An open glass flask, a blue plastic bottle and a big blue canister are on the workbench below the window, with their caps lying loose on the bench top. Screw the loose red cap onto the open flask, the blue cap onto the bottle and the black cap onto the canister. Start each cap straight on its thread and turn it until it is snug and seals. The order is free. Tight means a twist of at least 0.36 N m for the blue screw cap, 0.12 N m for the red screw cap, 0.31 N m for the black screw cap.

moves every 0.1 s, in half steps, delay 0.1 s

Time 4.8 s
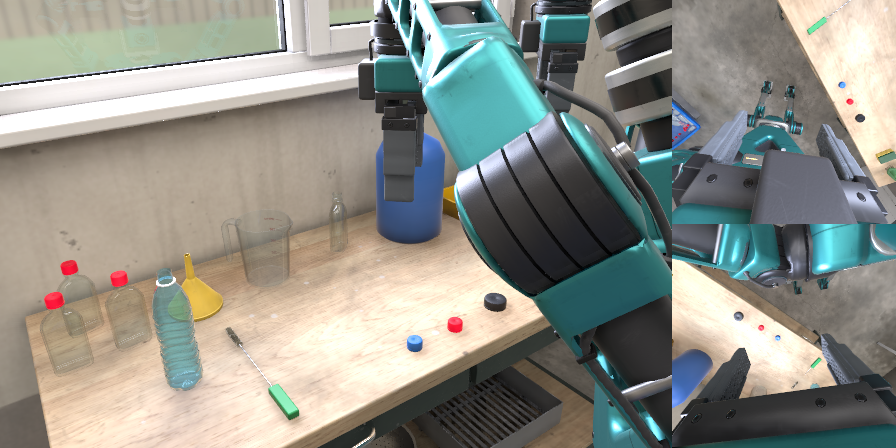C525 R570549428500600500478500403094e627530458 L518553387500600500522500598094e530533323

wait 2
R498502504
R496504508498502500500
R491508512494502500500e489510523
R487510517492504500500e482516537
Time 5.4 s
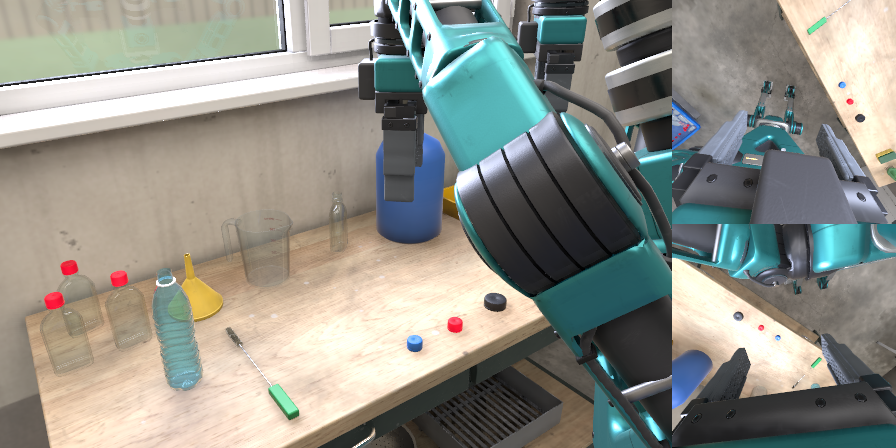C525 R569550429500600498477498403094e626531460 L518553387500600500522500598094e530533323

R483512523490504499500e480520541
R480516527490506499500e479526545
R478522531488508501500e477532551
R476526535484510501500e475540555
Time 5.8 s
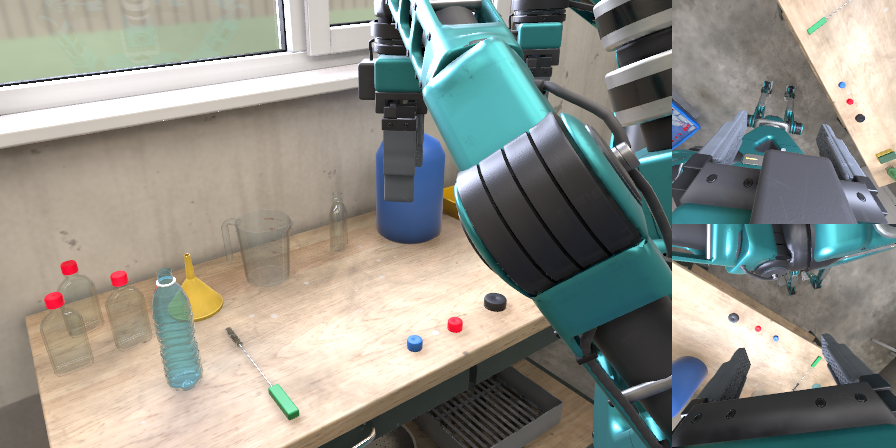C525 R565553434500600491473491404094e622535467 L518553387500600500522500598094e530533323

R474530537482512499500e473550559
R472536538480514499500e473558559
R470542542480518499500e475568559
R469548544478522499500e479576557
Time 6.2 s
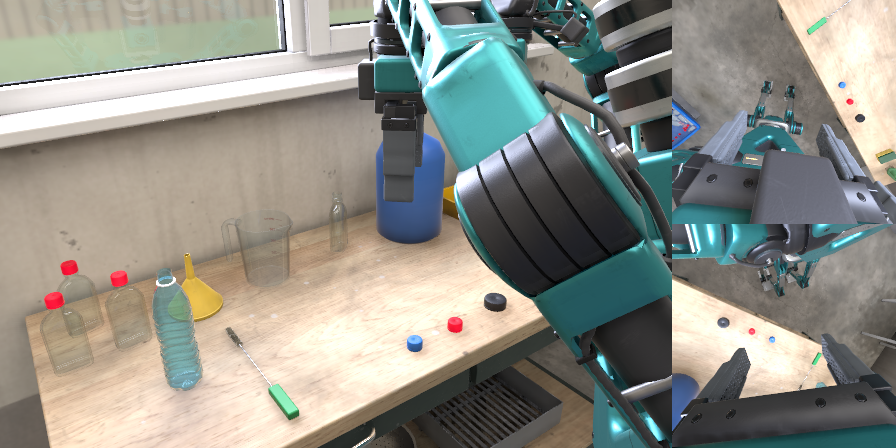C525 R558562443499597475462476411094e615549483 L518553387500600500522500598094e530533323

R469554544474524499500e483586553
R473560545474526499500e489594547
R475566547474530497500e496600540
R479570547472536494500e504604530
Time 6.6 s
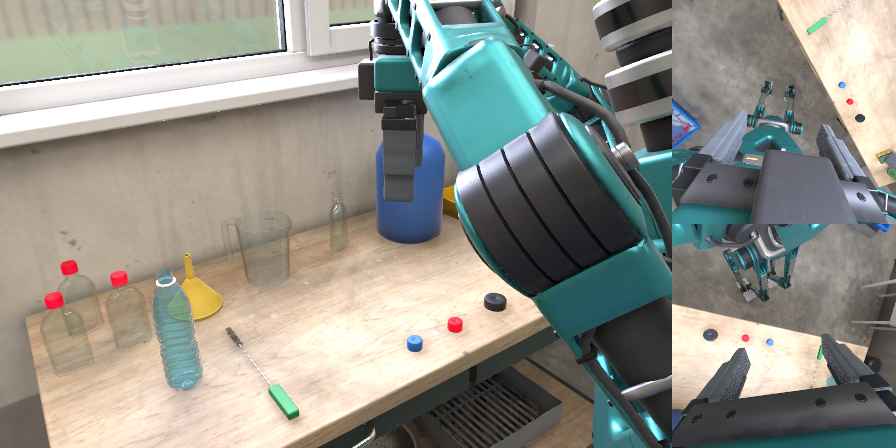C525 R553573452494591459447463424094e612564492 L518553387500600500522500597094e530533323

R483574545472538492500e513608521
R490580543472540490500
R496582544473544488500
R502584542473546486500e541602488
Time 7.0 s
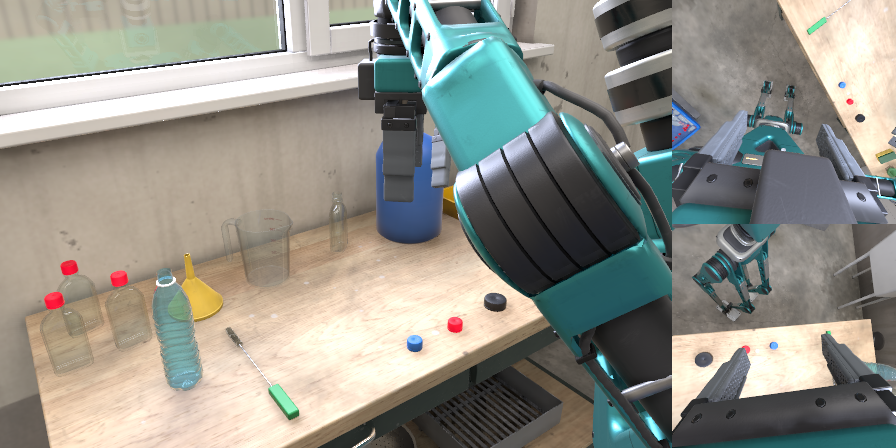C525 R550590462485581443425453453094e615588497 L518553387500600500522500598094e530533323

R510586541475548485500e545592479
R518586539475548481500e554586469
R522584535477548481500e550578463
R528582532479548481500e557570455
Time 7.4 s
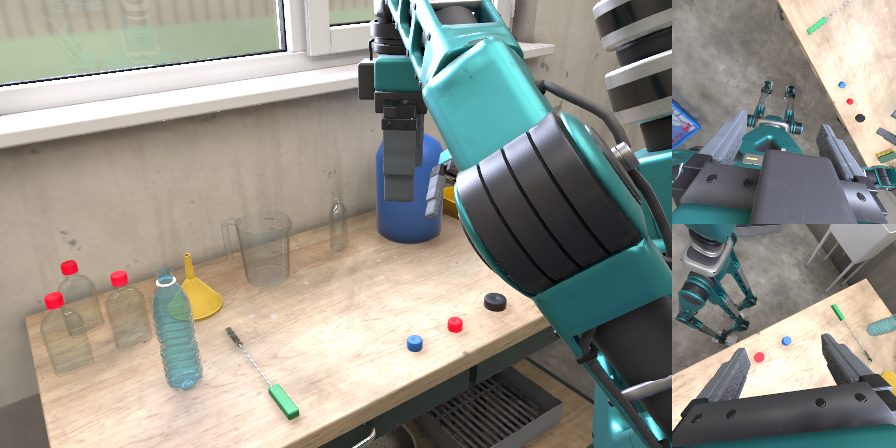C525 R553612472471571436408461499094e628614490 L518553387500600500522500597094e530533323

R536578528481546481500e559558449
R541574526483544479500e557544449
R543568522485542479500e553538447
R545562519487540479500e549532447
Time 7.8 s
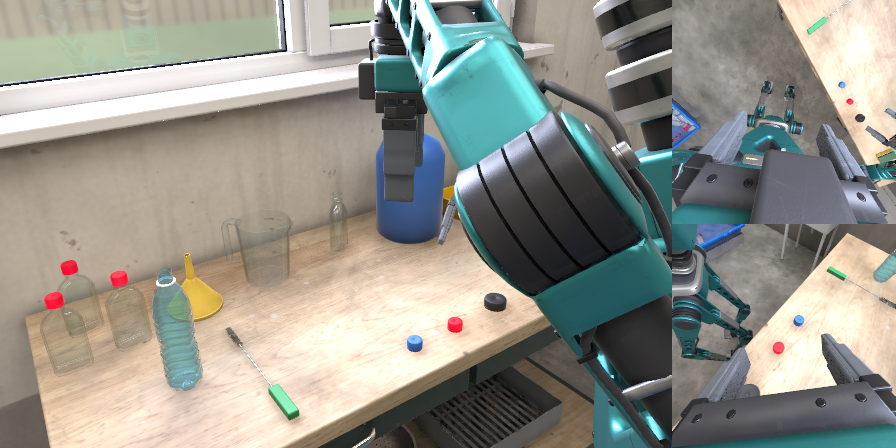C525 R560627477460567438408475532094e637623481 L518553387500600500522500598094e530533323

R545554515489536481500e547522449
R543548512489532483500
R539540510491528485500
R534534508493524486500
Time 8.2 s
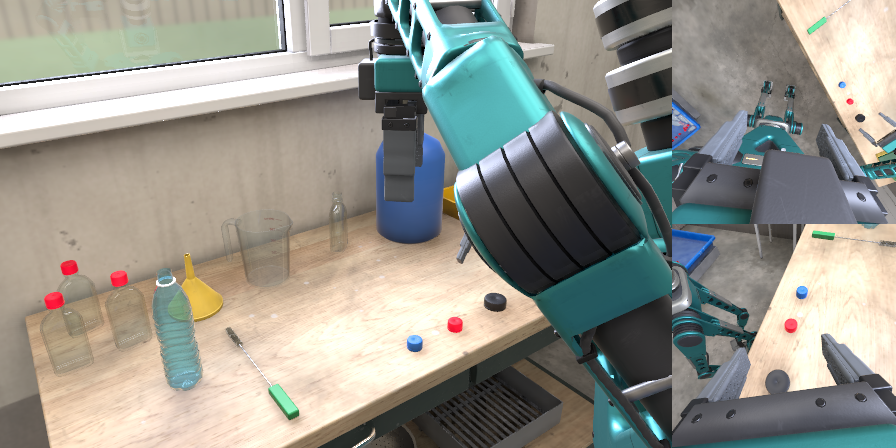C525 R570638480453568443418491557094e648628470 L518553387500600500522500598094e530533323

R528526506495520488500
R522518503496514492500
R514510501498508496500
R506504500
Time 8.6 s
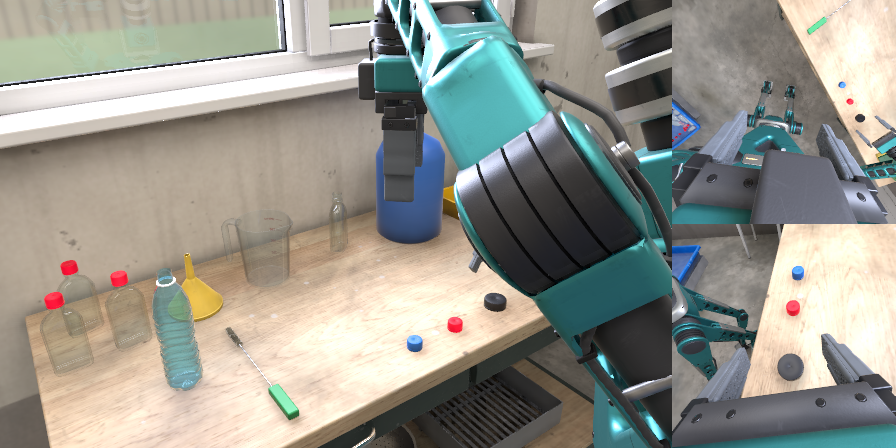C525 R576643482451569447427499568094e653630463 L518553387500600500522500598094e530533323

R502502500
hold
hold
R498502500500500500486
R498512502
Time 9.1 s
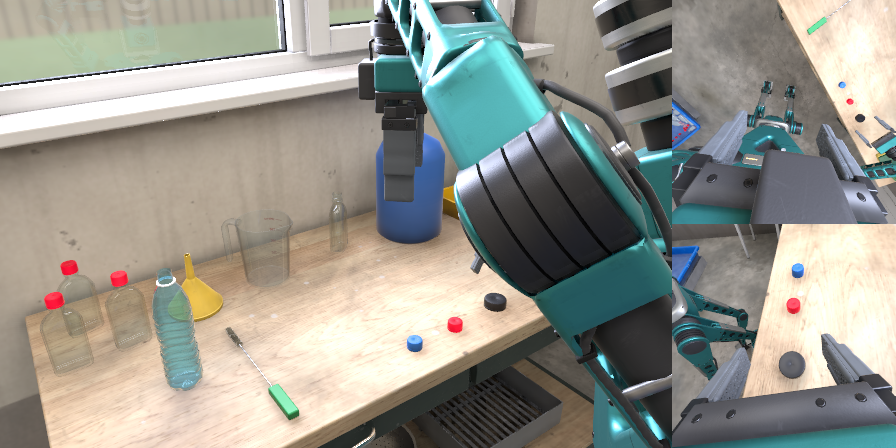C525 R576644482451569448427500568094e653630462 L518553387500600500522500598094e530533323

R496524506500500500475
R496538506
R498546504
R498546502
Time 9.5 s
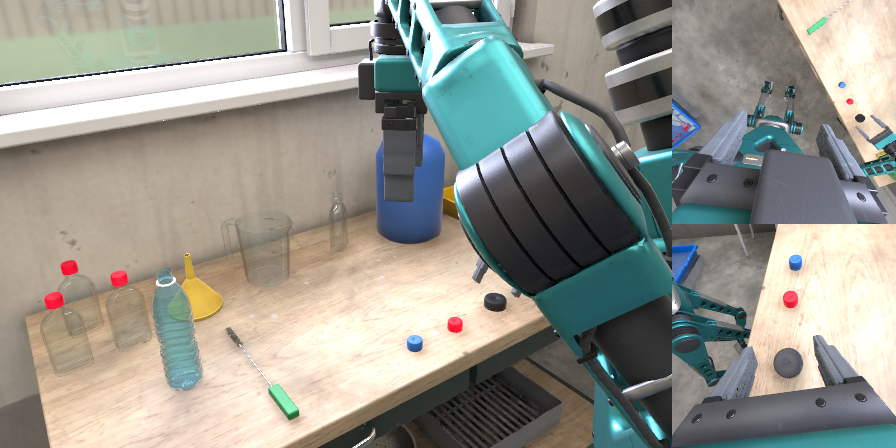C525 R575650482451569447427500568070e653631462 L518553387500600500522500598094e530533323

R498542500
R500526500
hold
hold
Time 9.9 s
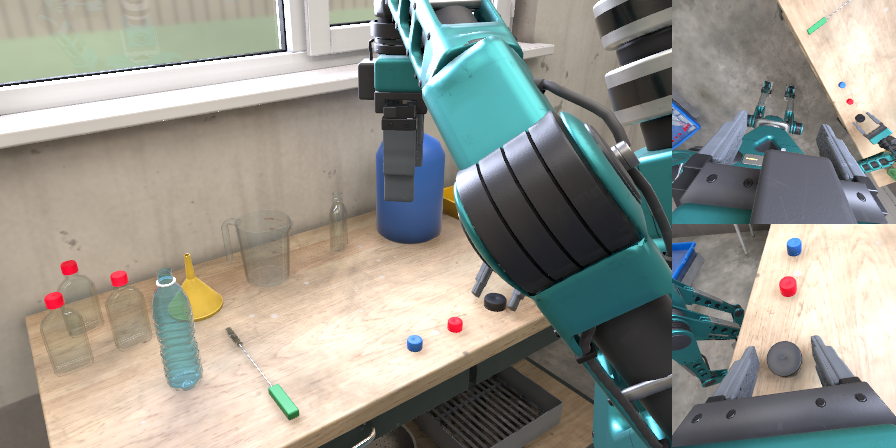C525 R575657483451569447427500568069e653634460 L518553387500600500522500598094e530533323

R500500500500500498460
R500500500500500500460
R500500500500500500460
R500498500500500500460
R500500500500500500460
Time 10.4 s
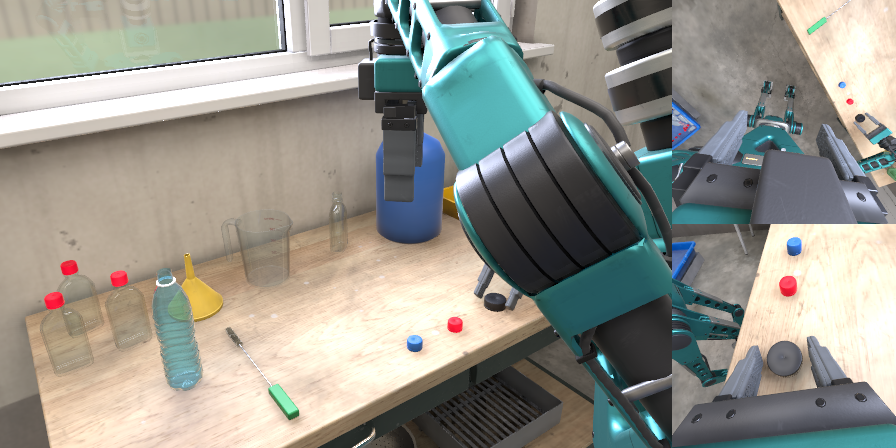C525 R575657483451569448427500568050e653634460 L518553387500600500522500598094e530533323

R500500500500500500460
R500500500500500500490
R500500500500500500490
R500500500500500500490
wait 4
R488474503500502500500
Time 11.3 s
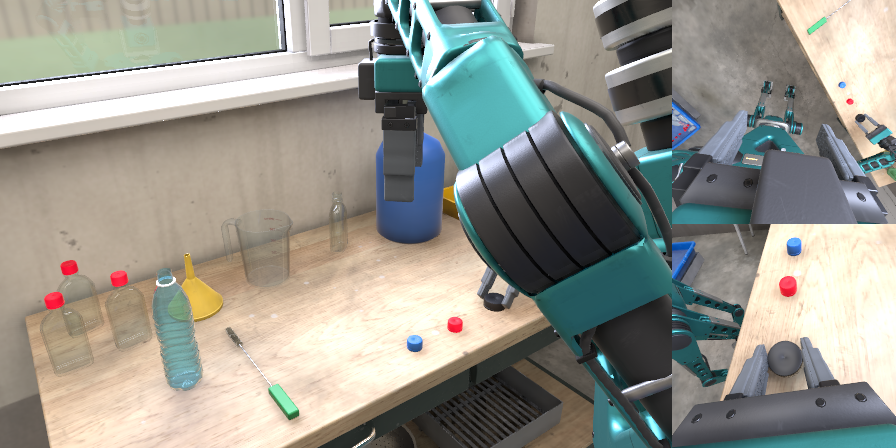C525 R575657483451569447427500568044e653634460 L518553387500600500522500598094e530533323

R473444511500504500500e492482532
R465422524500508500500e483474545
R462408536498514502500e475472551
R463402546498518504500
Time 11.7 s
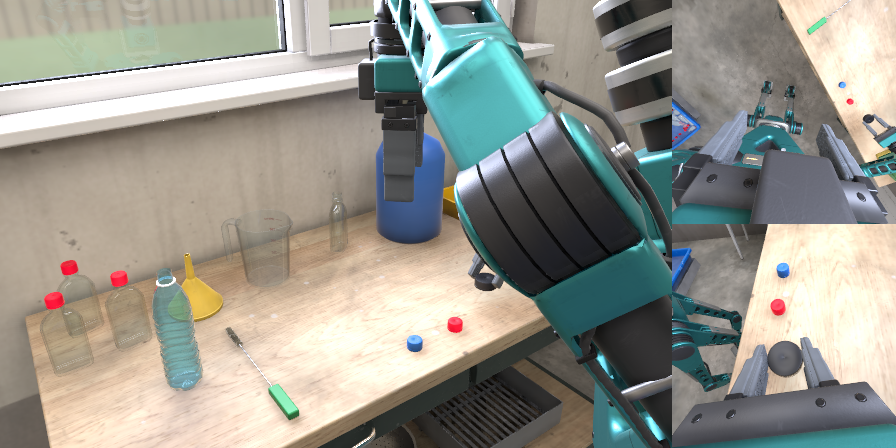C525 R568641488447569451432500573044e649628469 L518553387500600500522500597094e530533323

R467404554498520504500
R472406563498522504500
R474406569498524504500
R476408575498526504500
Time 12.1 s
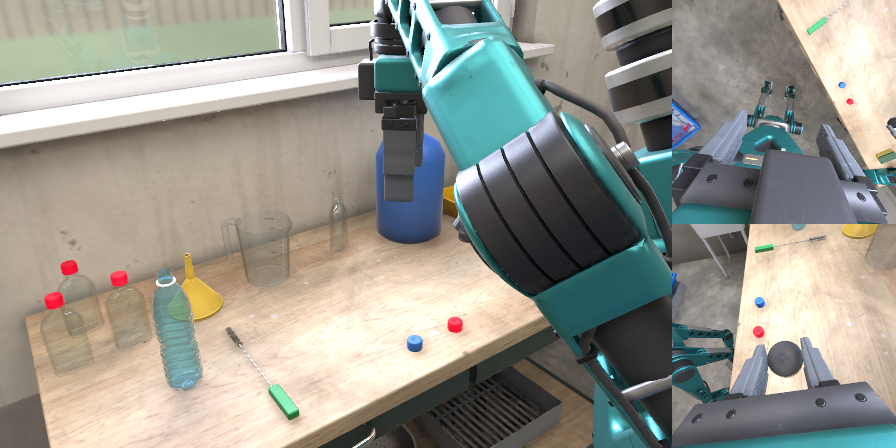C525 R562620501438567459445500583044e641621480 L518553387500600500522500598094e530533323

R475410579498528504500
R477412583500530504500
R481414585500532504500
R481418587500532504500
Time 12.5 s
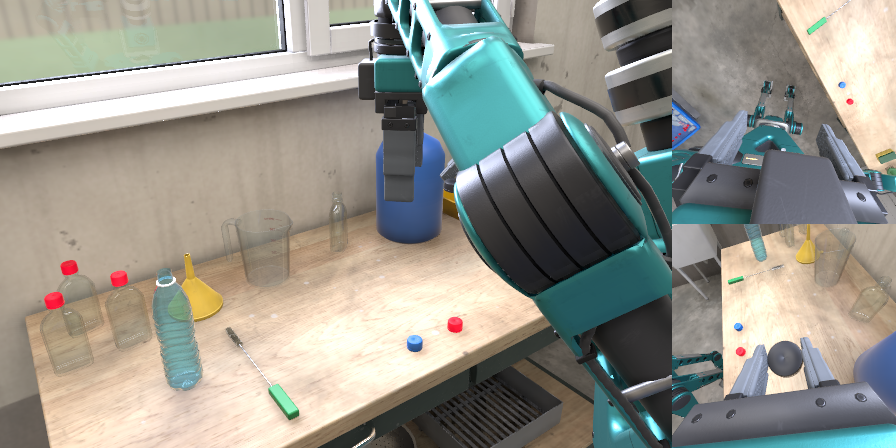C525 R557602517430565470461500592044e635612487 L518553387500600500522500598094e530533323

R483422589500534504500
R487426591500536506500
R491428594502538506500
R494432602502542506500
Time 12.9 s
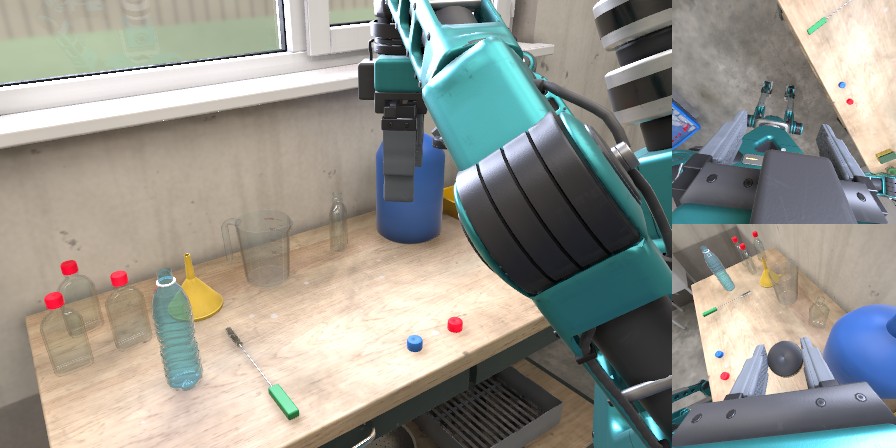C525 R553583539421561491489500599044e623597494 L518553387500600500522500598094e530533323

R500440608502546506500
R514464607502548506500
R526490600502548506500
R532512574504538504500
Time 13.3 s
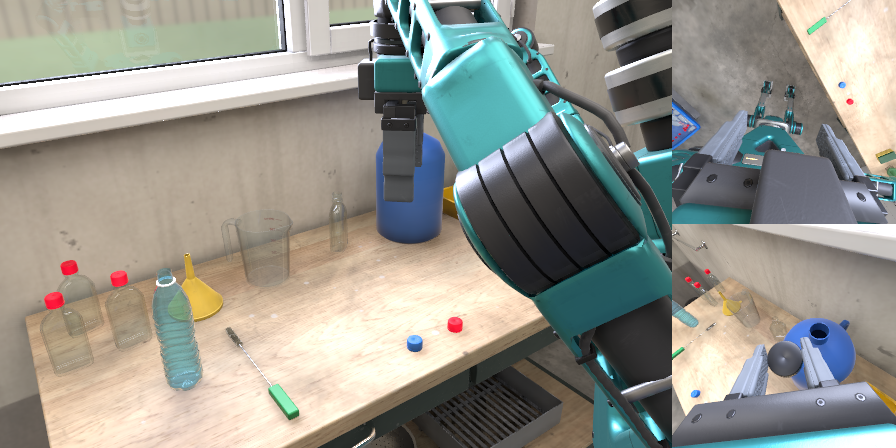C525 R555574558420558515519501598044e617589496 L517553387500600500522500598094e530533323

R530524544504524502500
R519520519502512500500
hold
hold
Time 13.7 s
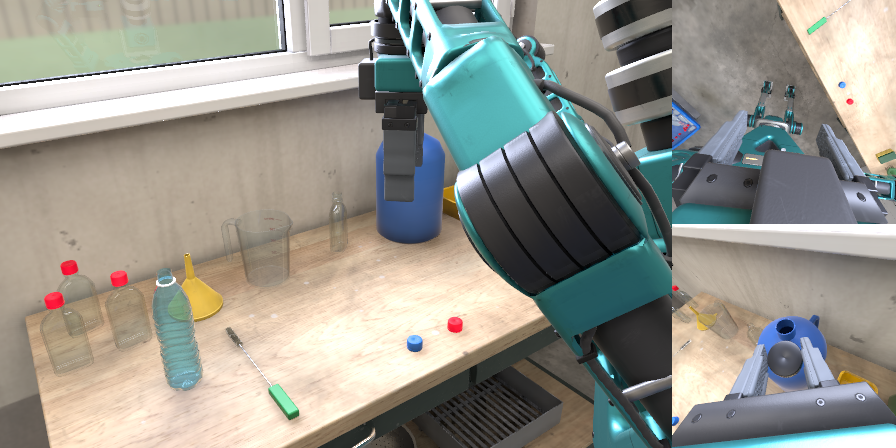C525 R559577567422556528534500594044e619592496 L518553387500600500522500598094e530533323

R500502500
hold
hold
R482506507502500506500
R465512516503500512500
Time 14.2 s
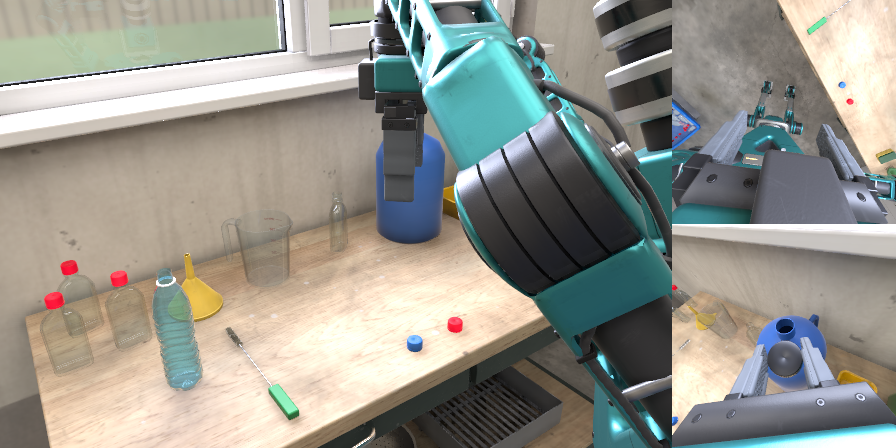C525 R559577567422556528534500594044e619592496 L518553387500600500522500598094e530533323

R459514520505500514500
R459512518507500514500
R459510516507502514500
R459510514505500514500
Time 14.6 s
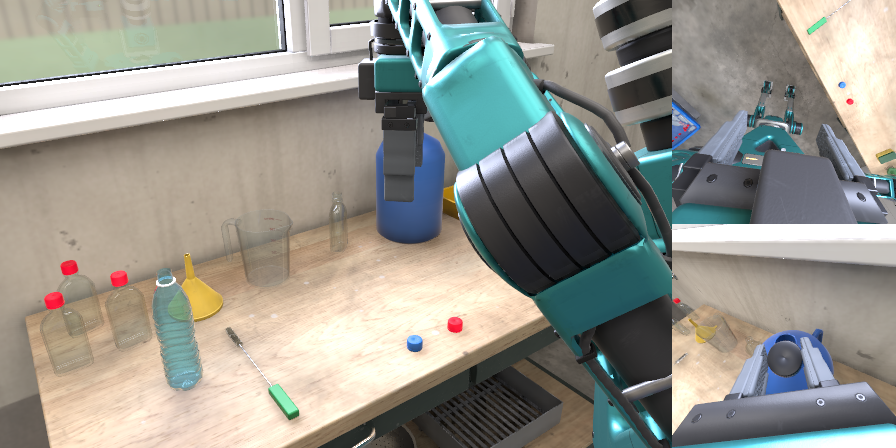C525 R550580571417546530534500594044e619593496 L518553387500600500522500598094e530533323

R469508512
R479504511
R484500507
R486500503500502498500
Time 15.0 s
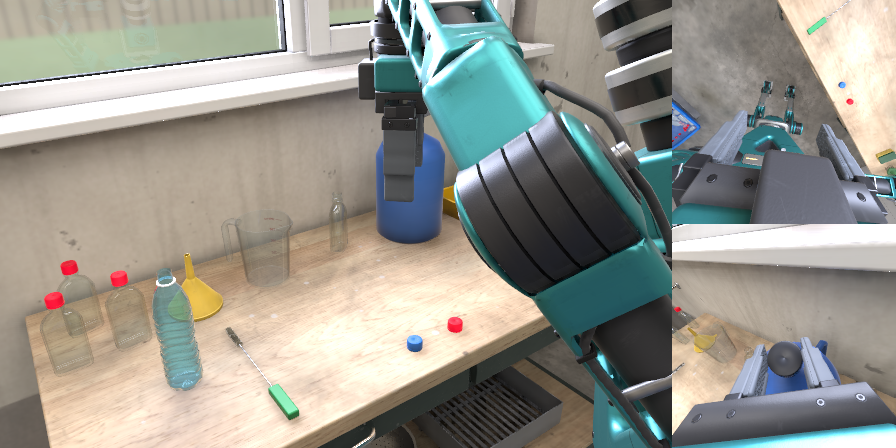C525 R543582573414541531534500594044e618592496 L518553387500600500522500598094e530533323

R488506501493500484500
R486510499488500467500
R486512499488500465500
R488510499490500471500e442452501
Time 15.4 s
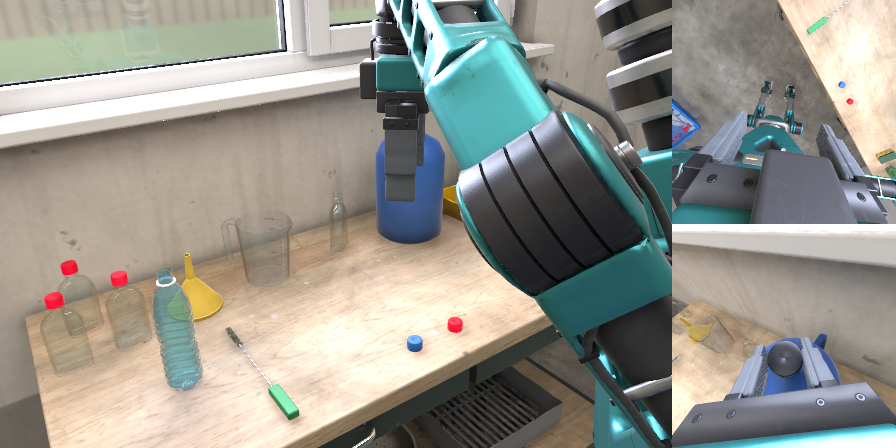C525 R541583574424559528534500594044e609582497 L518553387500600500522500598094e530533323

R494508504491500479500e446460495
R494506506495500488500e452468497
R496502508498500492500
R498504508498500494500
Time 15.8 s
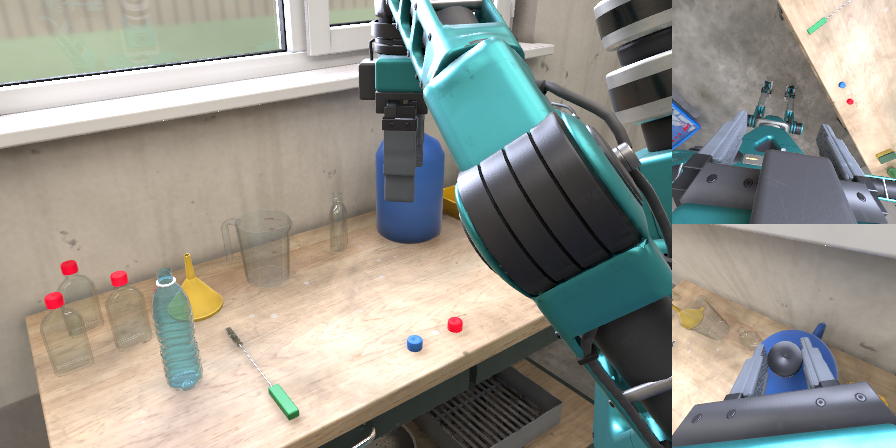C525 R541585574432569525534500594044e599575496 L518553387500600500522500598094e530533323

R500504502
R500506496
R500506498
hold
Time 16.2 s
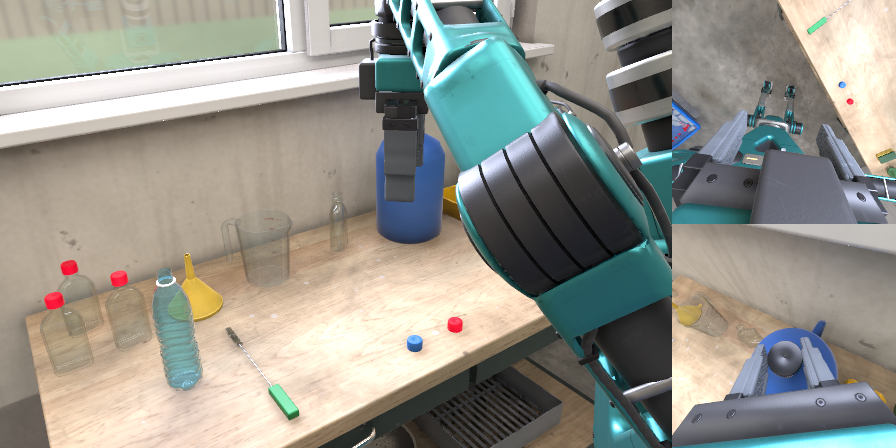C525 R541585574433570525535500594044e599575496 L518553387500600500522500598094e530533323

hold
hold
R500512500
R500520500500502500500
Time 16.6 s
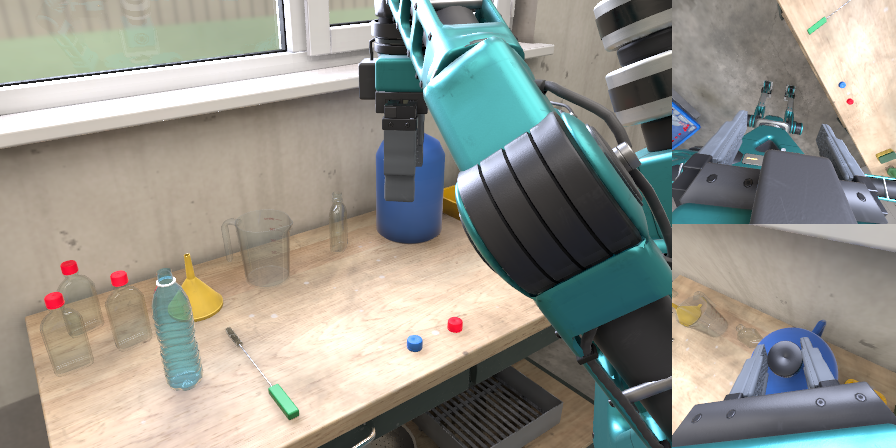C525 R541586574432569525535500594044e601577496 L518553387500600500522500598094e530533323

R502520502500516498500
R500524502498534498500
R502524504498552498500
R504524506496564496500
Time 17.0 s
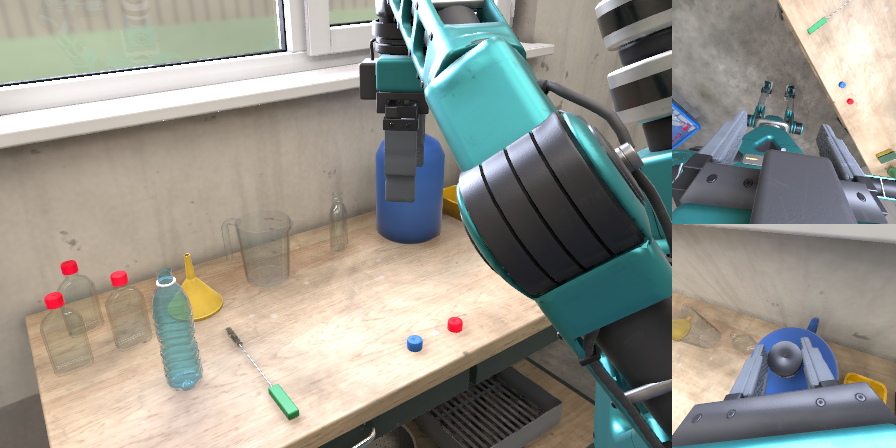C525 R541586574437568538551500586044e607581497 L518553386500600500522500598094e530533323

R504524506496572496500
R504524504496574498500
R506524502496572498500
R506524502494572498500
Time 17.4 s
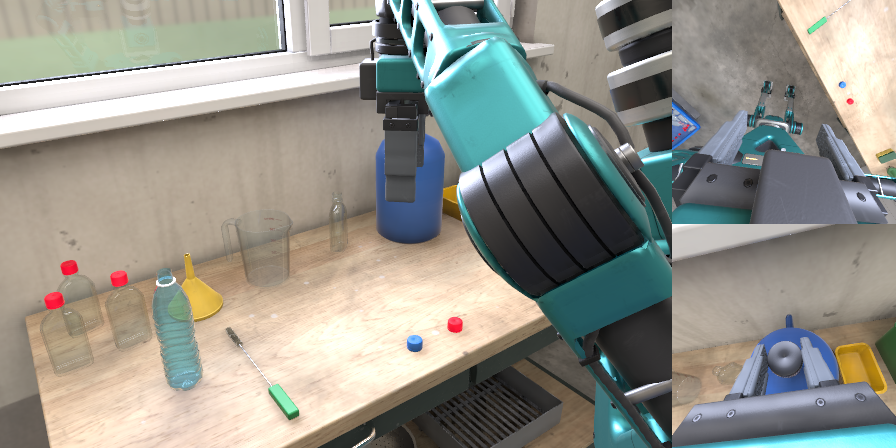C525 R542586575465568564588500548044e610585497 L518553386500600500522500598094e530533323

R506524502494574498500
R506526500494574498500
R506526500494574500500
R506526498494572500500e409452481
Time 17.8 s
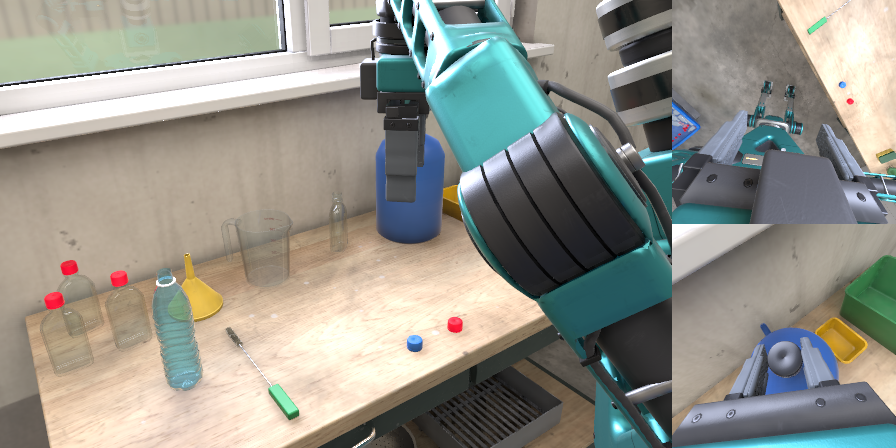C525 R544586576503568574600500496044e600578496 L518553386500600500522500598094e530533323

R506524498494560500500e409460477
R504522500494546502500
R502512498494526502500
R502504498494510502516
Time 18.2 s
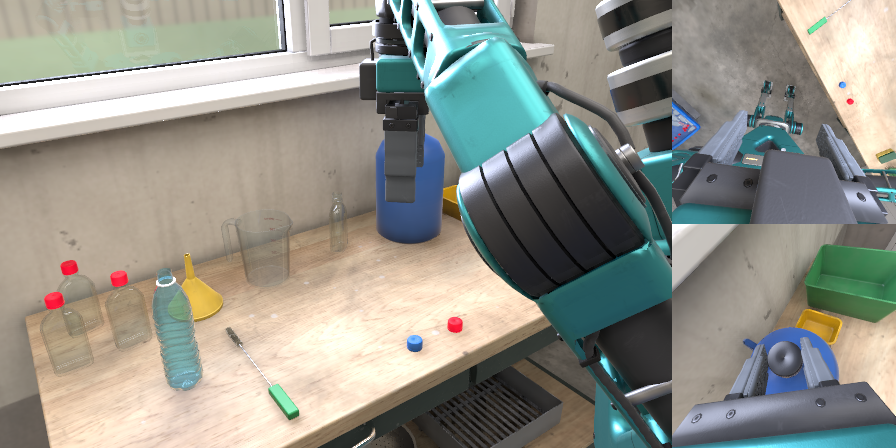C525 R545586575531568566590500457044e581569491 L518553386500600500522500598094e530533323

R500500498
R500500498
hold
R502500500
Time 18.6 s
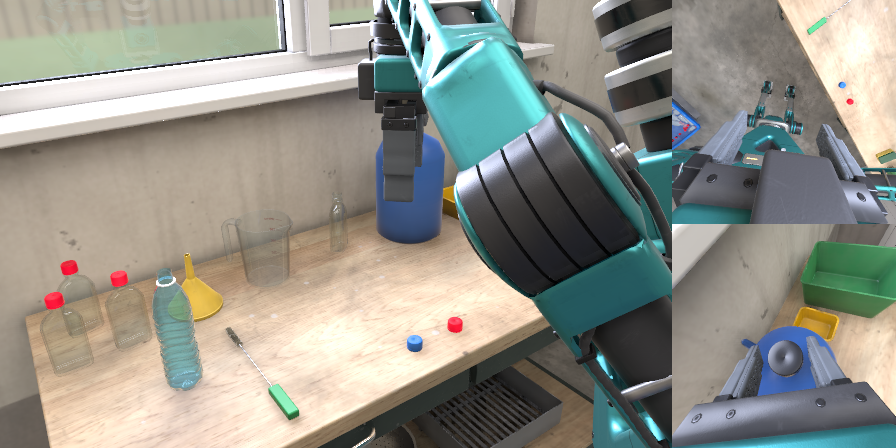C525 R545586575532569564590500455060e577568490 L518553387500600500522500598094e530533323

hold
R500500500500496500500
R498500502500480500500
R498500504500460500500
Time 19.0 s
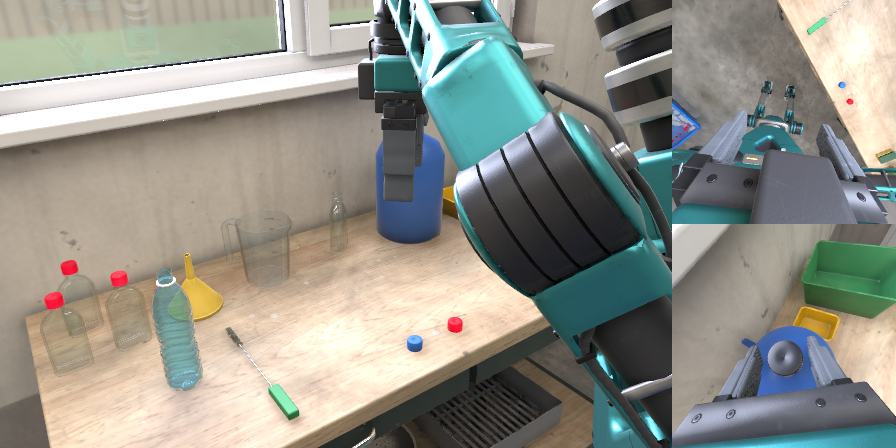C525 R544586575530570565591500458060e578568490 L517553387500600500522500597094e530533323

R498502502500438500500
R494502500500420500500
R492502500500414500500
R490502499500414500500
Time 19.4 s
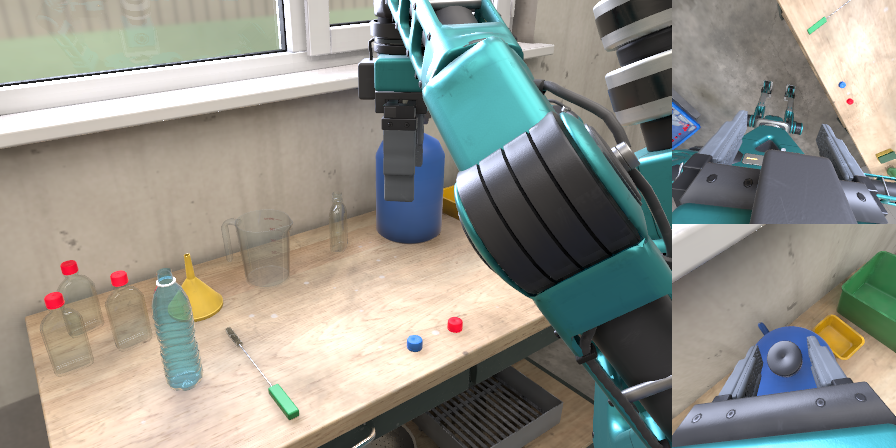C525 R543586575489570571599500516060e604577496 L518553387500600500522500598094e530533323

R490502499500414500500
R492500500500414500500
R496500498500416500500
R496500496500418500500
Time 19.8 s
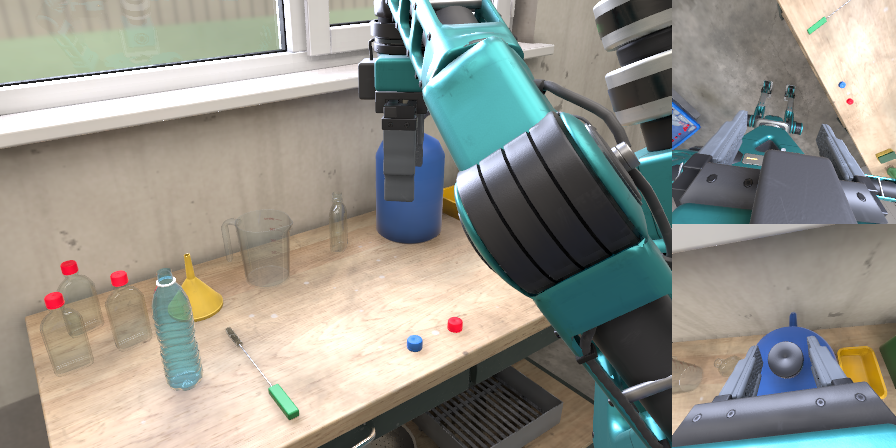C525 R542587575452570553574500567060e611583497 L518553387500600500522500598094e530533323

R496500494500430500500e462466498
R496498494502446500460
R496500496502468500460
R500498498500490500460
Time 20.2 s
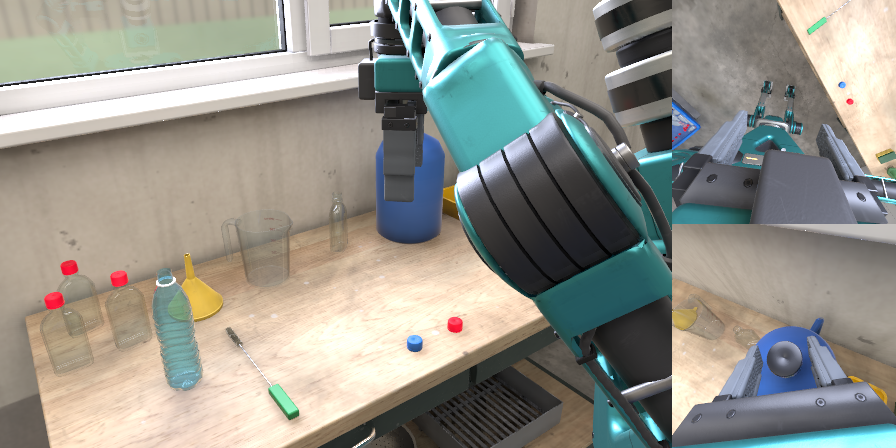C525 R541586574433570526536500593060e604576496 L518553387500600500522500598094e530533323

R502500500500500500460
R500500500500500500460
R500502500500500500490
R500502500500500500490
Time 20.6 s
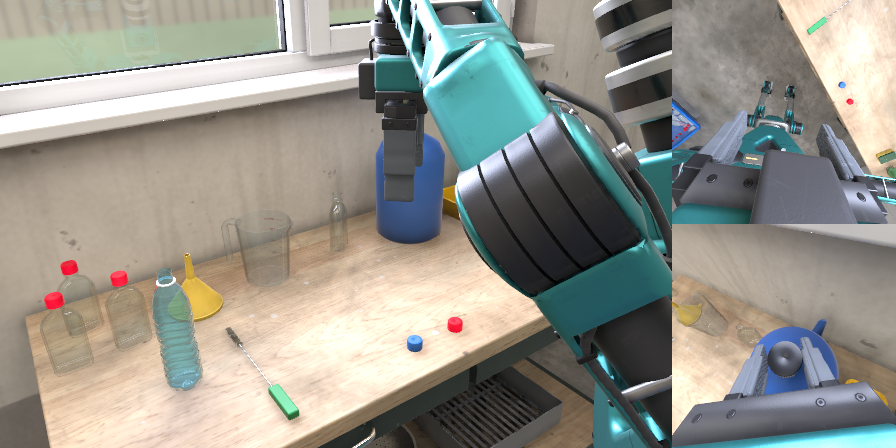C525 R541586574432569524534500594044e601575496 L518553387500600500522500598094e530533323

R500510502500500500490
R500518502
hold
R500520502
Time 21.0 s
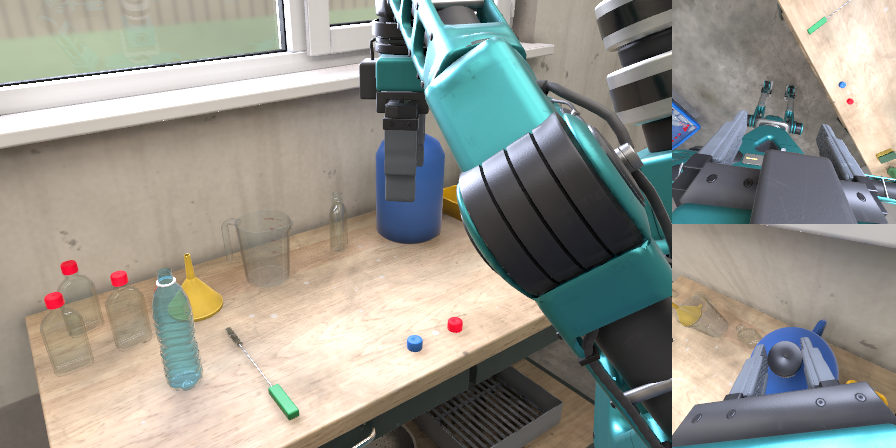C525 R541586574432569525534500594044e602575496 L518553387500600500522500597094e530533323

hold
hold
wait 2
R500522504498516496500
R502524504498536496500
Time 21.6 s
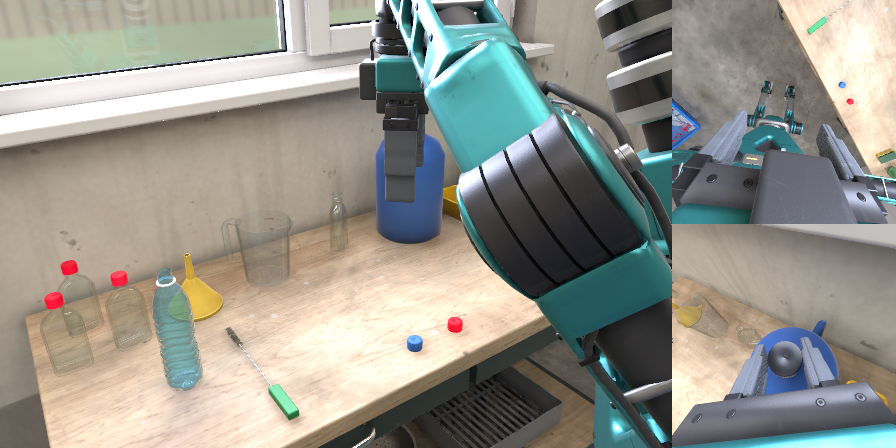C525 R541586574432569526536500593044e602576496 L518553386500600500522500598094e530533323

R502526506498554496500
R504524506498566496500
R504524506498570498500
R506524504496572498500
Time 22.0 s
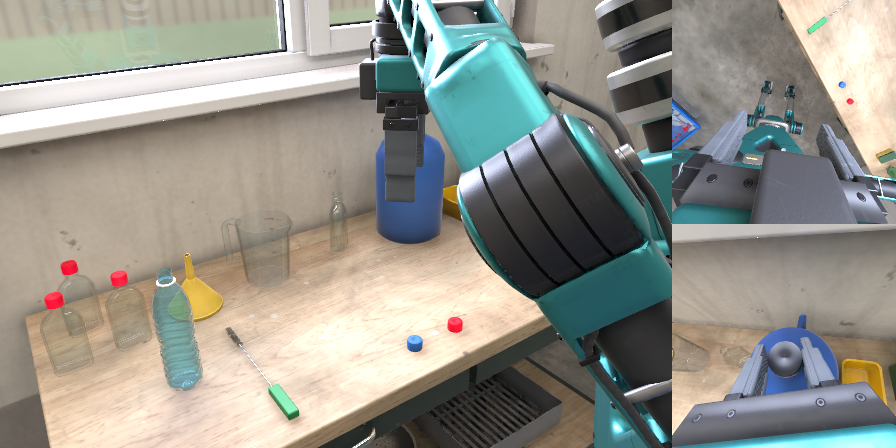C525 R542586575452568556576500565044e612584497 L518553387500600500522500598094e530533323

R506524504496574498500
R506524502496574498500e468476500
R506524502496572498500e448466501
R506524502494572498500
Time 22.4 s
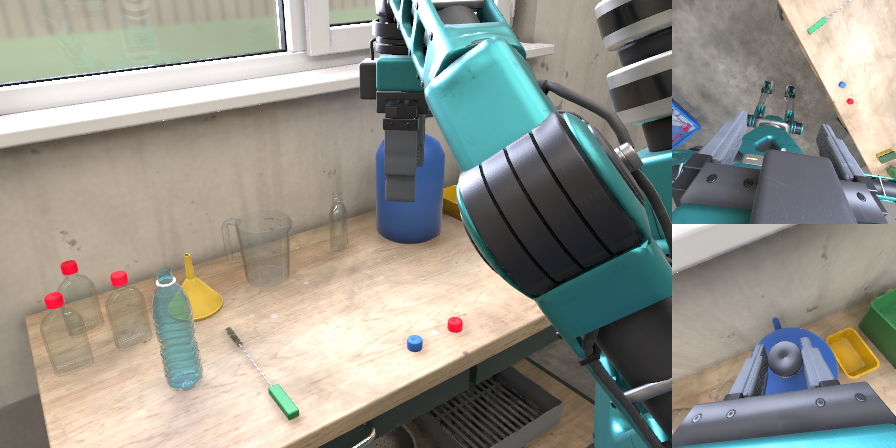C525 R543586576483568572597500522044e608581497 L518553387500600500522500597094e530533323

R506524500494574500500
R506524500494572500500
R506524498494560500500
R504522498496544502500
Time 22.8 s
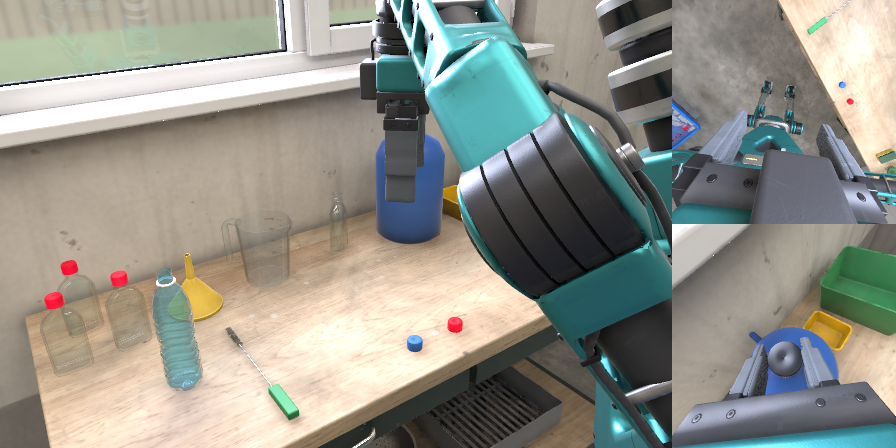C525 R544586576522568570596500470044e590570494 L518553386500600500522500598094e530533323

R504512498494526502500
R502504500494510502515
R502502500
hold
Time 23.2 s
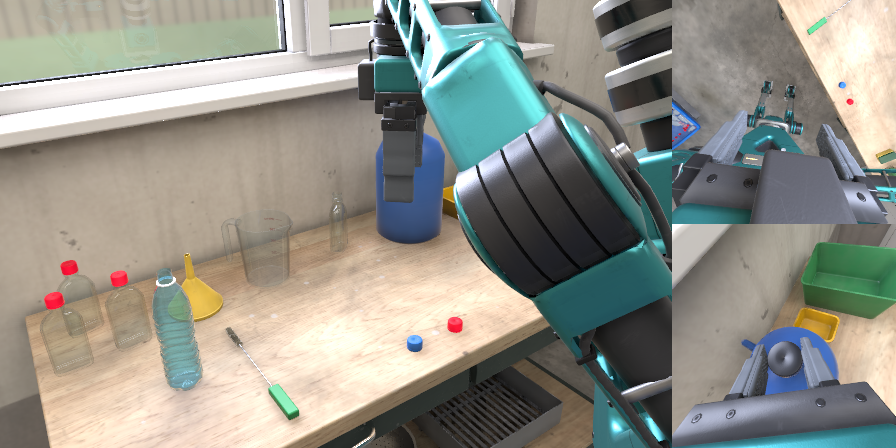C525 R545586575532569565590500456044e578568490 L517553387500600500522500598094e530533323

R500500500
hold
hold
R500500500500498500500
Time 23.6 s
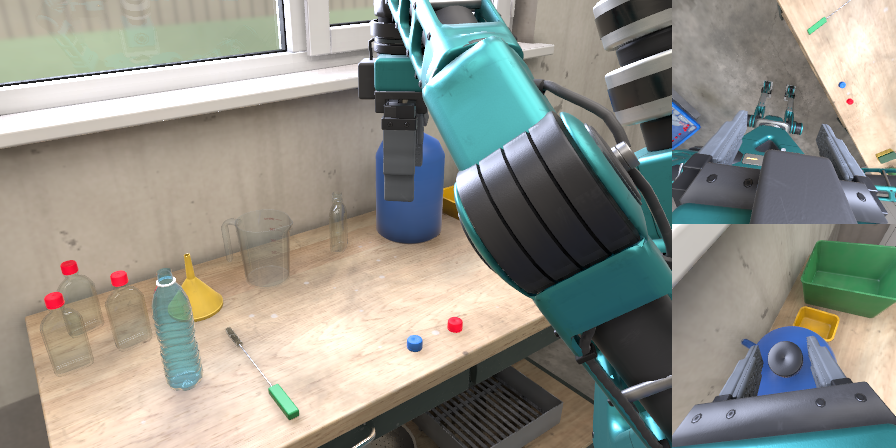C525 R545586575532570564590500456059e578567490 L518553387500600500522500598094e530533323

R500500502500480500500
R498502502500458500500
R496502502500438500500e604536530
R492500502500422500500
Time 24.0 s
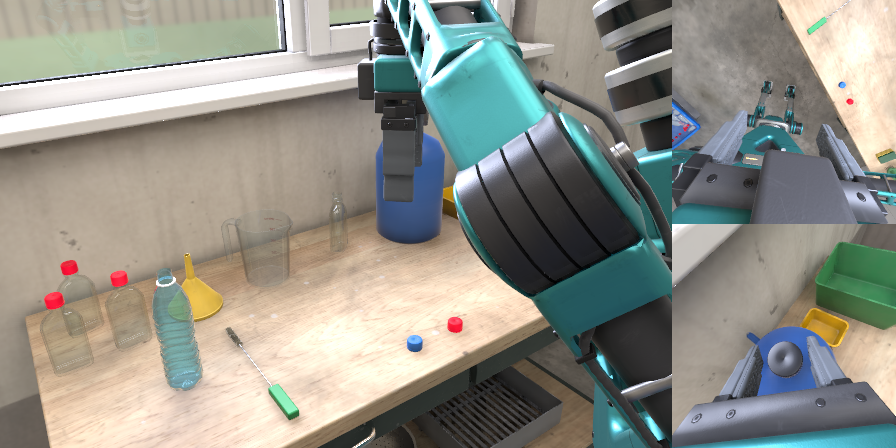C525 R544587576517570570597500477059e588568493 L518553387500600500522500598094e530533323

R492500502500414500500
R492502500500414500500
R494502498500414500500
R494500496500414500500
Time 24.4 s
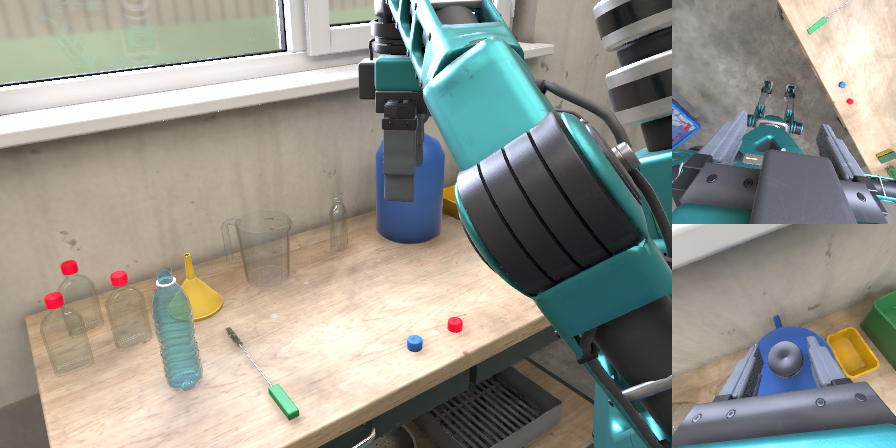C525 R543587575472570566592500540059e607580497 L518553387500600500522500598094e530533323

R494500496500416500500
R494502496500420500500
R496500494500430500500
R496498494502446500460
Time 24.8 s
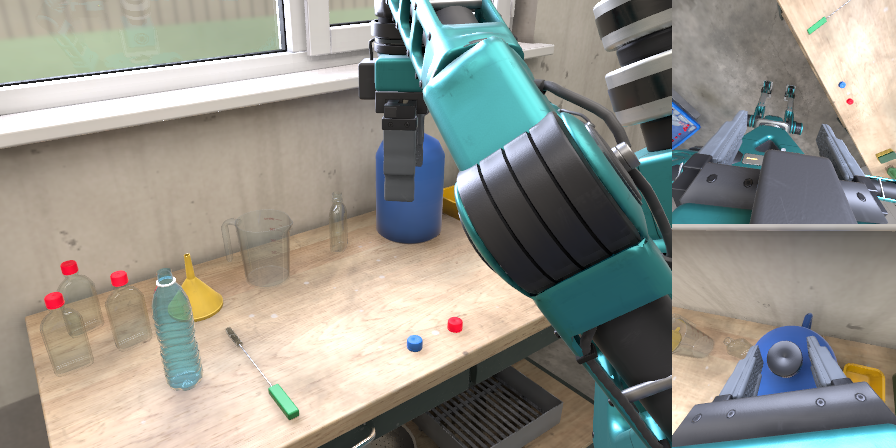C525 R542587574439570537552501585059e610581497 L518553387500600500522500598094e530533323

R496498496502470500460
R498500498500488500460
R500500500500498500460
R500500500500500500490
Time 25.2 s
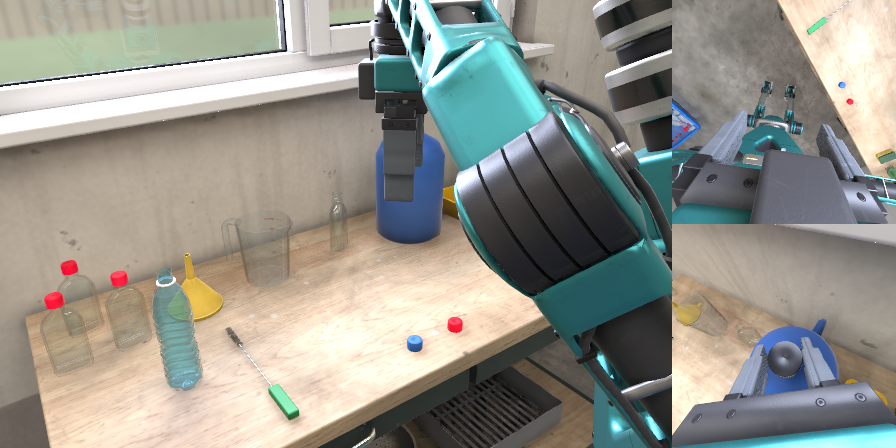C525 R541586574433570525534500594044e602574496 L518553387500600500522500598094e530533323

R500500500500500500490
R500502500500500500490
R500508498
R500514498
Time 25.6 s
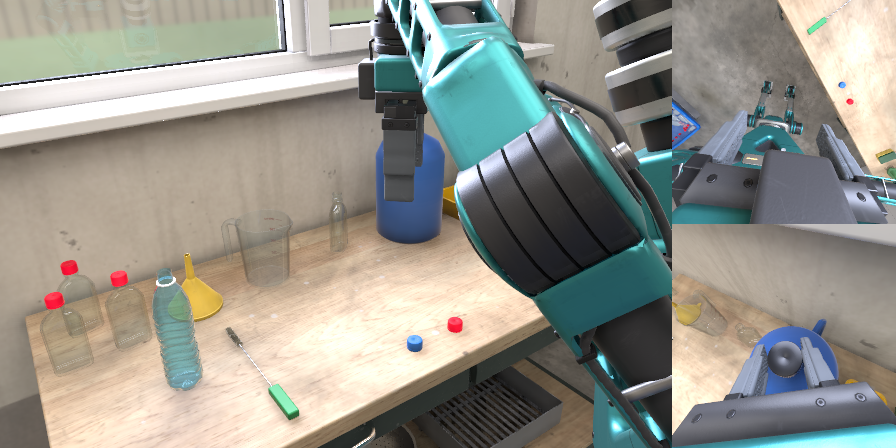C525 R541586574432569525534500594044e603575496 L518553387500600500522500598094e530533323

R502518498
hold
hold
hold
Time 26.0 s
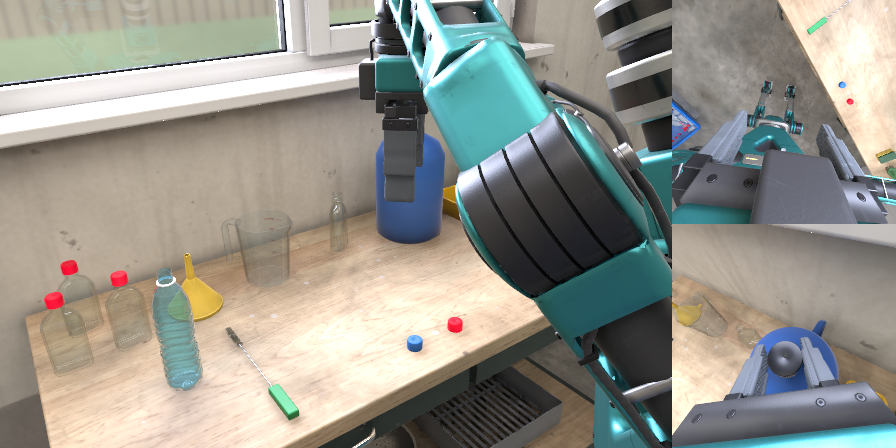C525 R541586574432568525534499594044e604576496 L518553387500600500522500598094e530533323

R502522502496514496500
R504524504496530496500
R504524504498546498500
R504524504496556498500
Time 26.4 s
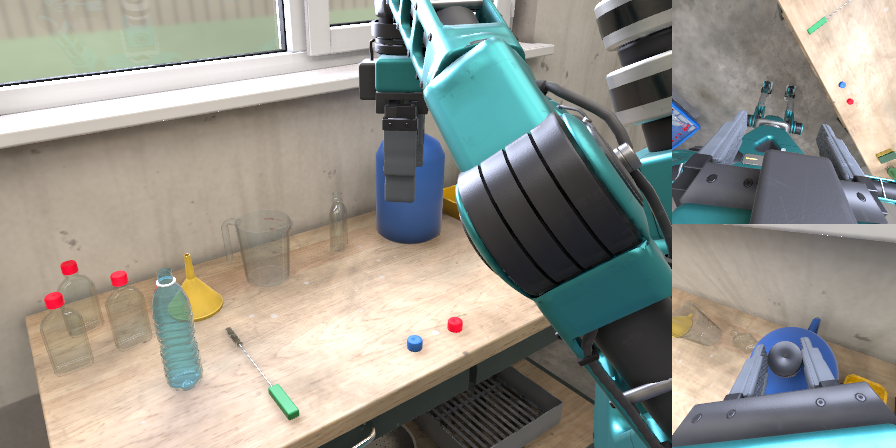C525 R542586574438568539553499585044e610581497 L518553387500600500522500598094e530533323

R506524504496560498500
R506524502496562498500
R506524502496562498500
R506524502494560498500e480492503
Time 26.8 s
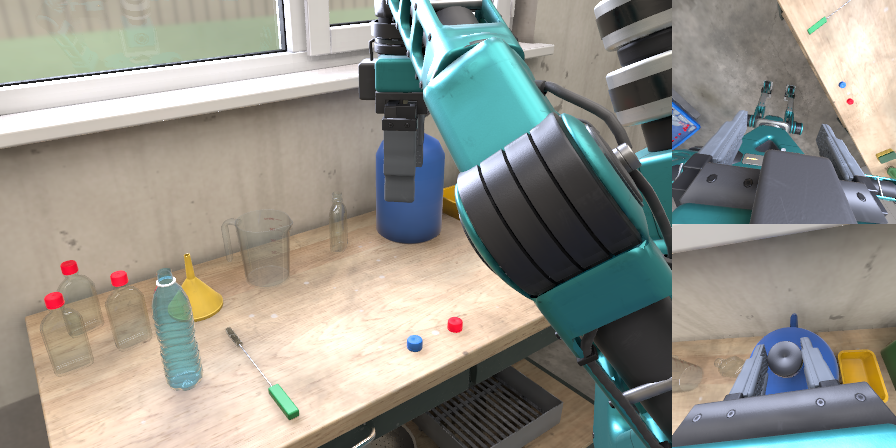C525 R542586575461568563585500553044e612584497 L518553387500600500522500598094e530533323

R506524502494550498500e478490501
R504524500494538498500
R504524500494534500500
R504524500494534500500
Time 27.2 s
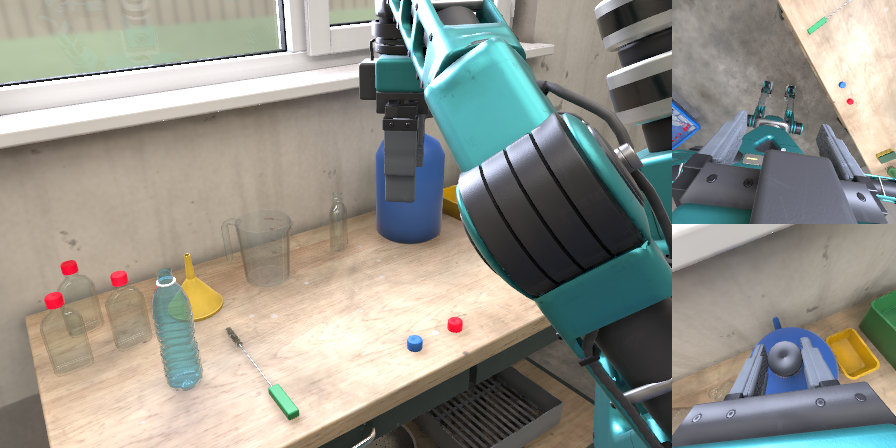C525 R543587575480568571596500527044e608581497 L518553387500600500522500598094e530533323

R504524500494534500500
R504522500494534500500
R504522500494534500500
R502522500496534500500
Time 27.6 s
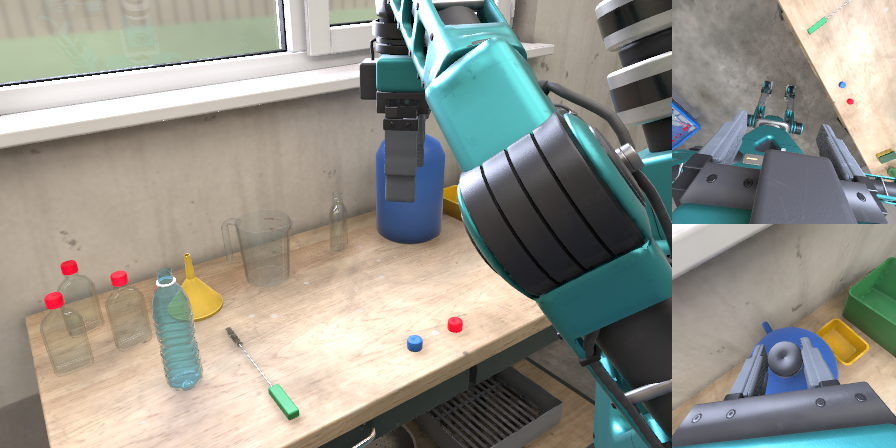C525 R544587575497568573600500504044e602576496 L518553386500600500522500598094e530533323

R502522500496528500500
R502522502494520502500
R502522504496516502500
R502522504496516500500
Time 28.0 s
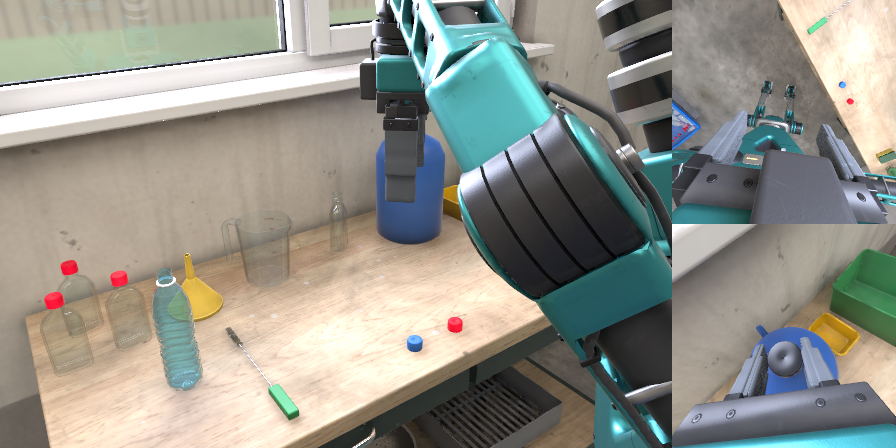C525 R544587575509568573599500488044e597573495 L518553386500600500522500598094e530533323

R502522504496516502500
R502522504496514502500
R502522504496514502500
R502522504496516502500
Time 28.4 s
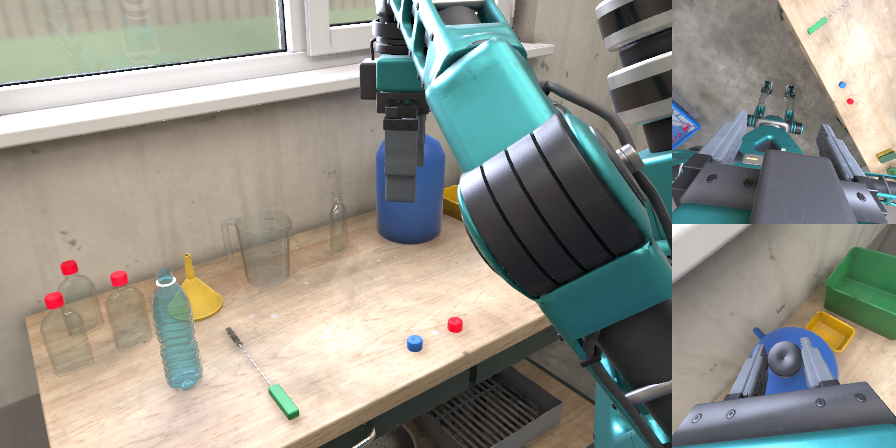C525 R544587575515568572598500480044e593571494 L518553386500600500522500598094e530533323

R498504504500500500500
hold
hold
hold
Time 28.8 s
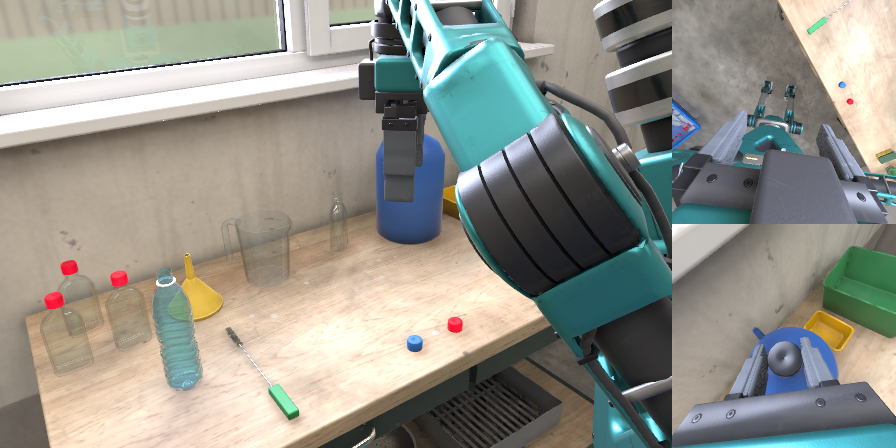C525 R544587575515568571598500480044e593570494 L518553387500600500522500598094e530533323

hold
R500502502500500500500
hold
hold
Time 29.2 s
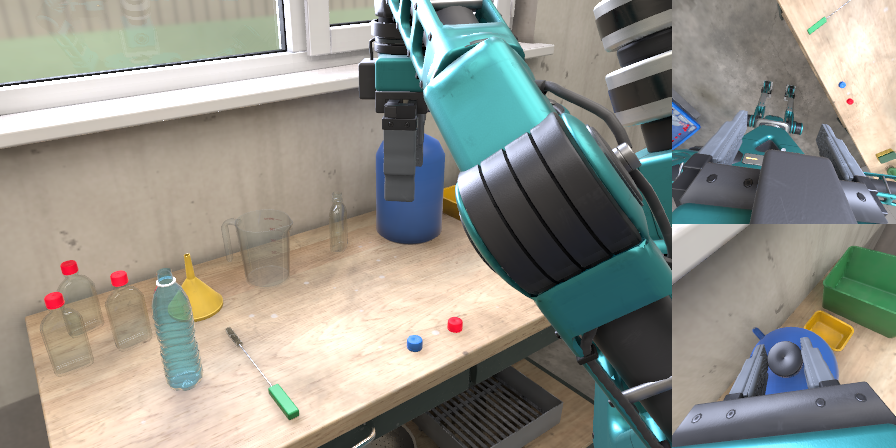C525 R544587575515568571598500479044e593570494 L518553387500600500522500598094e530533323

hold
hold
R500500500
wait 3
R500502502500500500525
R498498504500498500522
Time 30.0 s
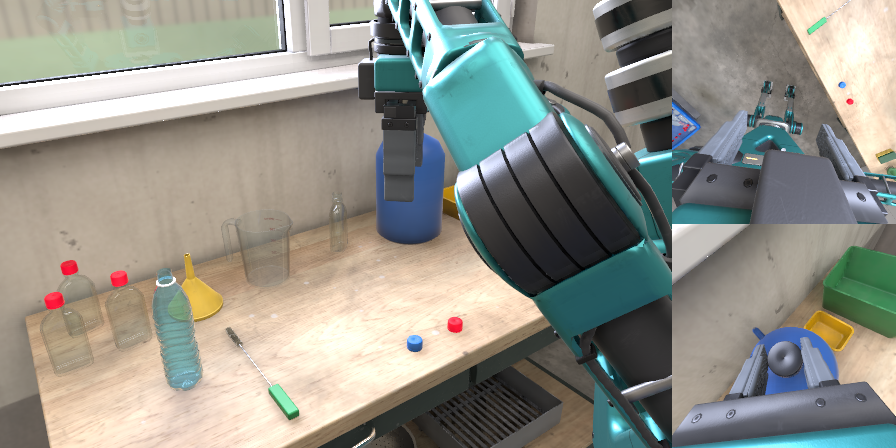C525 R544587575515568571598500479044e593570494 L518553387500600500522500598094e530533323

R498474502
R494450494500494500513
R488450463498474500500
R482464431496452500497
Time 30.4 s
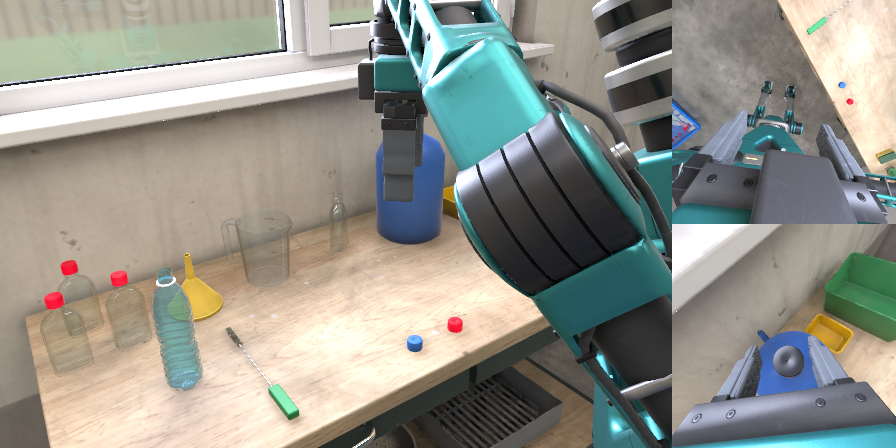C525 R543580574512568572599500485062e592568493 L517553387500600500522500598094e530533323

R487494413496438502500
R488520401496428500500
R490540393498424500500
R494552391498422500496
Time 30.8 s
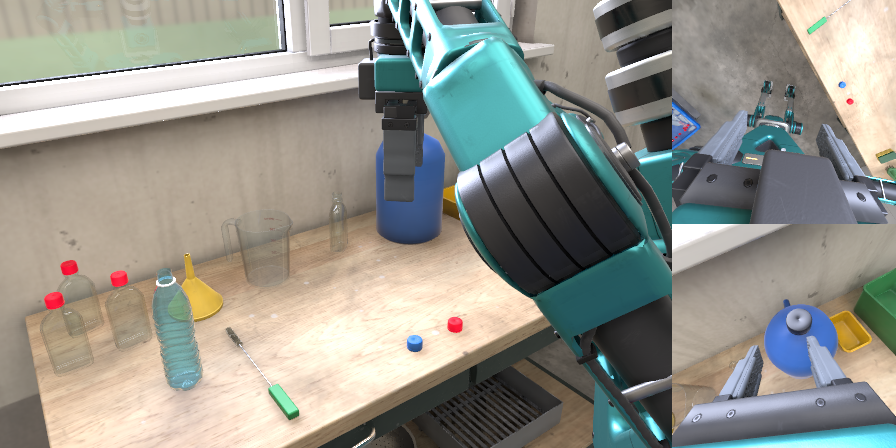C525 R540579554477570568594500533059e609579496 L518553387500600500522500598094e530533323

R498556390496422498500e549612491
R500558388498422498500
R504560386498424498500
R506562386498424500497
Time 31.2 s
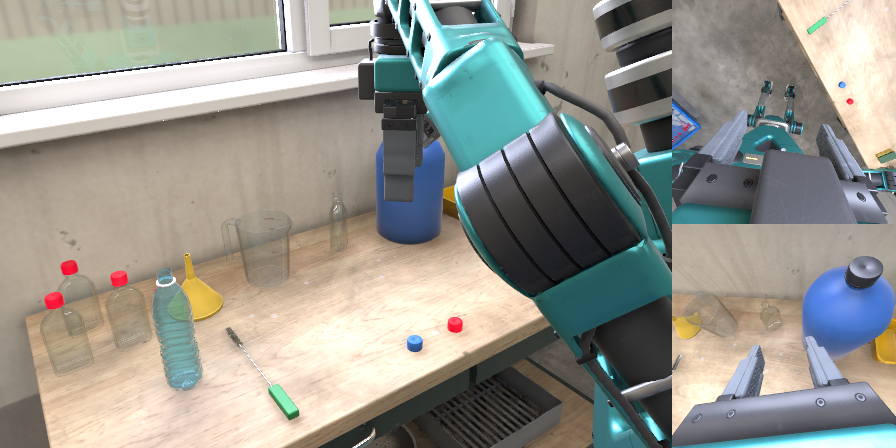C525 R540591529444570543561499580055e620603495 L518553387500600500522500598094e530533323

R506566388498422500500
R504568390498422500500
R504570390498422502500
R506574390498420502500e516560463
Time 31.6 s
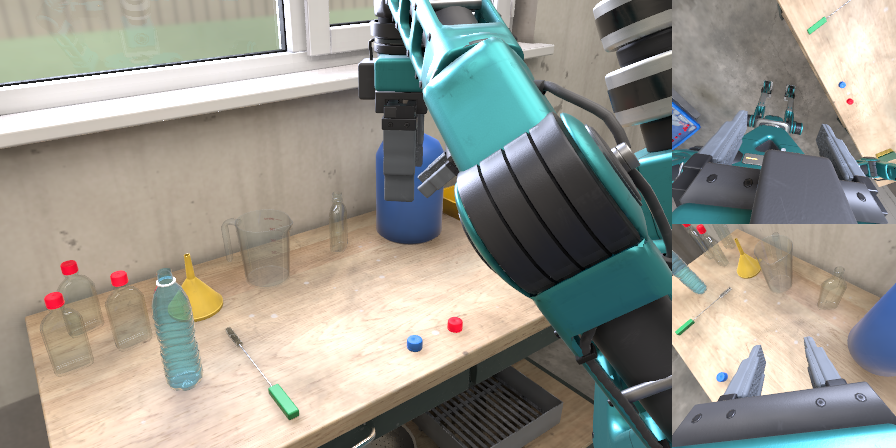C525 R542605505429570506507499600052e624622488 L518553387500600500522500598094e530533323

R512576393498420502500e516552463
R518578397498420504500e512546465
R522580403496418504500e518530471
R527584409496418504500e525510479
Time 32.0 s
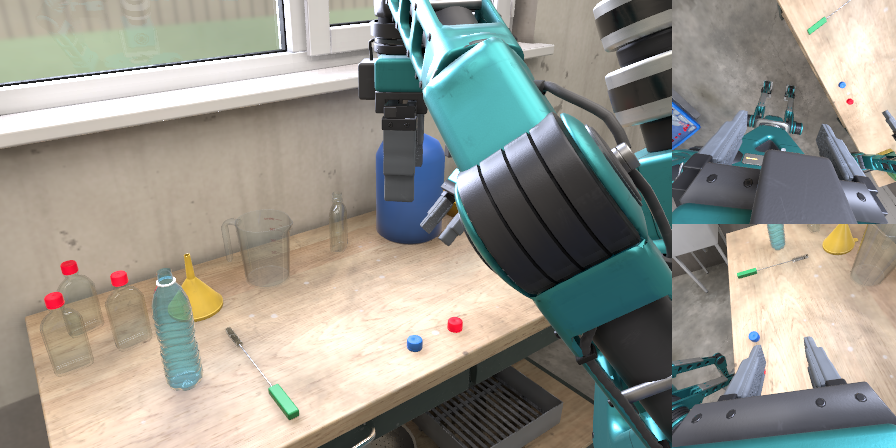C525 R545624480440568459443499582052e628635479 L518553387500600500522500598094e530533323

R530584424494422504500e528488494
R527576441494428504500e522474509
R522562459496444502500e511466519
R517546475496460500500e503474516
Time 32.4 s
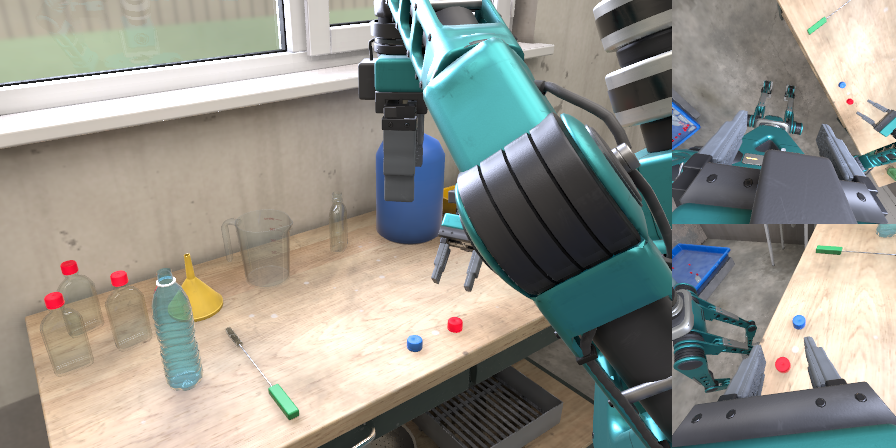C525 R551639467465565433411500546052e633633478 L518553387500600500522500598094e530533323

R511526489498478500500e497486510
hold
hold
R500518498500500500500
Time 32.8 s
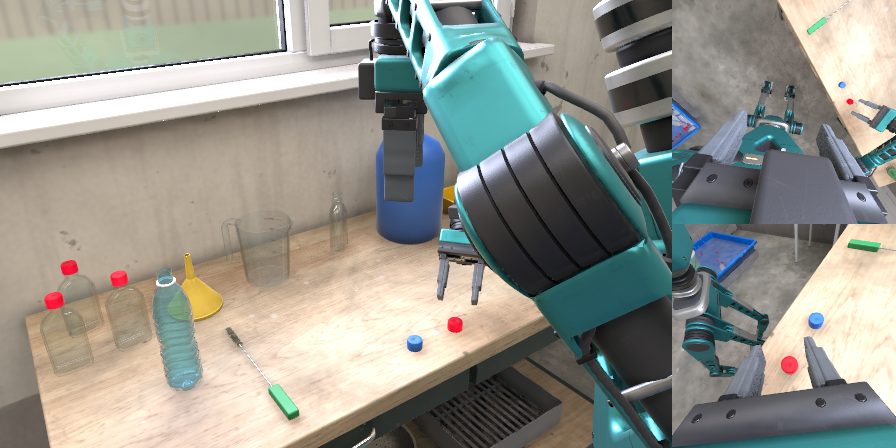C525 R553644465475564427406500533052e633629481 L518553387500600500522500598094e530533323

R498538496
R498546496
R498546498
R498540498
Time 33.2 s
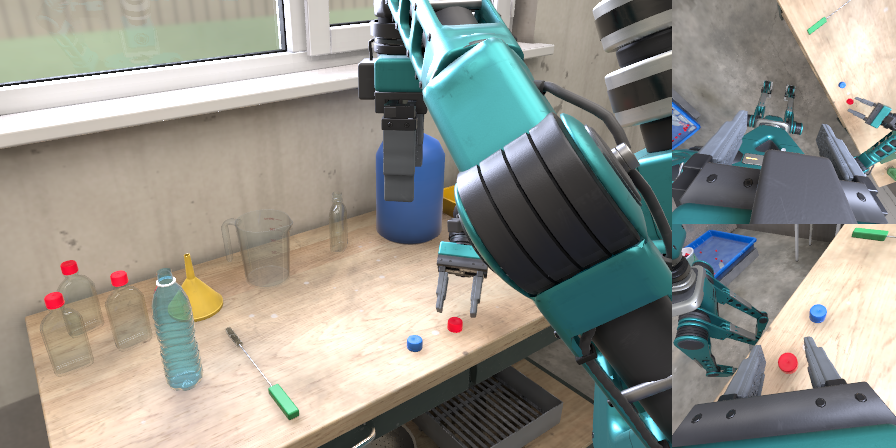C525 R552652464475564427405500533052e633631479 L518553387500600500522500598094e530533323

R500530498
R500516500
R500506500
hold
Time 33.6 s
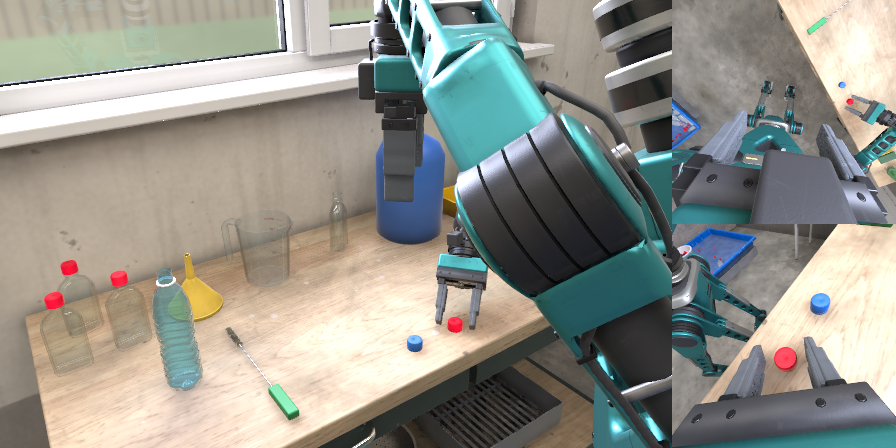C525 R552657464475564427406500533052e634633478 L518553387500600500522500598094e530533323

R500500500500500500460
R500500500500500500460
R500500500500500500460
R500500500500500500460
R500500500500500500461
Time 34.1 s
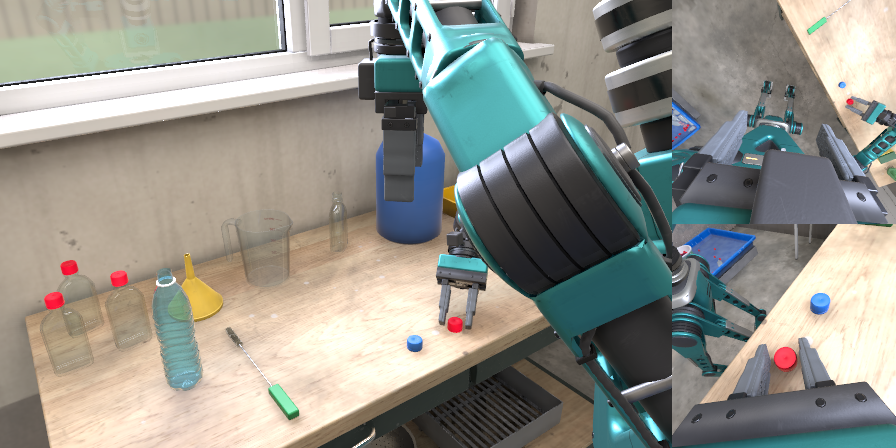C525 R552657464475564427406500533034e634633478 L518553387500600500522500598094e530533323

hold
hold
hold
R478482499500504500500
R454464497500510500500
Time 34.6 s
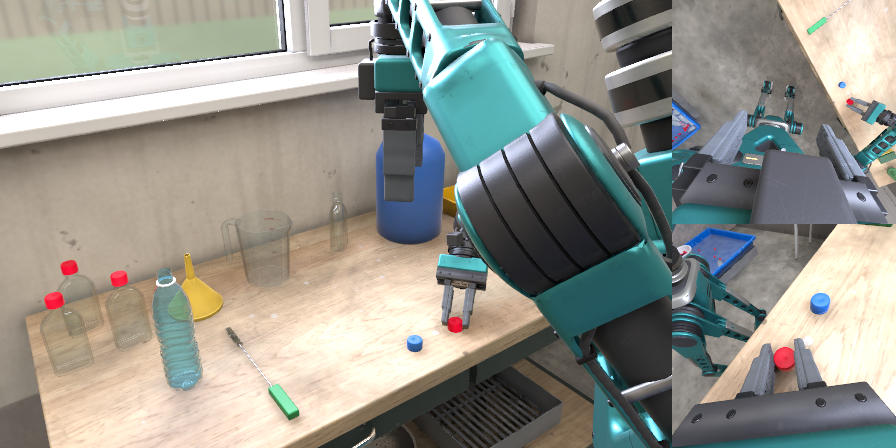C525 R552657464475564427406500533028e634633478 L518553387500600500522500598094e530533323

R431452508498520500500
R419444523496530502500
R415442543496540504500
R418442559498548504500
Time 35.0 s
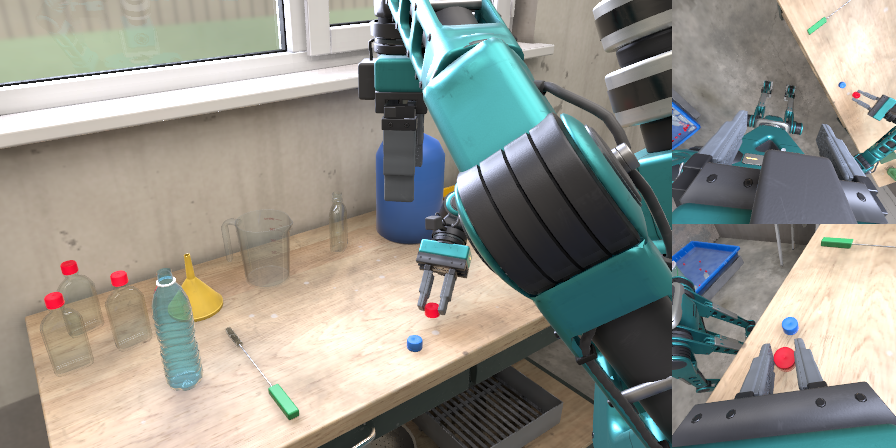C525 R538647466465563431411501546029e626629483 L518553387500600500522500598094e530533323

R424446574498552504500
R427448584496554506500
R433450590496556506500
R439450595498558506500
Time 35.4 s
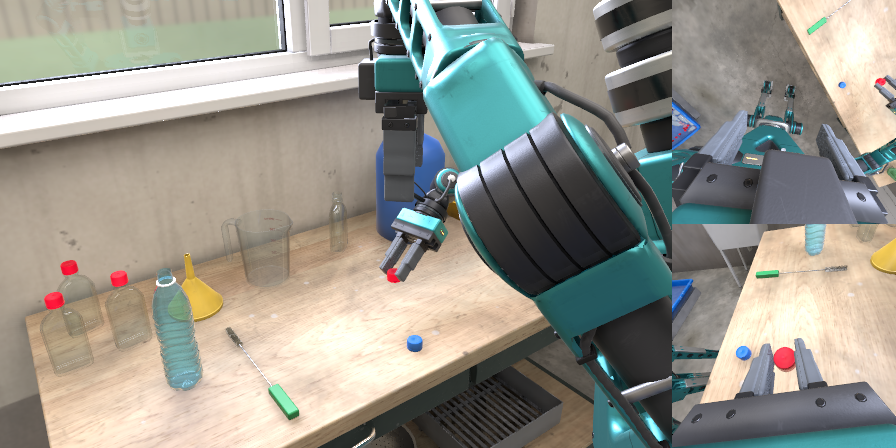C525 R519634483437559450438500579029e620623489 L518553387500600500522500598094e530533323

R444452601500560506500
R450456607500562506500
R456460612500564506500
R463462614500566506500
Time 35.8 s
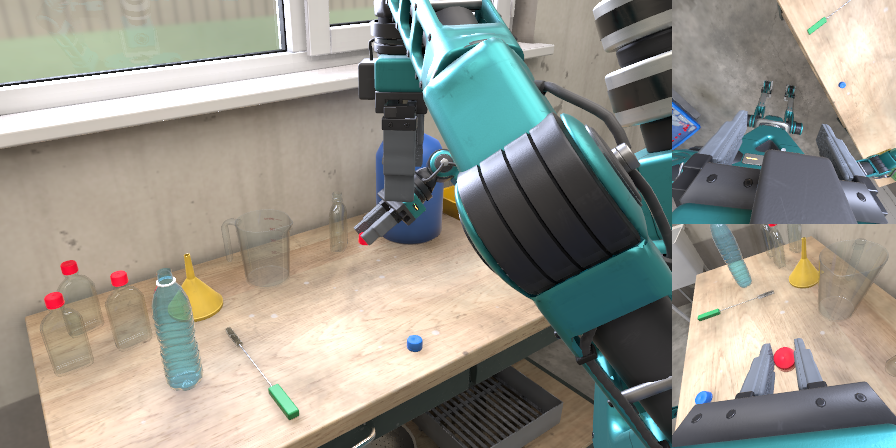C525 R508625502421557478473500596028e618617492 L518553387500600500522500598094e530533323

R475462617500568506500
R489464620502570506500
R510472613504568506500
R526482600504560506500
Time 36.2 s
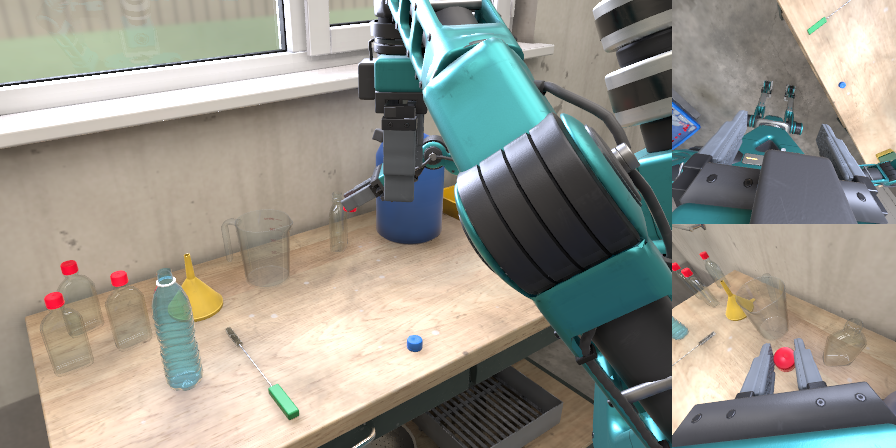C525 R502617528418553519523500597028e616605495 L518553387500600500522500598094e530533323

R532490574504546506500
R529496546502532502500
R519502523500518500500
hold
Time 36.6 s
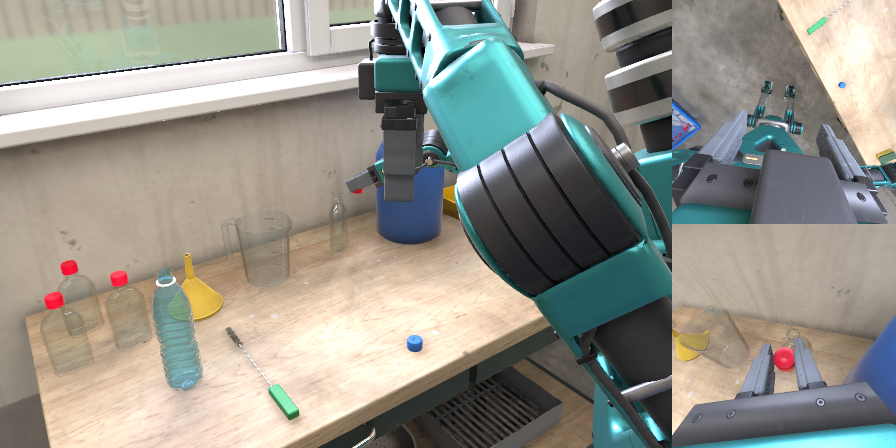C525 R508614544428550548555500584028e616604495 L518553387500600500522500598094e530533323

hold
hold
R481508517509498513500e500498500
R464514534520498527500e498500500
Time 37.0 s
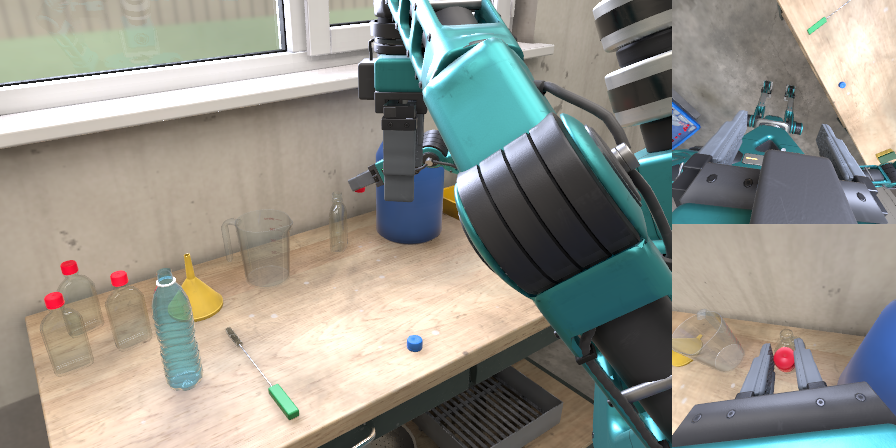C525 R509614545429550550557500582028e616605495 L518553387500600500522500598094e530533323

R462518538522498531500e488518499
R464516532520498531500
R471510522513498521500
R477506513
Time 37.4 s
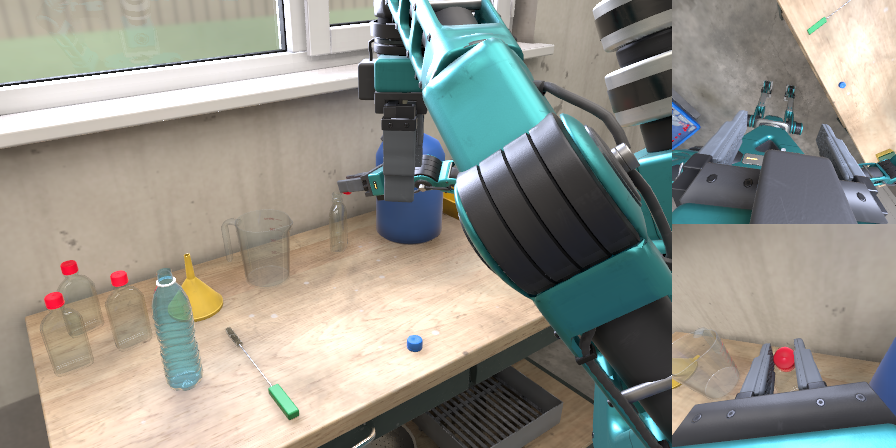C525 R500618553420524554556501583028e612611495 L518553387500600500522500598094e530533323

R486502507
R488500505500500496500
R490506507487502481500e472486506
R492508508476502465500e450494505
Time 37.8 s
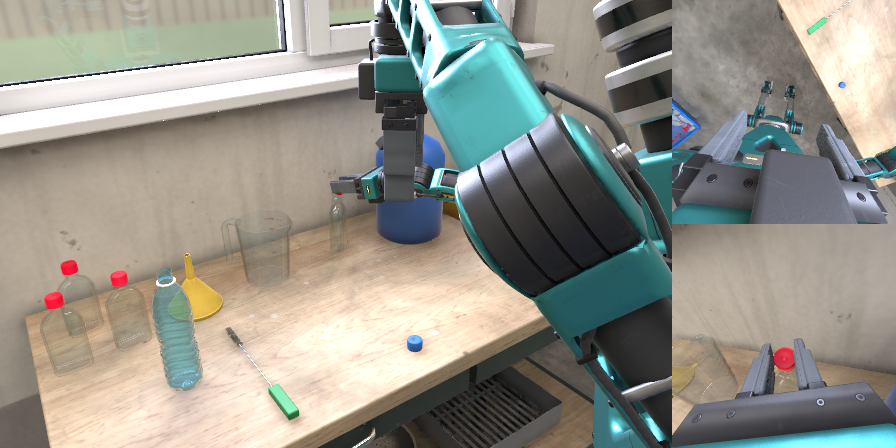C525 R497618554419523554556500583028e609612495 L518553387500600500522500598094e530533323

R494510506472498458500e436502500
R496510502474498462500
R498508500482500473500
R496508500487500481500
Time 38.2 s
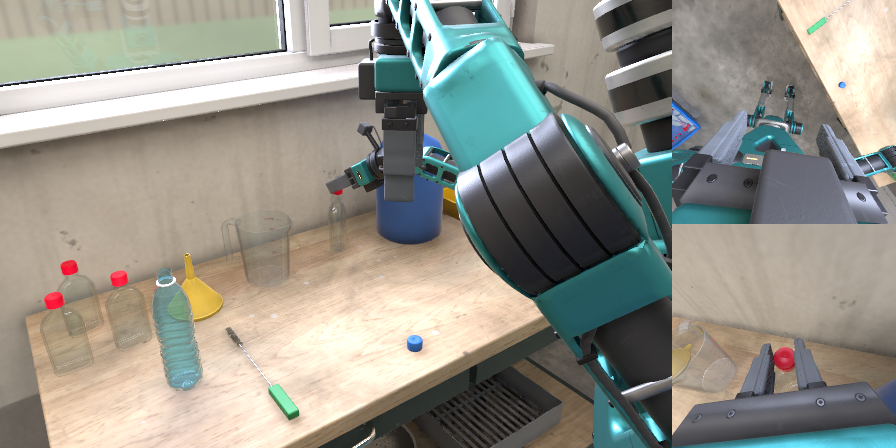C525 R496619556430554547556500583028e596611495 L518553387500600500522500598094e530533323

R498512500493500488500
R502514502496500492500
R504514502
hold
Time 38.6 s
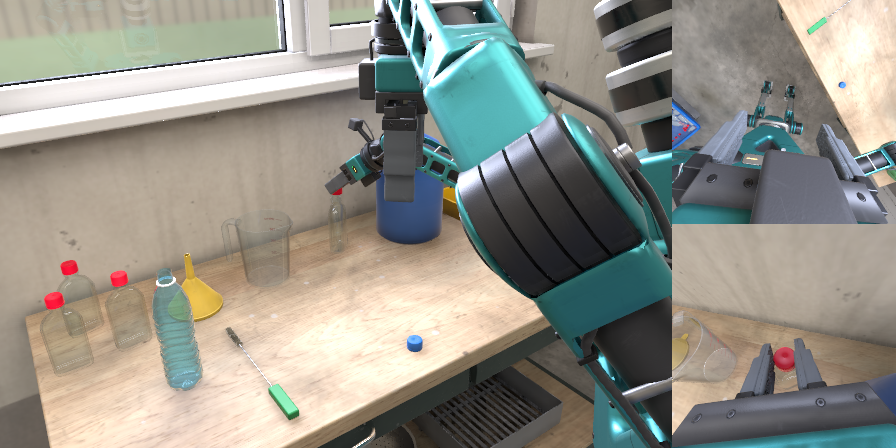C525 R495620555435563543555500583028e590610495 L518553387500600500522500598094e530533323

hold
R500498504
R502484502
R512476495504502504500
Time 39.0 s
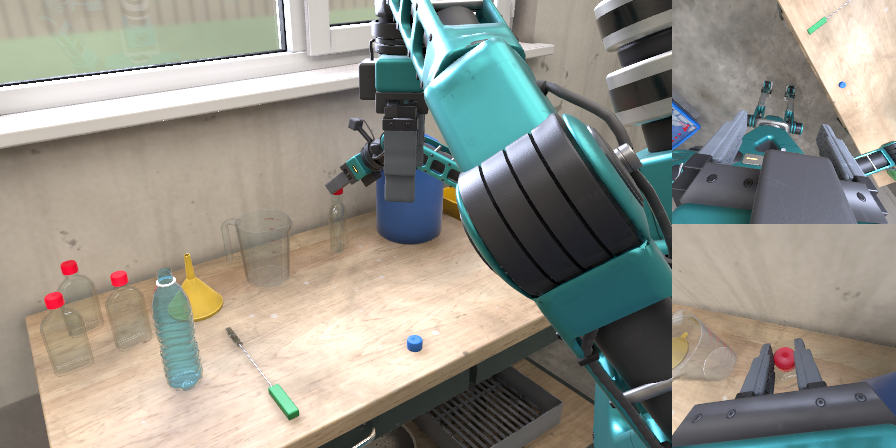C525 R496620555436564542555500583028e590609495 L518553387500600500522500598094e530533323

R529476484507502510500
R541482476507500512500
R546484471509500515500e614424508
R544486468509500515500
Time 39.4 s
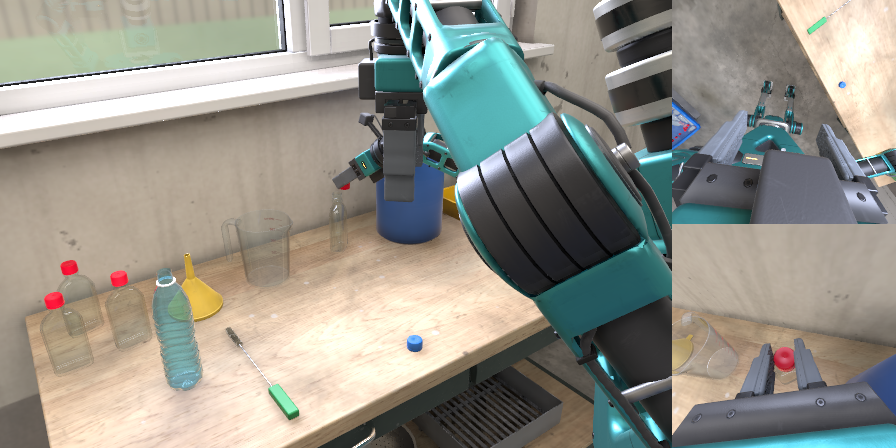C525 R501615552433558546556500583028e601606496 L518553387500600500522500598094e530533323

R538488468507498510500
R521496477504498506500
R508502492
hold
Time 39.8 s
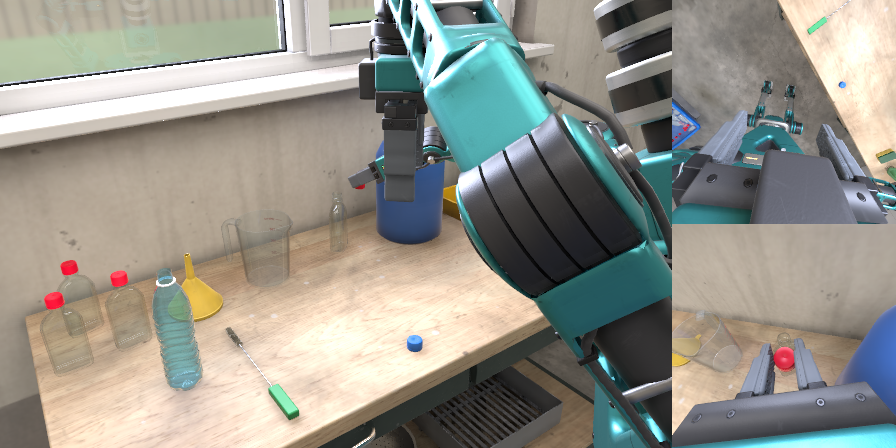C525 R509613546428550549556499583028e618581495 L518553387500600500522500598094e530533323

hold
R488506507504500508500
R475514515509500515500
R471520518513500517500
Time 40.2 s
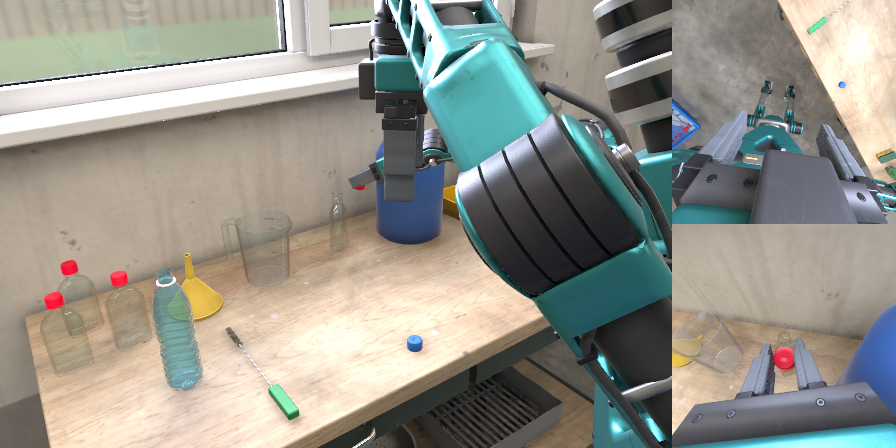C525 R507614547426546550556500583028e617584496 L518553387500600500522500598094e530533323

R471518518513500519500
R471516518513500519500
R471516518511500517500
R475510517507500510500
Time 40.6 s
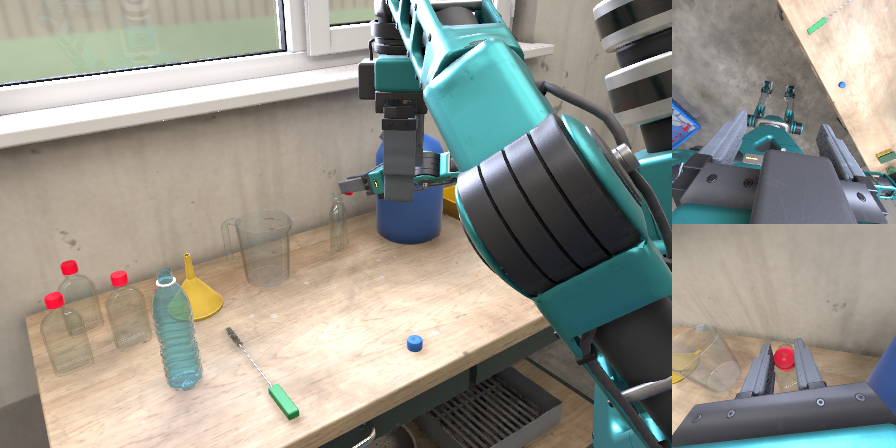C525 R501618551421531553556500583028e613596497 L518553387500600500522500598094e530533323

R481504511
R486500507
R486500505
R492502506498500498500
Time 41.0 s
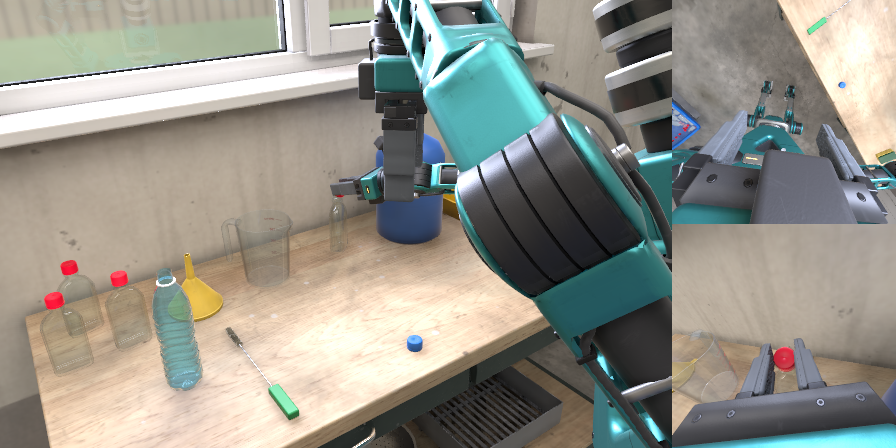C525 R497619553420527554556500583028e610601497 L518553387500600500522500598094e530533323

R498502504496500496500
R502502506496500494500
R502502506494500492500
R500502506489500485500
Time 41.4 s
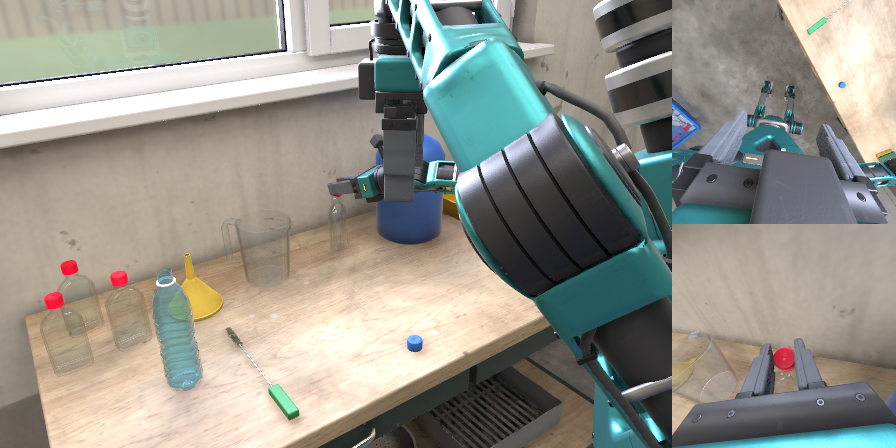C525 R496619555421530553556500583028e608602497 L518553387500600500522500598094e530533323

R498504504485500479500
R494504502483500475500
R494504502484500473500
R496506500485500477500
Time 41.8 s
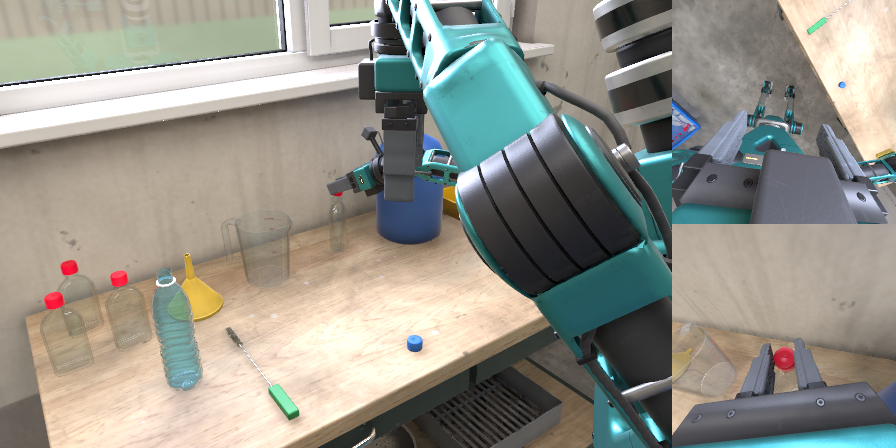C525 R496620555427547549556500583028e602604497 L518553387500600500522500598094e530533323

R498508500487500479500
R502508498491500485500
R504508496494500492500
hold
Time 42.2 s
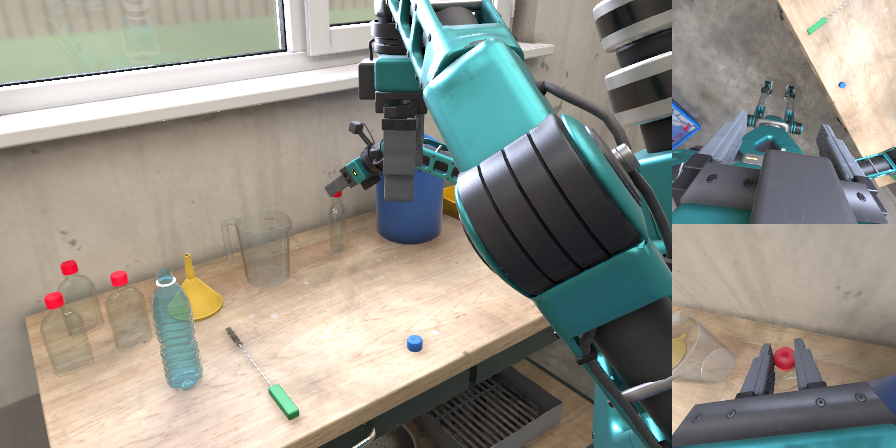C525 R495621555435562543555500583028e594605496 L518553387500600500522500598094e530533323

hold
R500500500
hold
R500502500
R500512498
R502522498498502500500
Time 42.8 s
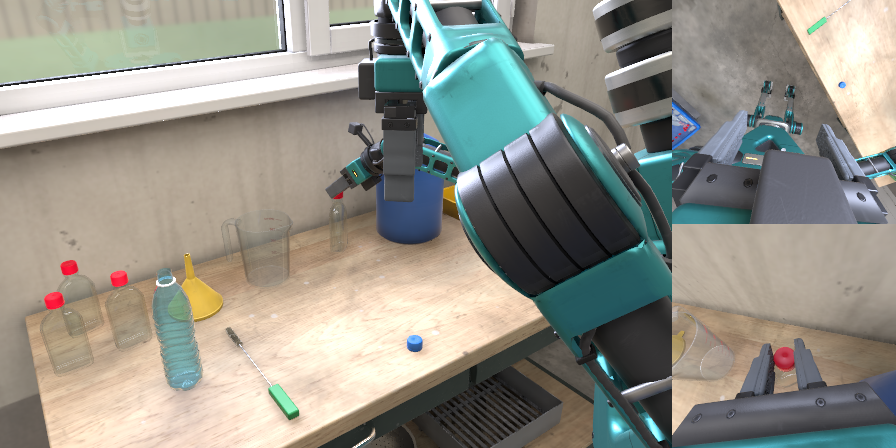C525 R496623555436564543556500583028e594605496 L518553387500600500522500598094e530533323

R502524500498514498500
R500526502498530496500
R500528502496546496500
R502528504496558496500
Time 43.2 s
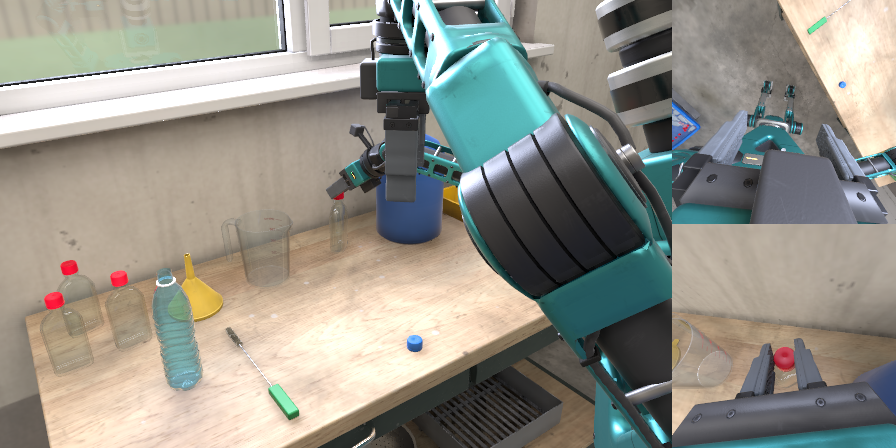C525 R496623555440562550565500576028e593605496 L518553386500600500522500598094e530533323

R502528504496564496500
R502528504496566496500
R502530502496566496500e419496477
R502530502496566498500e417476475
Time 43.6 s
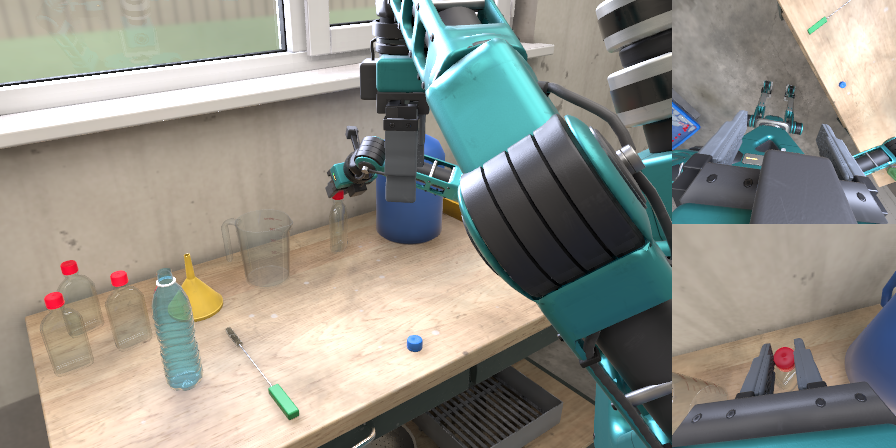C525 R497623556469563571592501540028e581608493 L518553386500600500522500598094e530533323

R502530502496564498500e414470467
R502530500496562498500e404466456
R502528500496552498500e413464451
R502526500496540500500e423470450
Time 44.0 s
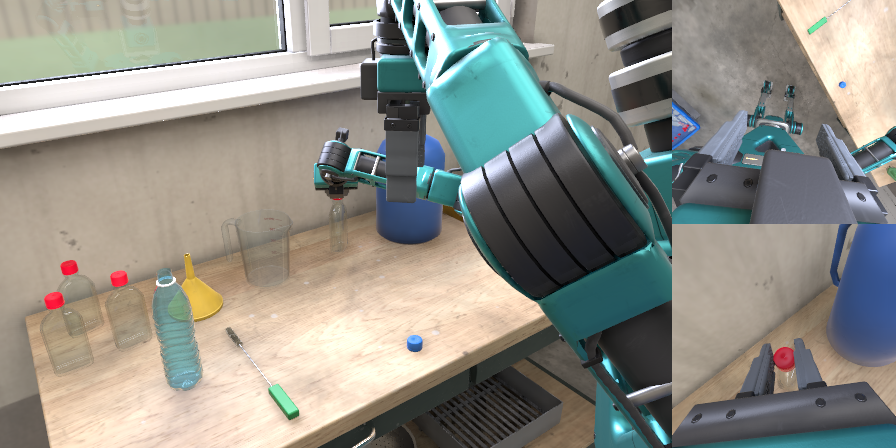C525 R498623556509563577599500488028e558598484 L518553386500600500522500598094e530533323

R502514500496522500500e454480467
R500504500496508500514e483486487
R500500502
hold
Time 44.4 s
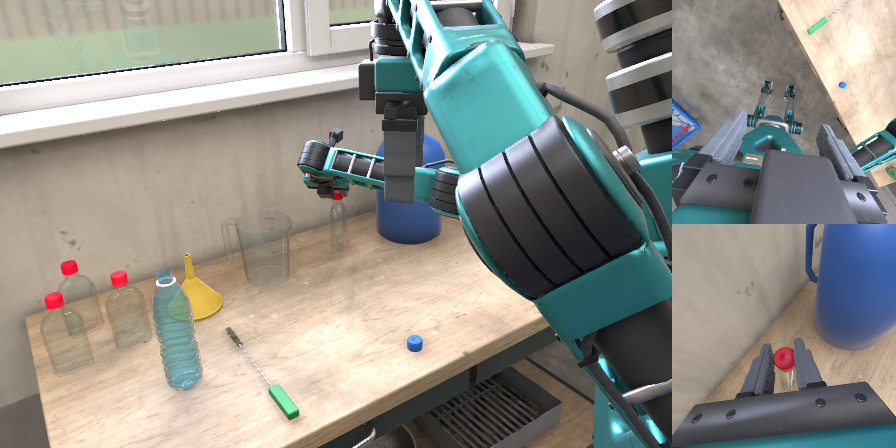C525 R498623556520563575597500475028e552595479 L518553387500600500522500598094e530533323

hold
hold
hold
R500500500500498500500
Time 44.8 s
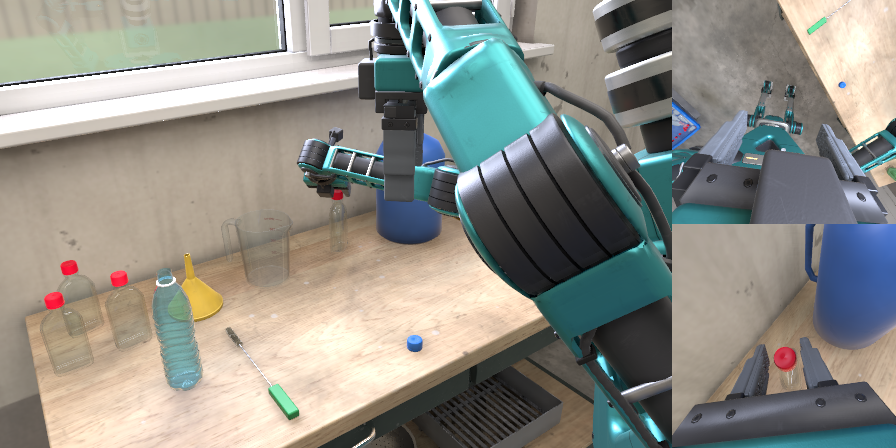C525 R498623556520564574597500474042e552594479 L518553387500600500522500598094e530533323

R498500500500482500500
R498500502500464500500e579502559
R500502504500446500500
R498504500498432500500
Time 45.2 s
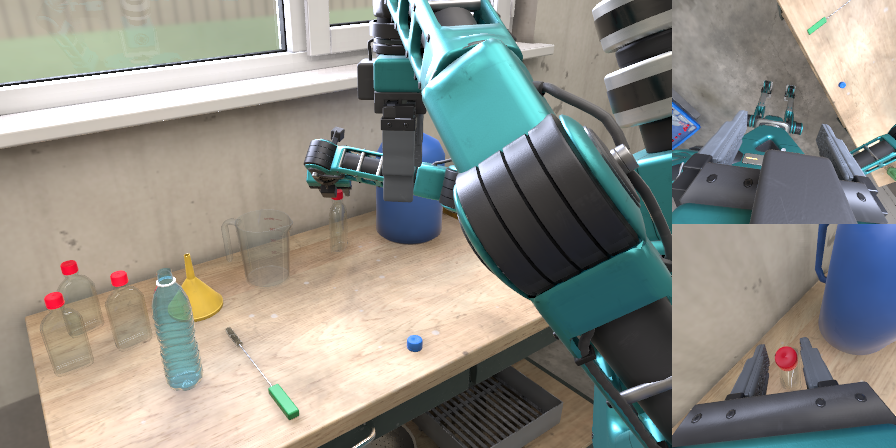C525 R498623556505564577600500493042e567595489 L518553387500600500522500597094e530533323

R494502498498424500500
R494500498500422500500
R494502498500420500500
R494502496498420500500
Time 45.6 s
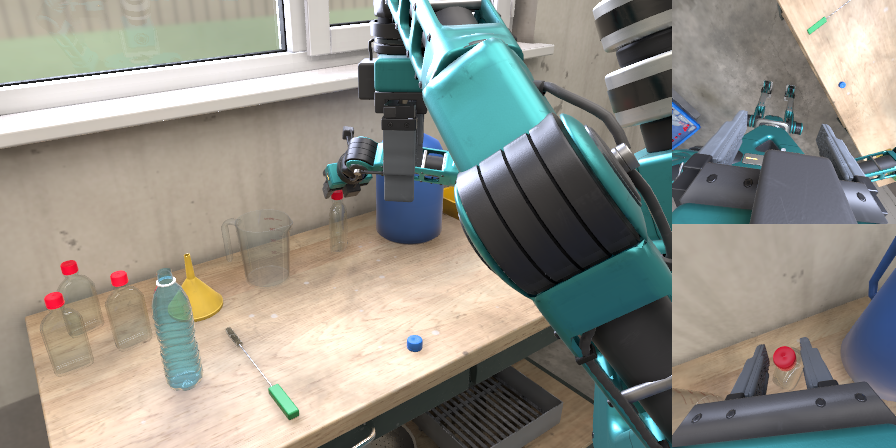C525 R497623556469564570591499541042e584596496 L518553387500600500522500598094e530533323

R494498496500432502500
R496496498500446502460
R498498500500468502460
R500500500500488502460
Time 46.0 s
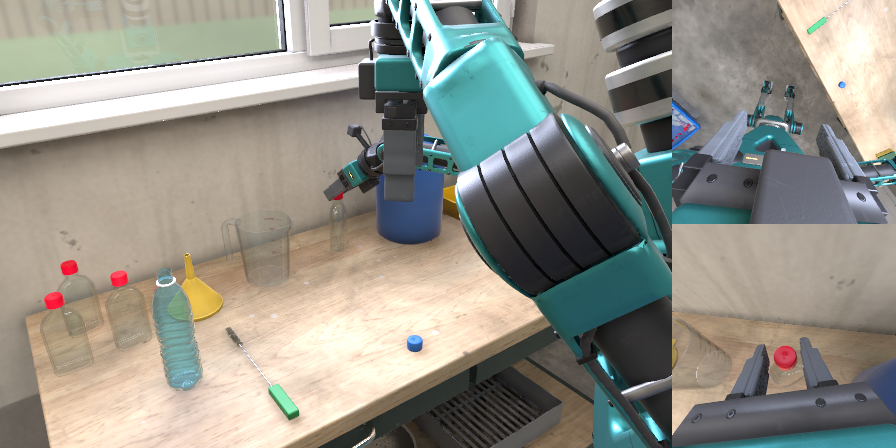C525 R496623555439565546560500580042e595596497 L518553387500600500522500598094e530533323

R500500500500498500463
R500500500
hold
hold
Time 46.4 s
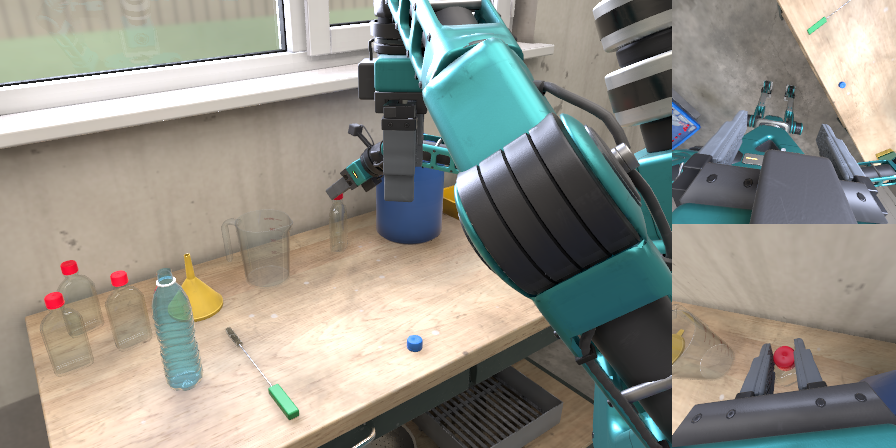C525 R496623555436564542555500583028e596596498 L518553387500600500522500598094e530533323

R500508500
R500516500
R500518500
hold
R498520500
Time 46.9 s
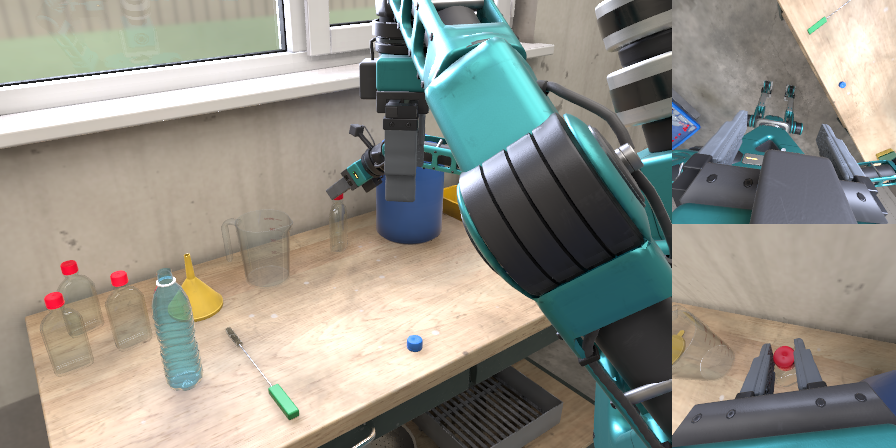C525 R496623555435563543555500583028e596596498 L518553387500600500522500598094e530533323

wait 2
R500522502498512498500
R500524502498528498500
R502526502498544496500
R502526504498556496500
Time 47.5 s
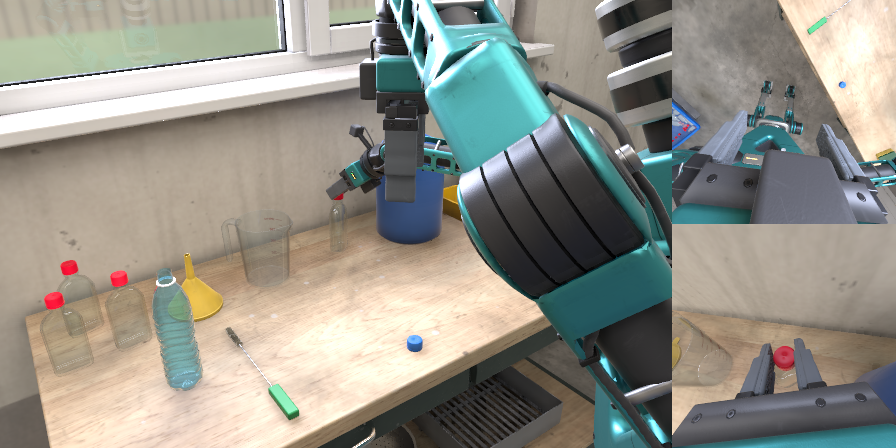C525 R496623555442563552567500574028e595596497 L518553386500600500522500598094e530533323

R502526504496562496500
R502526504496564498500
R504526502498566498500
R504526502496566498500
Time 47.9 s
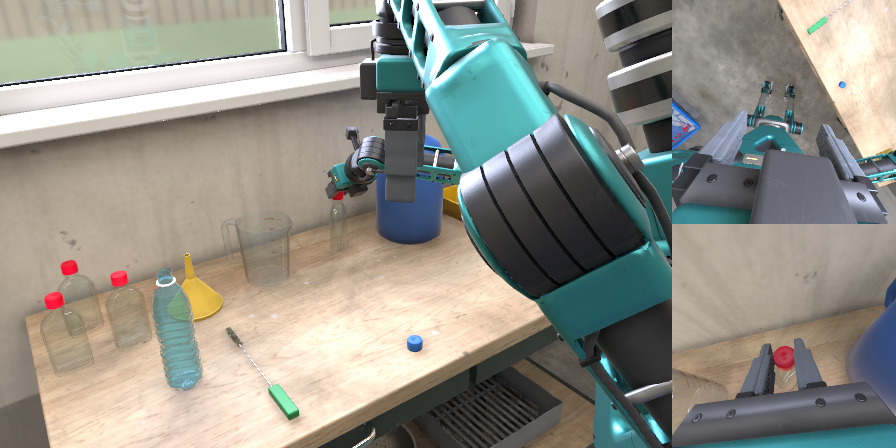C525 R497623555471563572593501537028e581597495 L518553386500600500522500598094e530533323

R504526502496566498500
R504528500496564498500e394490454
R504528500496554498500e403482448
R502526500496542498500e415482445
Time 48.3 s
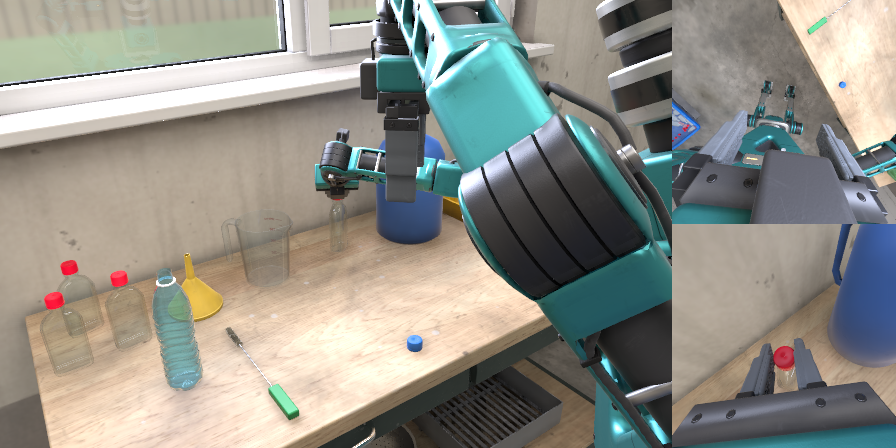C525 R498623556503563577600501495028e565596488 L518553386500600500522500597094e530533323

R502516500496526498500e444484459
R502504500496510500515
R502500502
hold
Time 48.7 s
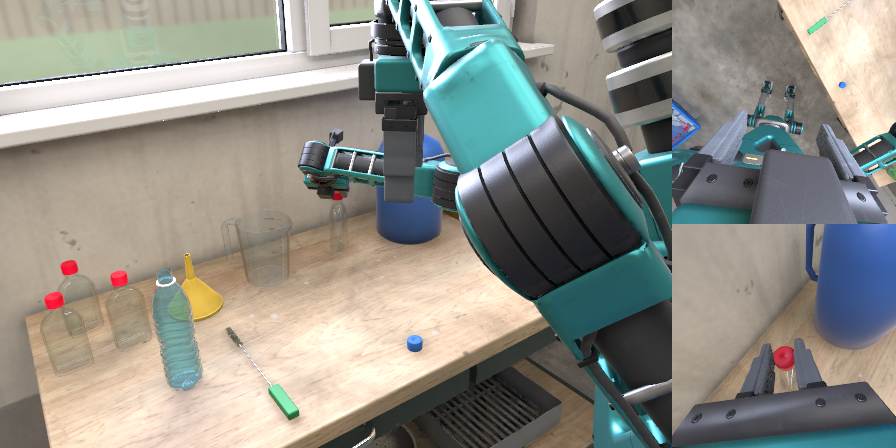C525 R498624556519564574597500475035e553592480 L517553387500600500522500598094e530533323

hold
hold
R498500502500486500500
R496500502500466500500
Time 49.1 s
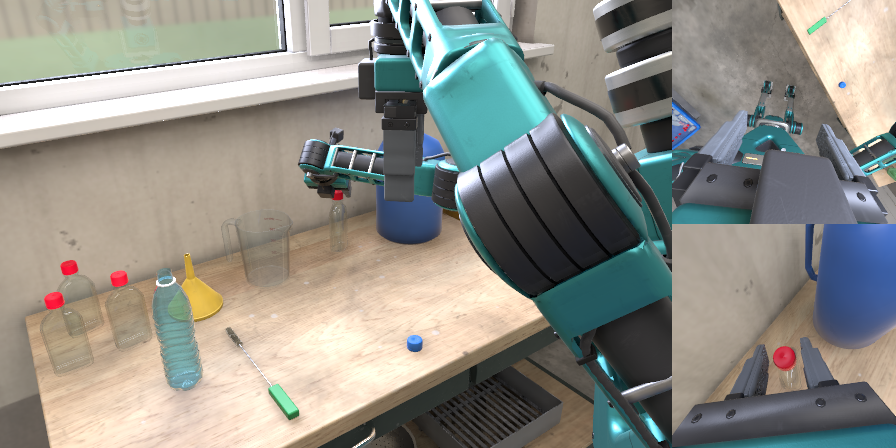C525 R498623556519564574597500475043e553592480 L518553387500600500522500598094e530533323

R498502502500448500500
R496502500500434500500
R496502498500424500500
R494500496500420500500
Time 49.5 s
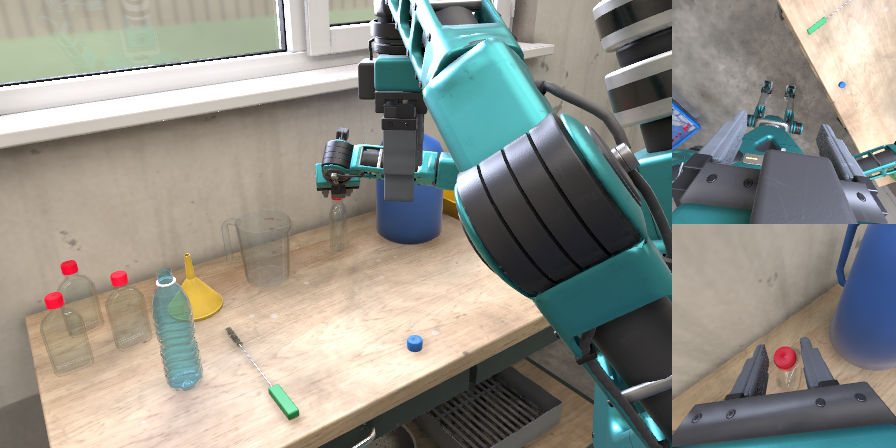C525 R497623556492564576599500511043e572593492 L518553387500600500522500598094e530533323

R494500496498420500500
R494502496498420500500
R496500498500430502500
R498500498500446502460
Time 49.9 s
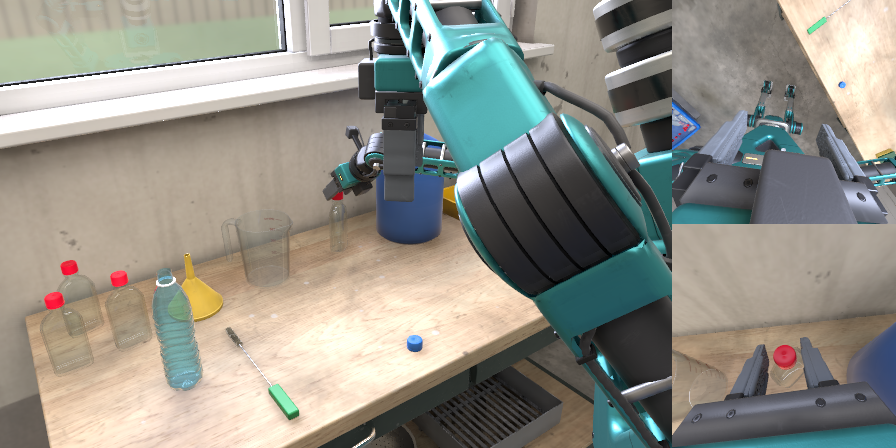C525 R496624555447565555571499570043e595594497 L518553387500600500522500598094e530533323

R498498500500468502460
R498500500500488502460
R500500500
hold
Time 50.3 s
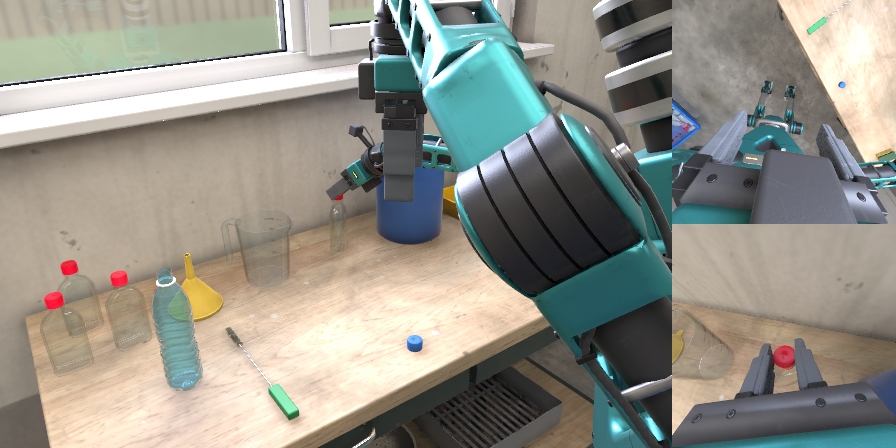C525 R496623555436564543556500583029e597594498 L518553387500600500522500598094e530533323

R500508500
R500516500
R502520500
hold
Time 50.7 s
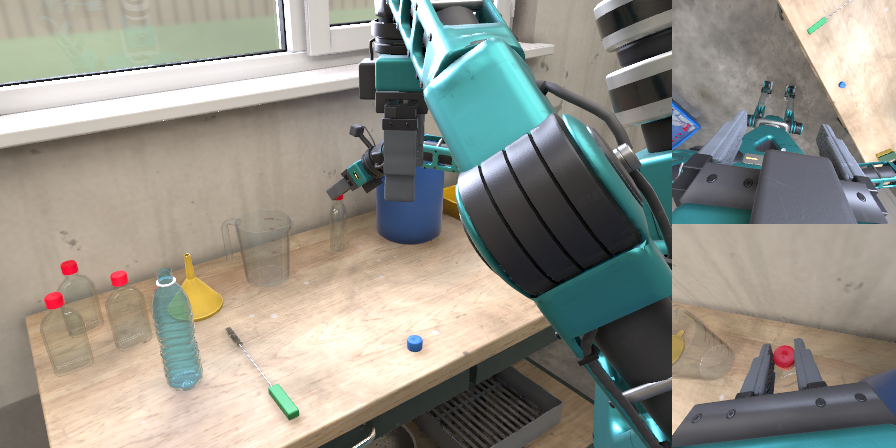C525 R496623554436563543556500583028e597594498 L518553387500600500522500598094e530533323

hold
R498524502498514496500
R500526502498530496500
R500526504496548496500
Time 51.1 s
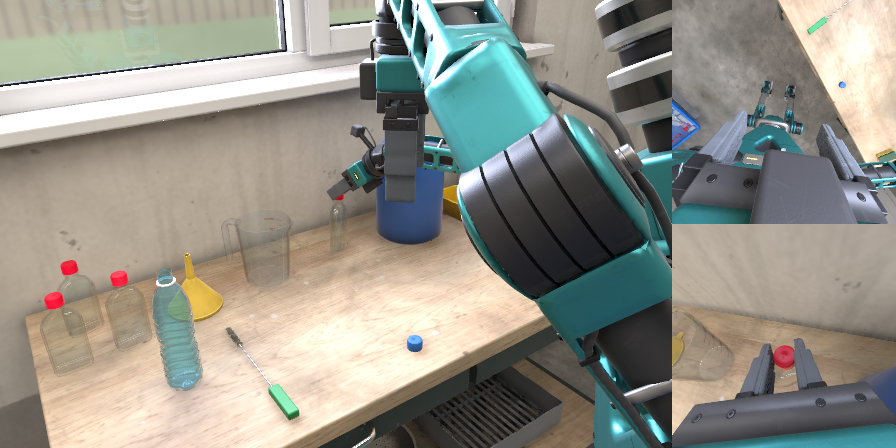C525 R496623554437563546559500581028e597594498 L518553386500600500522500598094e530533323

R502526506496560496500e456498496
R502526504498564496500
R504526506498564498500
R504526504496566498500
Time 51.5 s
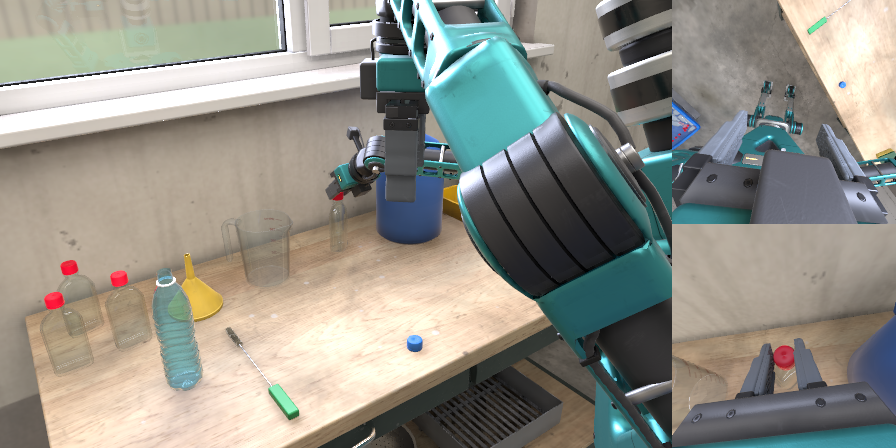C525 R497623555460563567586500551028e589594497 L518553386500600500522500598094e530533323

R504526504496566498500
R504526504498566498500
R506524504498564498500
R504524504496552498500
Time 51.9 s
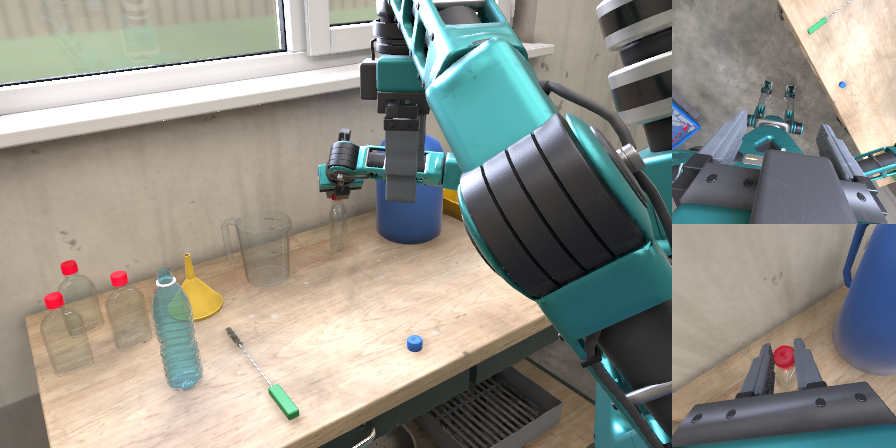C525 R498623555496563577600501504028e569594491 L518553386500600500522500598094e530533323

R504522502498540500500
R504512502498522500500
R502502502498508500514
R502500502498502500500
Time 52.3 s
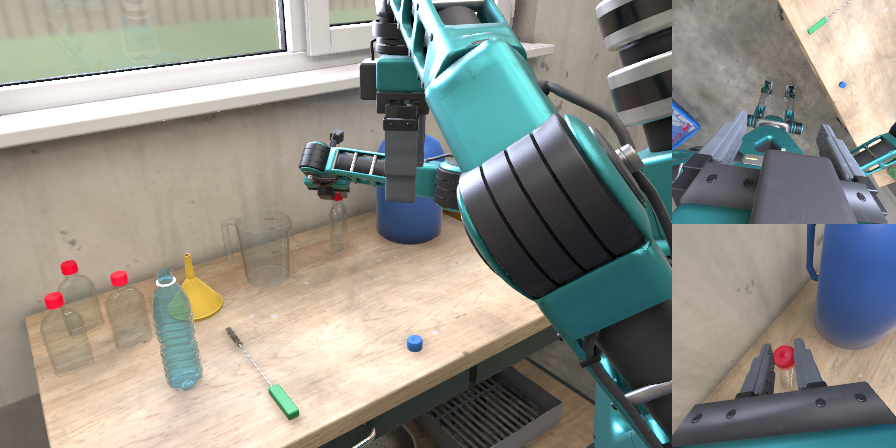C525 R498623555519564575597500476028e553592480 L518553386500600500522500598094e530533323

R502498500
hold
R500498500500498500500
R498502502500482500500
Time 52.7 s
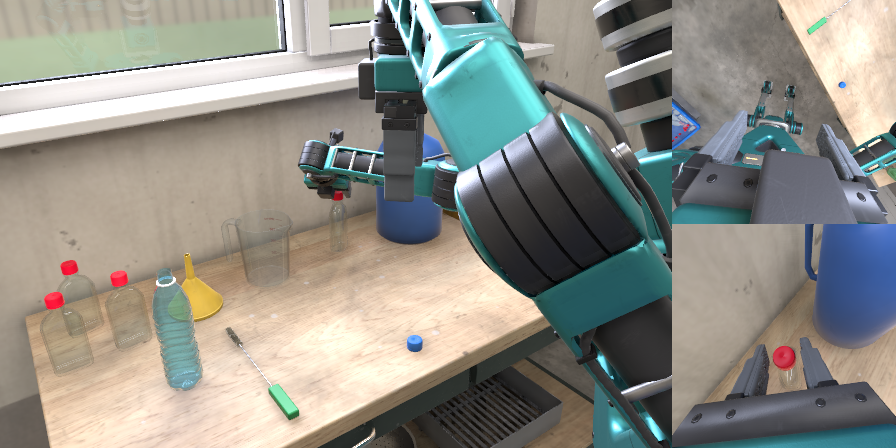C525 R498623555519564574597500475042e553592480 L518553387500600500522500598094e530533323

R496502502500462500500
R498500502500444500500
R496500500500432500500
R494500498500424500500
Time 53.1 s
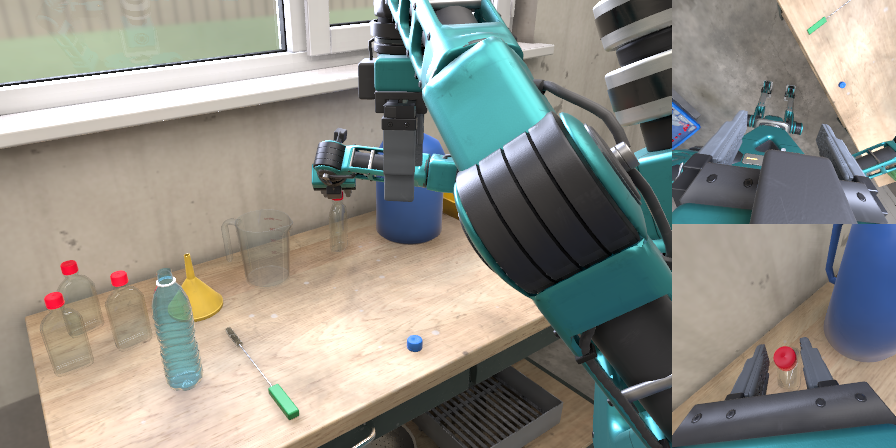C525 R498623556500564577600500501042e568593490 L518553387500600500522500598094e530533323

R492500498498420500500
R494502498498420500500
R494502498500422500500
R494500498500434502500
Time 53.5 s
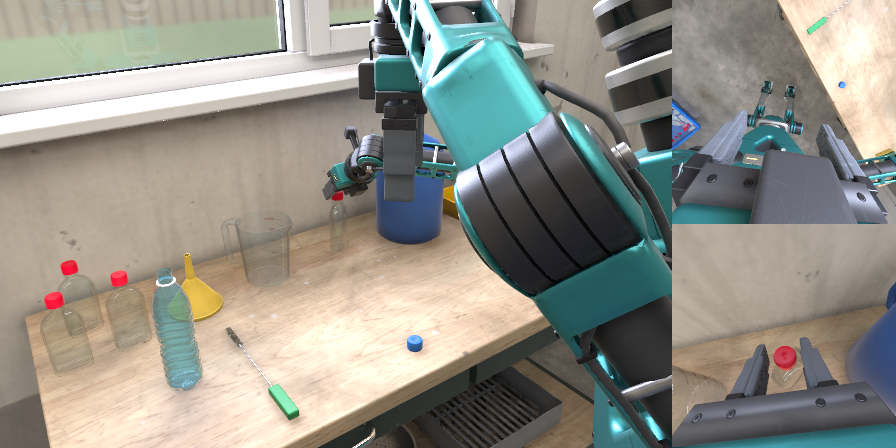C525 R496624555453565560579499562042e593594497 L518553387500600500522500598094e530533323

R496498498500448502460
R500498498500470502460
R500500500500490502460
R500500500500500500467
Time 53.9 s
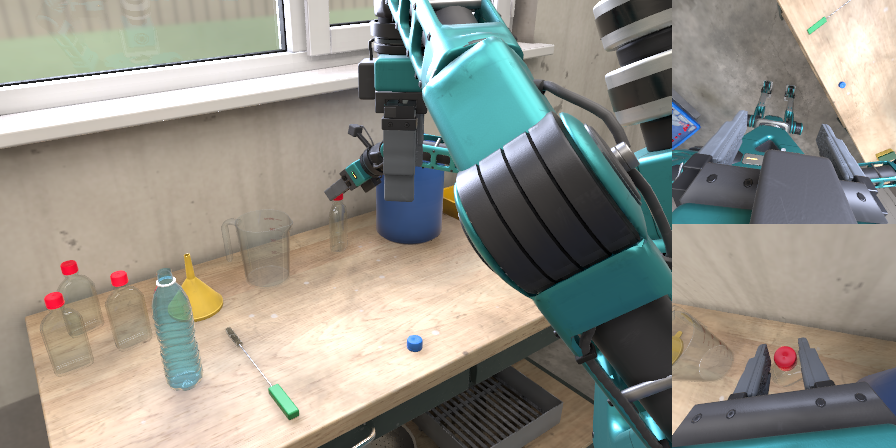C525 R496623554436564543555500583029e597594498 L518553387500600500522500598094e530533323

hold
R500500500500500500500
R500502500
R500510500
R500520500
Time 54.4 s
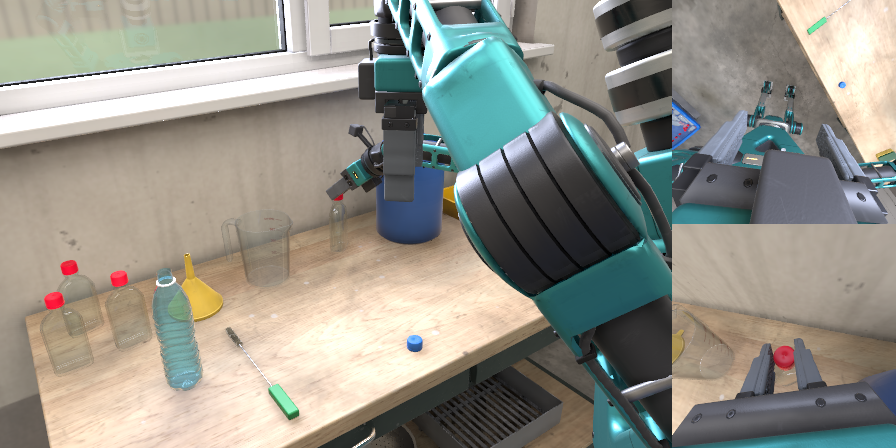C525 R496623555436564543556500583028e597594498 L518553387500600500522500598094e530533323

R500522500
hold
hold
R498524502498510496500
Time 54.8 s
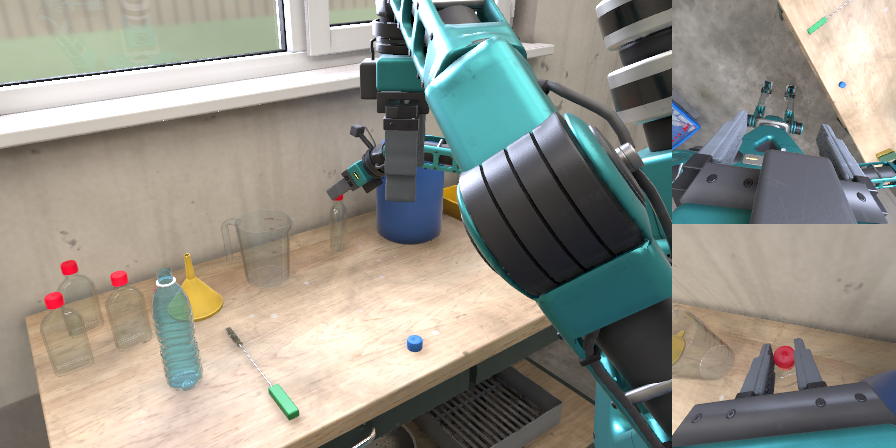C525 R496623554435563543556500583028e597594498 L518553386500600500522500598094e530533323

R500528504498524496500
R500528504498536496500
R502528506496544496500e472498498
R502528506496548496500e462496496
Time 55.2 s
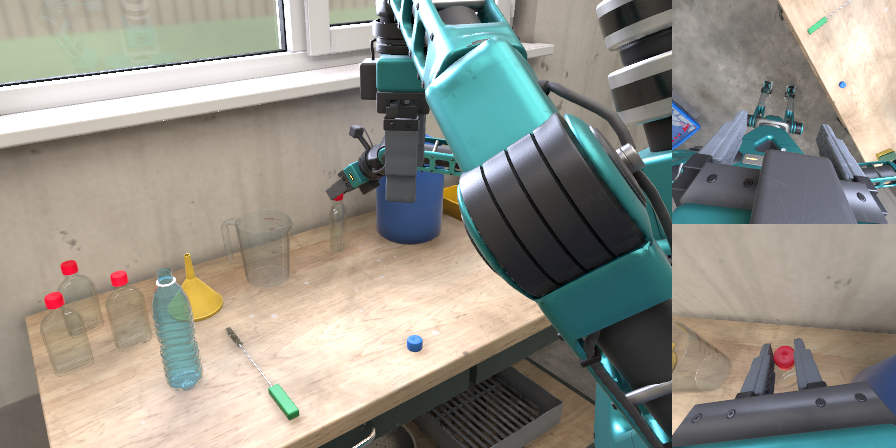C525 R496623555445563555571500570028e594594497 L518553386500600500522500598094e530533323

R504526506498548498500
R504526504498542498500
R502526504496536498500
R502528504496532496500
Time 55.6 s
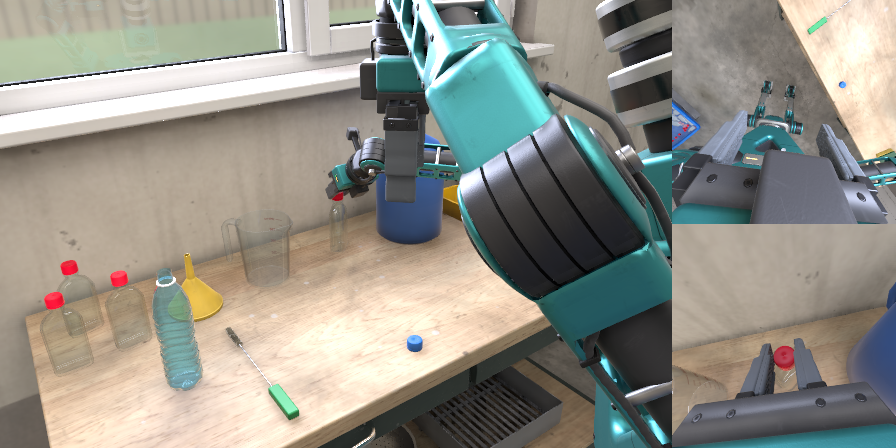C525 R497623555463562569588501547028e587594496 L518553386500600500522500598094e530533323

R502528504496530496500
R504528502496530498500
R504526502496530498500
R502526502496530498500
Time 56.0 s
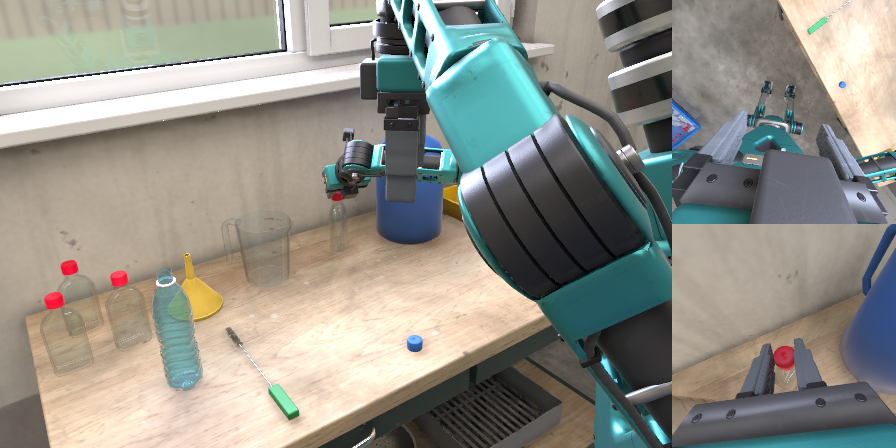C525 R497623555481563576597501523028e577594494 L518553386500600500522500598094e530533323

R502528502496530498500
R502526502496522498500
R502526502496516498500
R498506504500496500500
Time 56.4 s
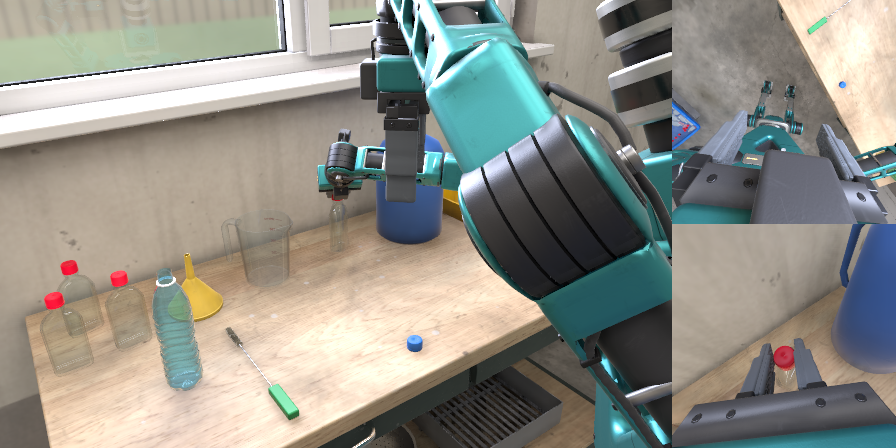C525 R498623555495563578600501506028e570594491 L518553386500600500522500598094e530533323

R496506504500490500500
hold
R500506502
hold
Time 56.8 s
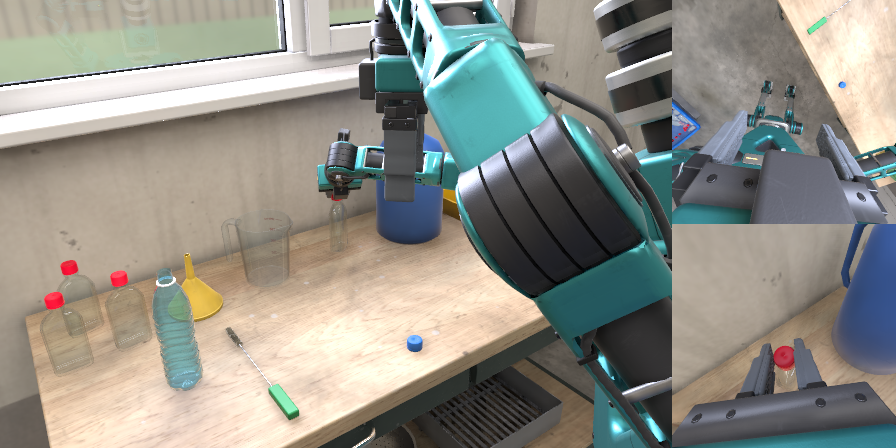C525 R497623556493563577600500509028e572594492 L518553387500600500522500598094e530533323

R500502502
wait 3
R500504502500500500524
R498500502
R498476500
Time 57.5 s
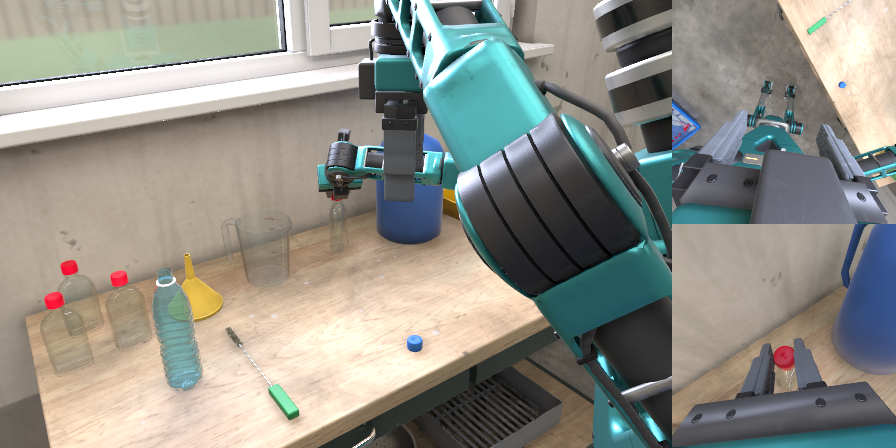C525 R497623556493563577600500509028e572593492 L518553387500600500522500598094e530533323

R497446490502494500500
R488434457504474500500
R482440427504452502500
R489464405504436502500
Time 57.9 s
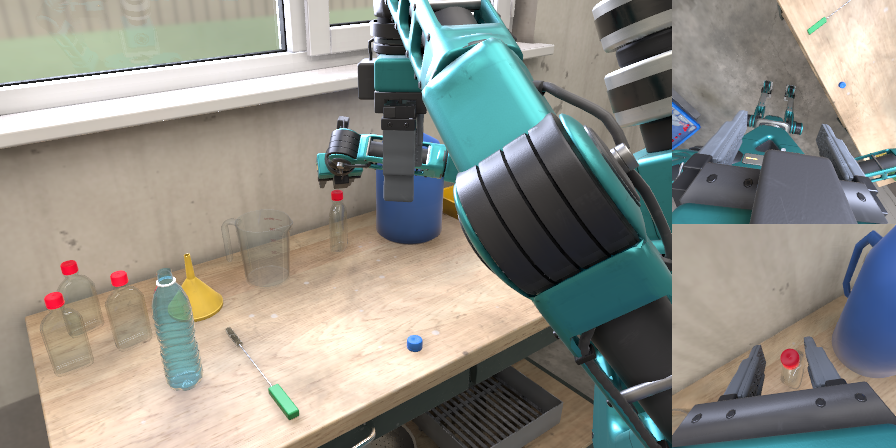C525 R495612549482561577597500523052e579590494 L518553387500600500522500598094e530533323

R500486394506426502500
R507502384506420502500
R511514376504414502500
R517524373500410502500
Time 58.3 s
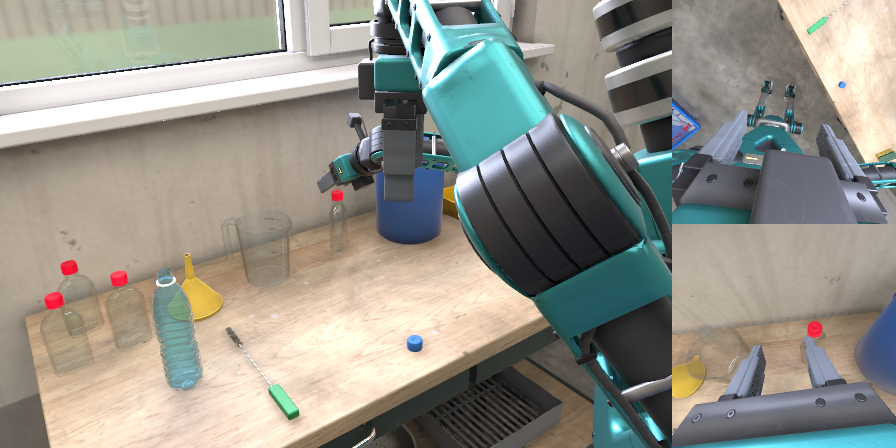C525 R496609529447558562575500566052e597591498 L518553387500600500522500598094e530533323

R525530371498410502500
R527532377498414500500
R528532387498420500500
R530530396498422500500
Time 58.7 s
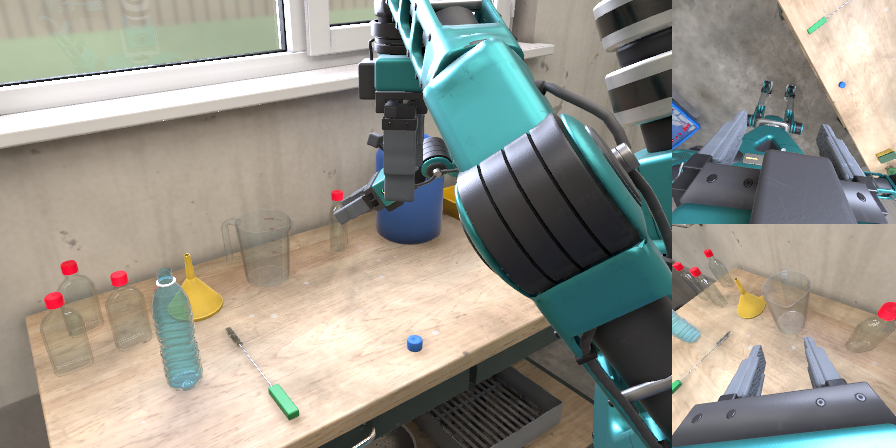C525 R501615501420558516519500598052e618591496 L518553387500600500522500598094e530533323

R532532400500424498500
R536536402500424496500e502508502
R544544398502416494500
R554550397502406494500
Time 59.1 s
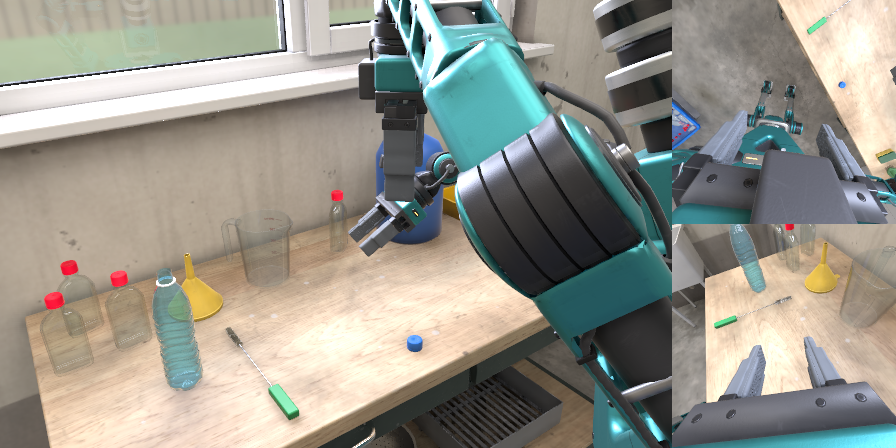C525 R508622479425559470463500593052e623591495 L518553387500600500522500598094e530533323

R562556399504402494500
R565560408508404494500
R562560427510412495500
R555556453508424494500e439506511
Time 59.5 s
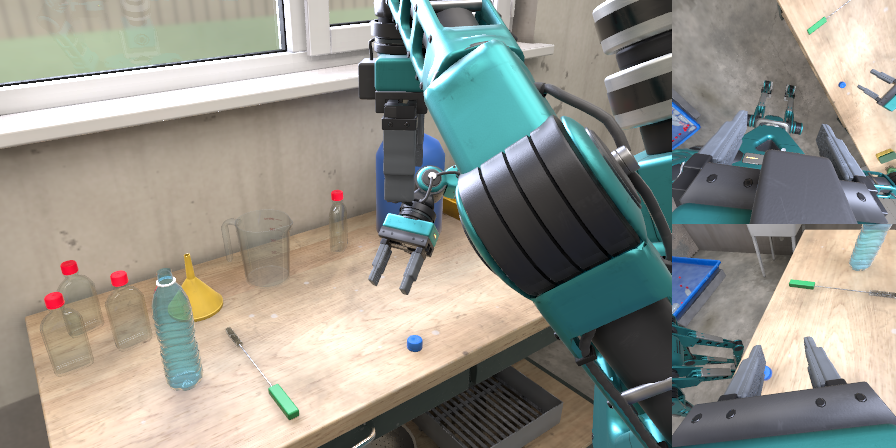C525 R522634458464564432411499546052e615593497 L518553387500600500522500597094e530533323

R542544474508444496500e452502507
R527530487506462498500e468502504
R516518495504480498500
hold
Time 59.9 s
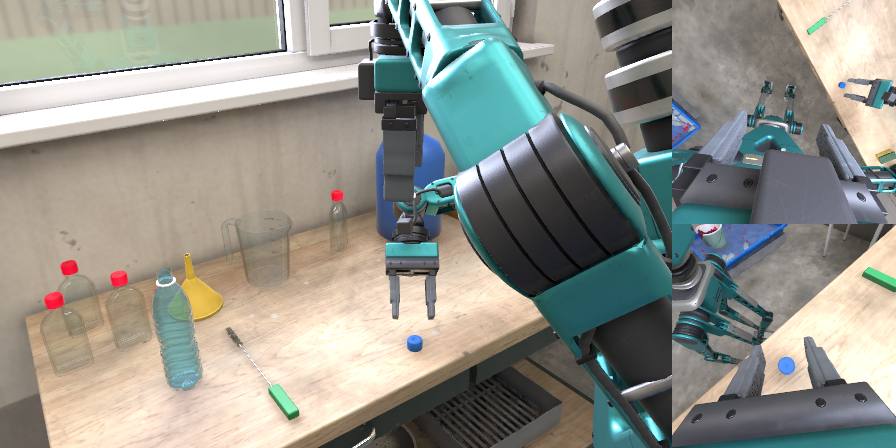C525 R531644451497569428400499503052e605594498 L518553387500600500522500598094e530533323

hold
hold
R498518500
R496536500
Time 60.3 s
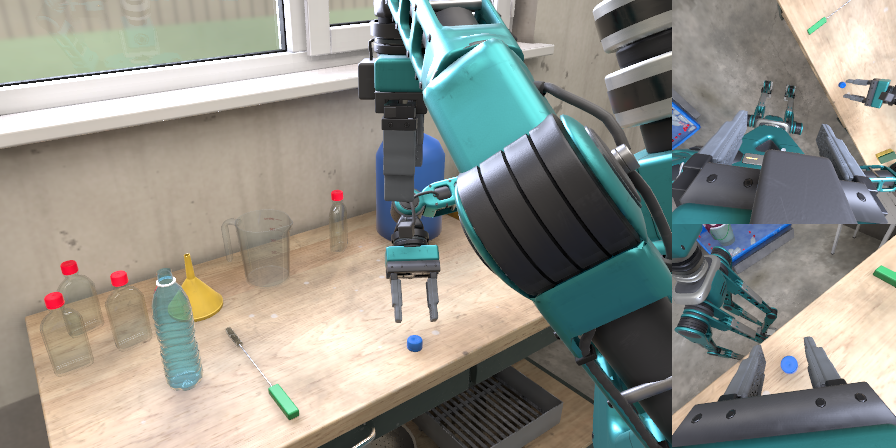C525 R532645451499570428400500500052e604594498 L518553387500600500522500598094e530533323

R496544500
R496544500
R498538500
R500530500
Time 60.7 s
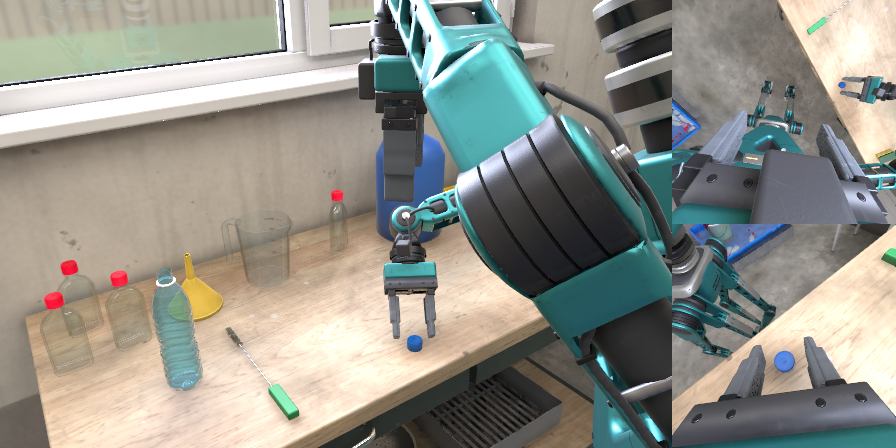C525 R531654450500569428400500500052e602596498 L518553387500600500522500598094e530533323

R502516502
R500504502
hold
R500500500500500500460
R500500500500500500460
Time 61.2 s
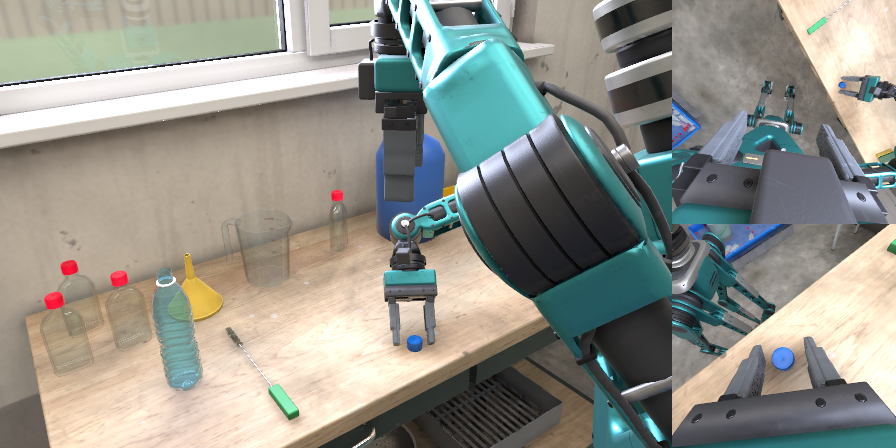C525 R531657451499570428400500500052e601597498 L518553387500600500522500598094e530533323

R500500500500500500460
R500500500500500500460
R500500500500500500462
hold
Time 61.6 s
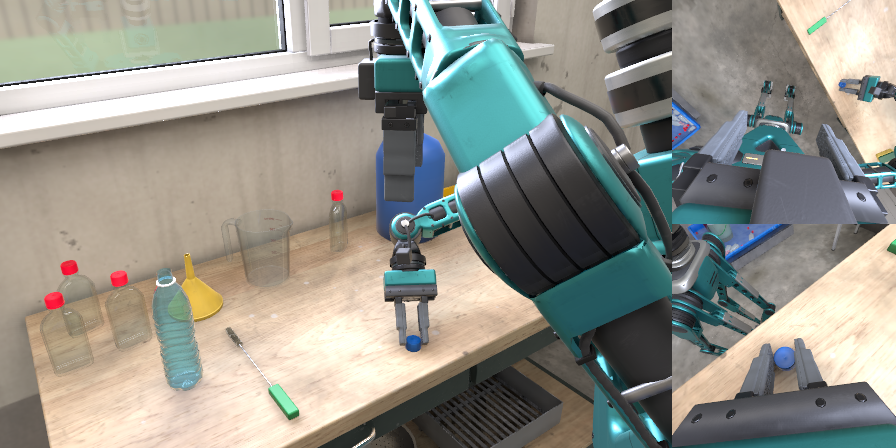C525 R531657451499570428400500500028e601597498 L518553387500600500522500598094e530533323

hold
hold
R486476499500504500500 L476522505502502508500e505494490
R470450500498508500500 L449544511503504516497e499498484
R448434501498512500500 L433560522505506522500e484510491
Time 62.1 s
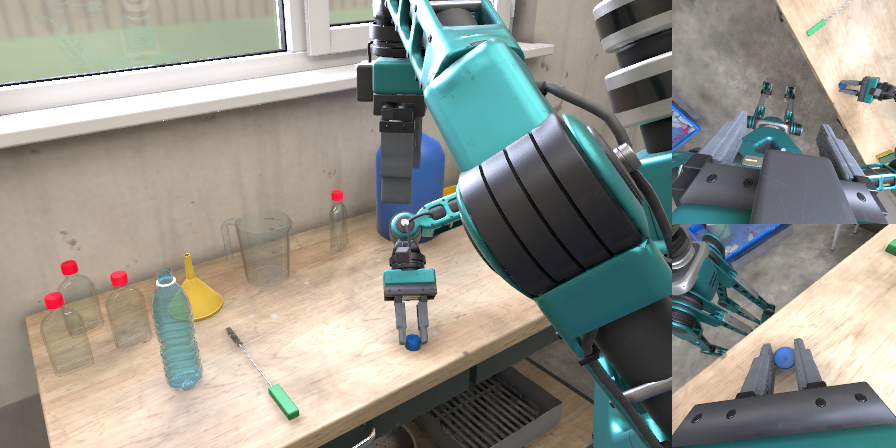C525 R529653451498569428400500503028e600596498 L514556388496600501523500597094e530533322

R430426500496518500500 L422572534508508529495e476518495
R418426497496522502500 L416576537510510531500e474520495
R412430493496524502500 L416576537510510531500
R406434493496524502500 L416576539510508531500
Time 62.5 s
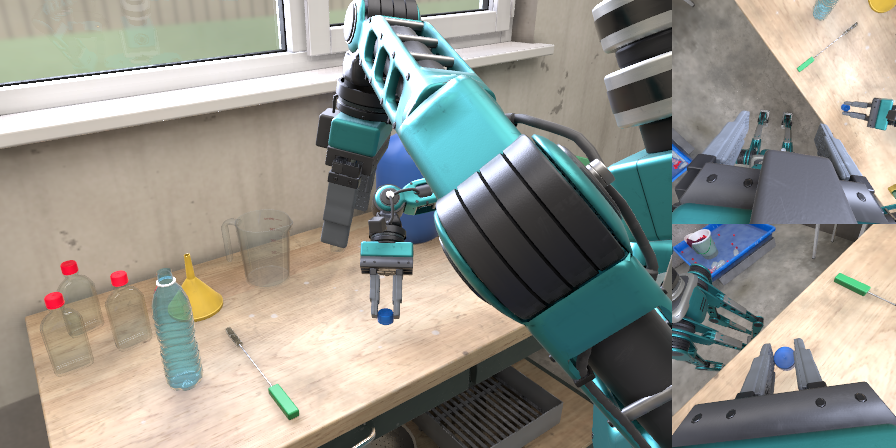C525 R516640451489568427401500514028e594595497 L499570394478597506528500596089e526536321

R404436493496526502500e445484489 L416576539512508533500
R406436493496528502500e449480489 L418580541512510533500
R408436491496528502500e445476485 L420580541514510533503
R406438493496528504500 L422580542514510533500
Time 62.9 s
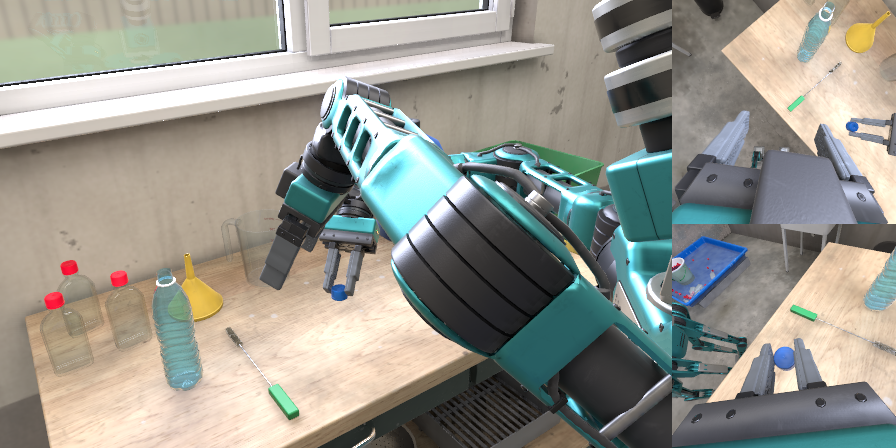C525 R495625449475565429406500533028e582591495 L481587402457589516535501594089e520542322

R402440494496528504500 L422578542514510531496
R402442492496530504500 L424576542516510531500e477532523
R400444490496532504500 L423578544516510533492e476538529
R400446490496534504500 L423580546518510535500
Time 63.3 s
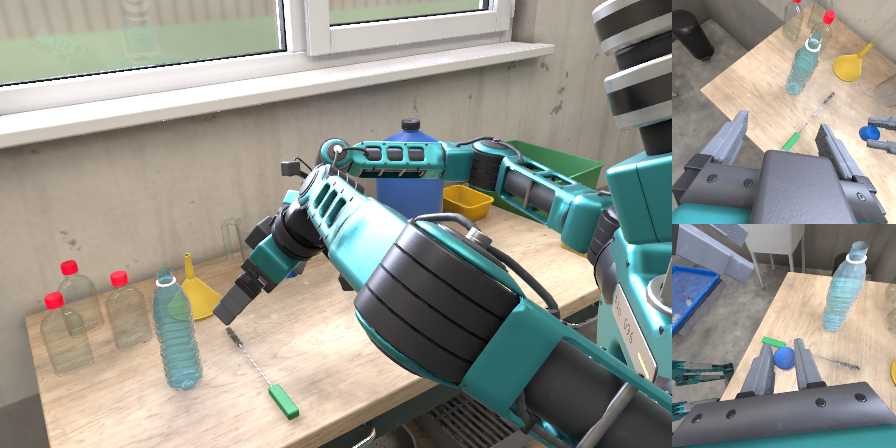C525 R471610446457562435417500555028e566584488 L461606412437572529542500591087e513553327

R400450490496534506500 L425580548520510535500
R404454491496534506500 L437576545520510533500
R412460489496536506500 L452570539518510531500
R433472488498532506500 L468556530516510527500
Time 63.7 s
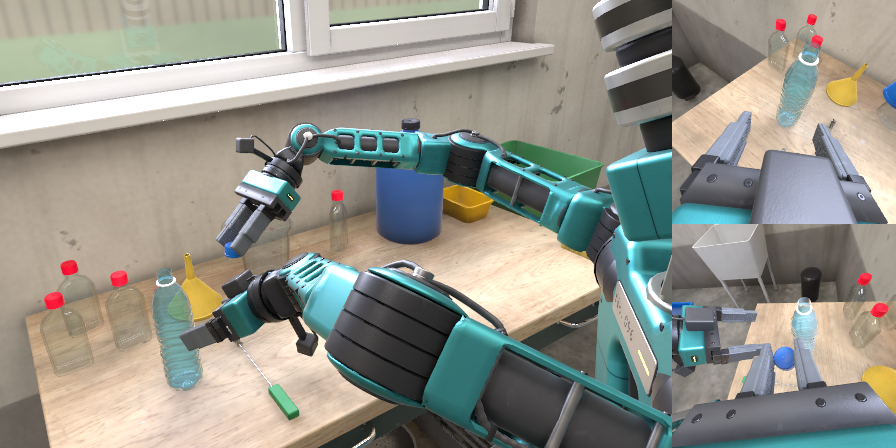C525 R452600444442559444431500572028e556580482 L447622420425552541548500588084e509565333

R457486490498526504500 L485540523513508521503
R478496497498516504500 L493518512
R494500500 L500504504504500504496
hold
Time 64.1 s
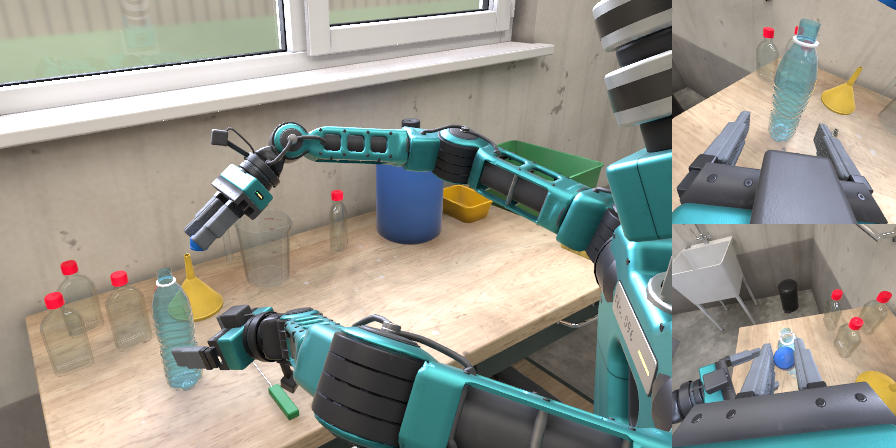C525 R441596442430555455446500584028e552577477 L442631425421537549553501585087e505578336

hold
L498500500
hold
hold
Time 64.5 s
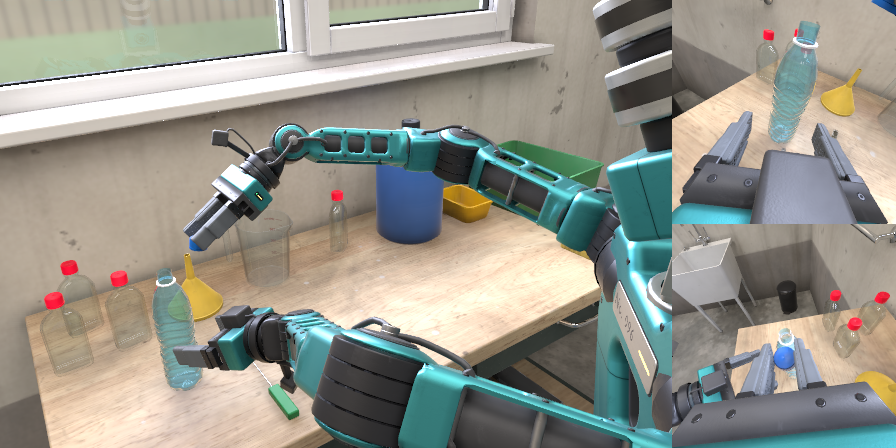C525 R441596442430555455446500584028e552577477 L443631425421536549553500585081e505578336

R483510489493500512500
R463520478485500525500
R455524473480500531500
R457520476480500529500
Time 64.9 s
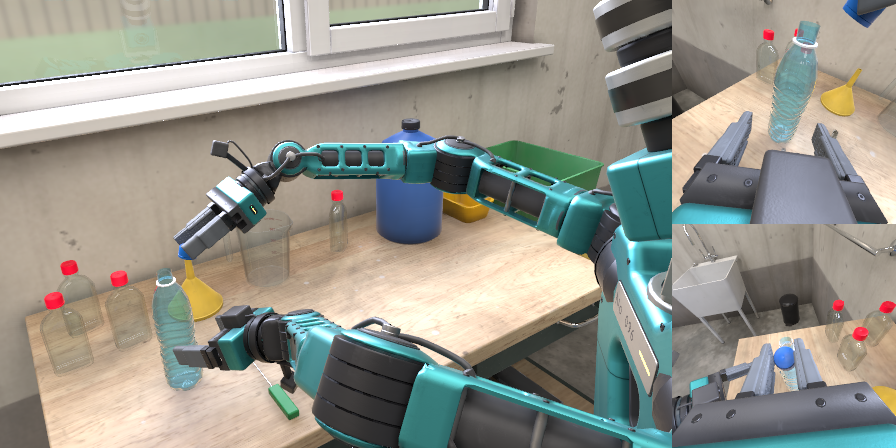C525 R436599439424543451446500584028e551581477 L443631425421536549553500585081e505578336

R469512482489500519500
R481504489
R489500489
R493500490 L498500502
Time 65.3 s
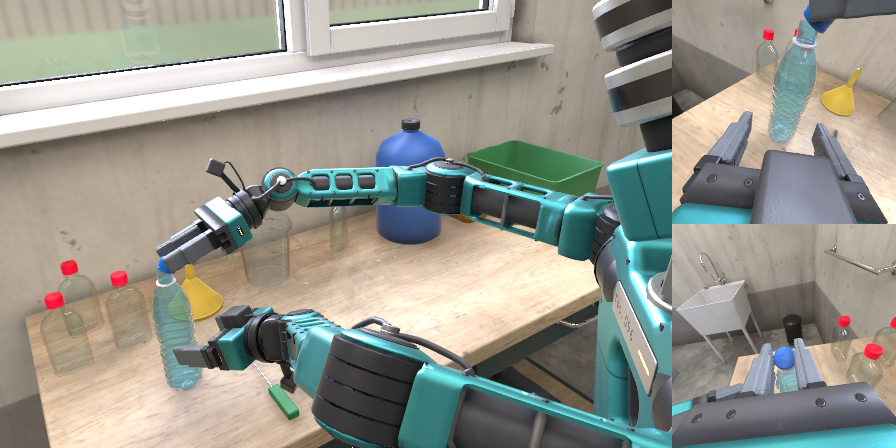C525 R430601435420531449446500584028e546591474 L443631425421536549553500585081e505578336

R492500494500500498500 L483500513
R494500500502500494500 L468502526
R496502504504500492500 L462502532
R496502504507500490500 L460500532e512534537
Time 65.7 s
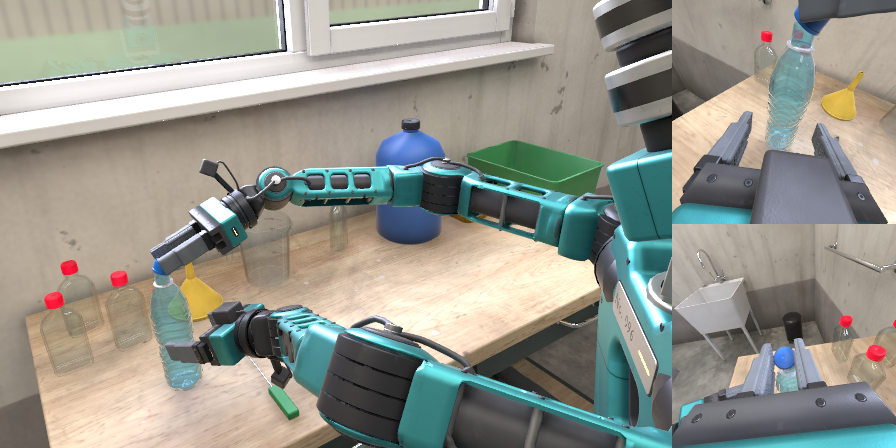C525 R428601434421534449446500584028e545589472 L437631430421536549553500585081e507582341

R494502500511500483500 L460500530e512544535
R494502496515500477500 L460502530
R496504494518500473500 L464502528
R498504496518502471500 L471500522e525546546
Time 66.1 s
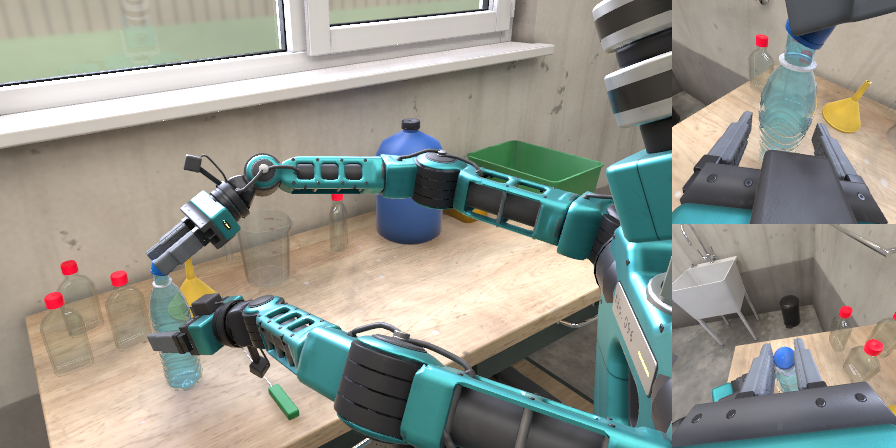C525 R427602434428551453446500584028e540582465 L428632436421536549553500585081e511591351

R498506498518502473500 L483500513e516536527
R500508500515500477500
R502508500511500485500 L498500500
R504508502507500490500
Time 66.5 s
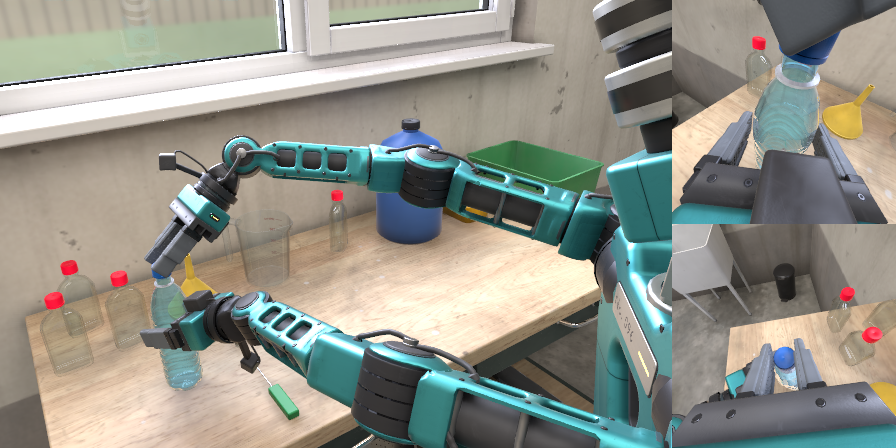C525 R427603433437567460446500584028e535578456 L426632438421536549553500585081e513596354

hold
hold
hold
L500500500500500500496
hold
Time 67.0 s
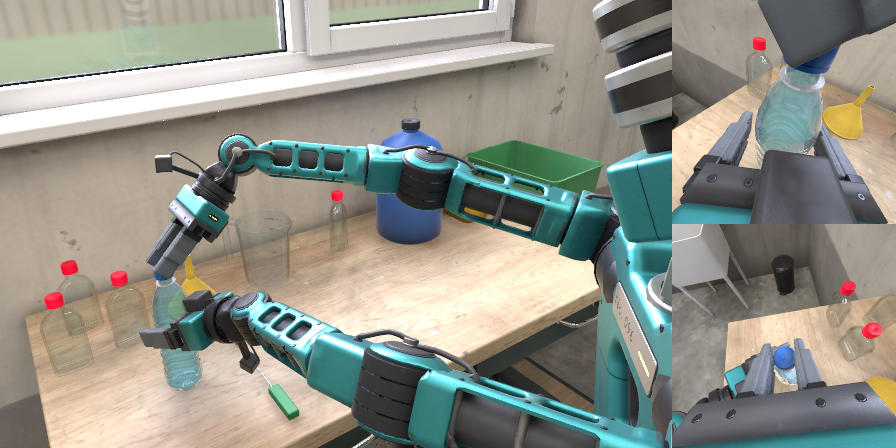C525 R428604434439569461446500584028e534577453 L426632438421536549553500585081e513596354

L500500500500500500496
L500500500500500500496
L500500500500500500496
L500500500500500500496
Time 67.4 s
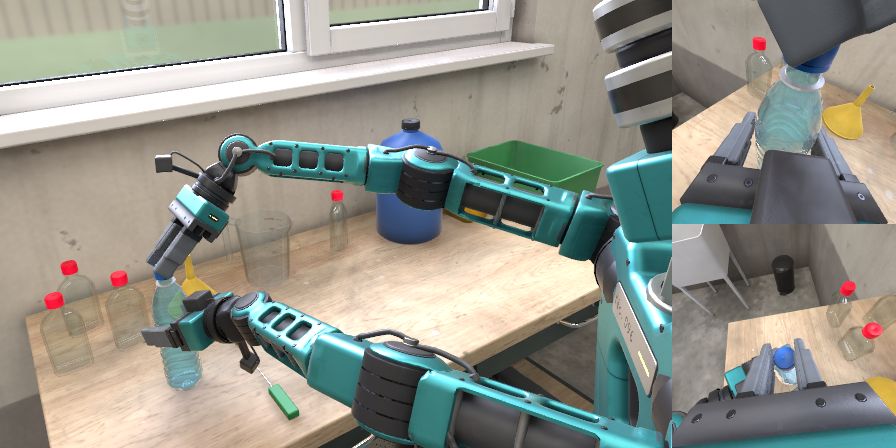C525 R428604434439569461446500584028e534577453 L426632438421536549553500585073e513596354

L500500500500500500496
L500500500500500500496
L500500500500500500496
L500500500500500500496
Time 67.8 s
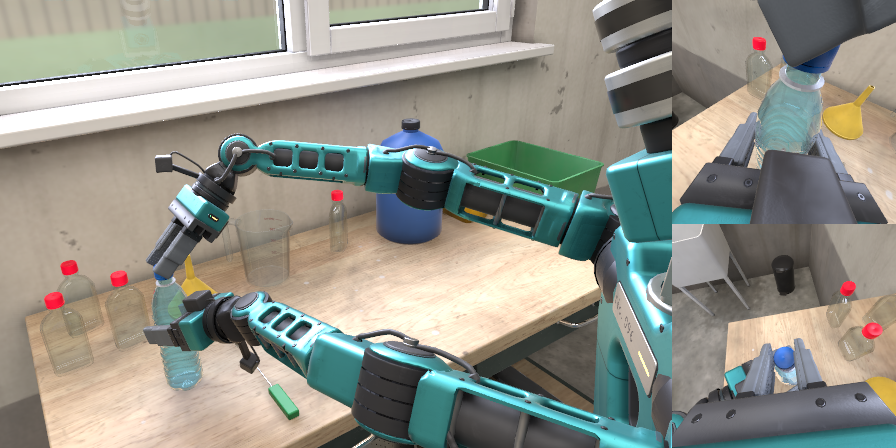C525 R428604434439569461446500584028e534578453 L426632438421536549553500585065e513596354

hold
L500500500500500500496
L500500500500500500496
L500500500500500500505
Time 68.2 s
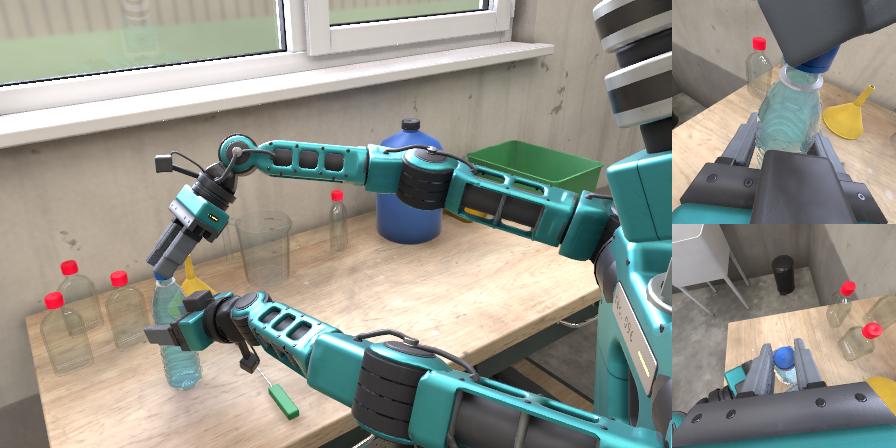C525 R428604434439569461446500584028e534578453 L426632438421536549553500585062e513596354

hold
hold
R500508500 L500500500500500500505
R500516500500502500500
R500514502500516500500
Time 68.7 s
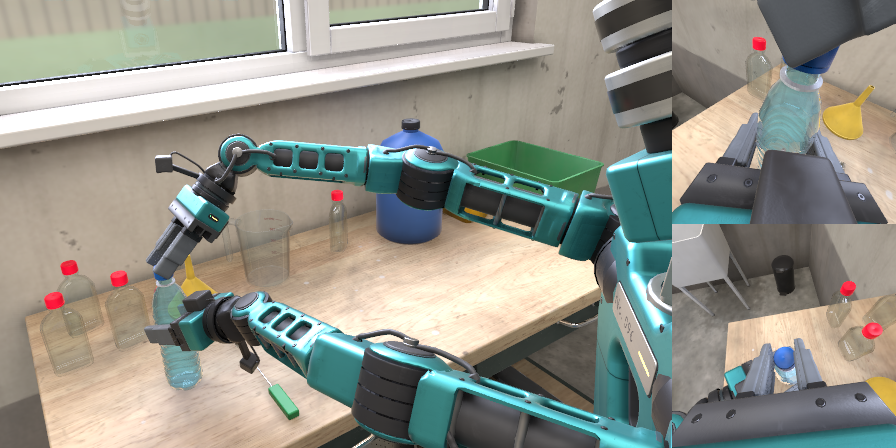C525 R428605434439569461446500584028e534578454 L426632438421536549553500585061e513596354

R498512504500532500500
R498512504500546500500
R498512506500558498500
R498514506498564498500e505442474
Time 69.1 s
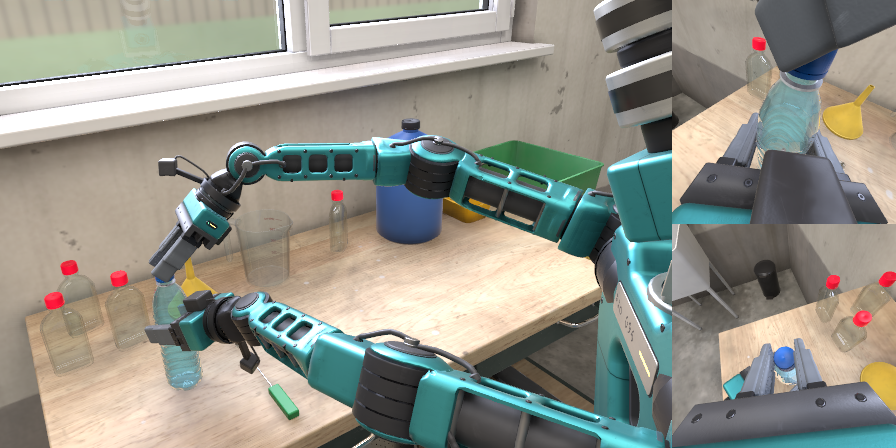C525 R428605434432569476466499594028e538573458 L426632438421536549553501585061e513596354

R498514504498564498500
R500514506500564498500e487466443
R500512506500566498500e477494441
R502512506498566500500e471510438
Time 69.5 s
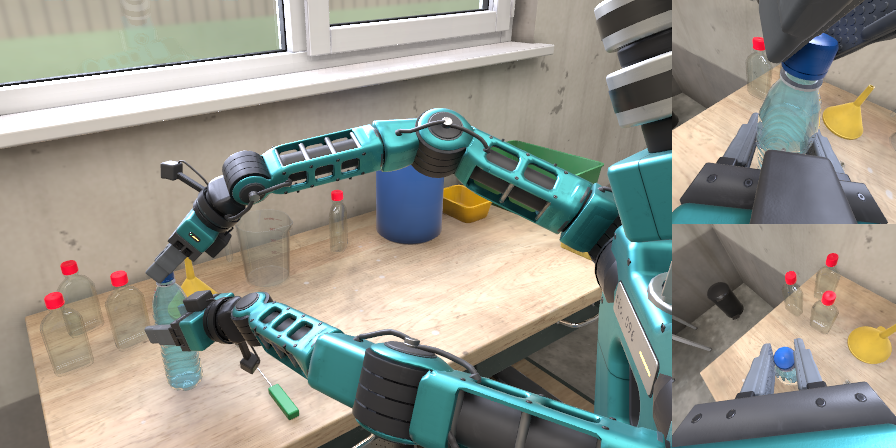C525 R427605435428569509513500599028e538562450 L426632438421536549553500585061e513596354

R502512504498564500500e468522428
R502512502500554498500e468534428
R500510502500540500500e475536442
R502504502498522500500e486522467
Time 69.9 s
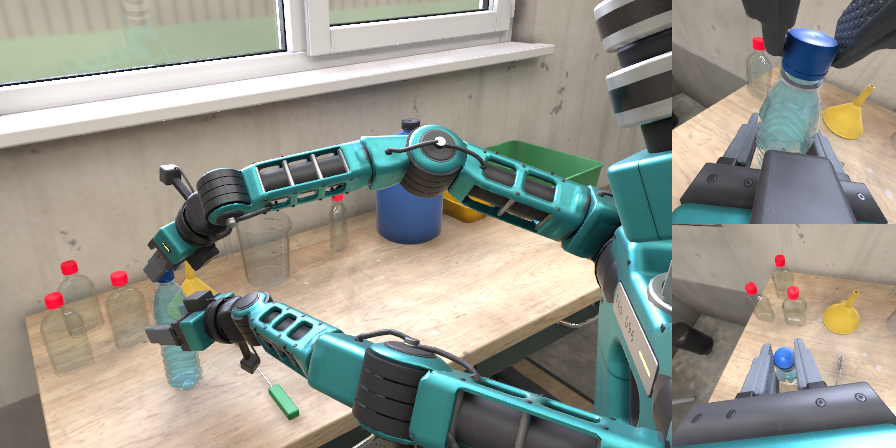C525 R428605436441569542558500581028e530568432 L426632438421536549553500585061e513596354

R502498500498508500515
hold
hold
R500498500
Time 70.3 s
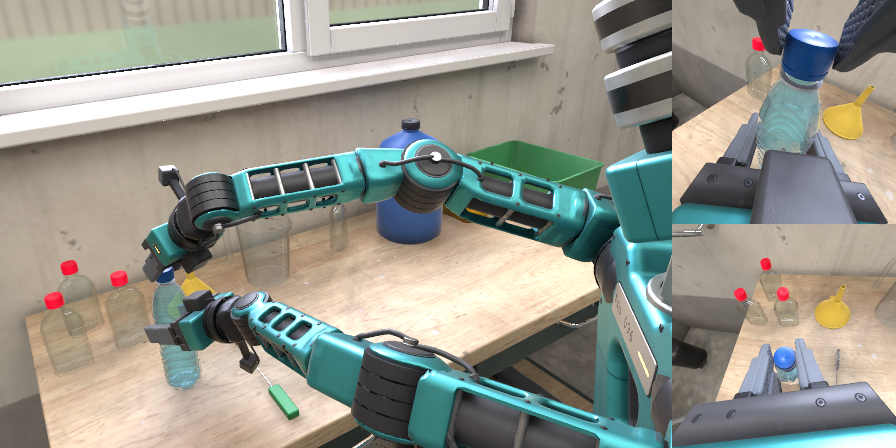C525 R428605436444569545563500577039e530568431 L426632438421536549553500585060e513596354

R500498500500498500500
R498500500500482498500
R496500498500462500500
R498500498500442500500
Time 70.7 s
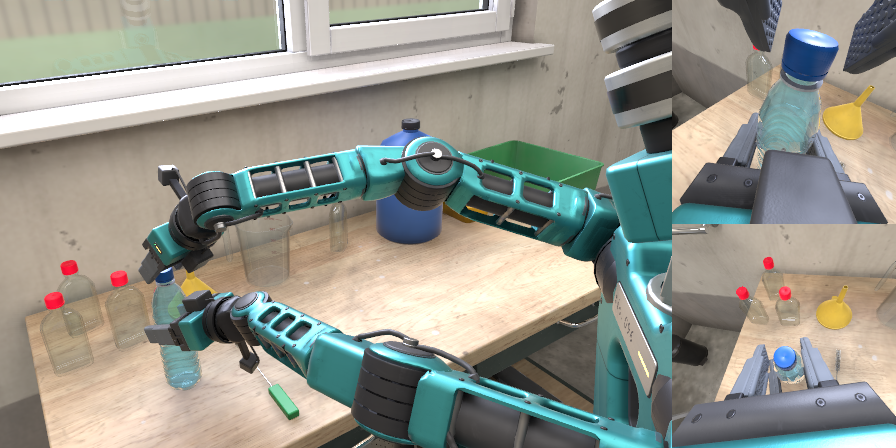C525 R428605436440570540556500583043e532566437 L426632438421536549553500585060e513596354

R498500494500426500500
R498498494500422500500
R500500494500422500500
R500500494498424500500
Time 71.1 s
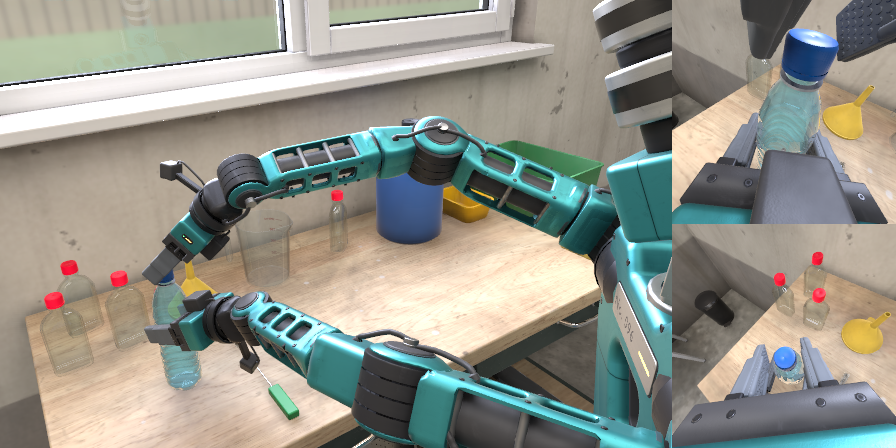C525 R428605435429570509512500599043e537566452 L426632438421536549553500585060e513596354

R498498496498428502500
R500500496500436502500
R500502496502448500460
R500502496502464500460
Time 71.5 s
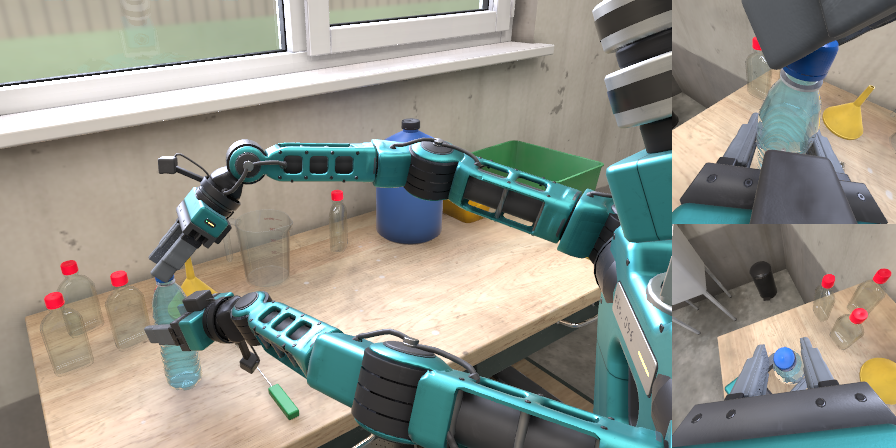C525 R428604434435569468456500590043e535578456 L426632438421536549553500585060e513596354

R500502496500484500460
R502502500500496500462
hold
L500500500
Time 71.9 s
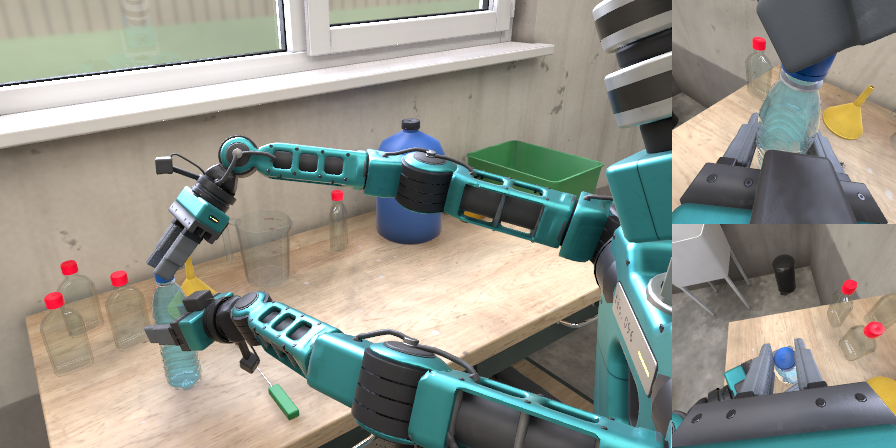C525 R428605434440569461446500584028e534579453 L426632438421536549553500585060e513596354

hold
R500504500
R500510500
R500512502
hold
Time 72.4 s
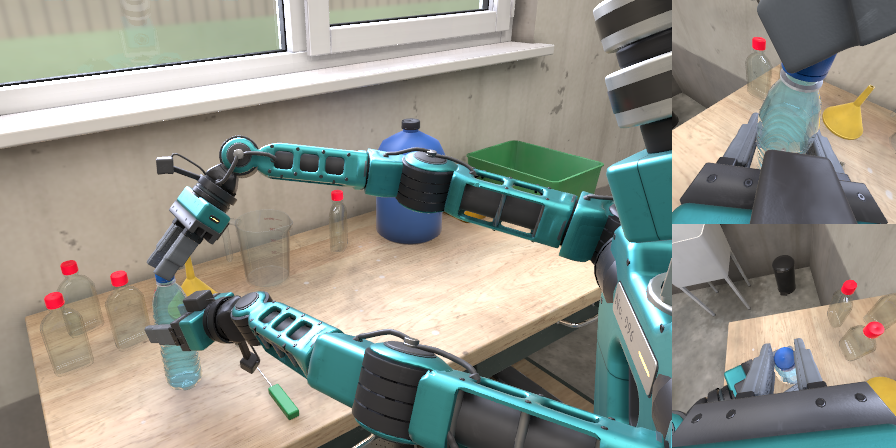C525 R428605434439569461446500584028e534580454 L426632438421536549553500585061e513596354

hold
R498514502502516498500
R496514504502534498500
R498516504500548498500e520484529
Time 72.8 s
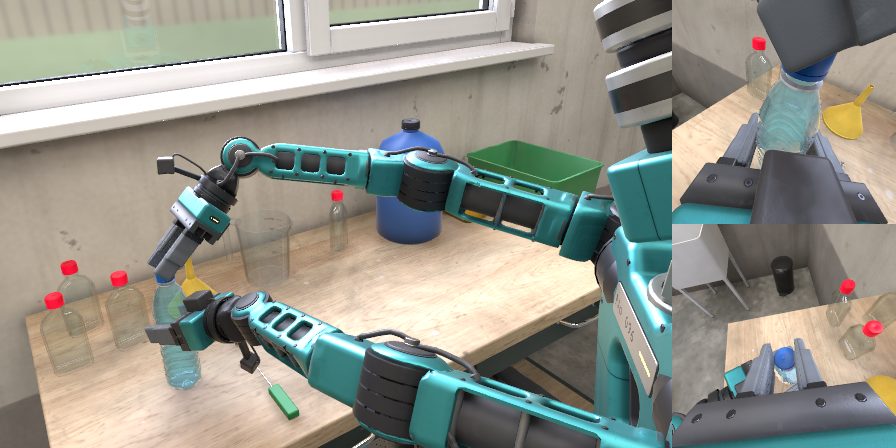C525 R428605434436569466453500588028e536578457 L426632438421536549553500585061e513596354

R498516506500558498500e515474513
R498516506500564498500
R498516506500564498500
R500518506500564498500
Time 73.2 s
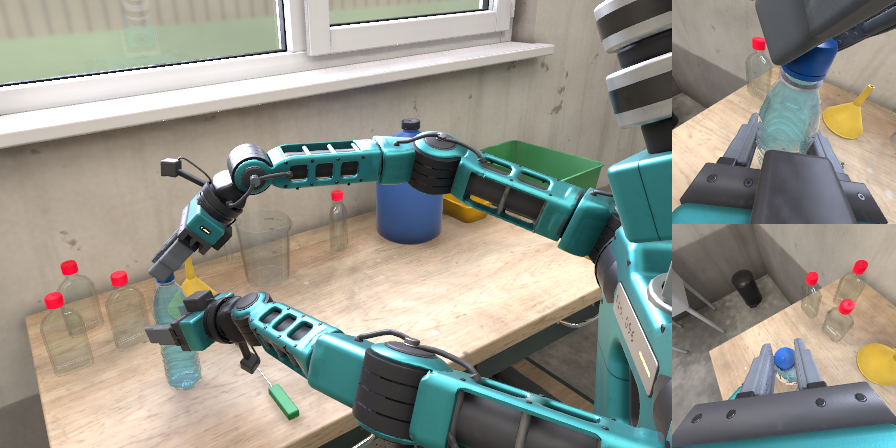C525 R427605435428569492489500599028e538572458 L426632438421536549553500585060e513596354

R502516506500566498500
R502518506500566498500
R500518504500564496500
R502518504500554496500
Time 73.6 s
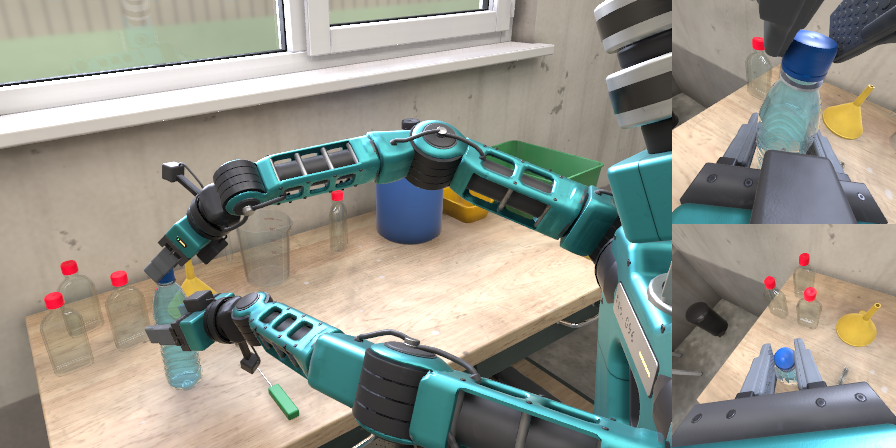C525 R428605436434569530542501591028e532567441 L426632438421536549553500585061e513596354

R502516502500540498500
R502510502498522498500
R500504500498508498514
hold
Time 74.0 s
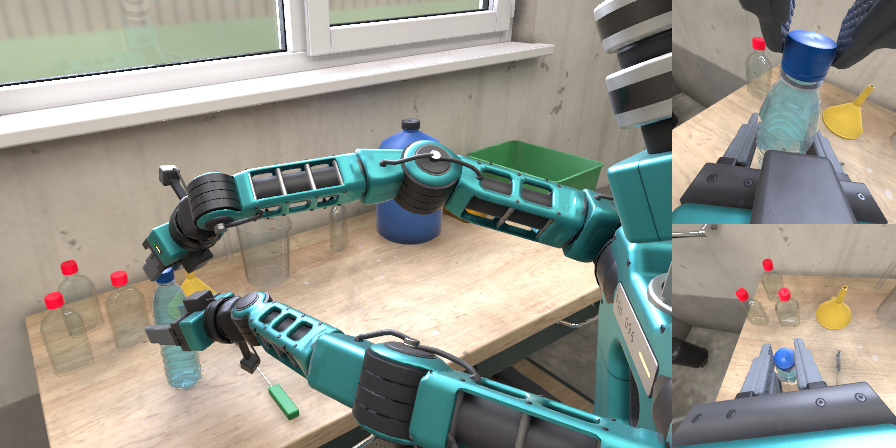C525 R428605437444569545563501577028e530570432 L426632438421536549553500585060e513596354

hold
R500498498
R500498498502496500500
R498500498502480500500
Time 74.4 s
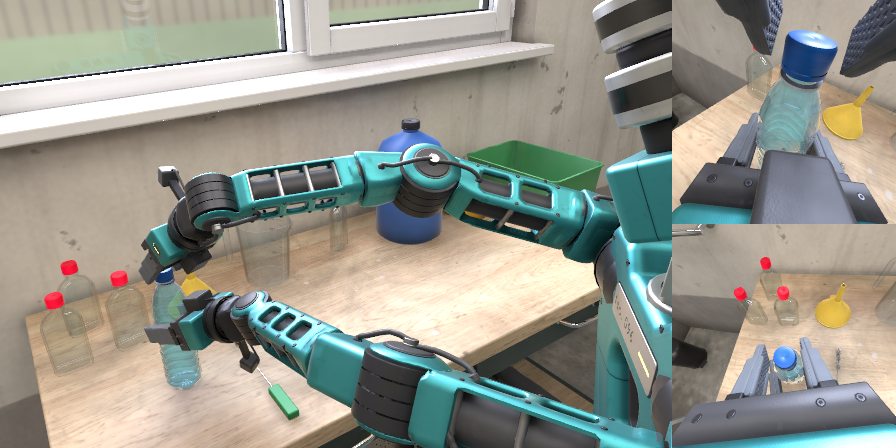C525 R428605436444570545563501577042e530570432 L426632438421536549553500585060e513596354

R498500500500462500500
R498500498498442500500
R498500494498428500500
R498498494500422500500
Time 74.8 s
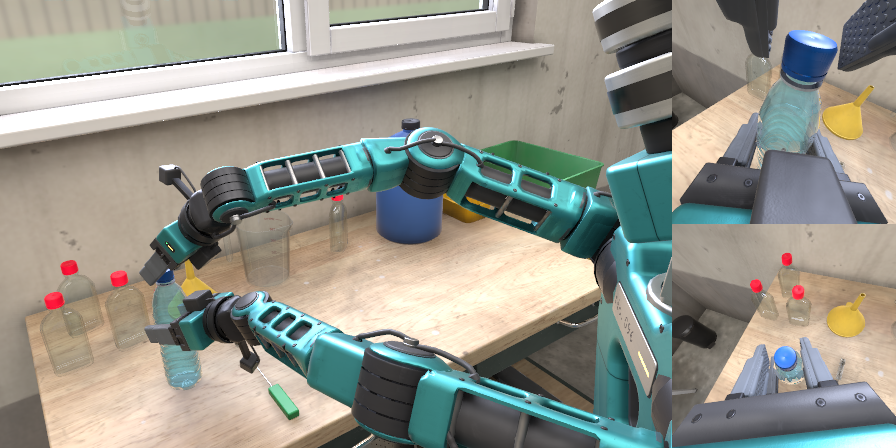C525 R427605436434569529540500592042e533567444 L426632438421536549553500585060e513596354

R500500492500422500500
R500500494500426500500
R500500496500428500500
R500500496500436500500
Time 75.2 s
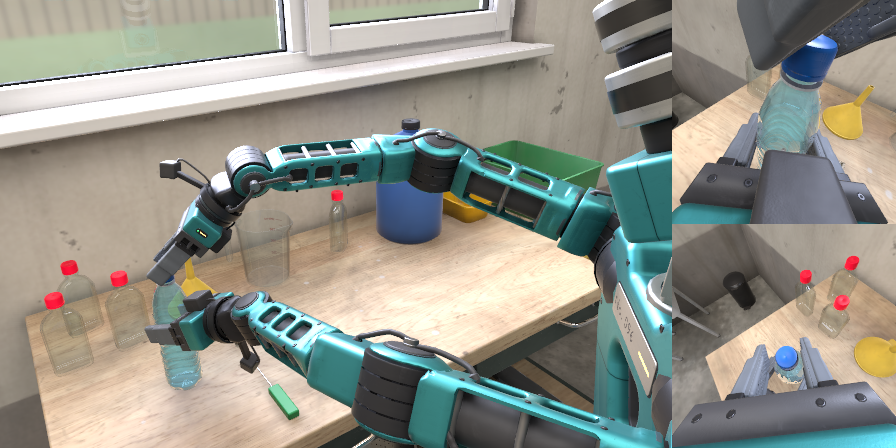C525 R428605434430570484477500597042e537576459 L426632438421536549553500585060e513596354

R500502496500448500460
R502502496500464502460
R502502498500484502460
hold
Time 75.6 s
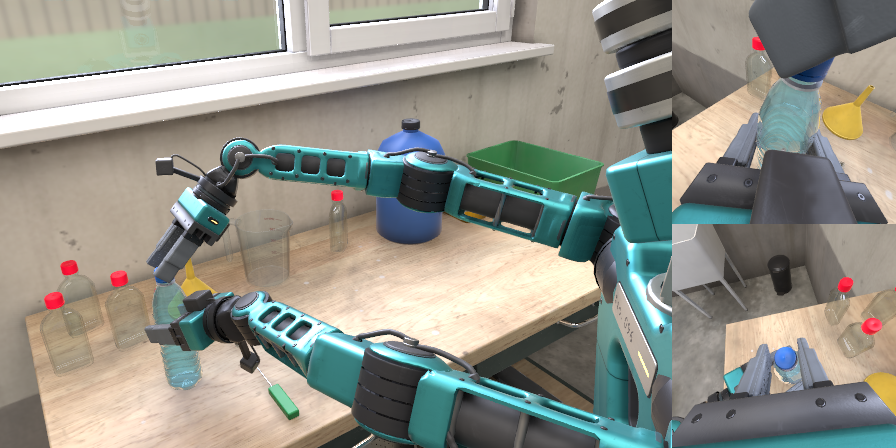C525 R428605434439569462447500585031e534580454 L426632438421536549553500585060e513596354

hold
R500504498
R500508500
R500510500
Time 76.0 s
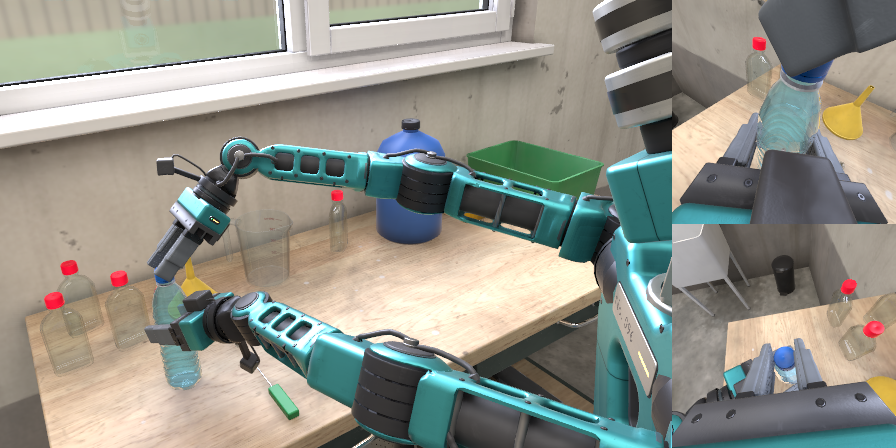C525 R428605434439569461446500584028e534580454 L426632438421536549553500585060e513596354

hold
hold
R498512502502514498500
R498514502500532498500
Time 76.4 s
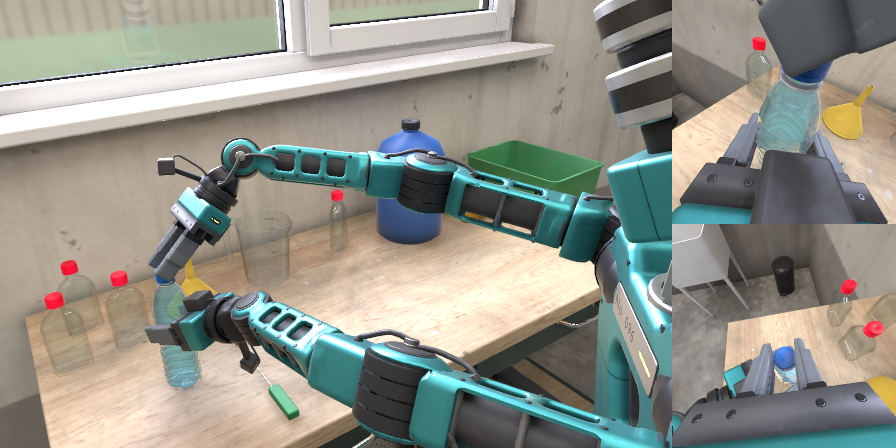C525 R428605434438569462447500585028e534581455 L426632438421536549553500585060e513596354

R500514506500548498500
R500514506500558498500
R498516506500564498500
R500516506500566498500
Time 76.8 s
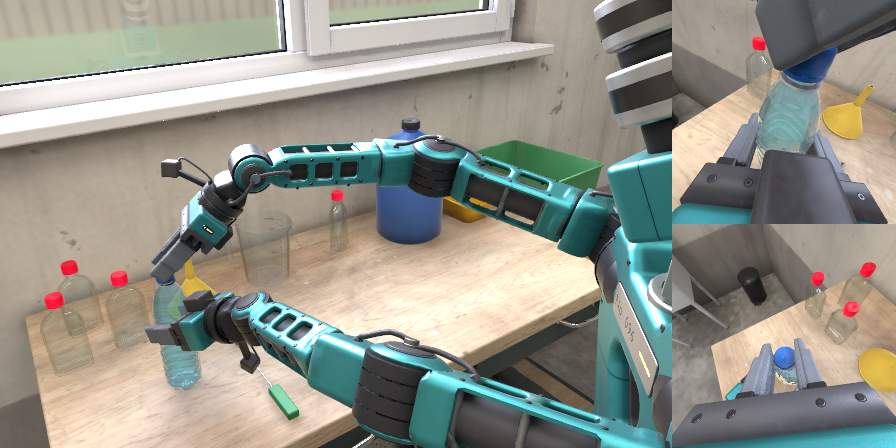C525 R428605434428569487483500599028e538575460 L426632438421536549553500585060e513596354

R500516506500566498500
R502516506498564496500
R502516506498566496500
R502516506500564496500
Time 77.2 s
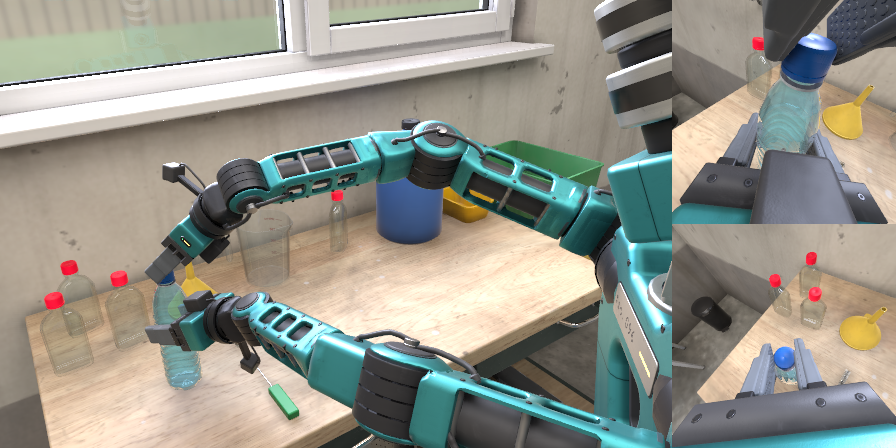C525 R428605436432569527537501593028e534567446 L426632438421536549553500585060e513596354

R502516502500554498500
R502516502500540498500
R502510502498522496500
R502504500498508498515
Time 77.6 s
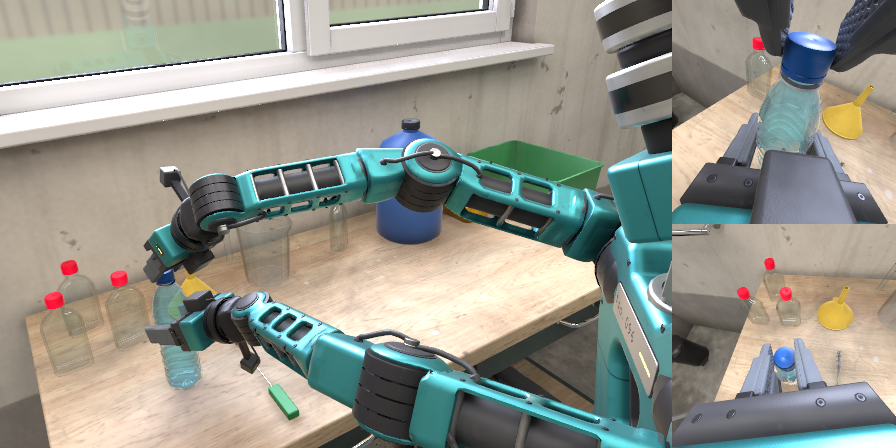C525 R428605436443569545562500578028e530569434 L426632438421536549553500585060e513596354

hold
R500502498
R500502498
hold
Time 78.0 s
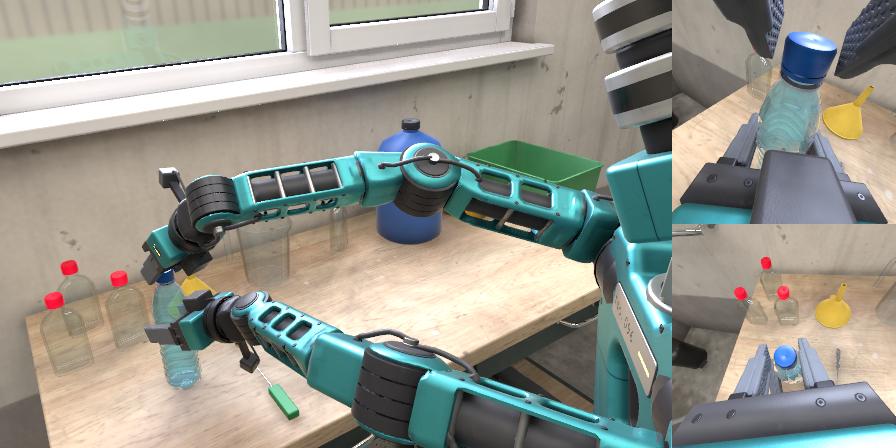C525 R428606436444569546563500577042e530570432 L426632438421536549553500585060e513596354

hold
R500500500500496500500
R498500500500482500500
R498498500500462500500e521474561
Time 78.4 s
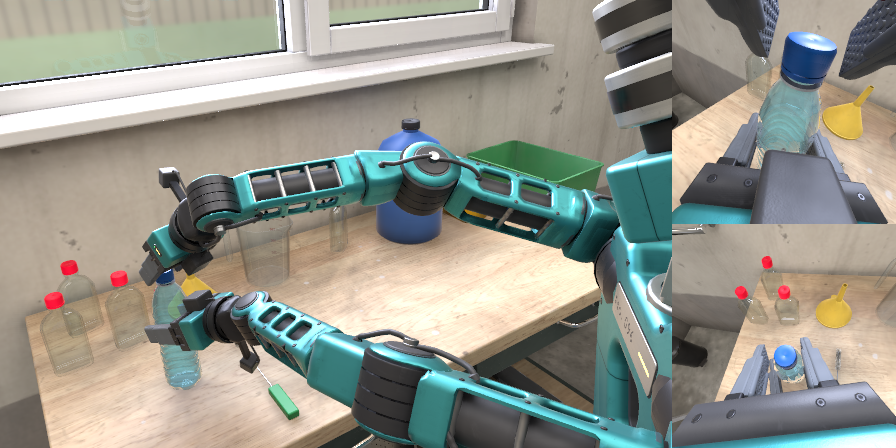C525 R428606436443569544561500579043e530570433 L426632438421536549553500585060e513596354

R498498498500442500500
R498500496500428500500
R498500494500422500500
R498502492500422500500
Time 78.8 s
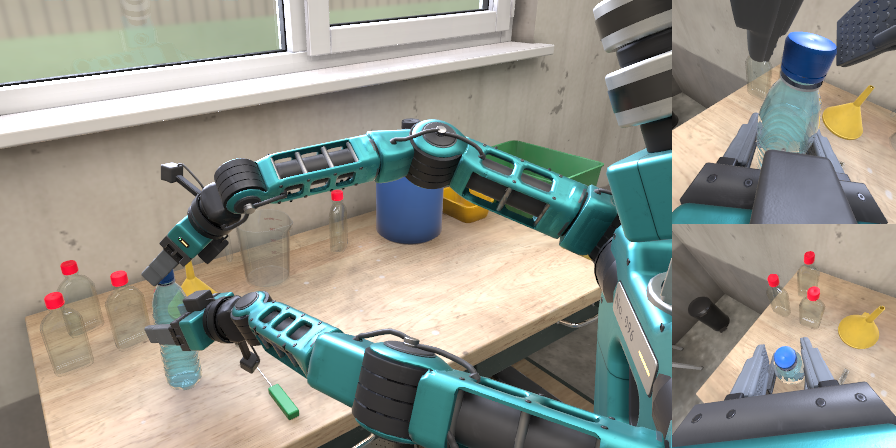C525 R428605435429569514520500598043e535567449 L426632438421536549553500585060e513596354

R500500492500424500500
R500500496500428500500
R500502498500436500500
R502502496500448500460
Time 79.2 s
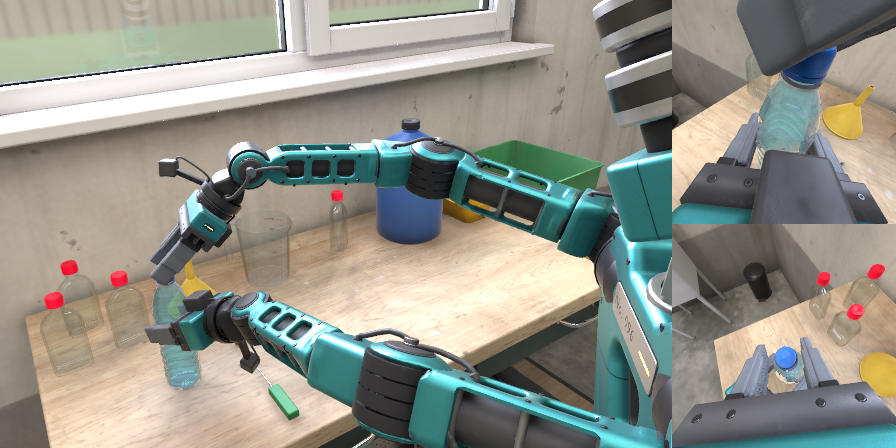C525 R428605434434570471460500592043e536578458 L426632438421536549553500585060e513596354

R502500494500464500460
R500500498500484502460
R500500500502496500462
R500502500502500500500
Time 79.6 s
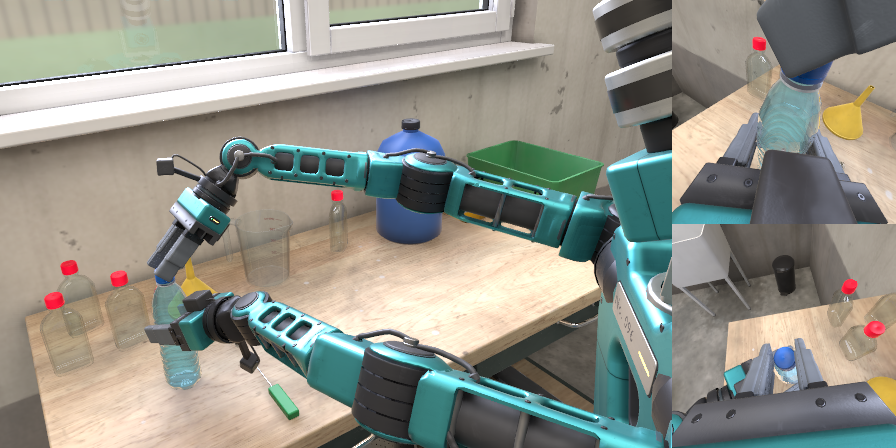C525 R428605434439569461446500584029e534580454 L426632438421536549553500585060e513596354

hold
hold
R500504500
R500510500
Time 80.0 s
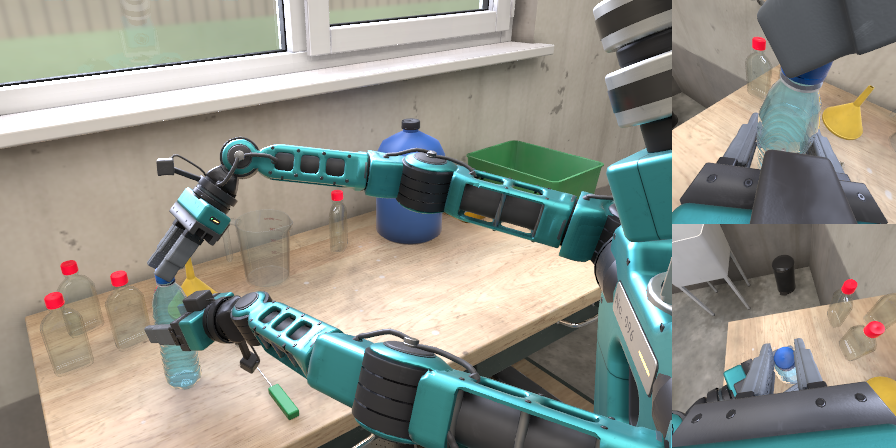C525 R428605434439569461446500584028e534580454 L426632438421536549553500585060e513596354

R500512500
hold
hold
R498514502500518498500
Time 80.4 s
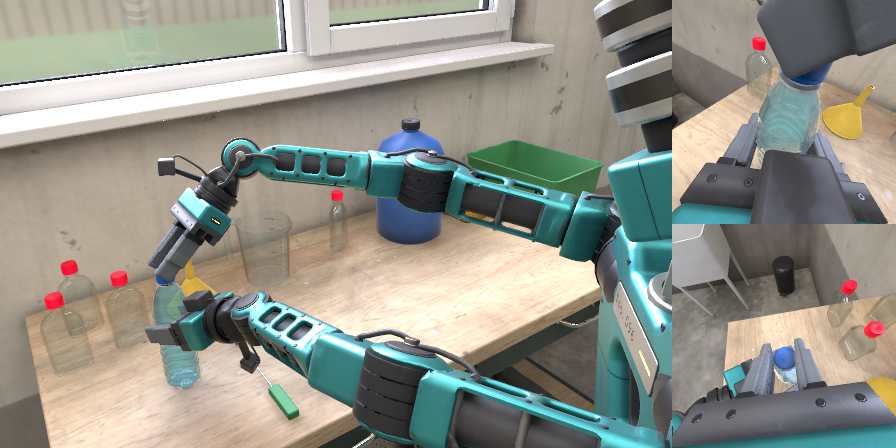C525 R428605433439569461446500584028e534580455 L426632438421536549553500585060e513596354

R496514504500536498500
R498514504500550498500
R498514506500560498500
R500514504500552498500
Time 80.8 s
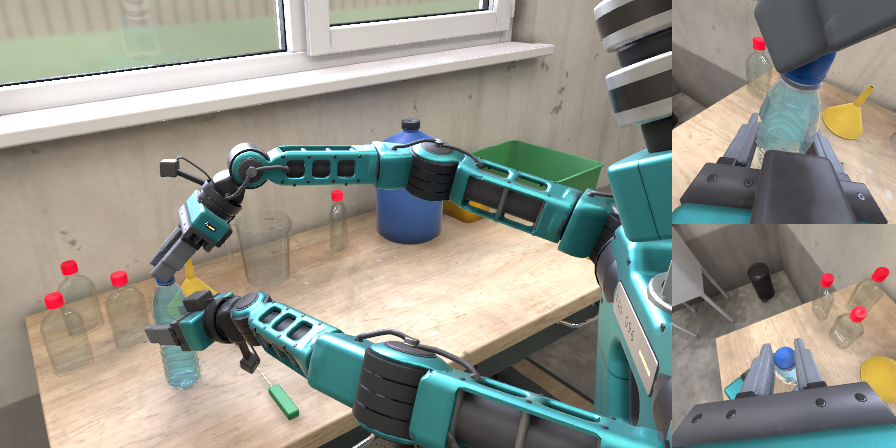C525 R428605434430569480473500596028e537577459 L426632438421536549553500585060e513596354

R500514504500540498500
R500516504500534498500
R500516504500532496500
R500516504500532496500
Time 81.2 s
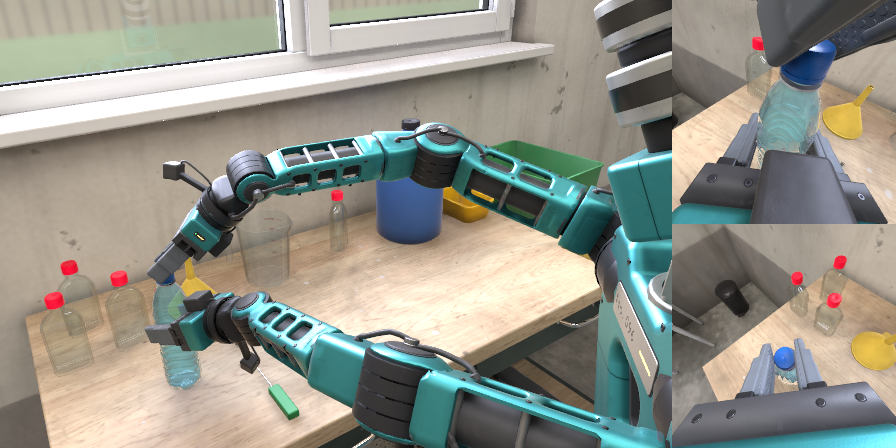C525 R428605435427568504506500600028e538569456 L426632438421536550553500585060e513596354

R500516504500534498500
R502516502500534496500
R502516502500532496500
R500516502498526498500e488494467
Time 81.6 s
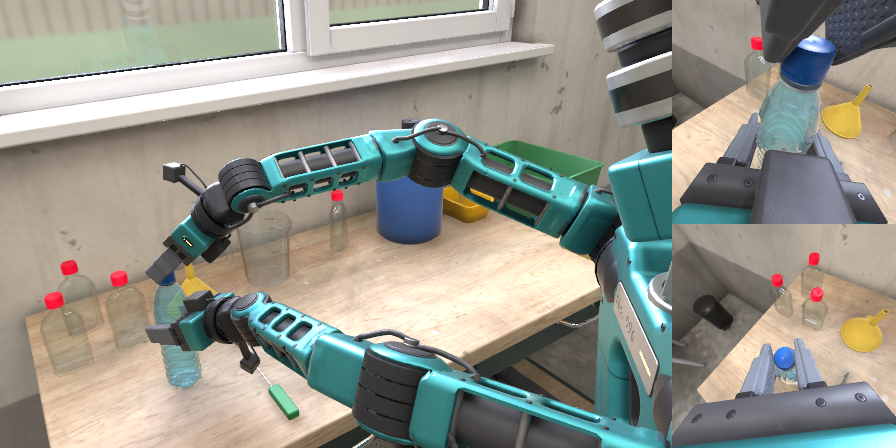C525 R428605435429568518525500597028e536567451 L426632438421536550554500584061e513596354

R500516502498520498500
R500516502500516496500
R500516502500514496500
R500516502498514498500
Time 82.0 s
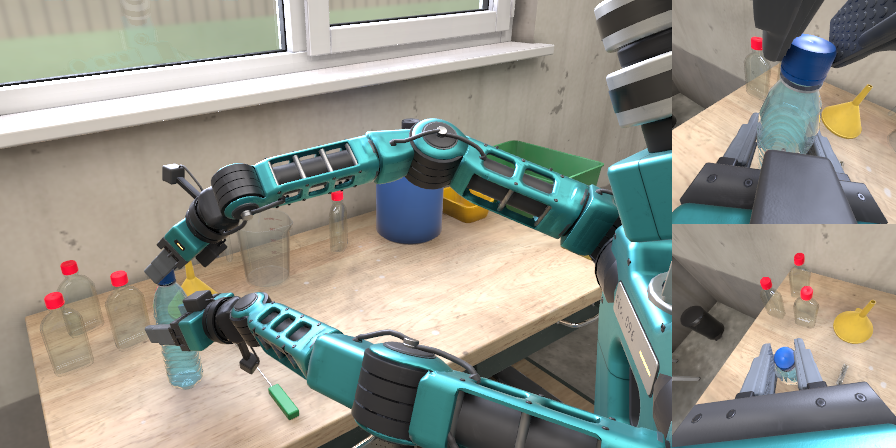C525 R428605436432568527537500593028e535565446 L426632438421536550554500584060e513596354

R498502500500500500500 L498502500500500500500
R498502500
hold
L500502500
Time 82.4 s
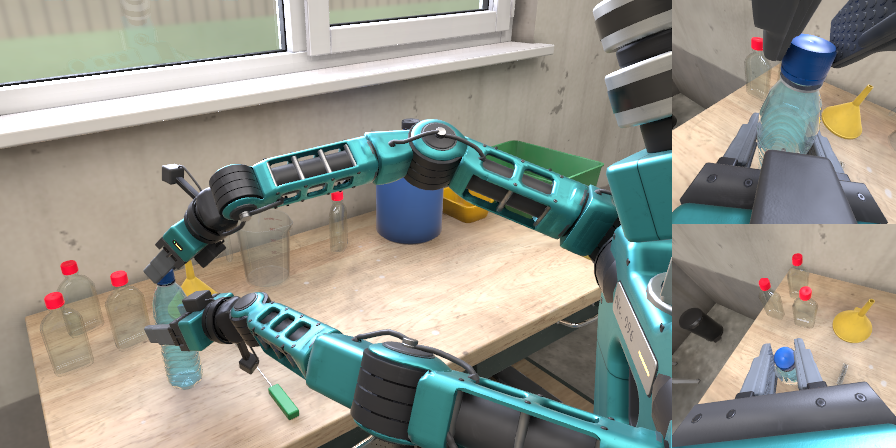C525 R428605436432568527538500593028e534565445 L426632438421536550554500584060e513596354

hold
R500502500500500500528 L500502500500500500522
hold
hold
R500486500 L510500495
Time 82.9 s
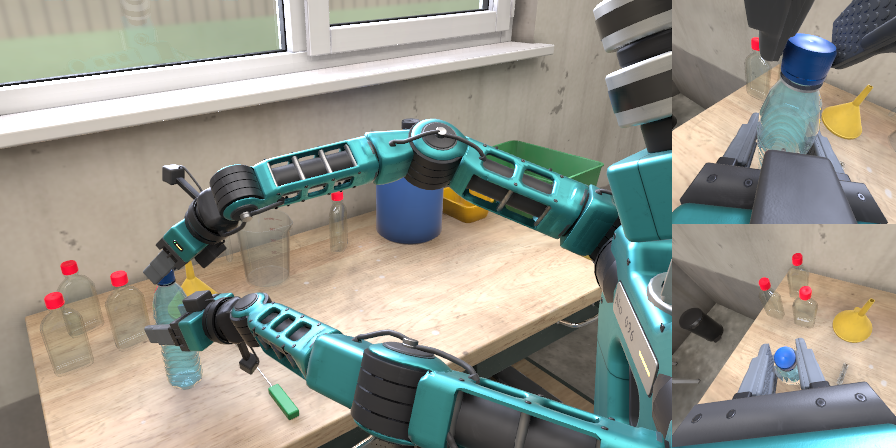C525 R428606436432568527538500593036e535565445 L426632438421536550554500584065e513596354

R502460500 L529496482
R510438495 L548492467
R523430487 L562492459
R535428484502500498500 L569494456
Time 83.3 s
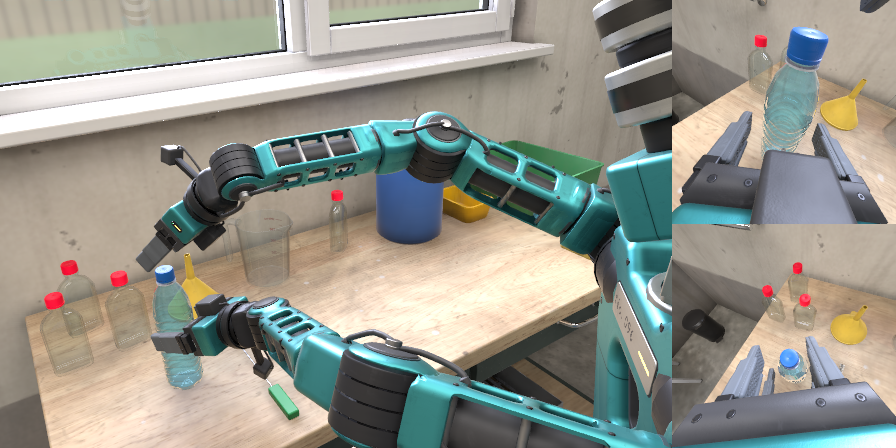C525 R429596435432568527538500593056e536563445 L434631433421536550554500584082e508589345

R541434482 L567494458
R539448484500500500500 L556494463
R531464490 L540496472
R518480495 L523498483
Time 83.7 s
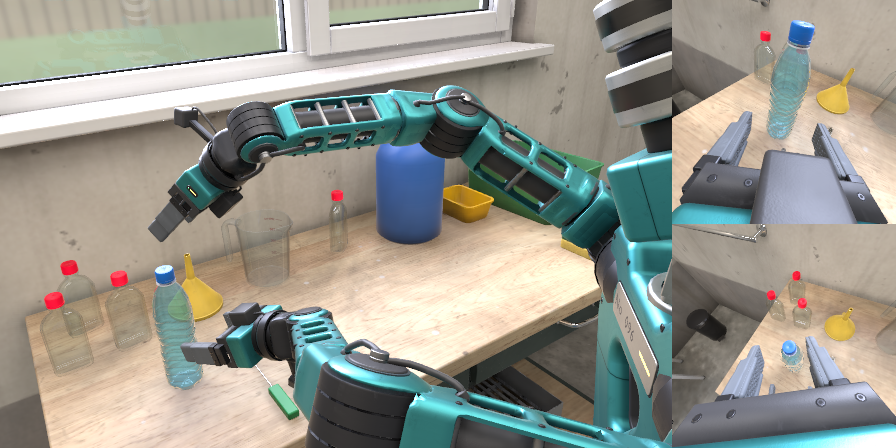C525 R438582431432568528537500593056e542553447 L448629424421535550554500584082e503580330

R508492498
hold
hold
L502502500
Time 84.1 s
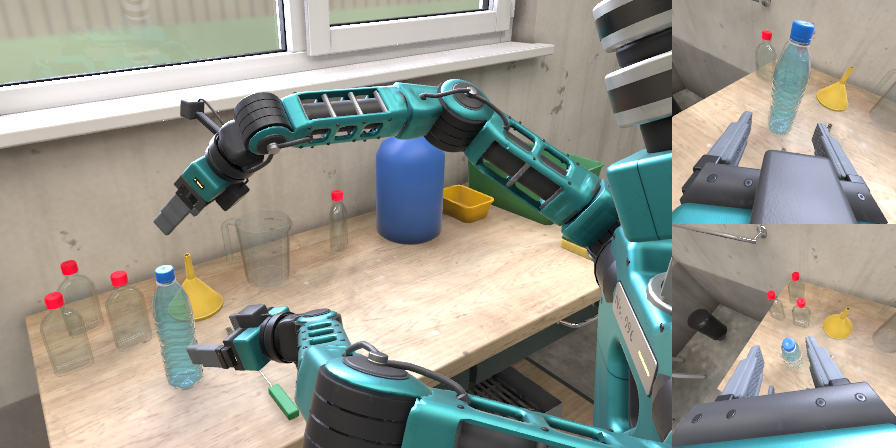C525 R440581431432568528537500593056e543552448 L449629423421536550554500584082e503580329

hold
hold
hold
hold
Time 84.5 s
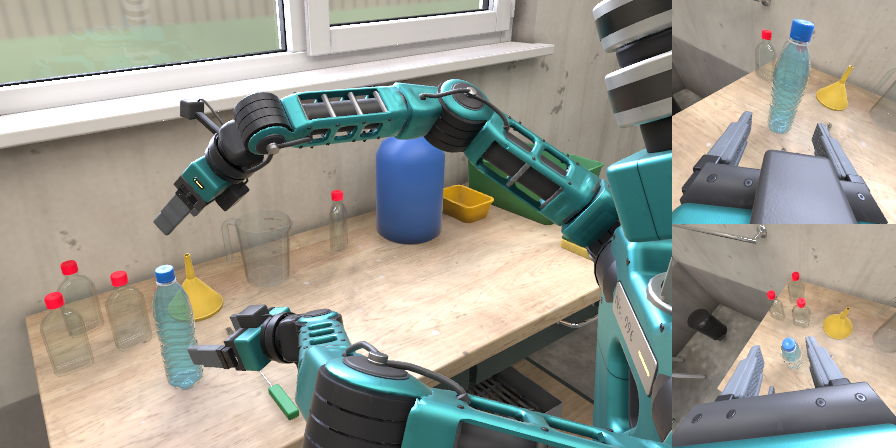C525 R440581431433568528537500593056e543552448 L449629423421536550554500584082e503580329

hold
hold
hold
hold
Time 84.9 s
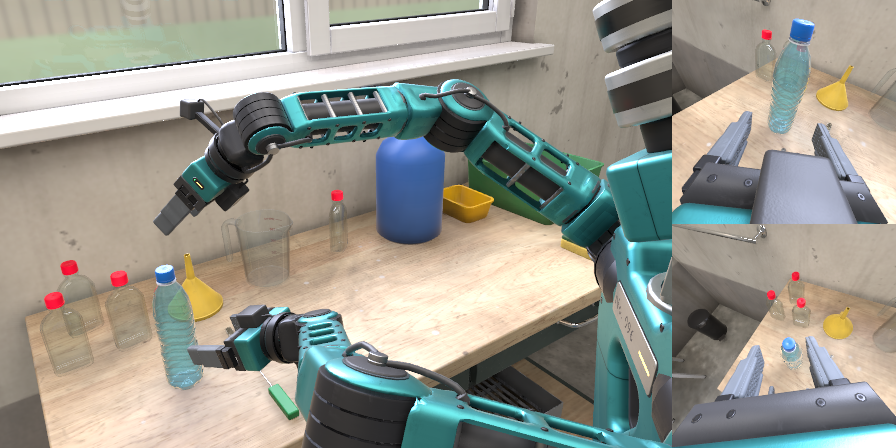C525 R439581431433568528537500593056e543552448 L449629423421536550554500584082e503580329

hold
hold
hold
hold
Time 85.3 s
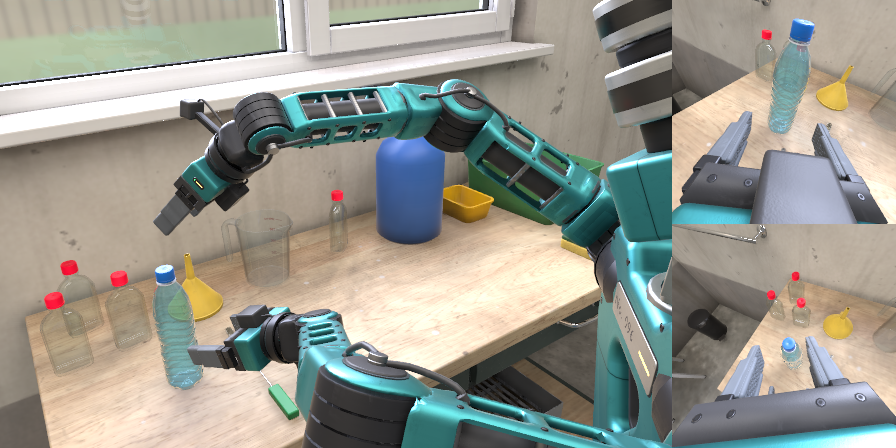C525 R439581431433568528537500593056e543552448 L449629423421536550554500584082e503580329

done
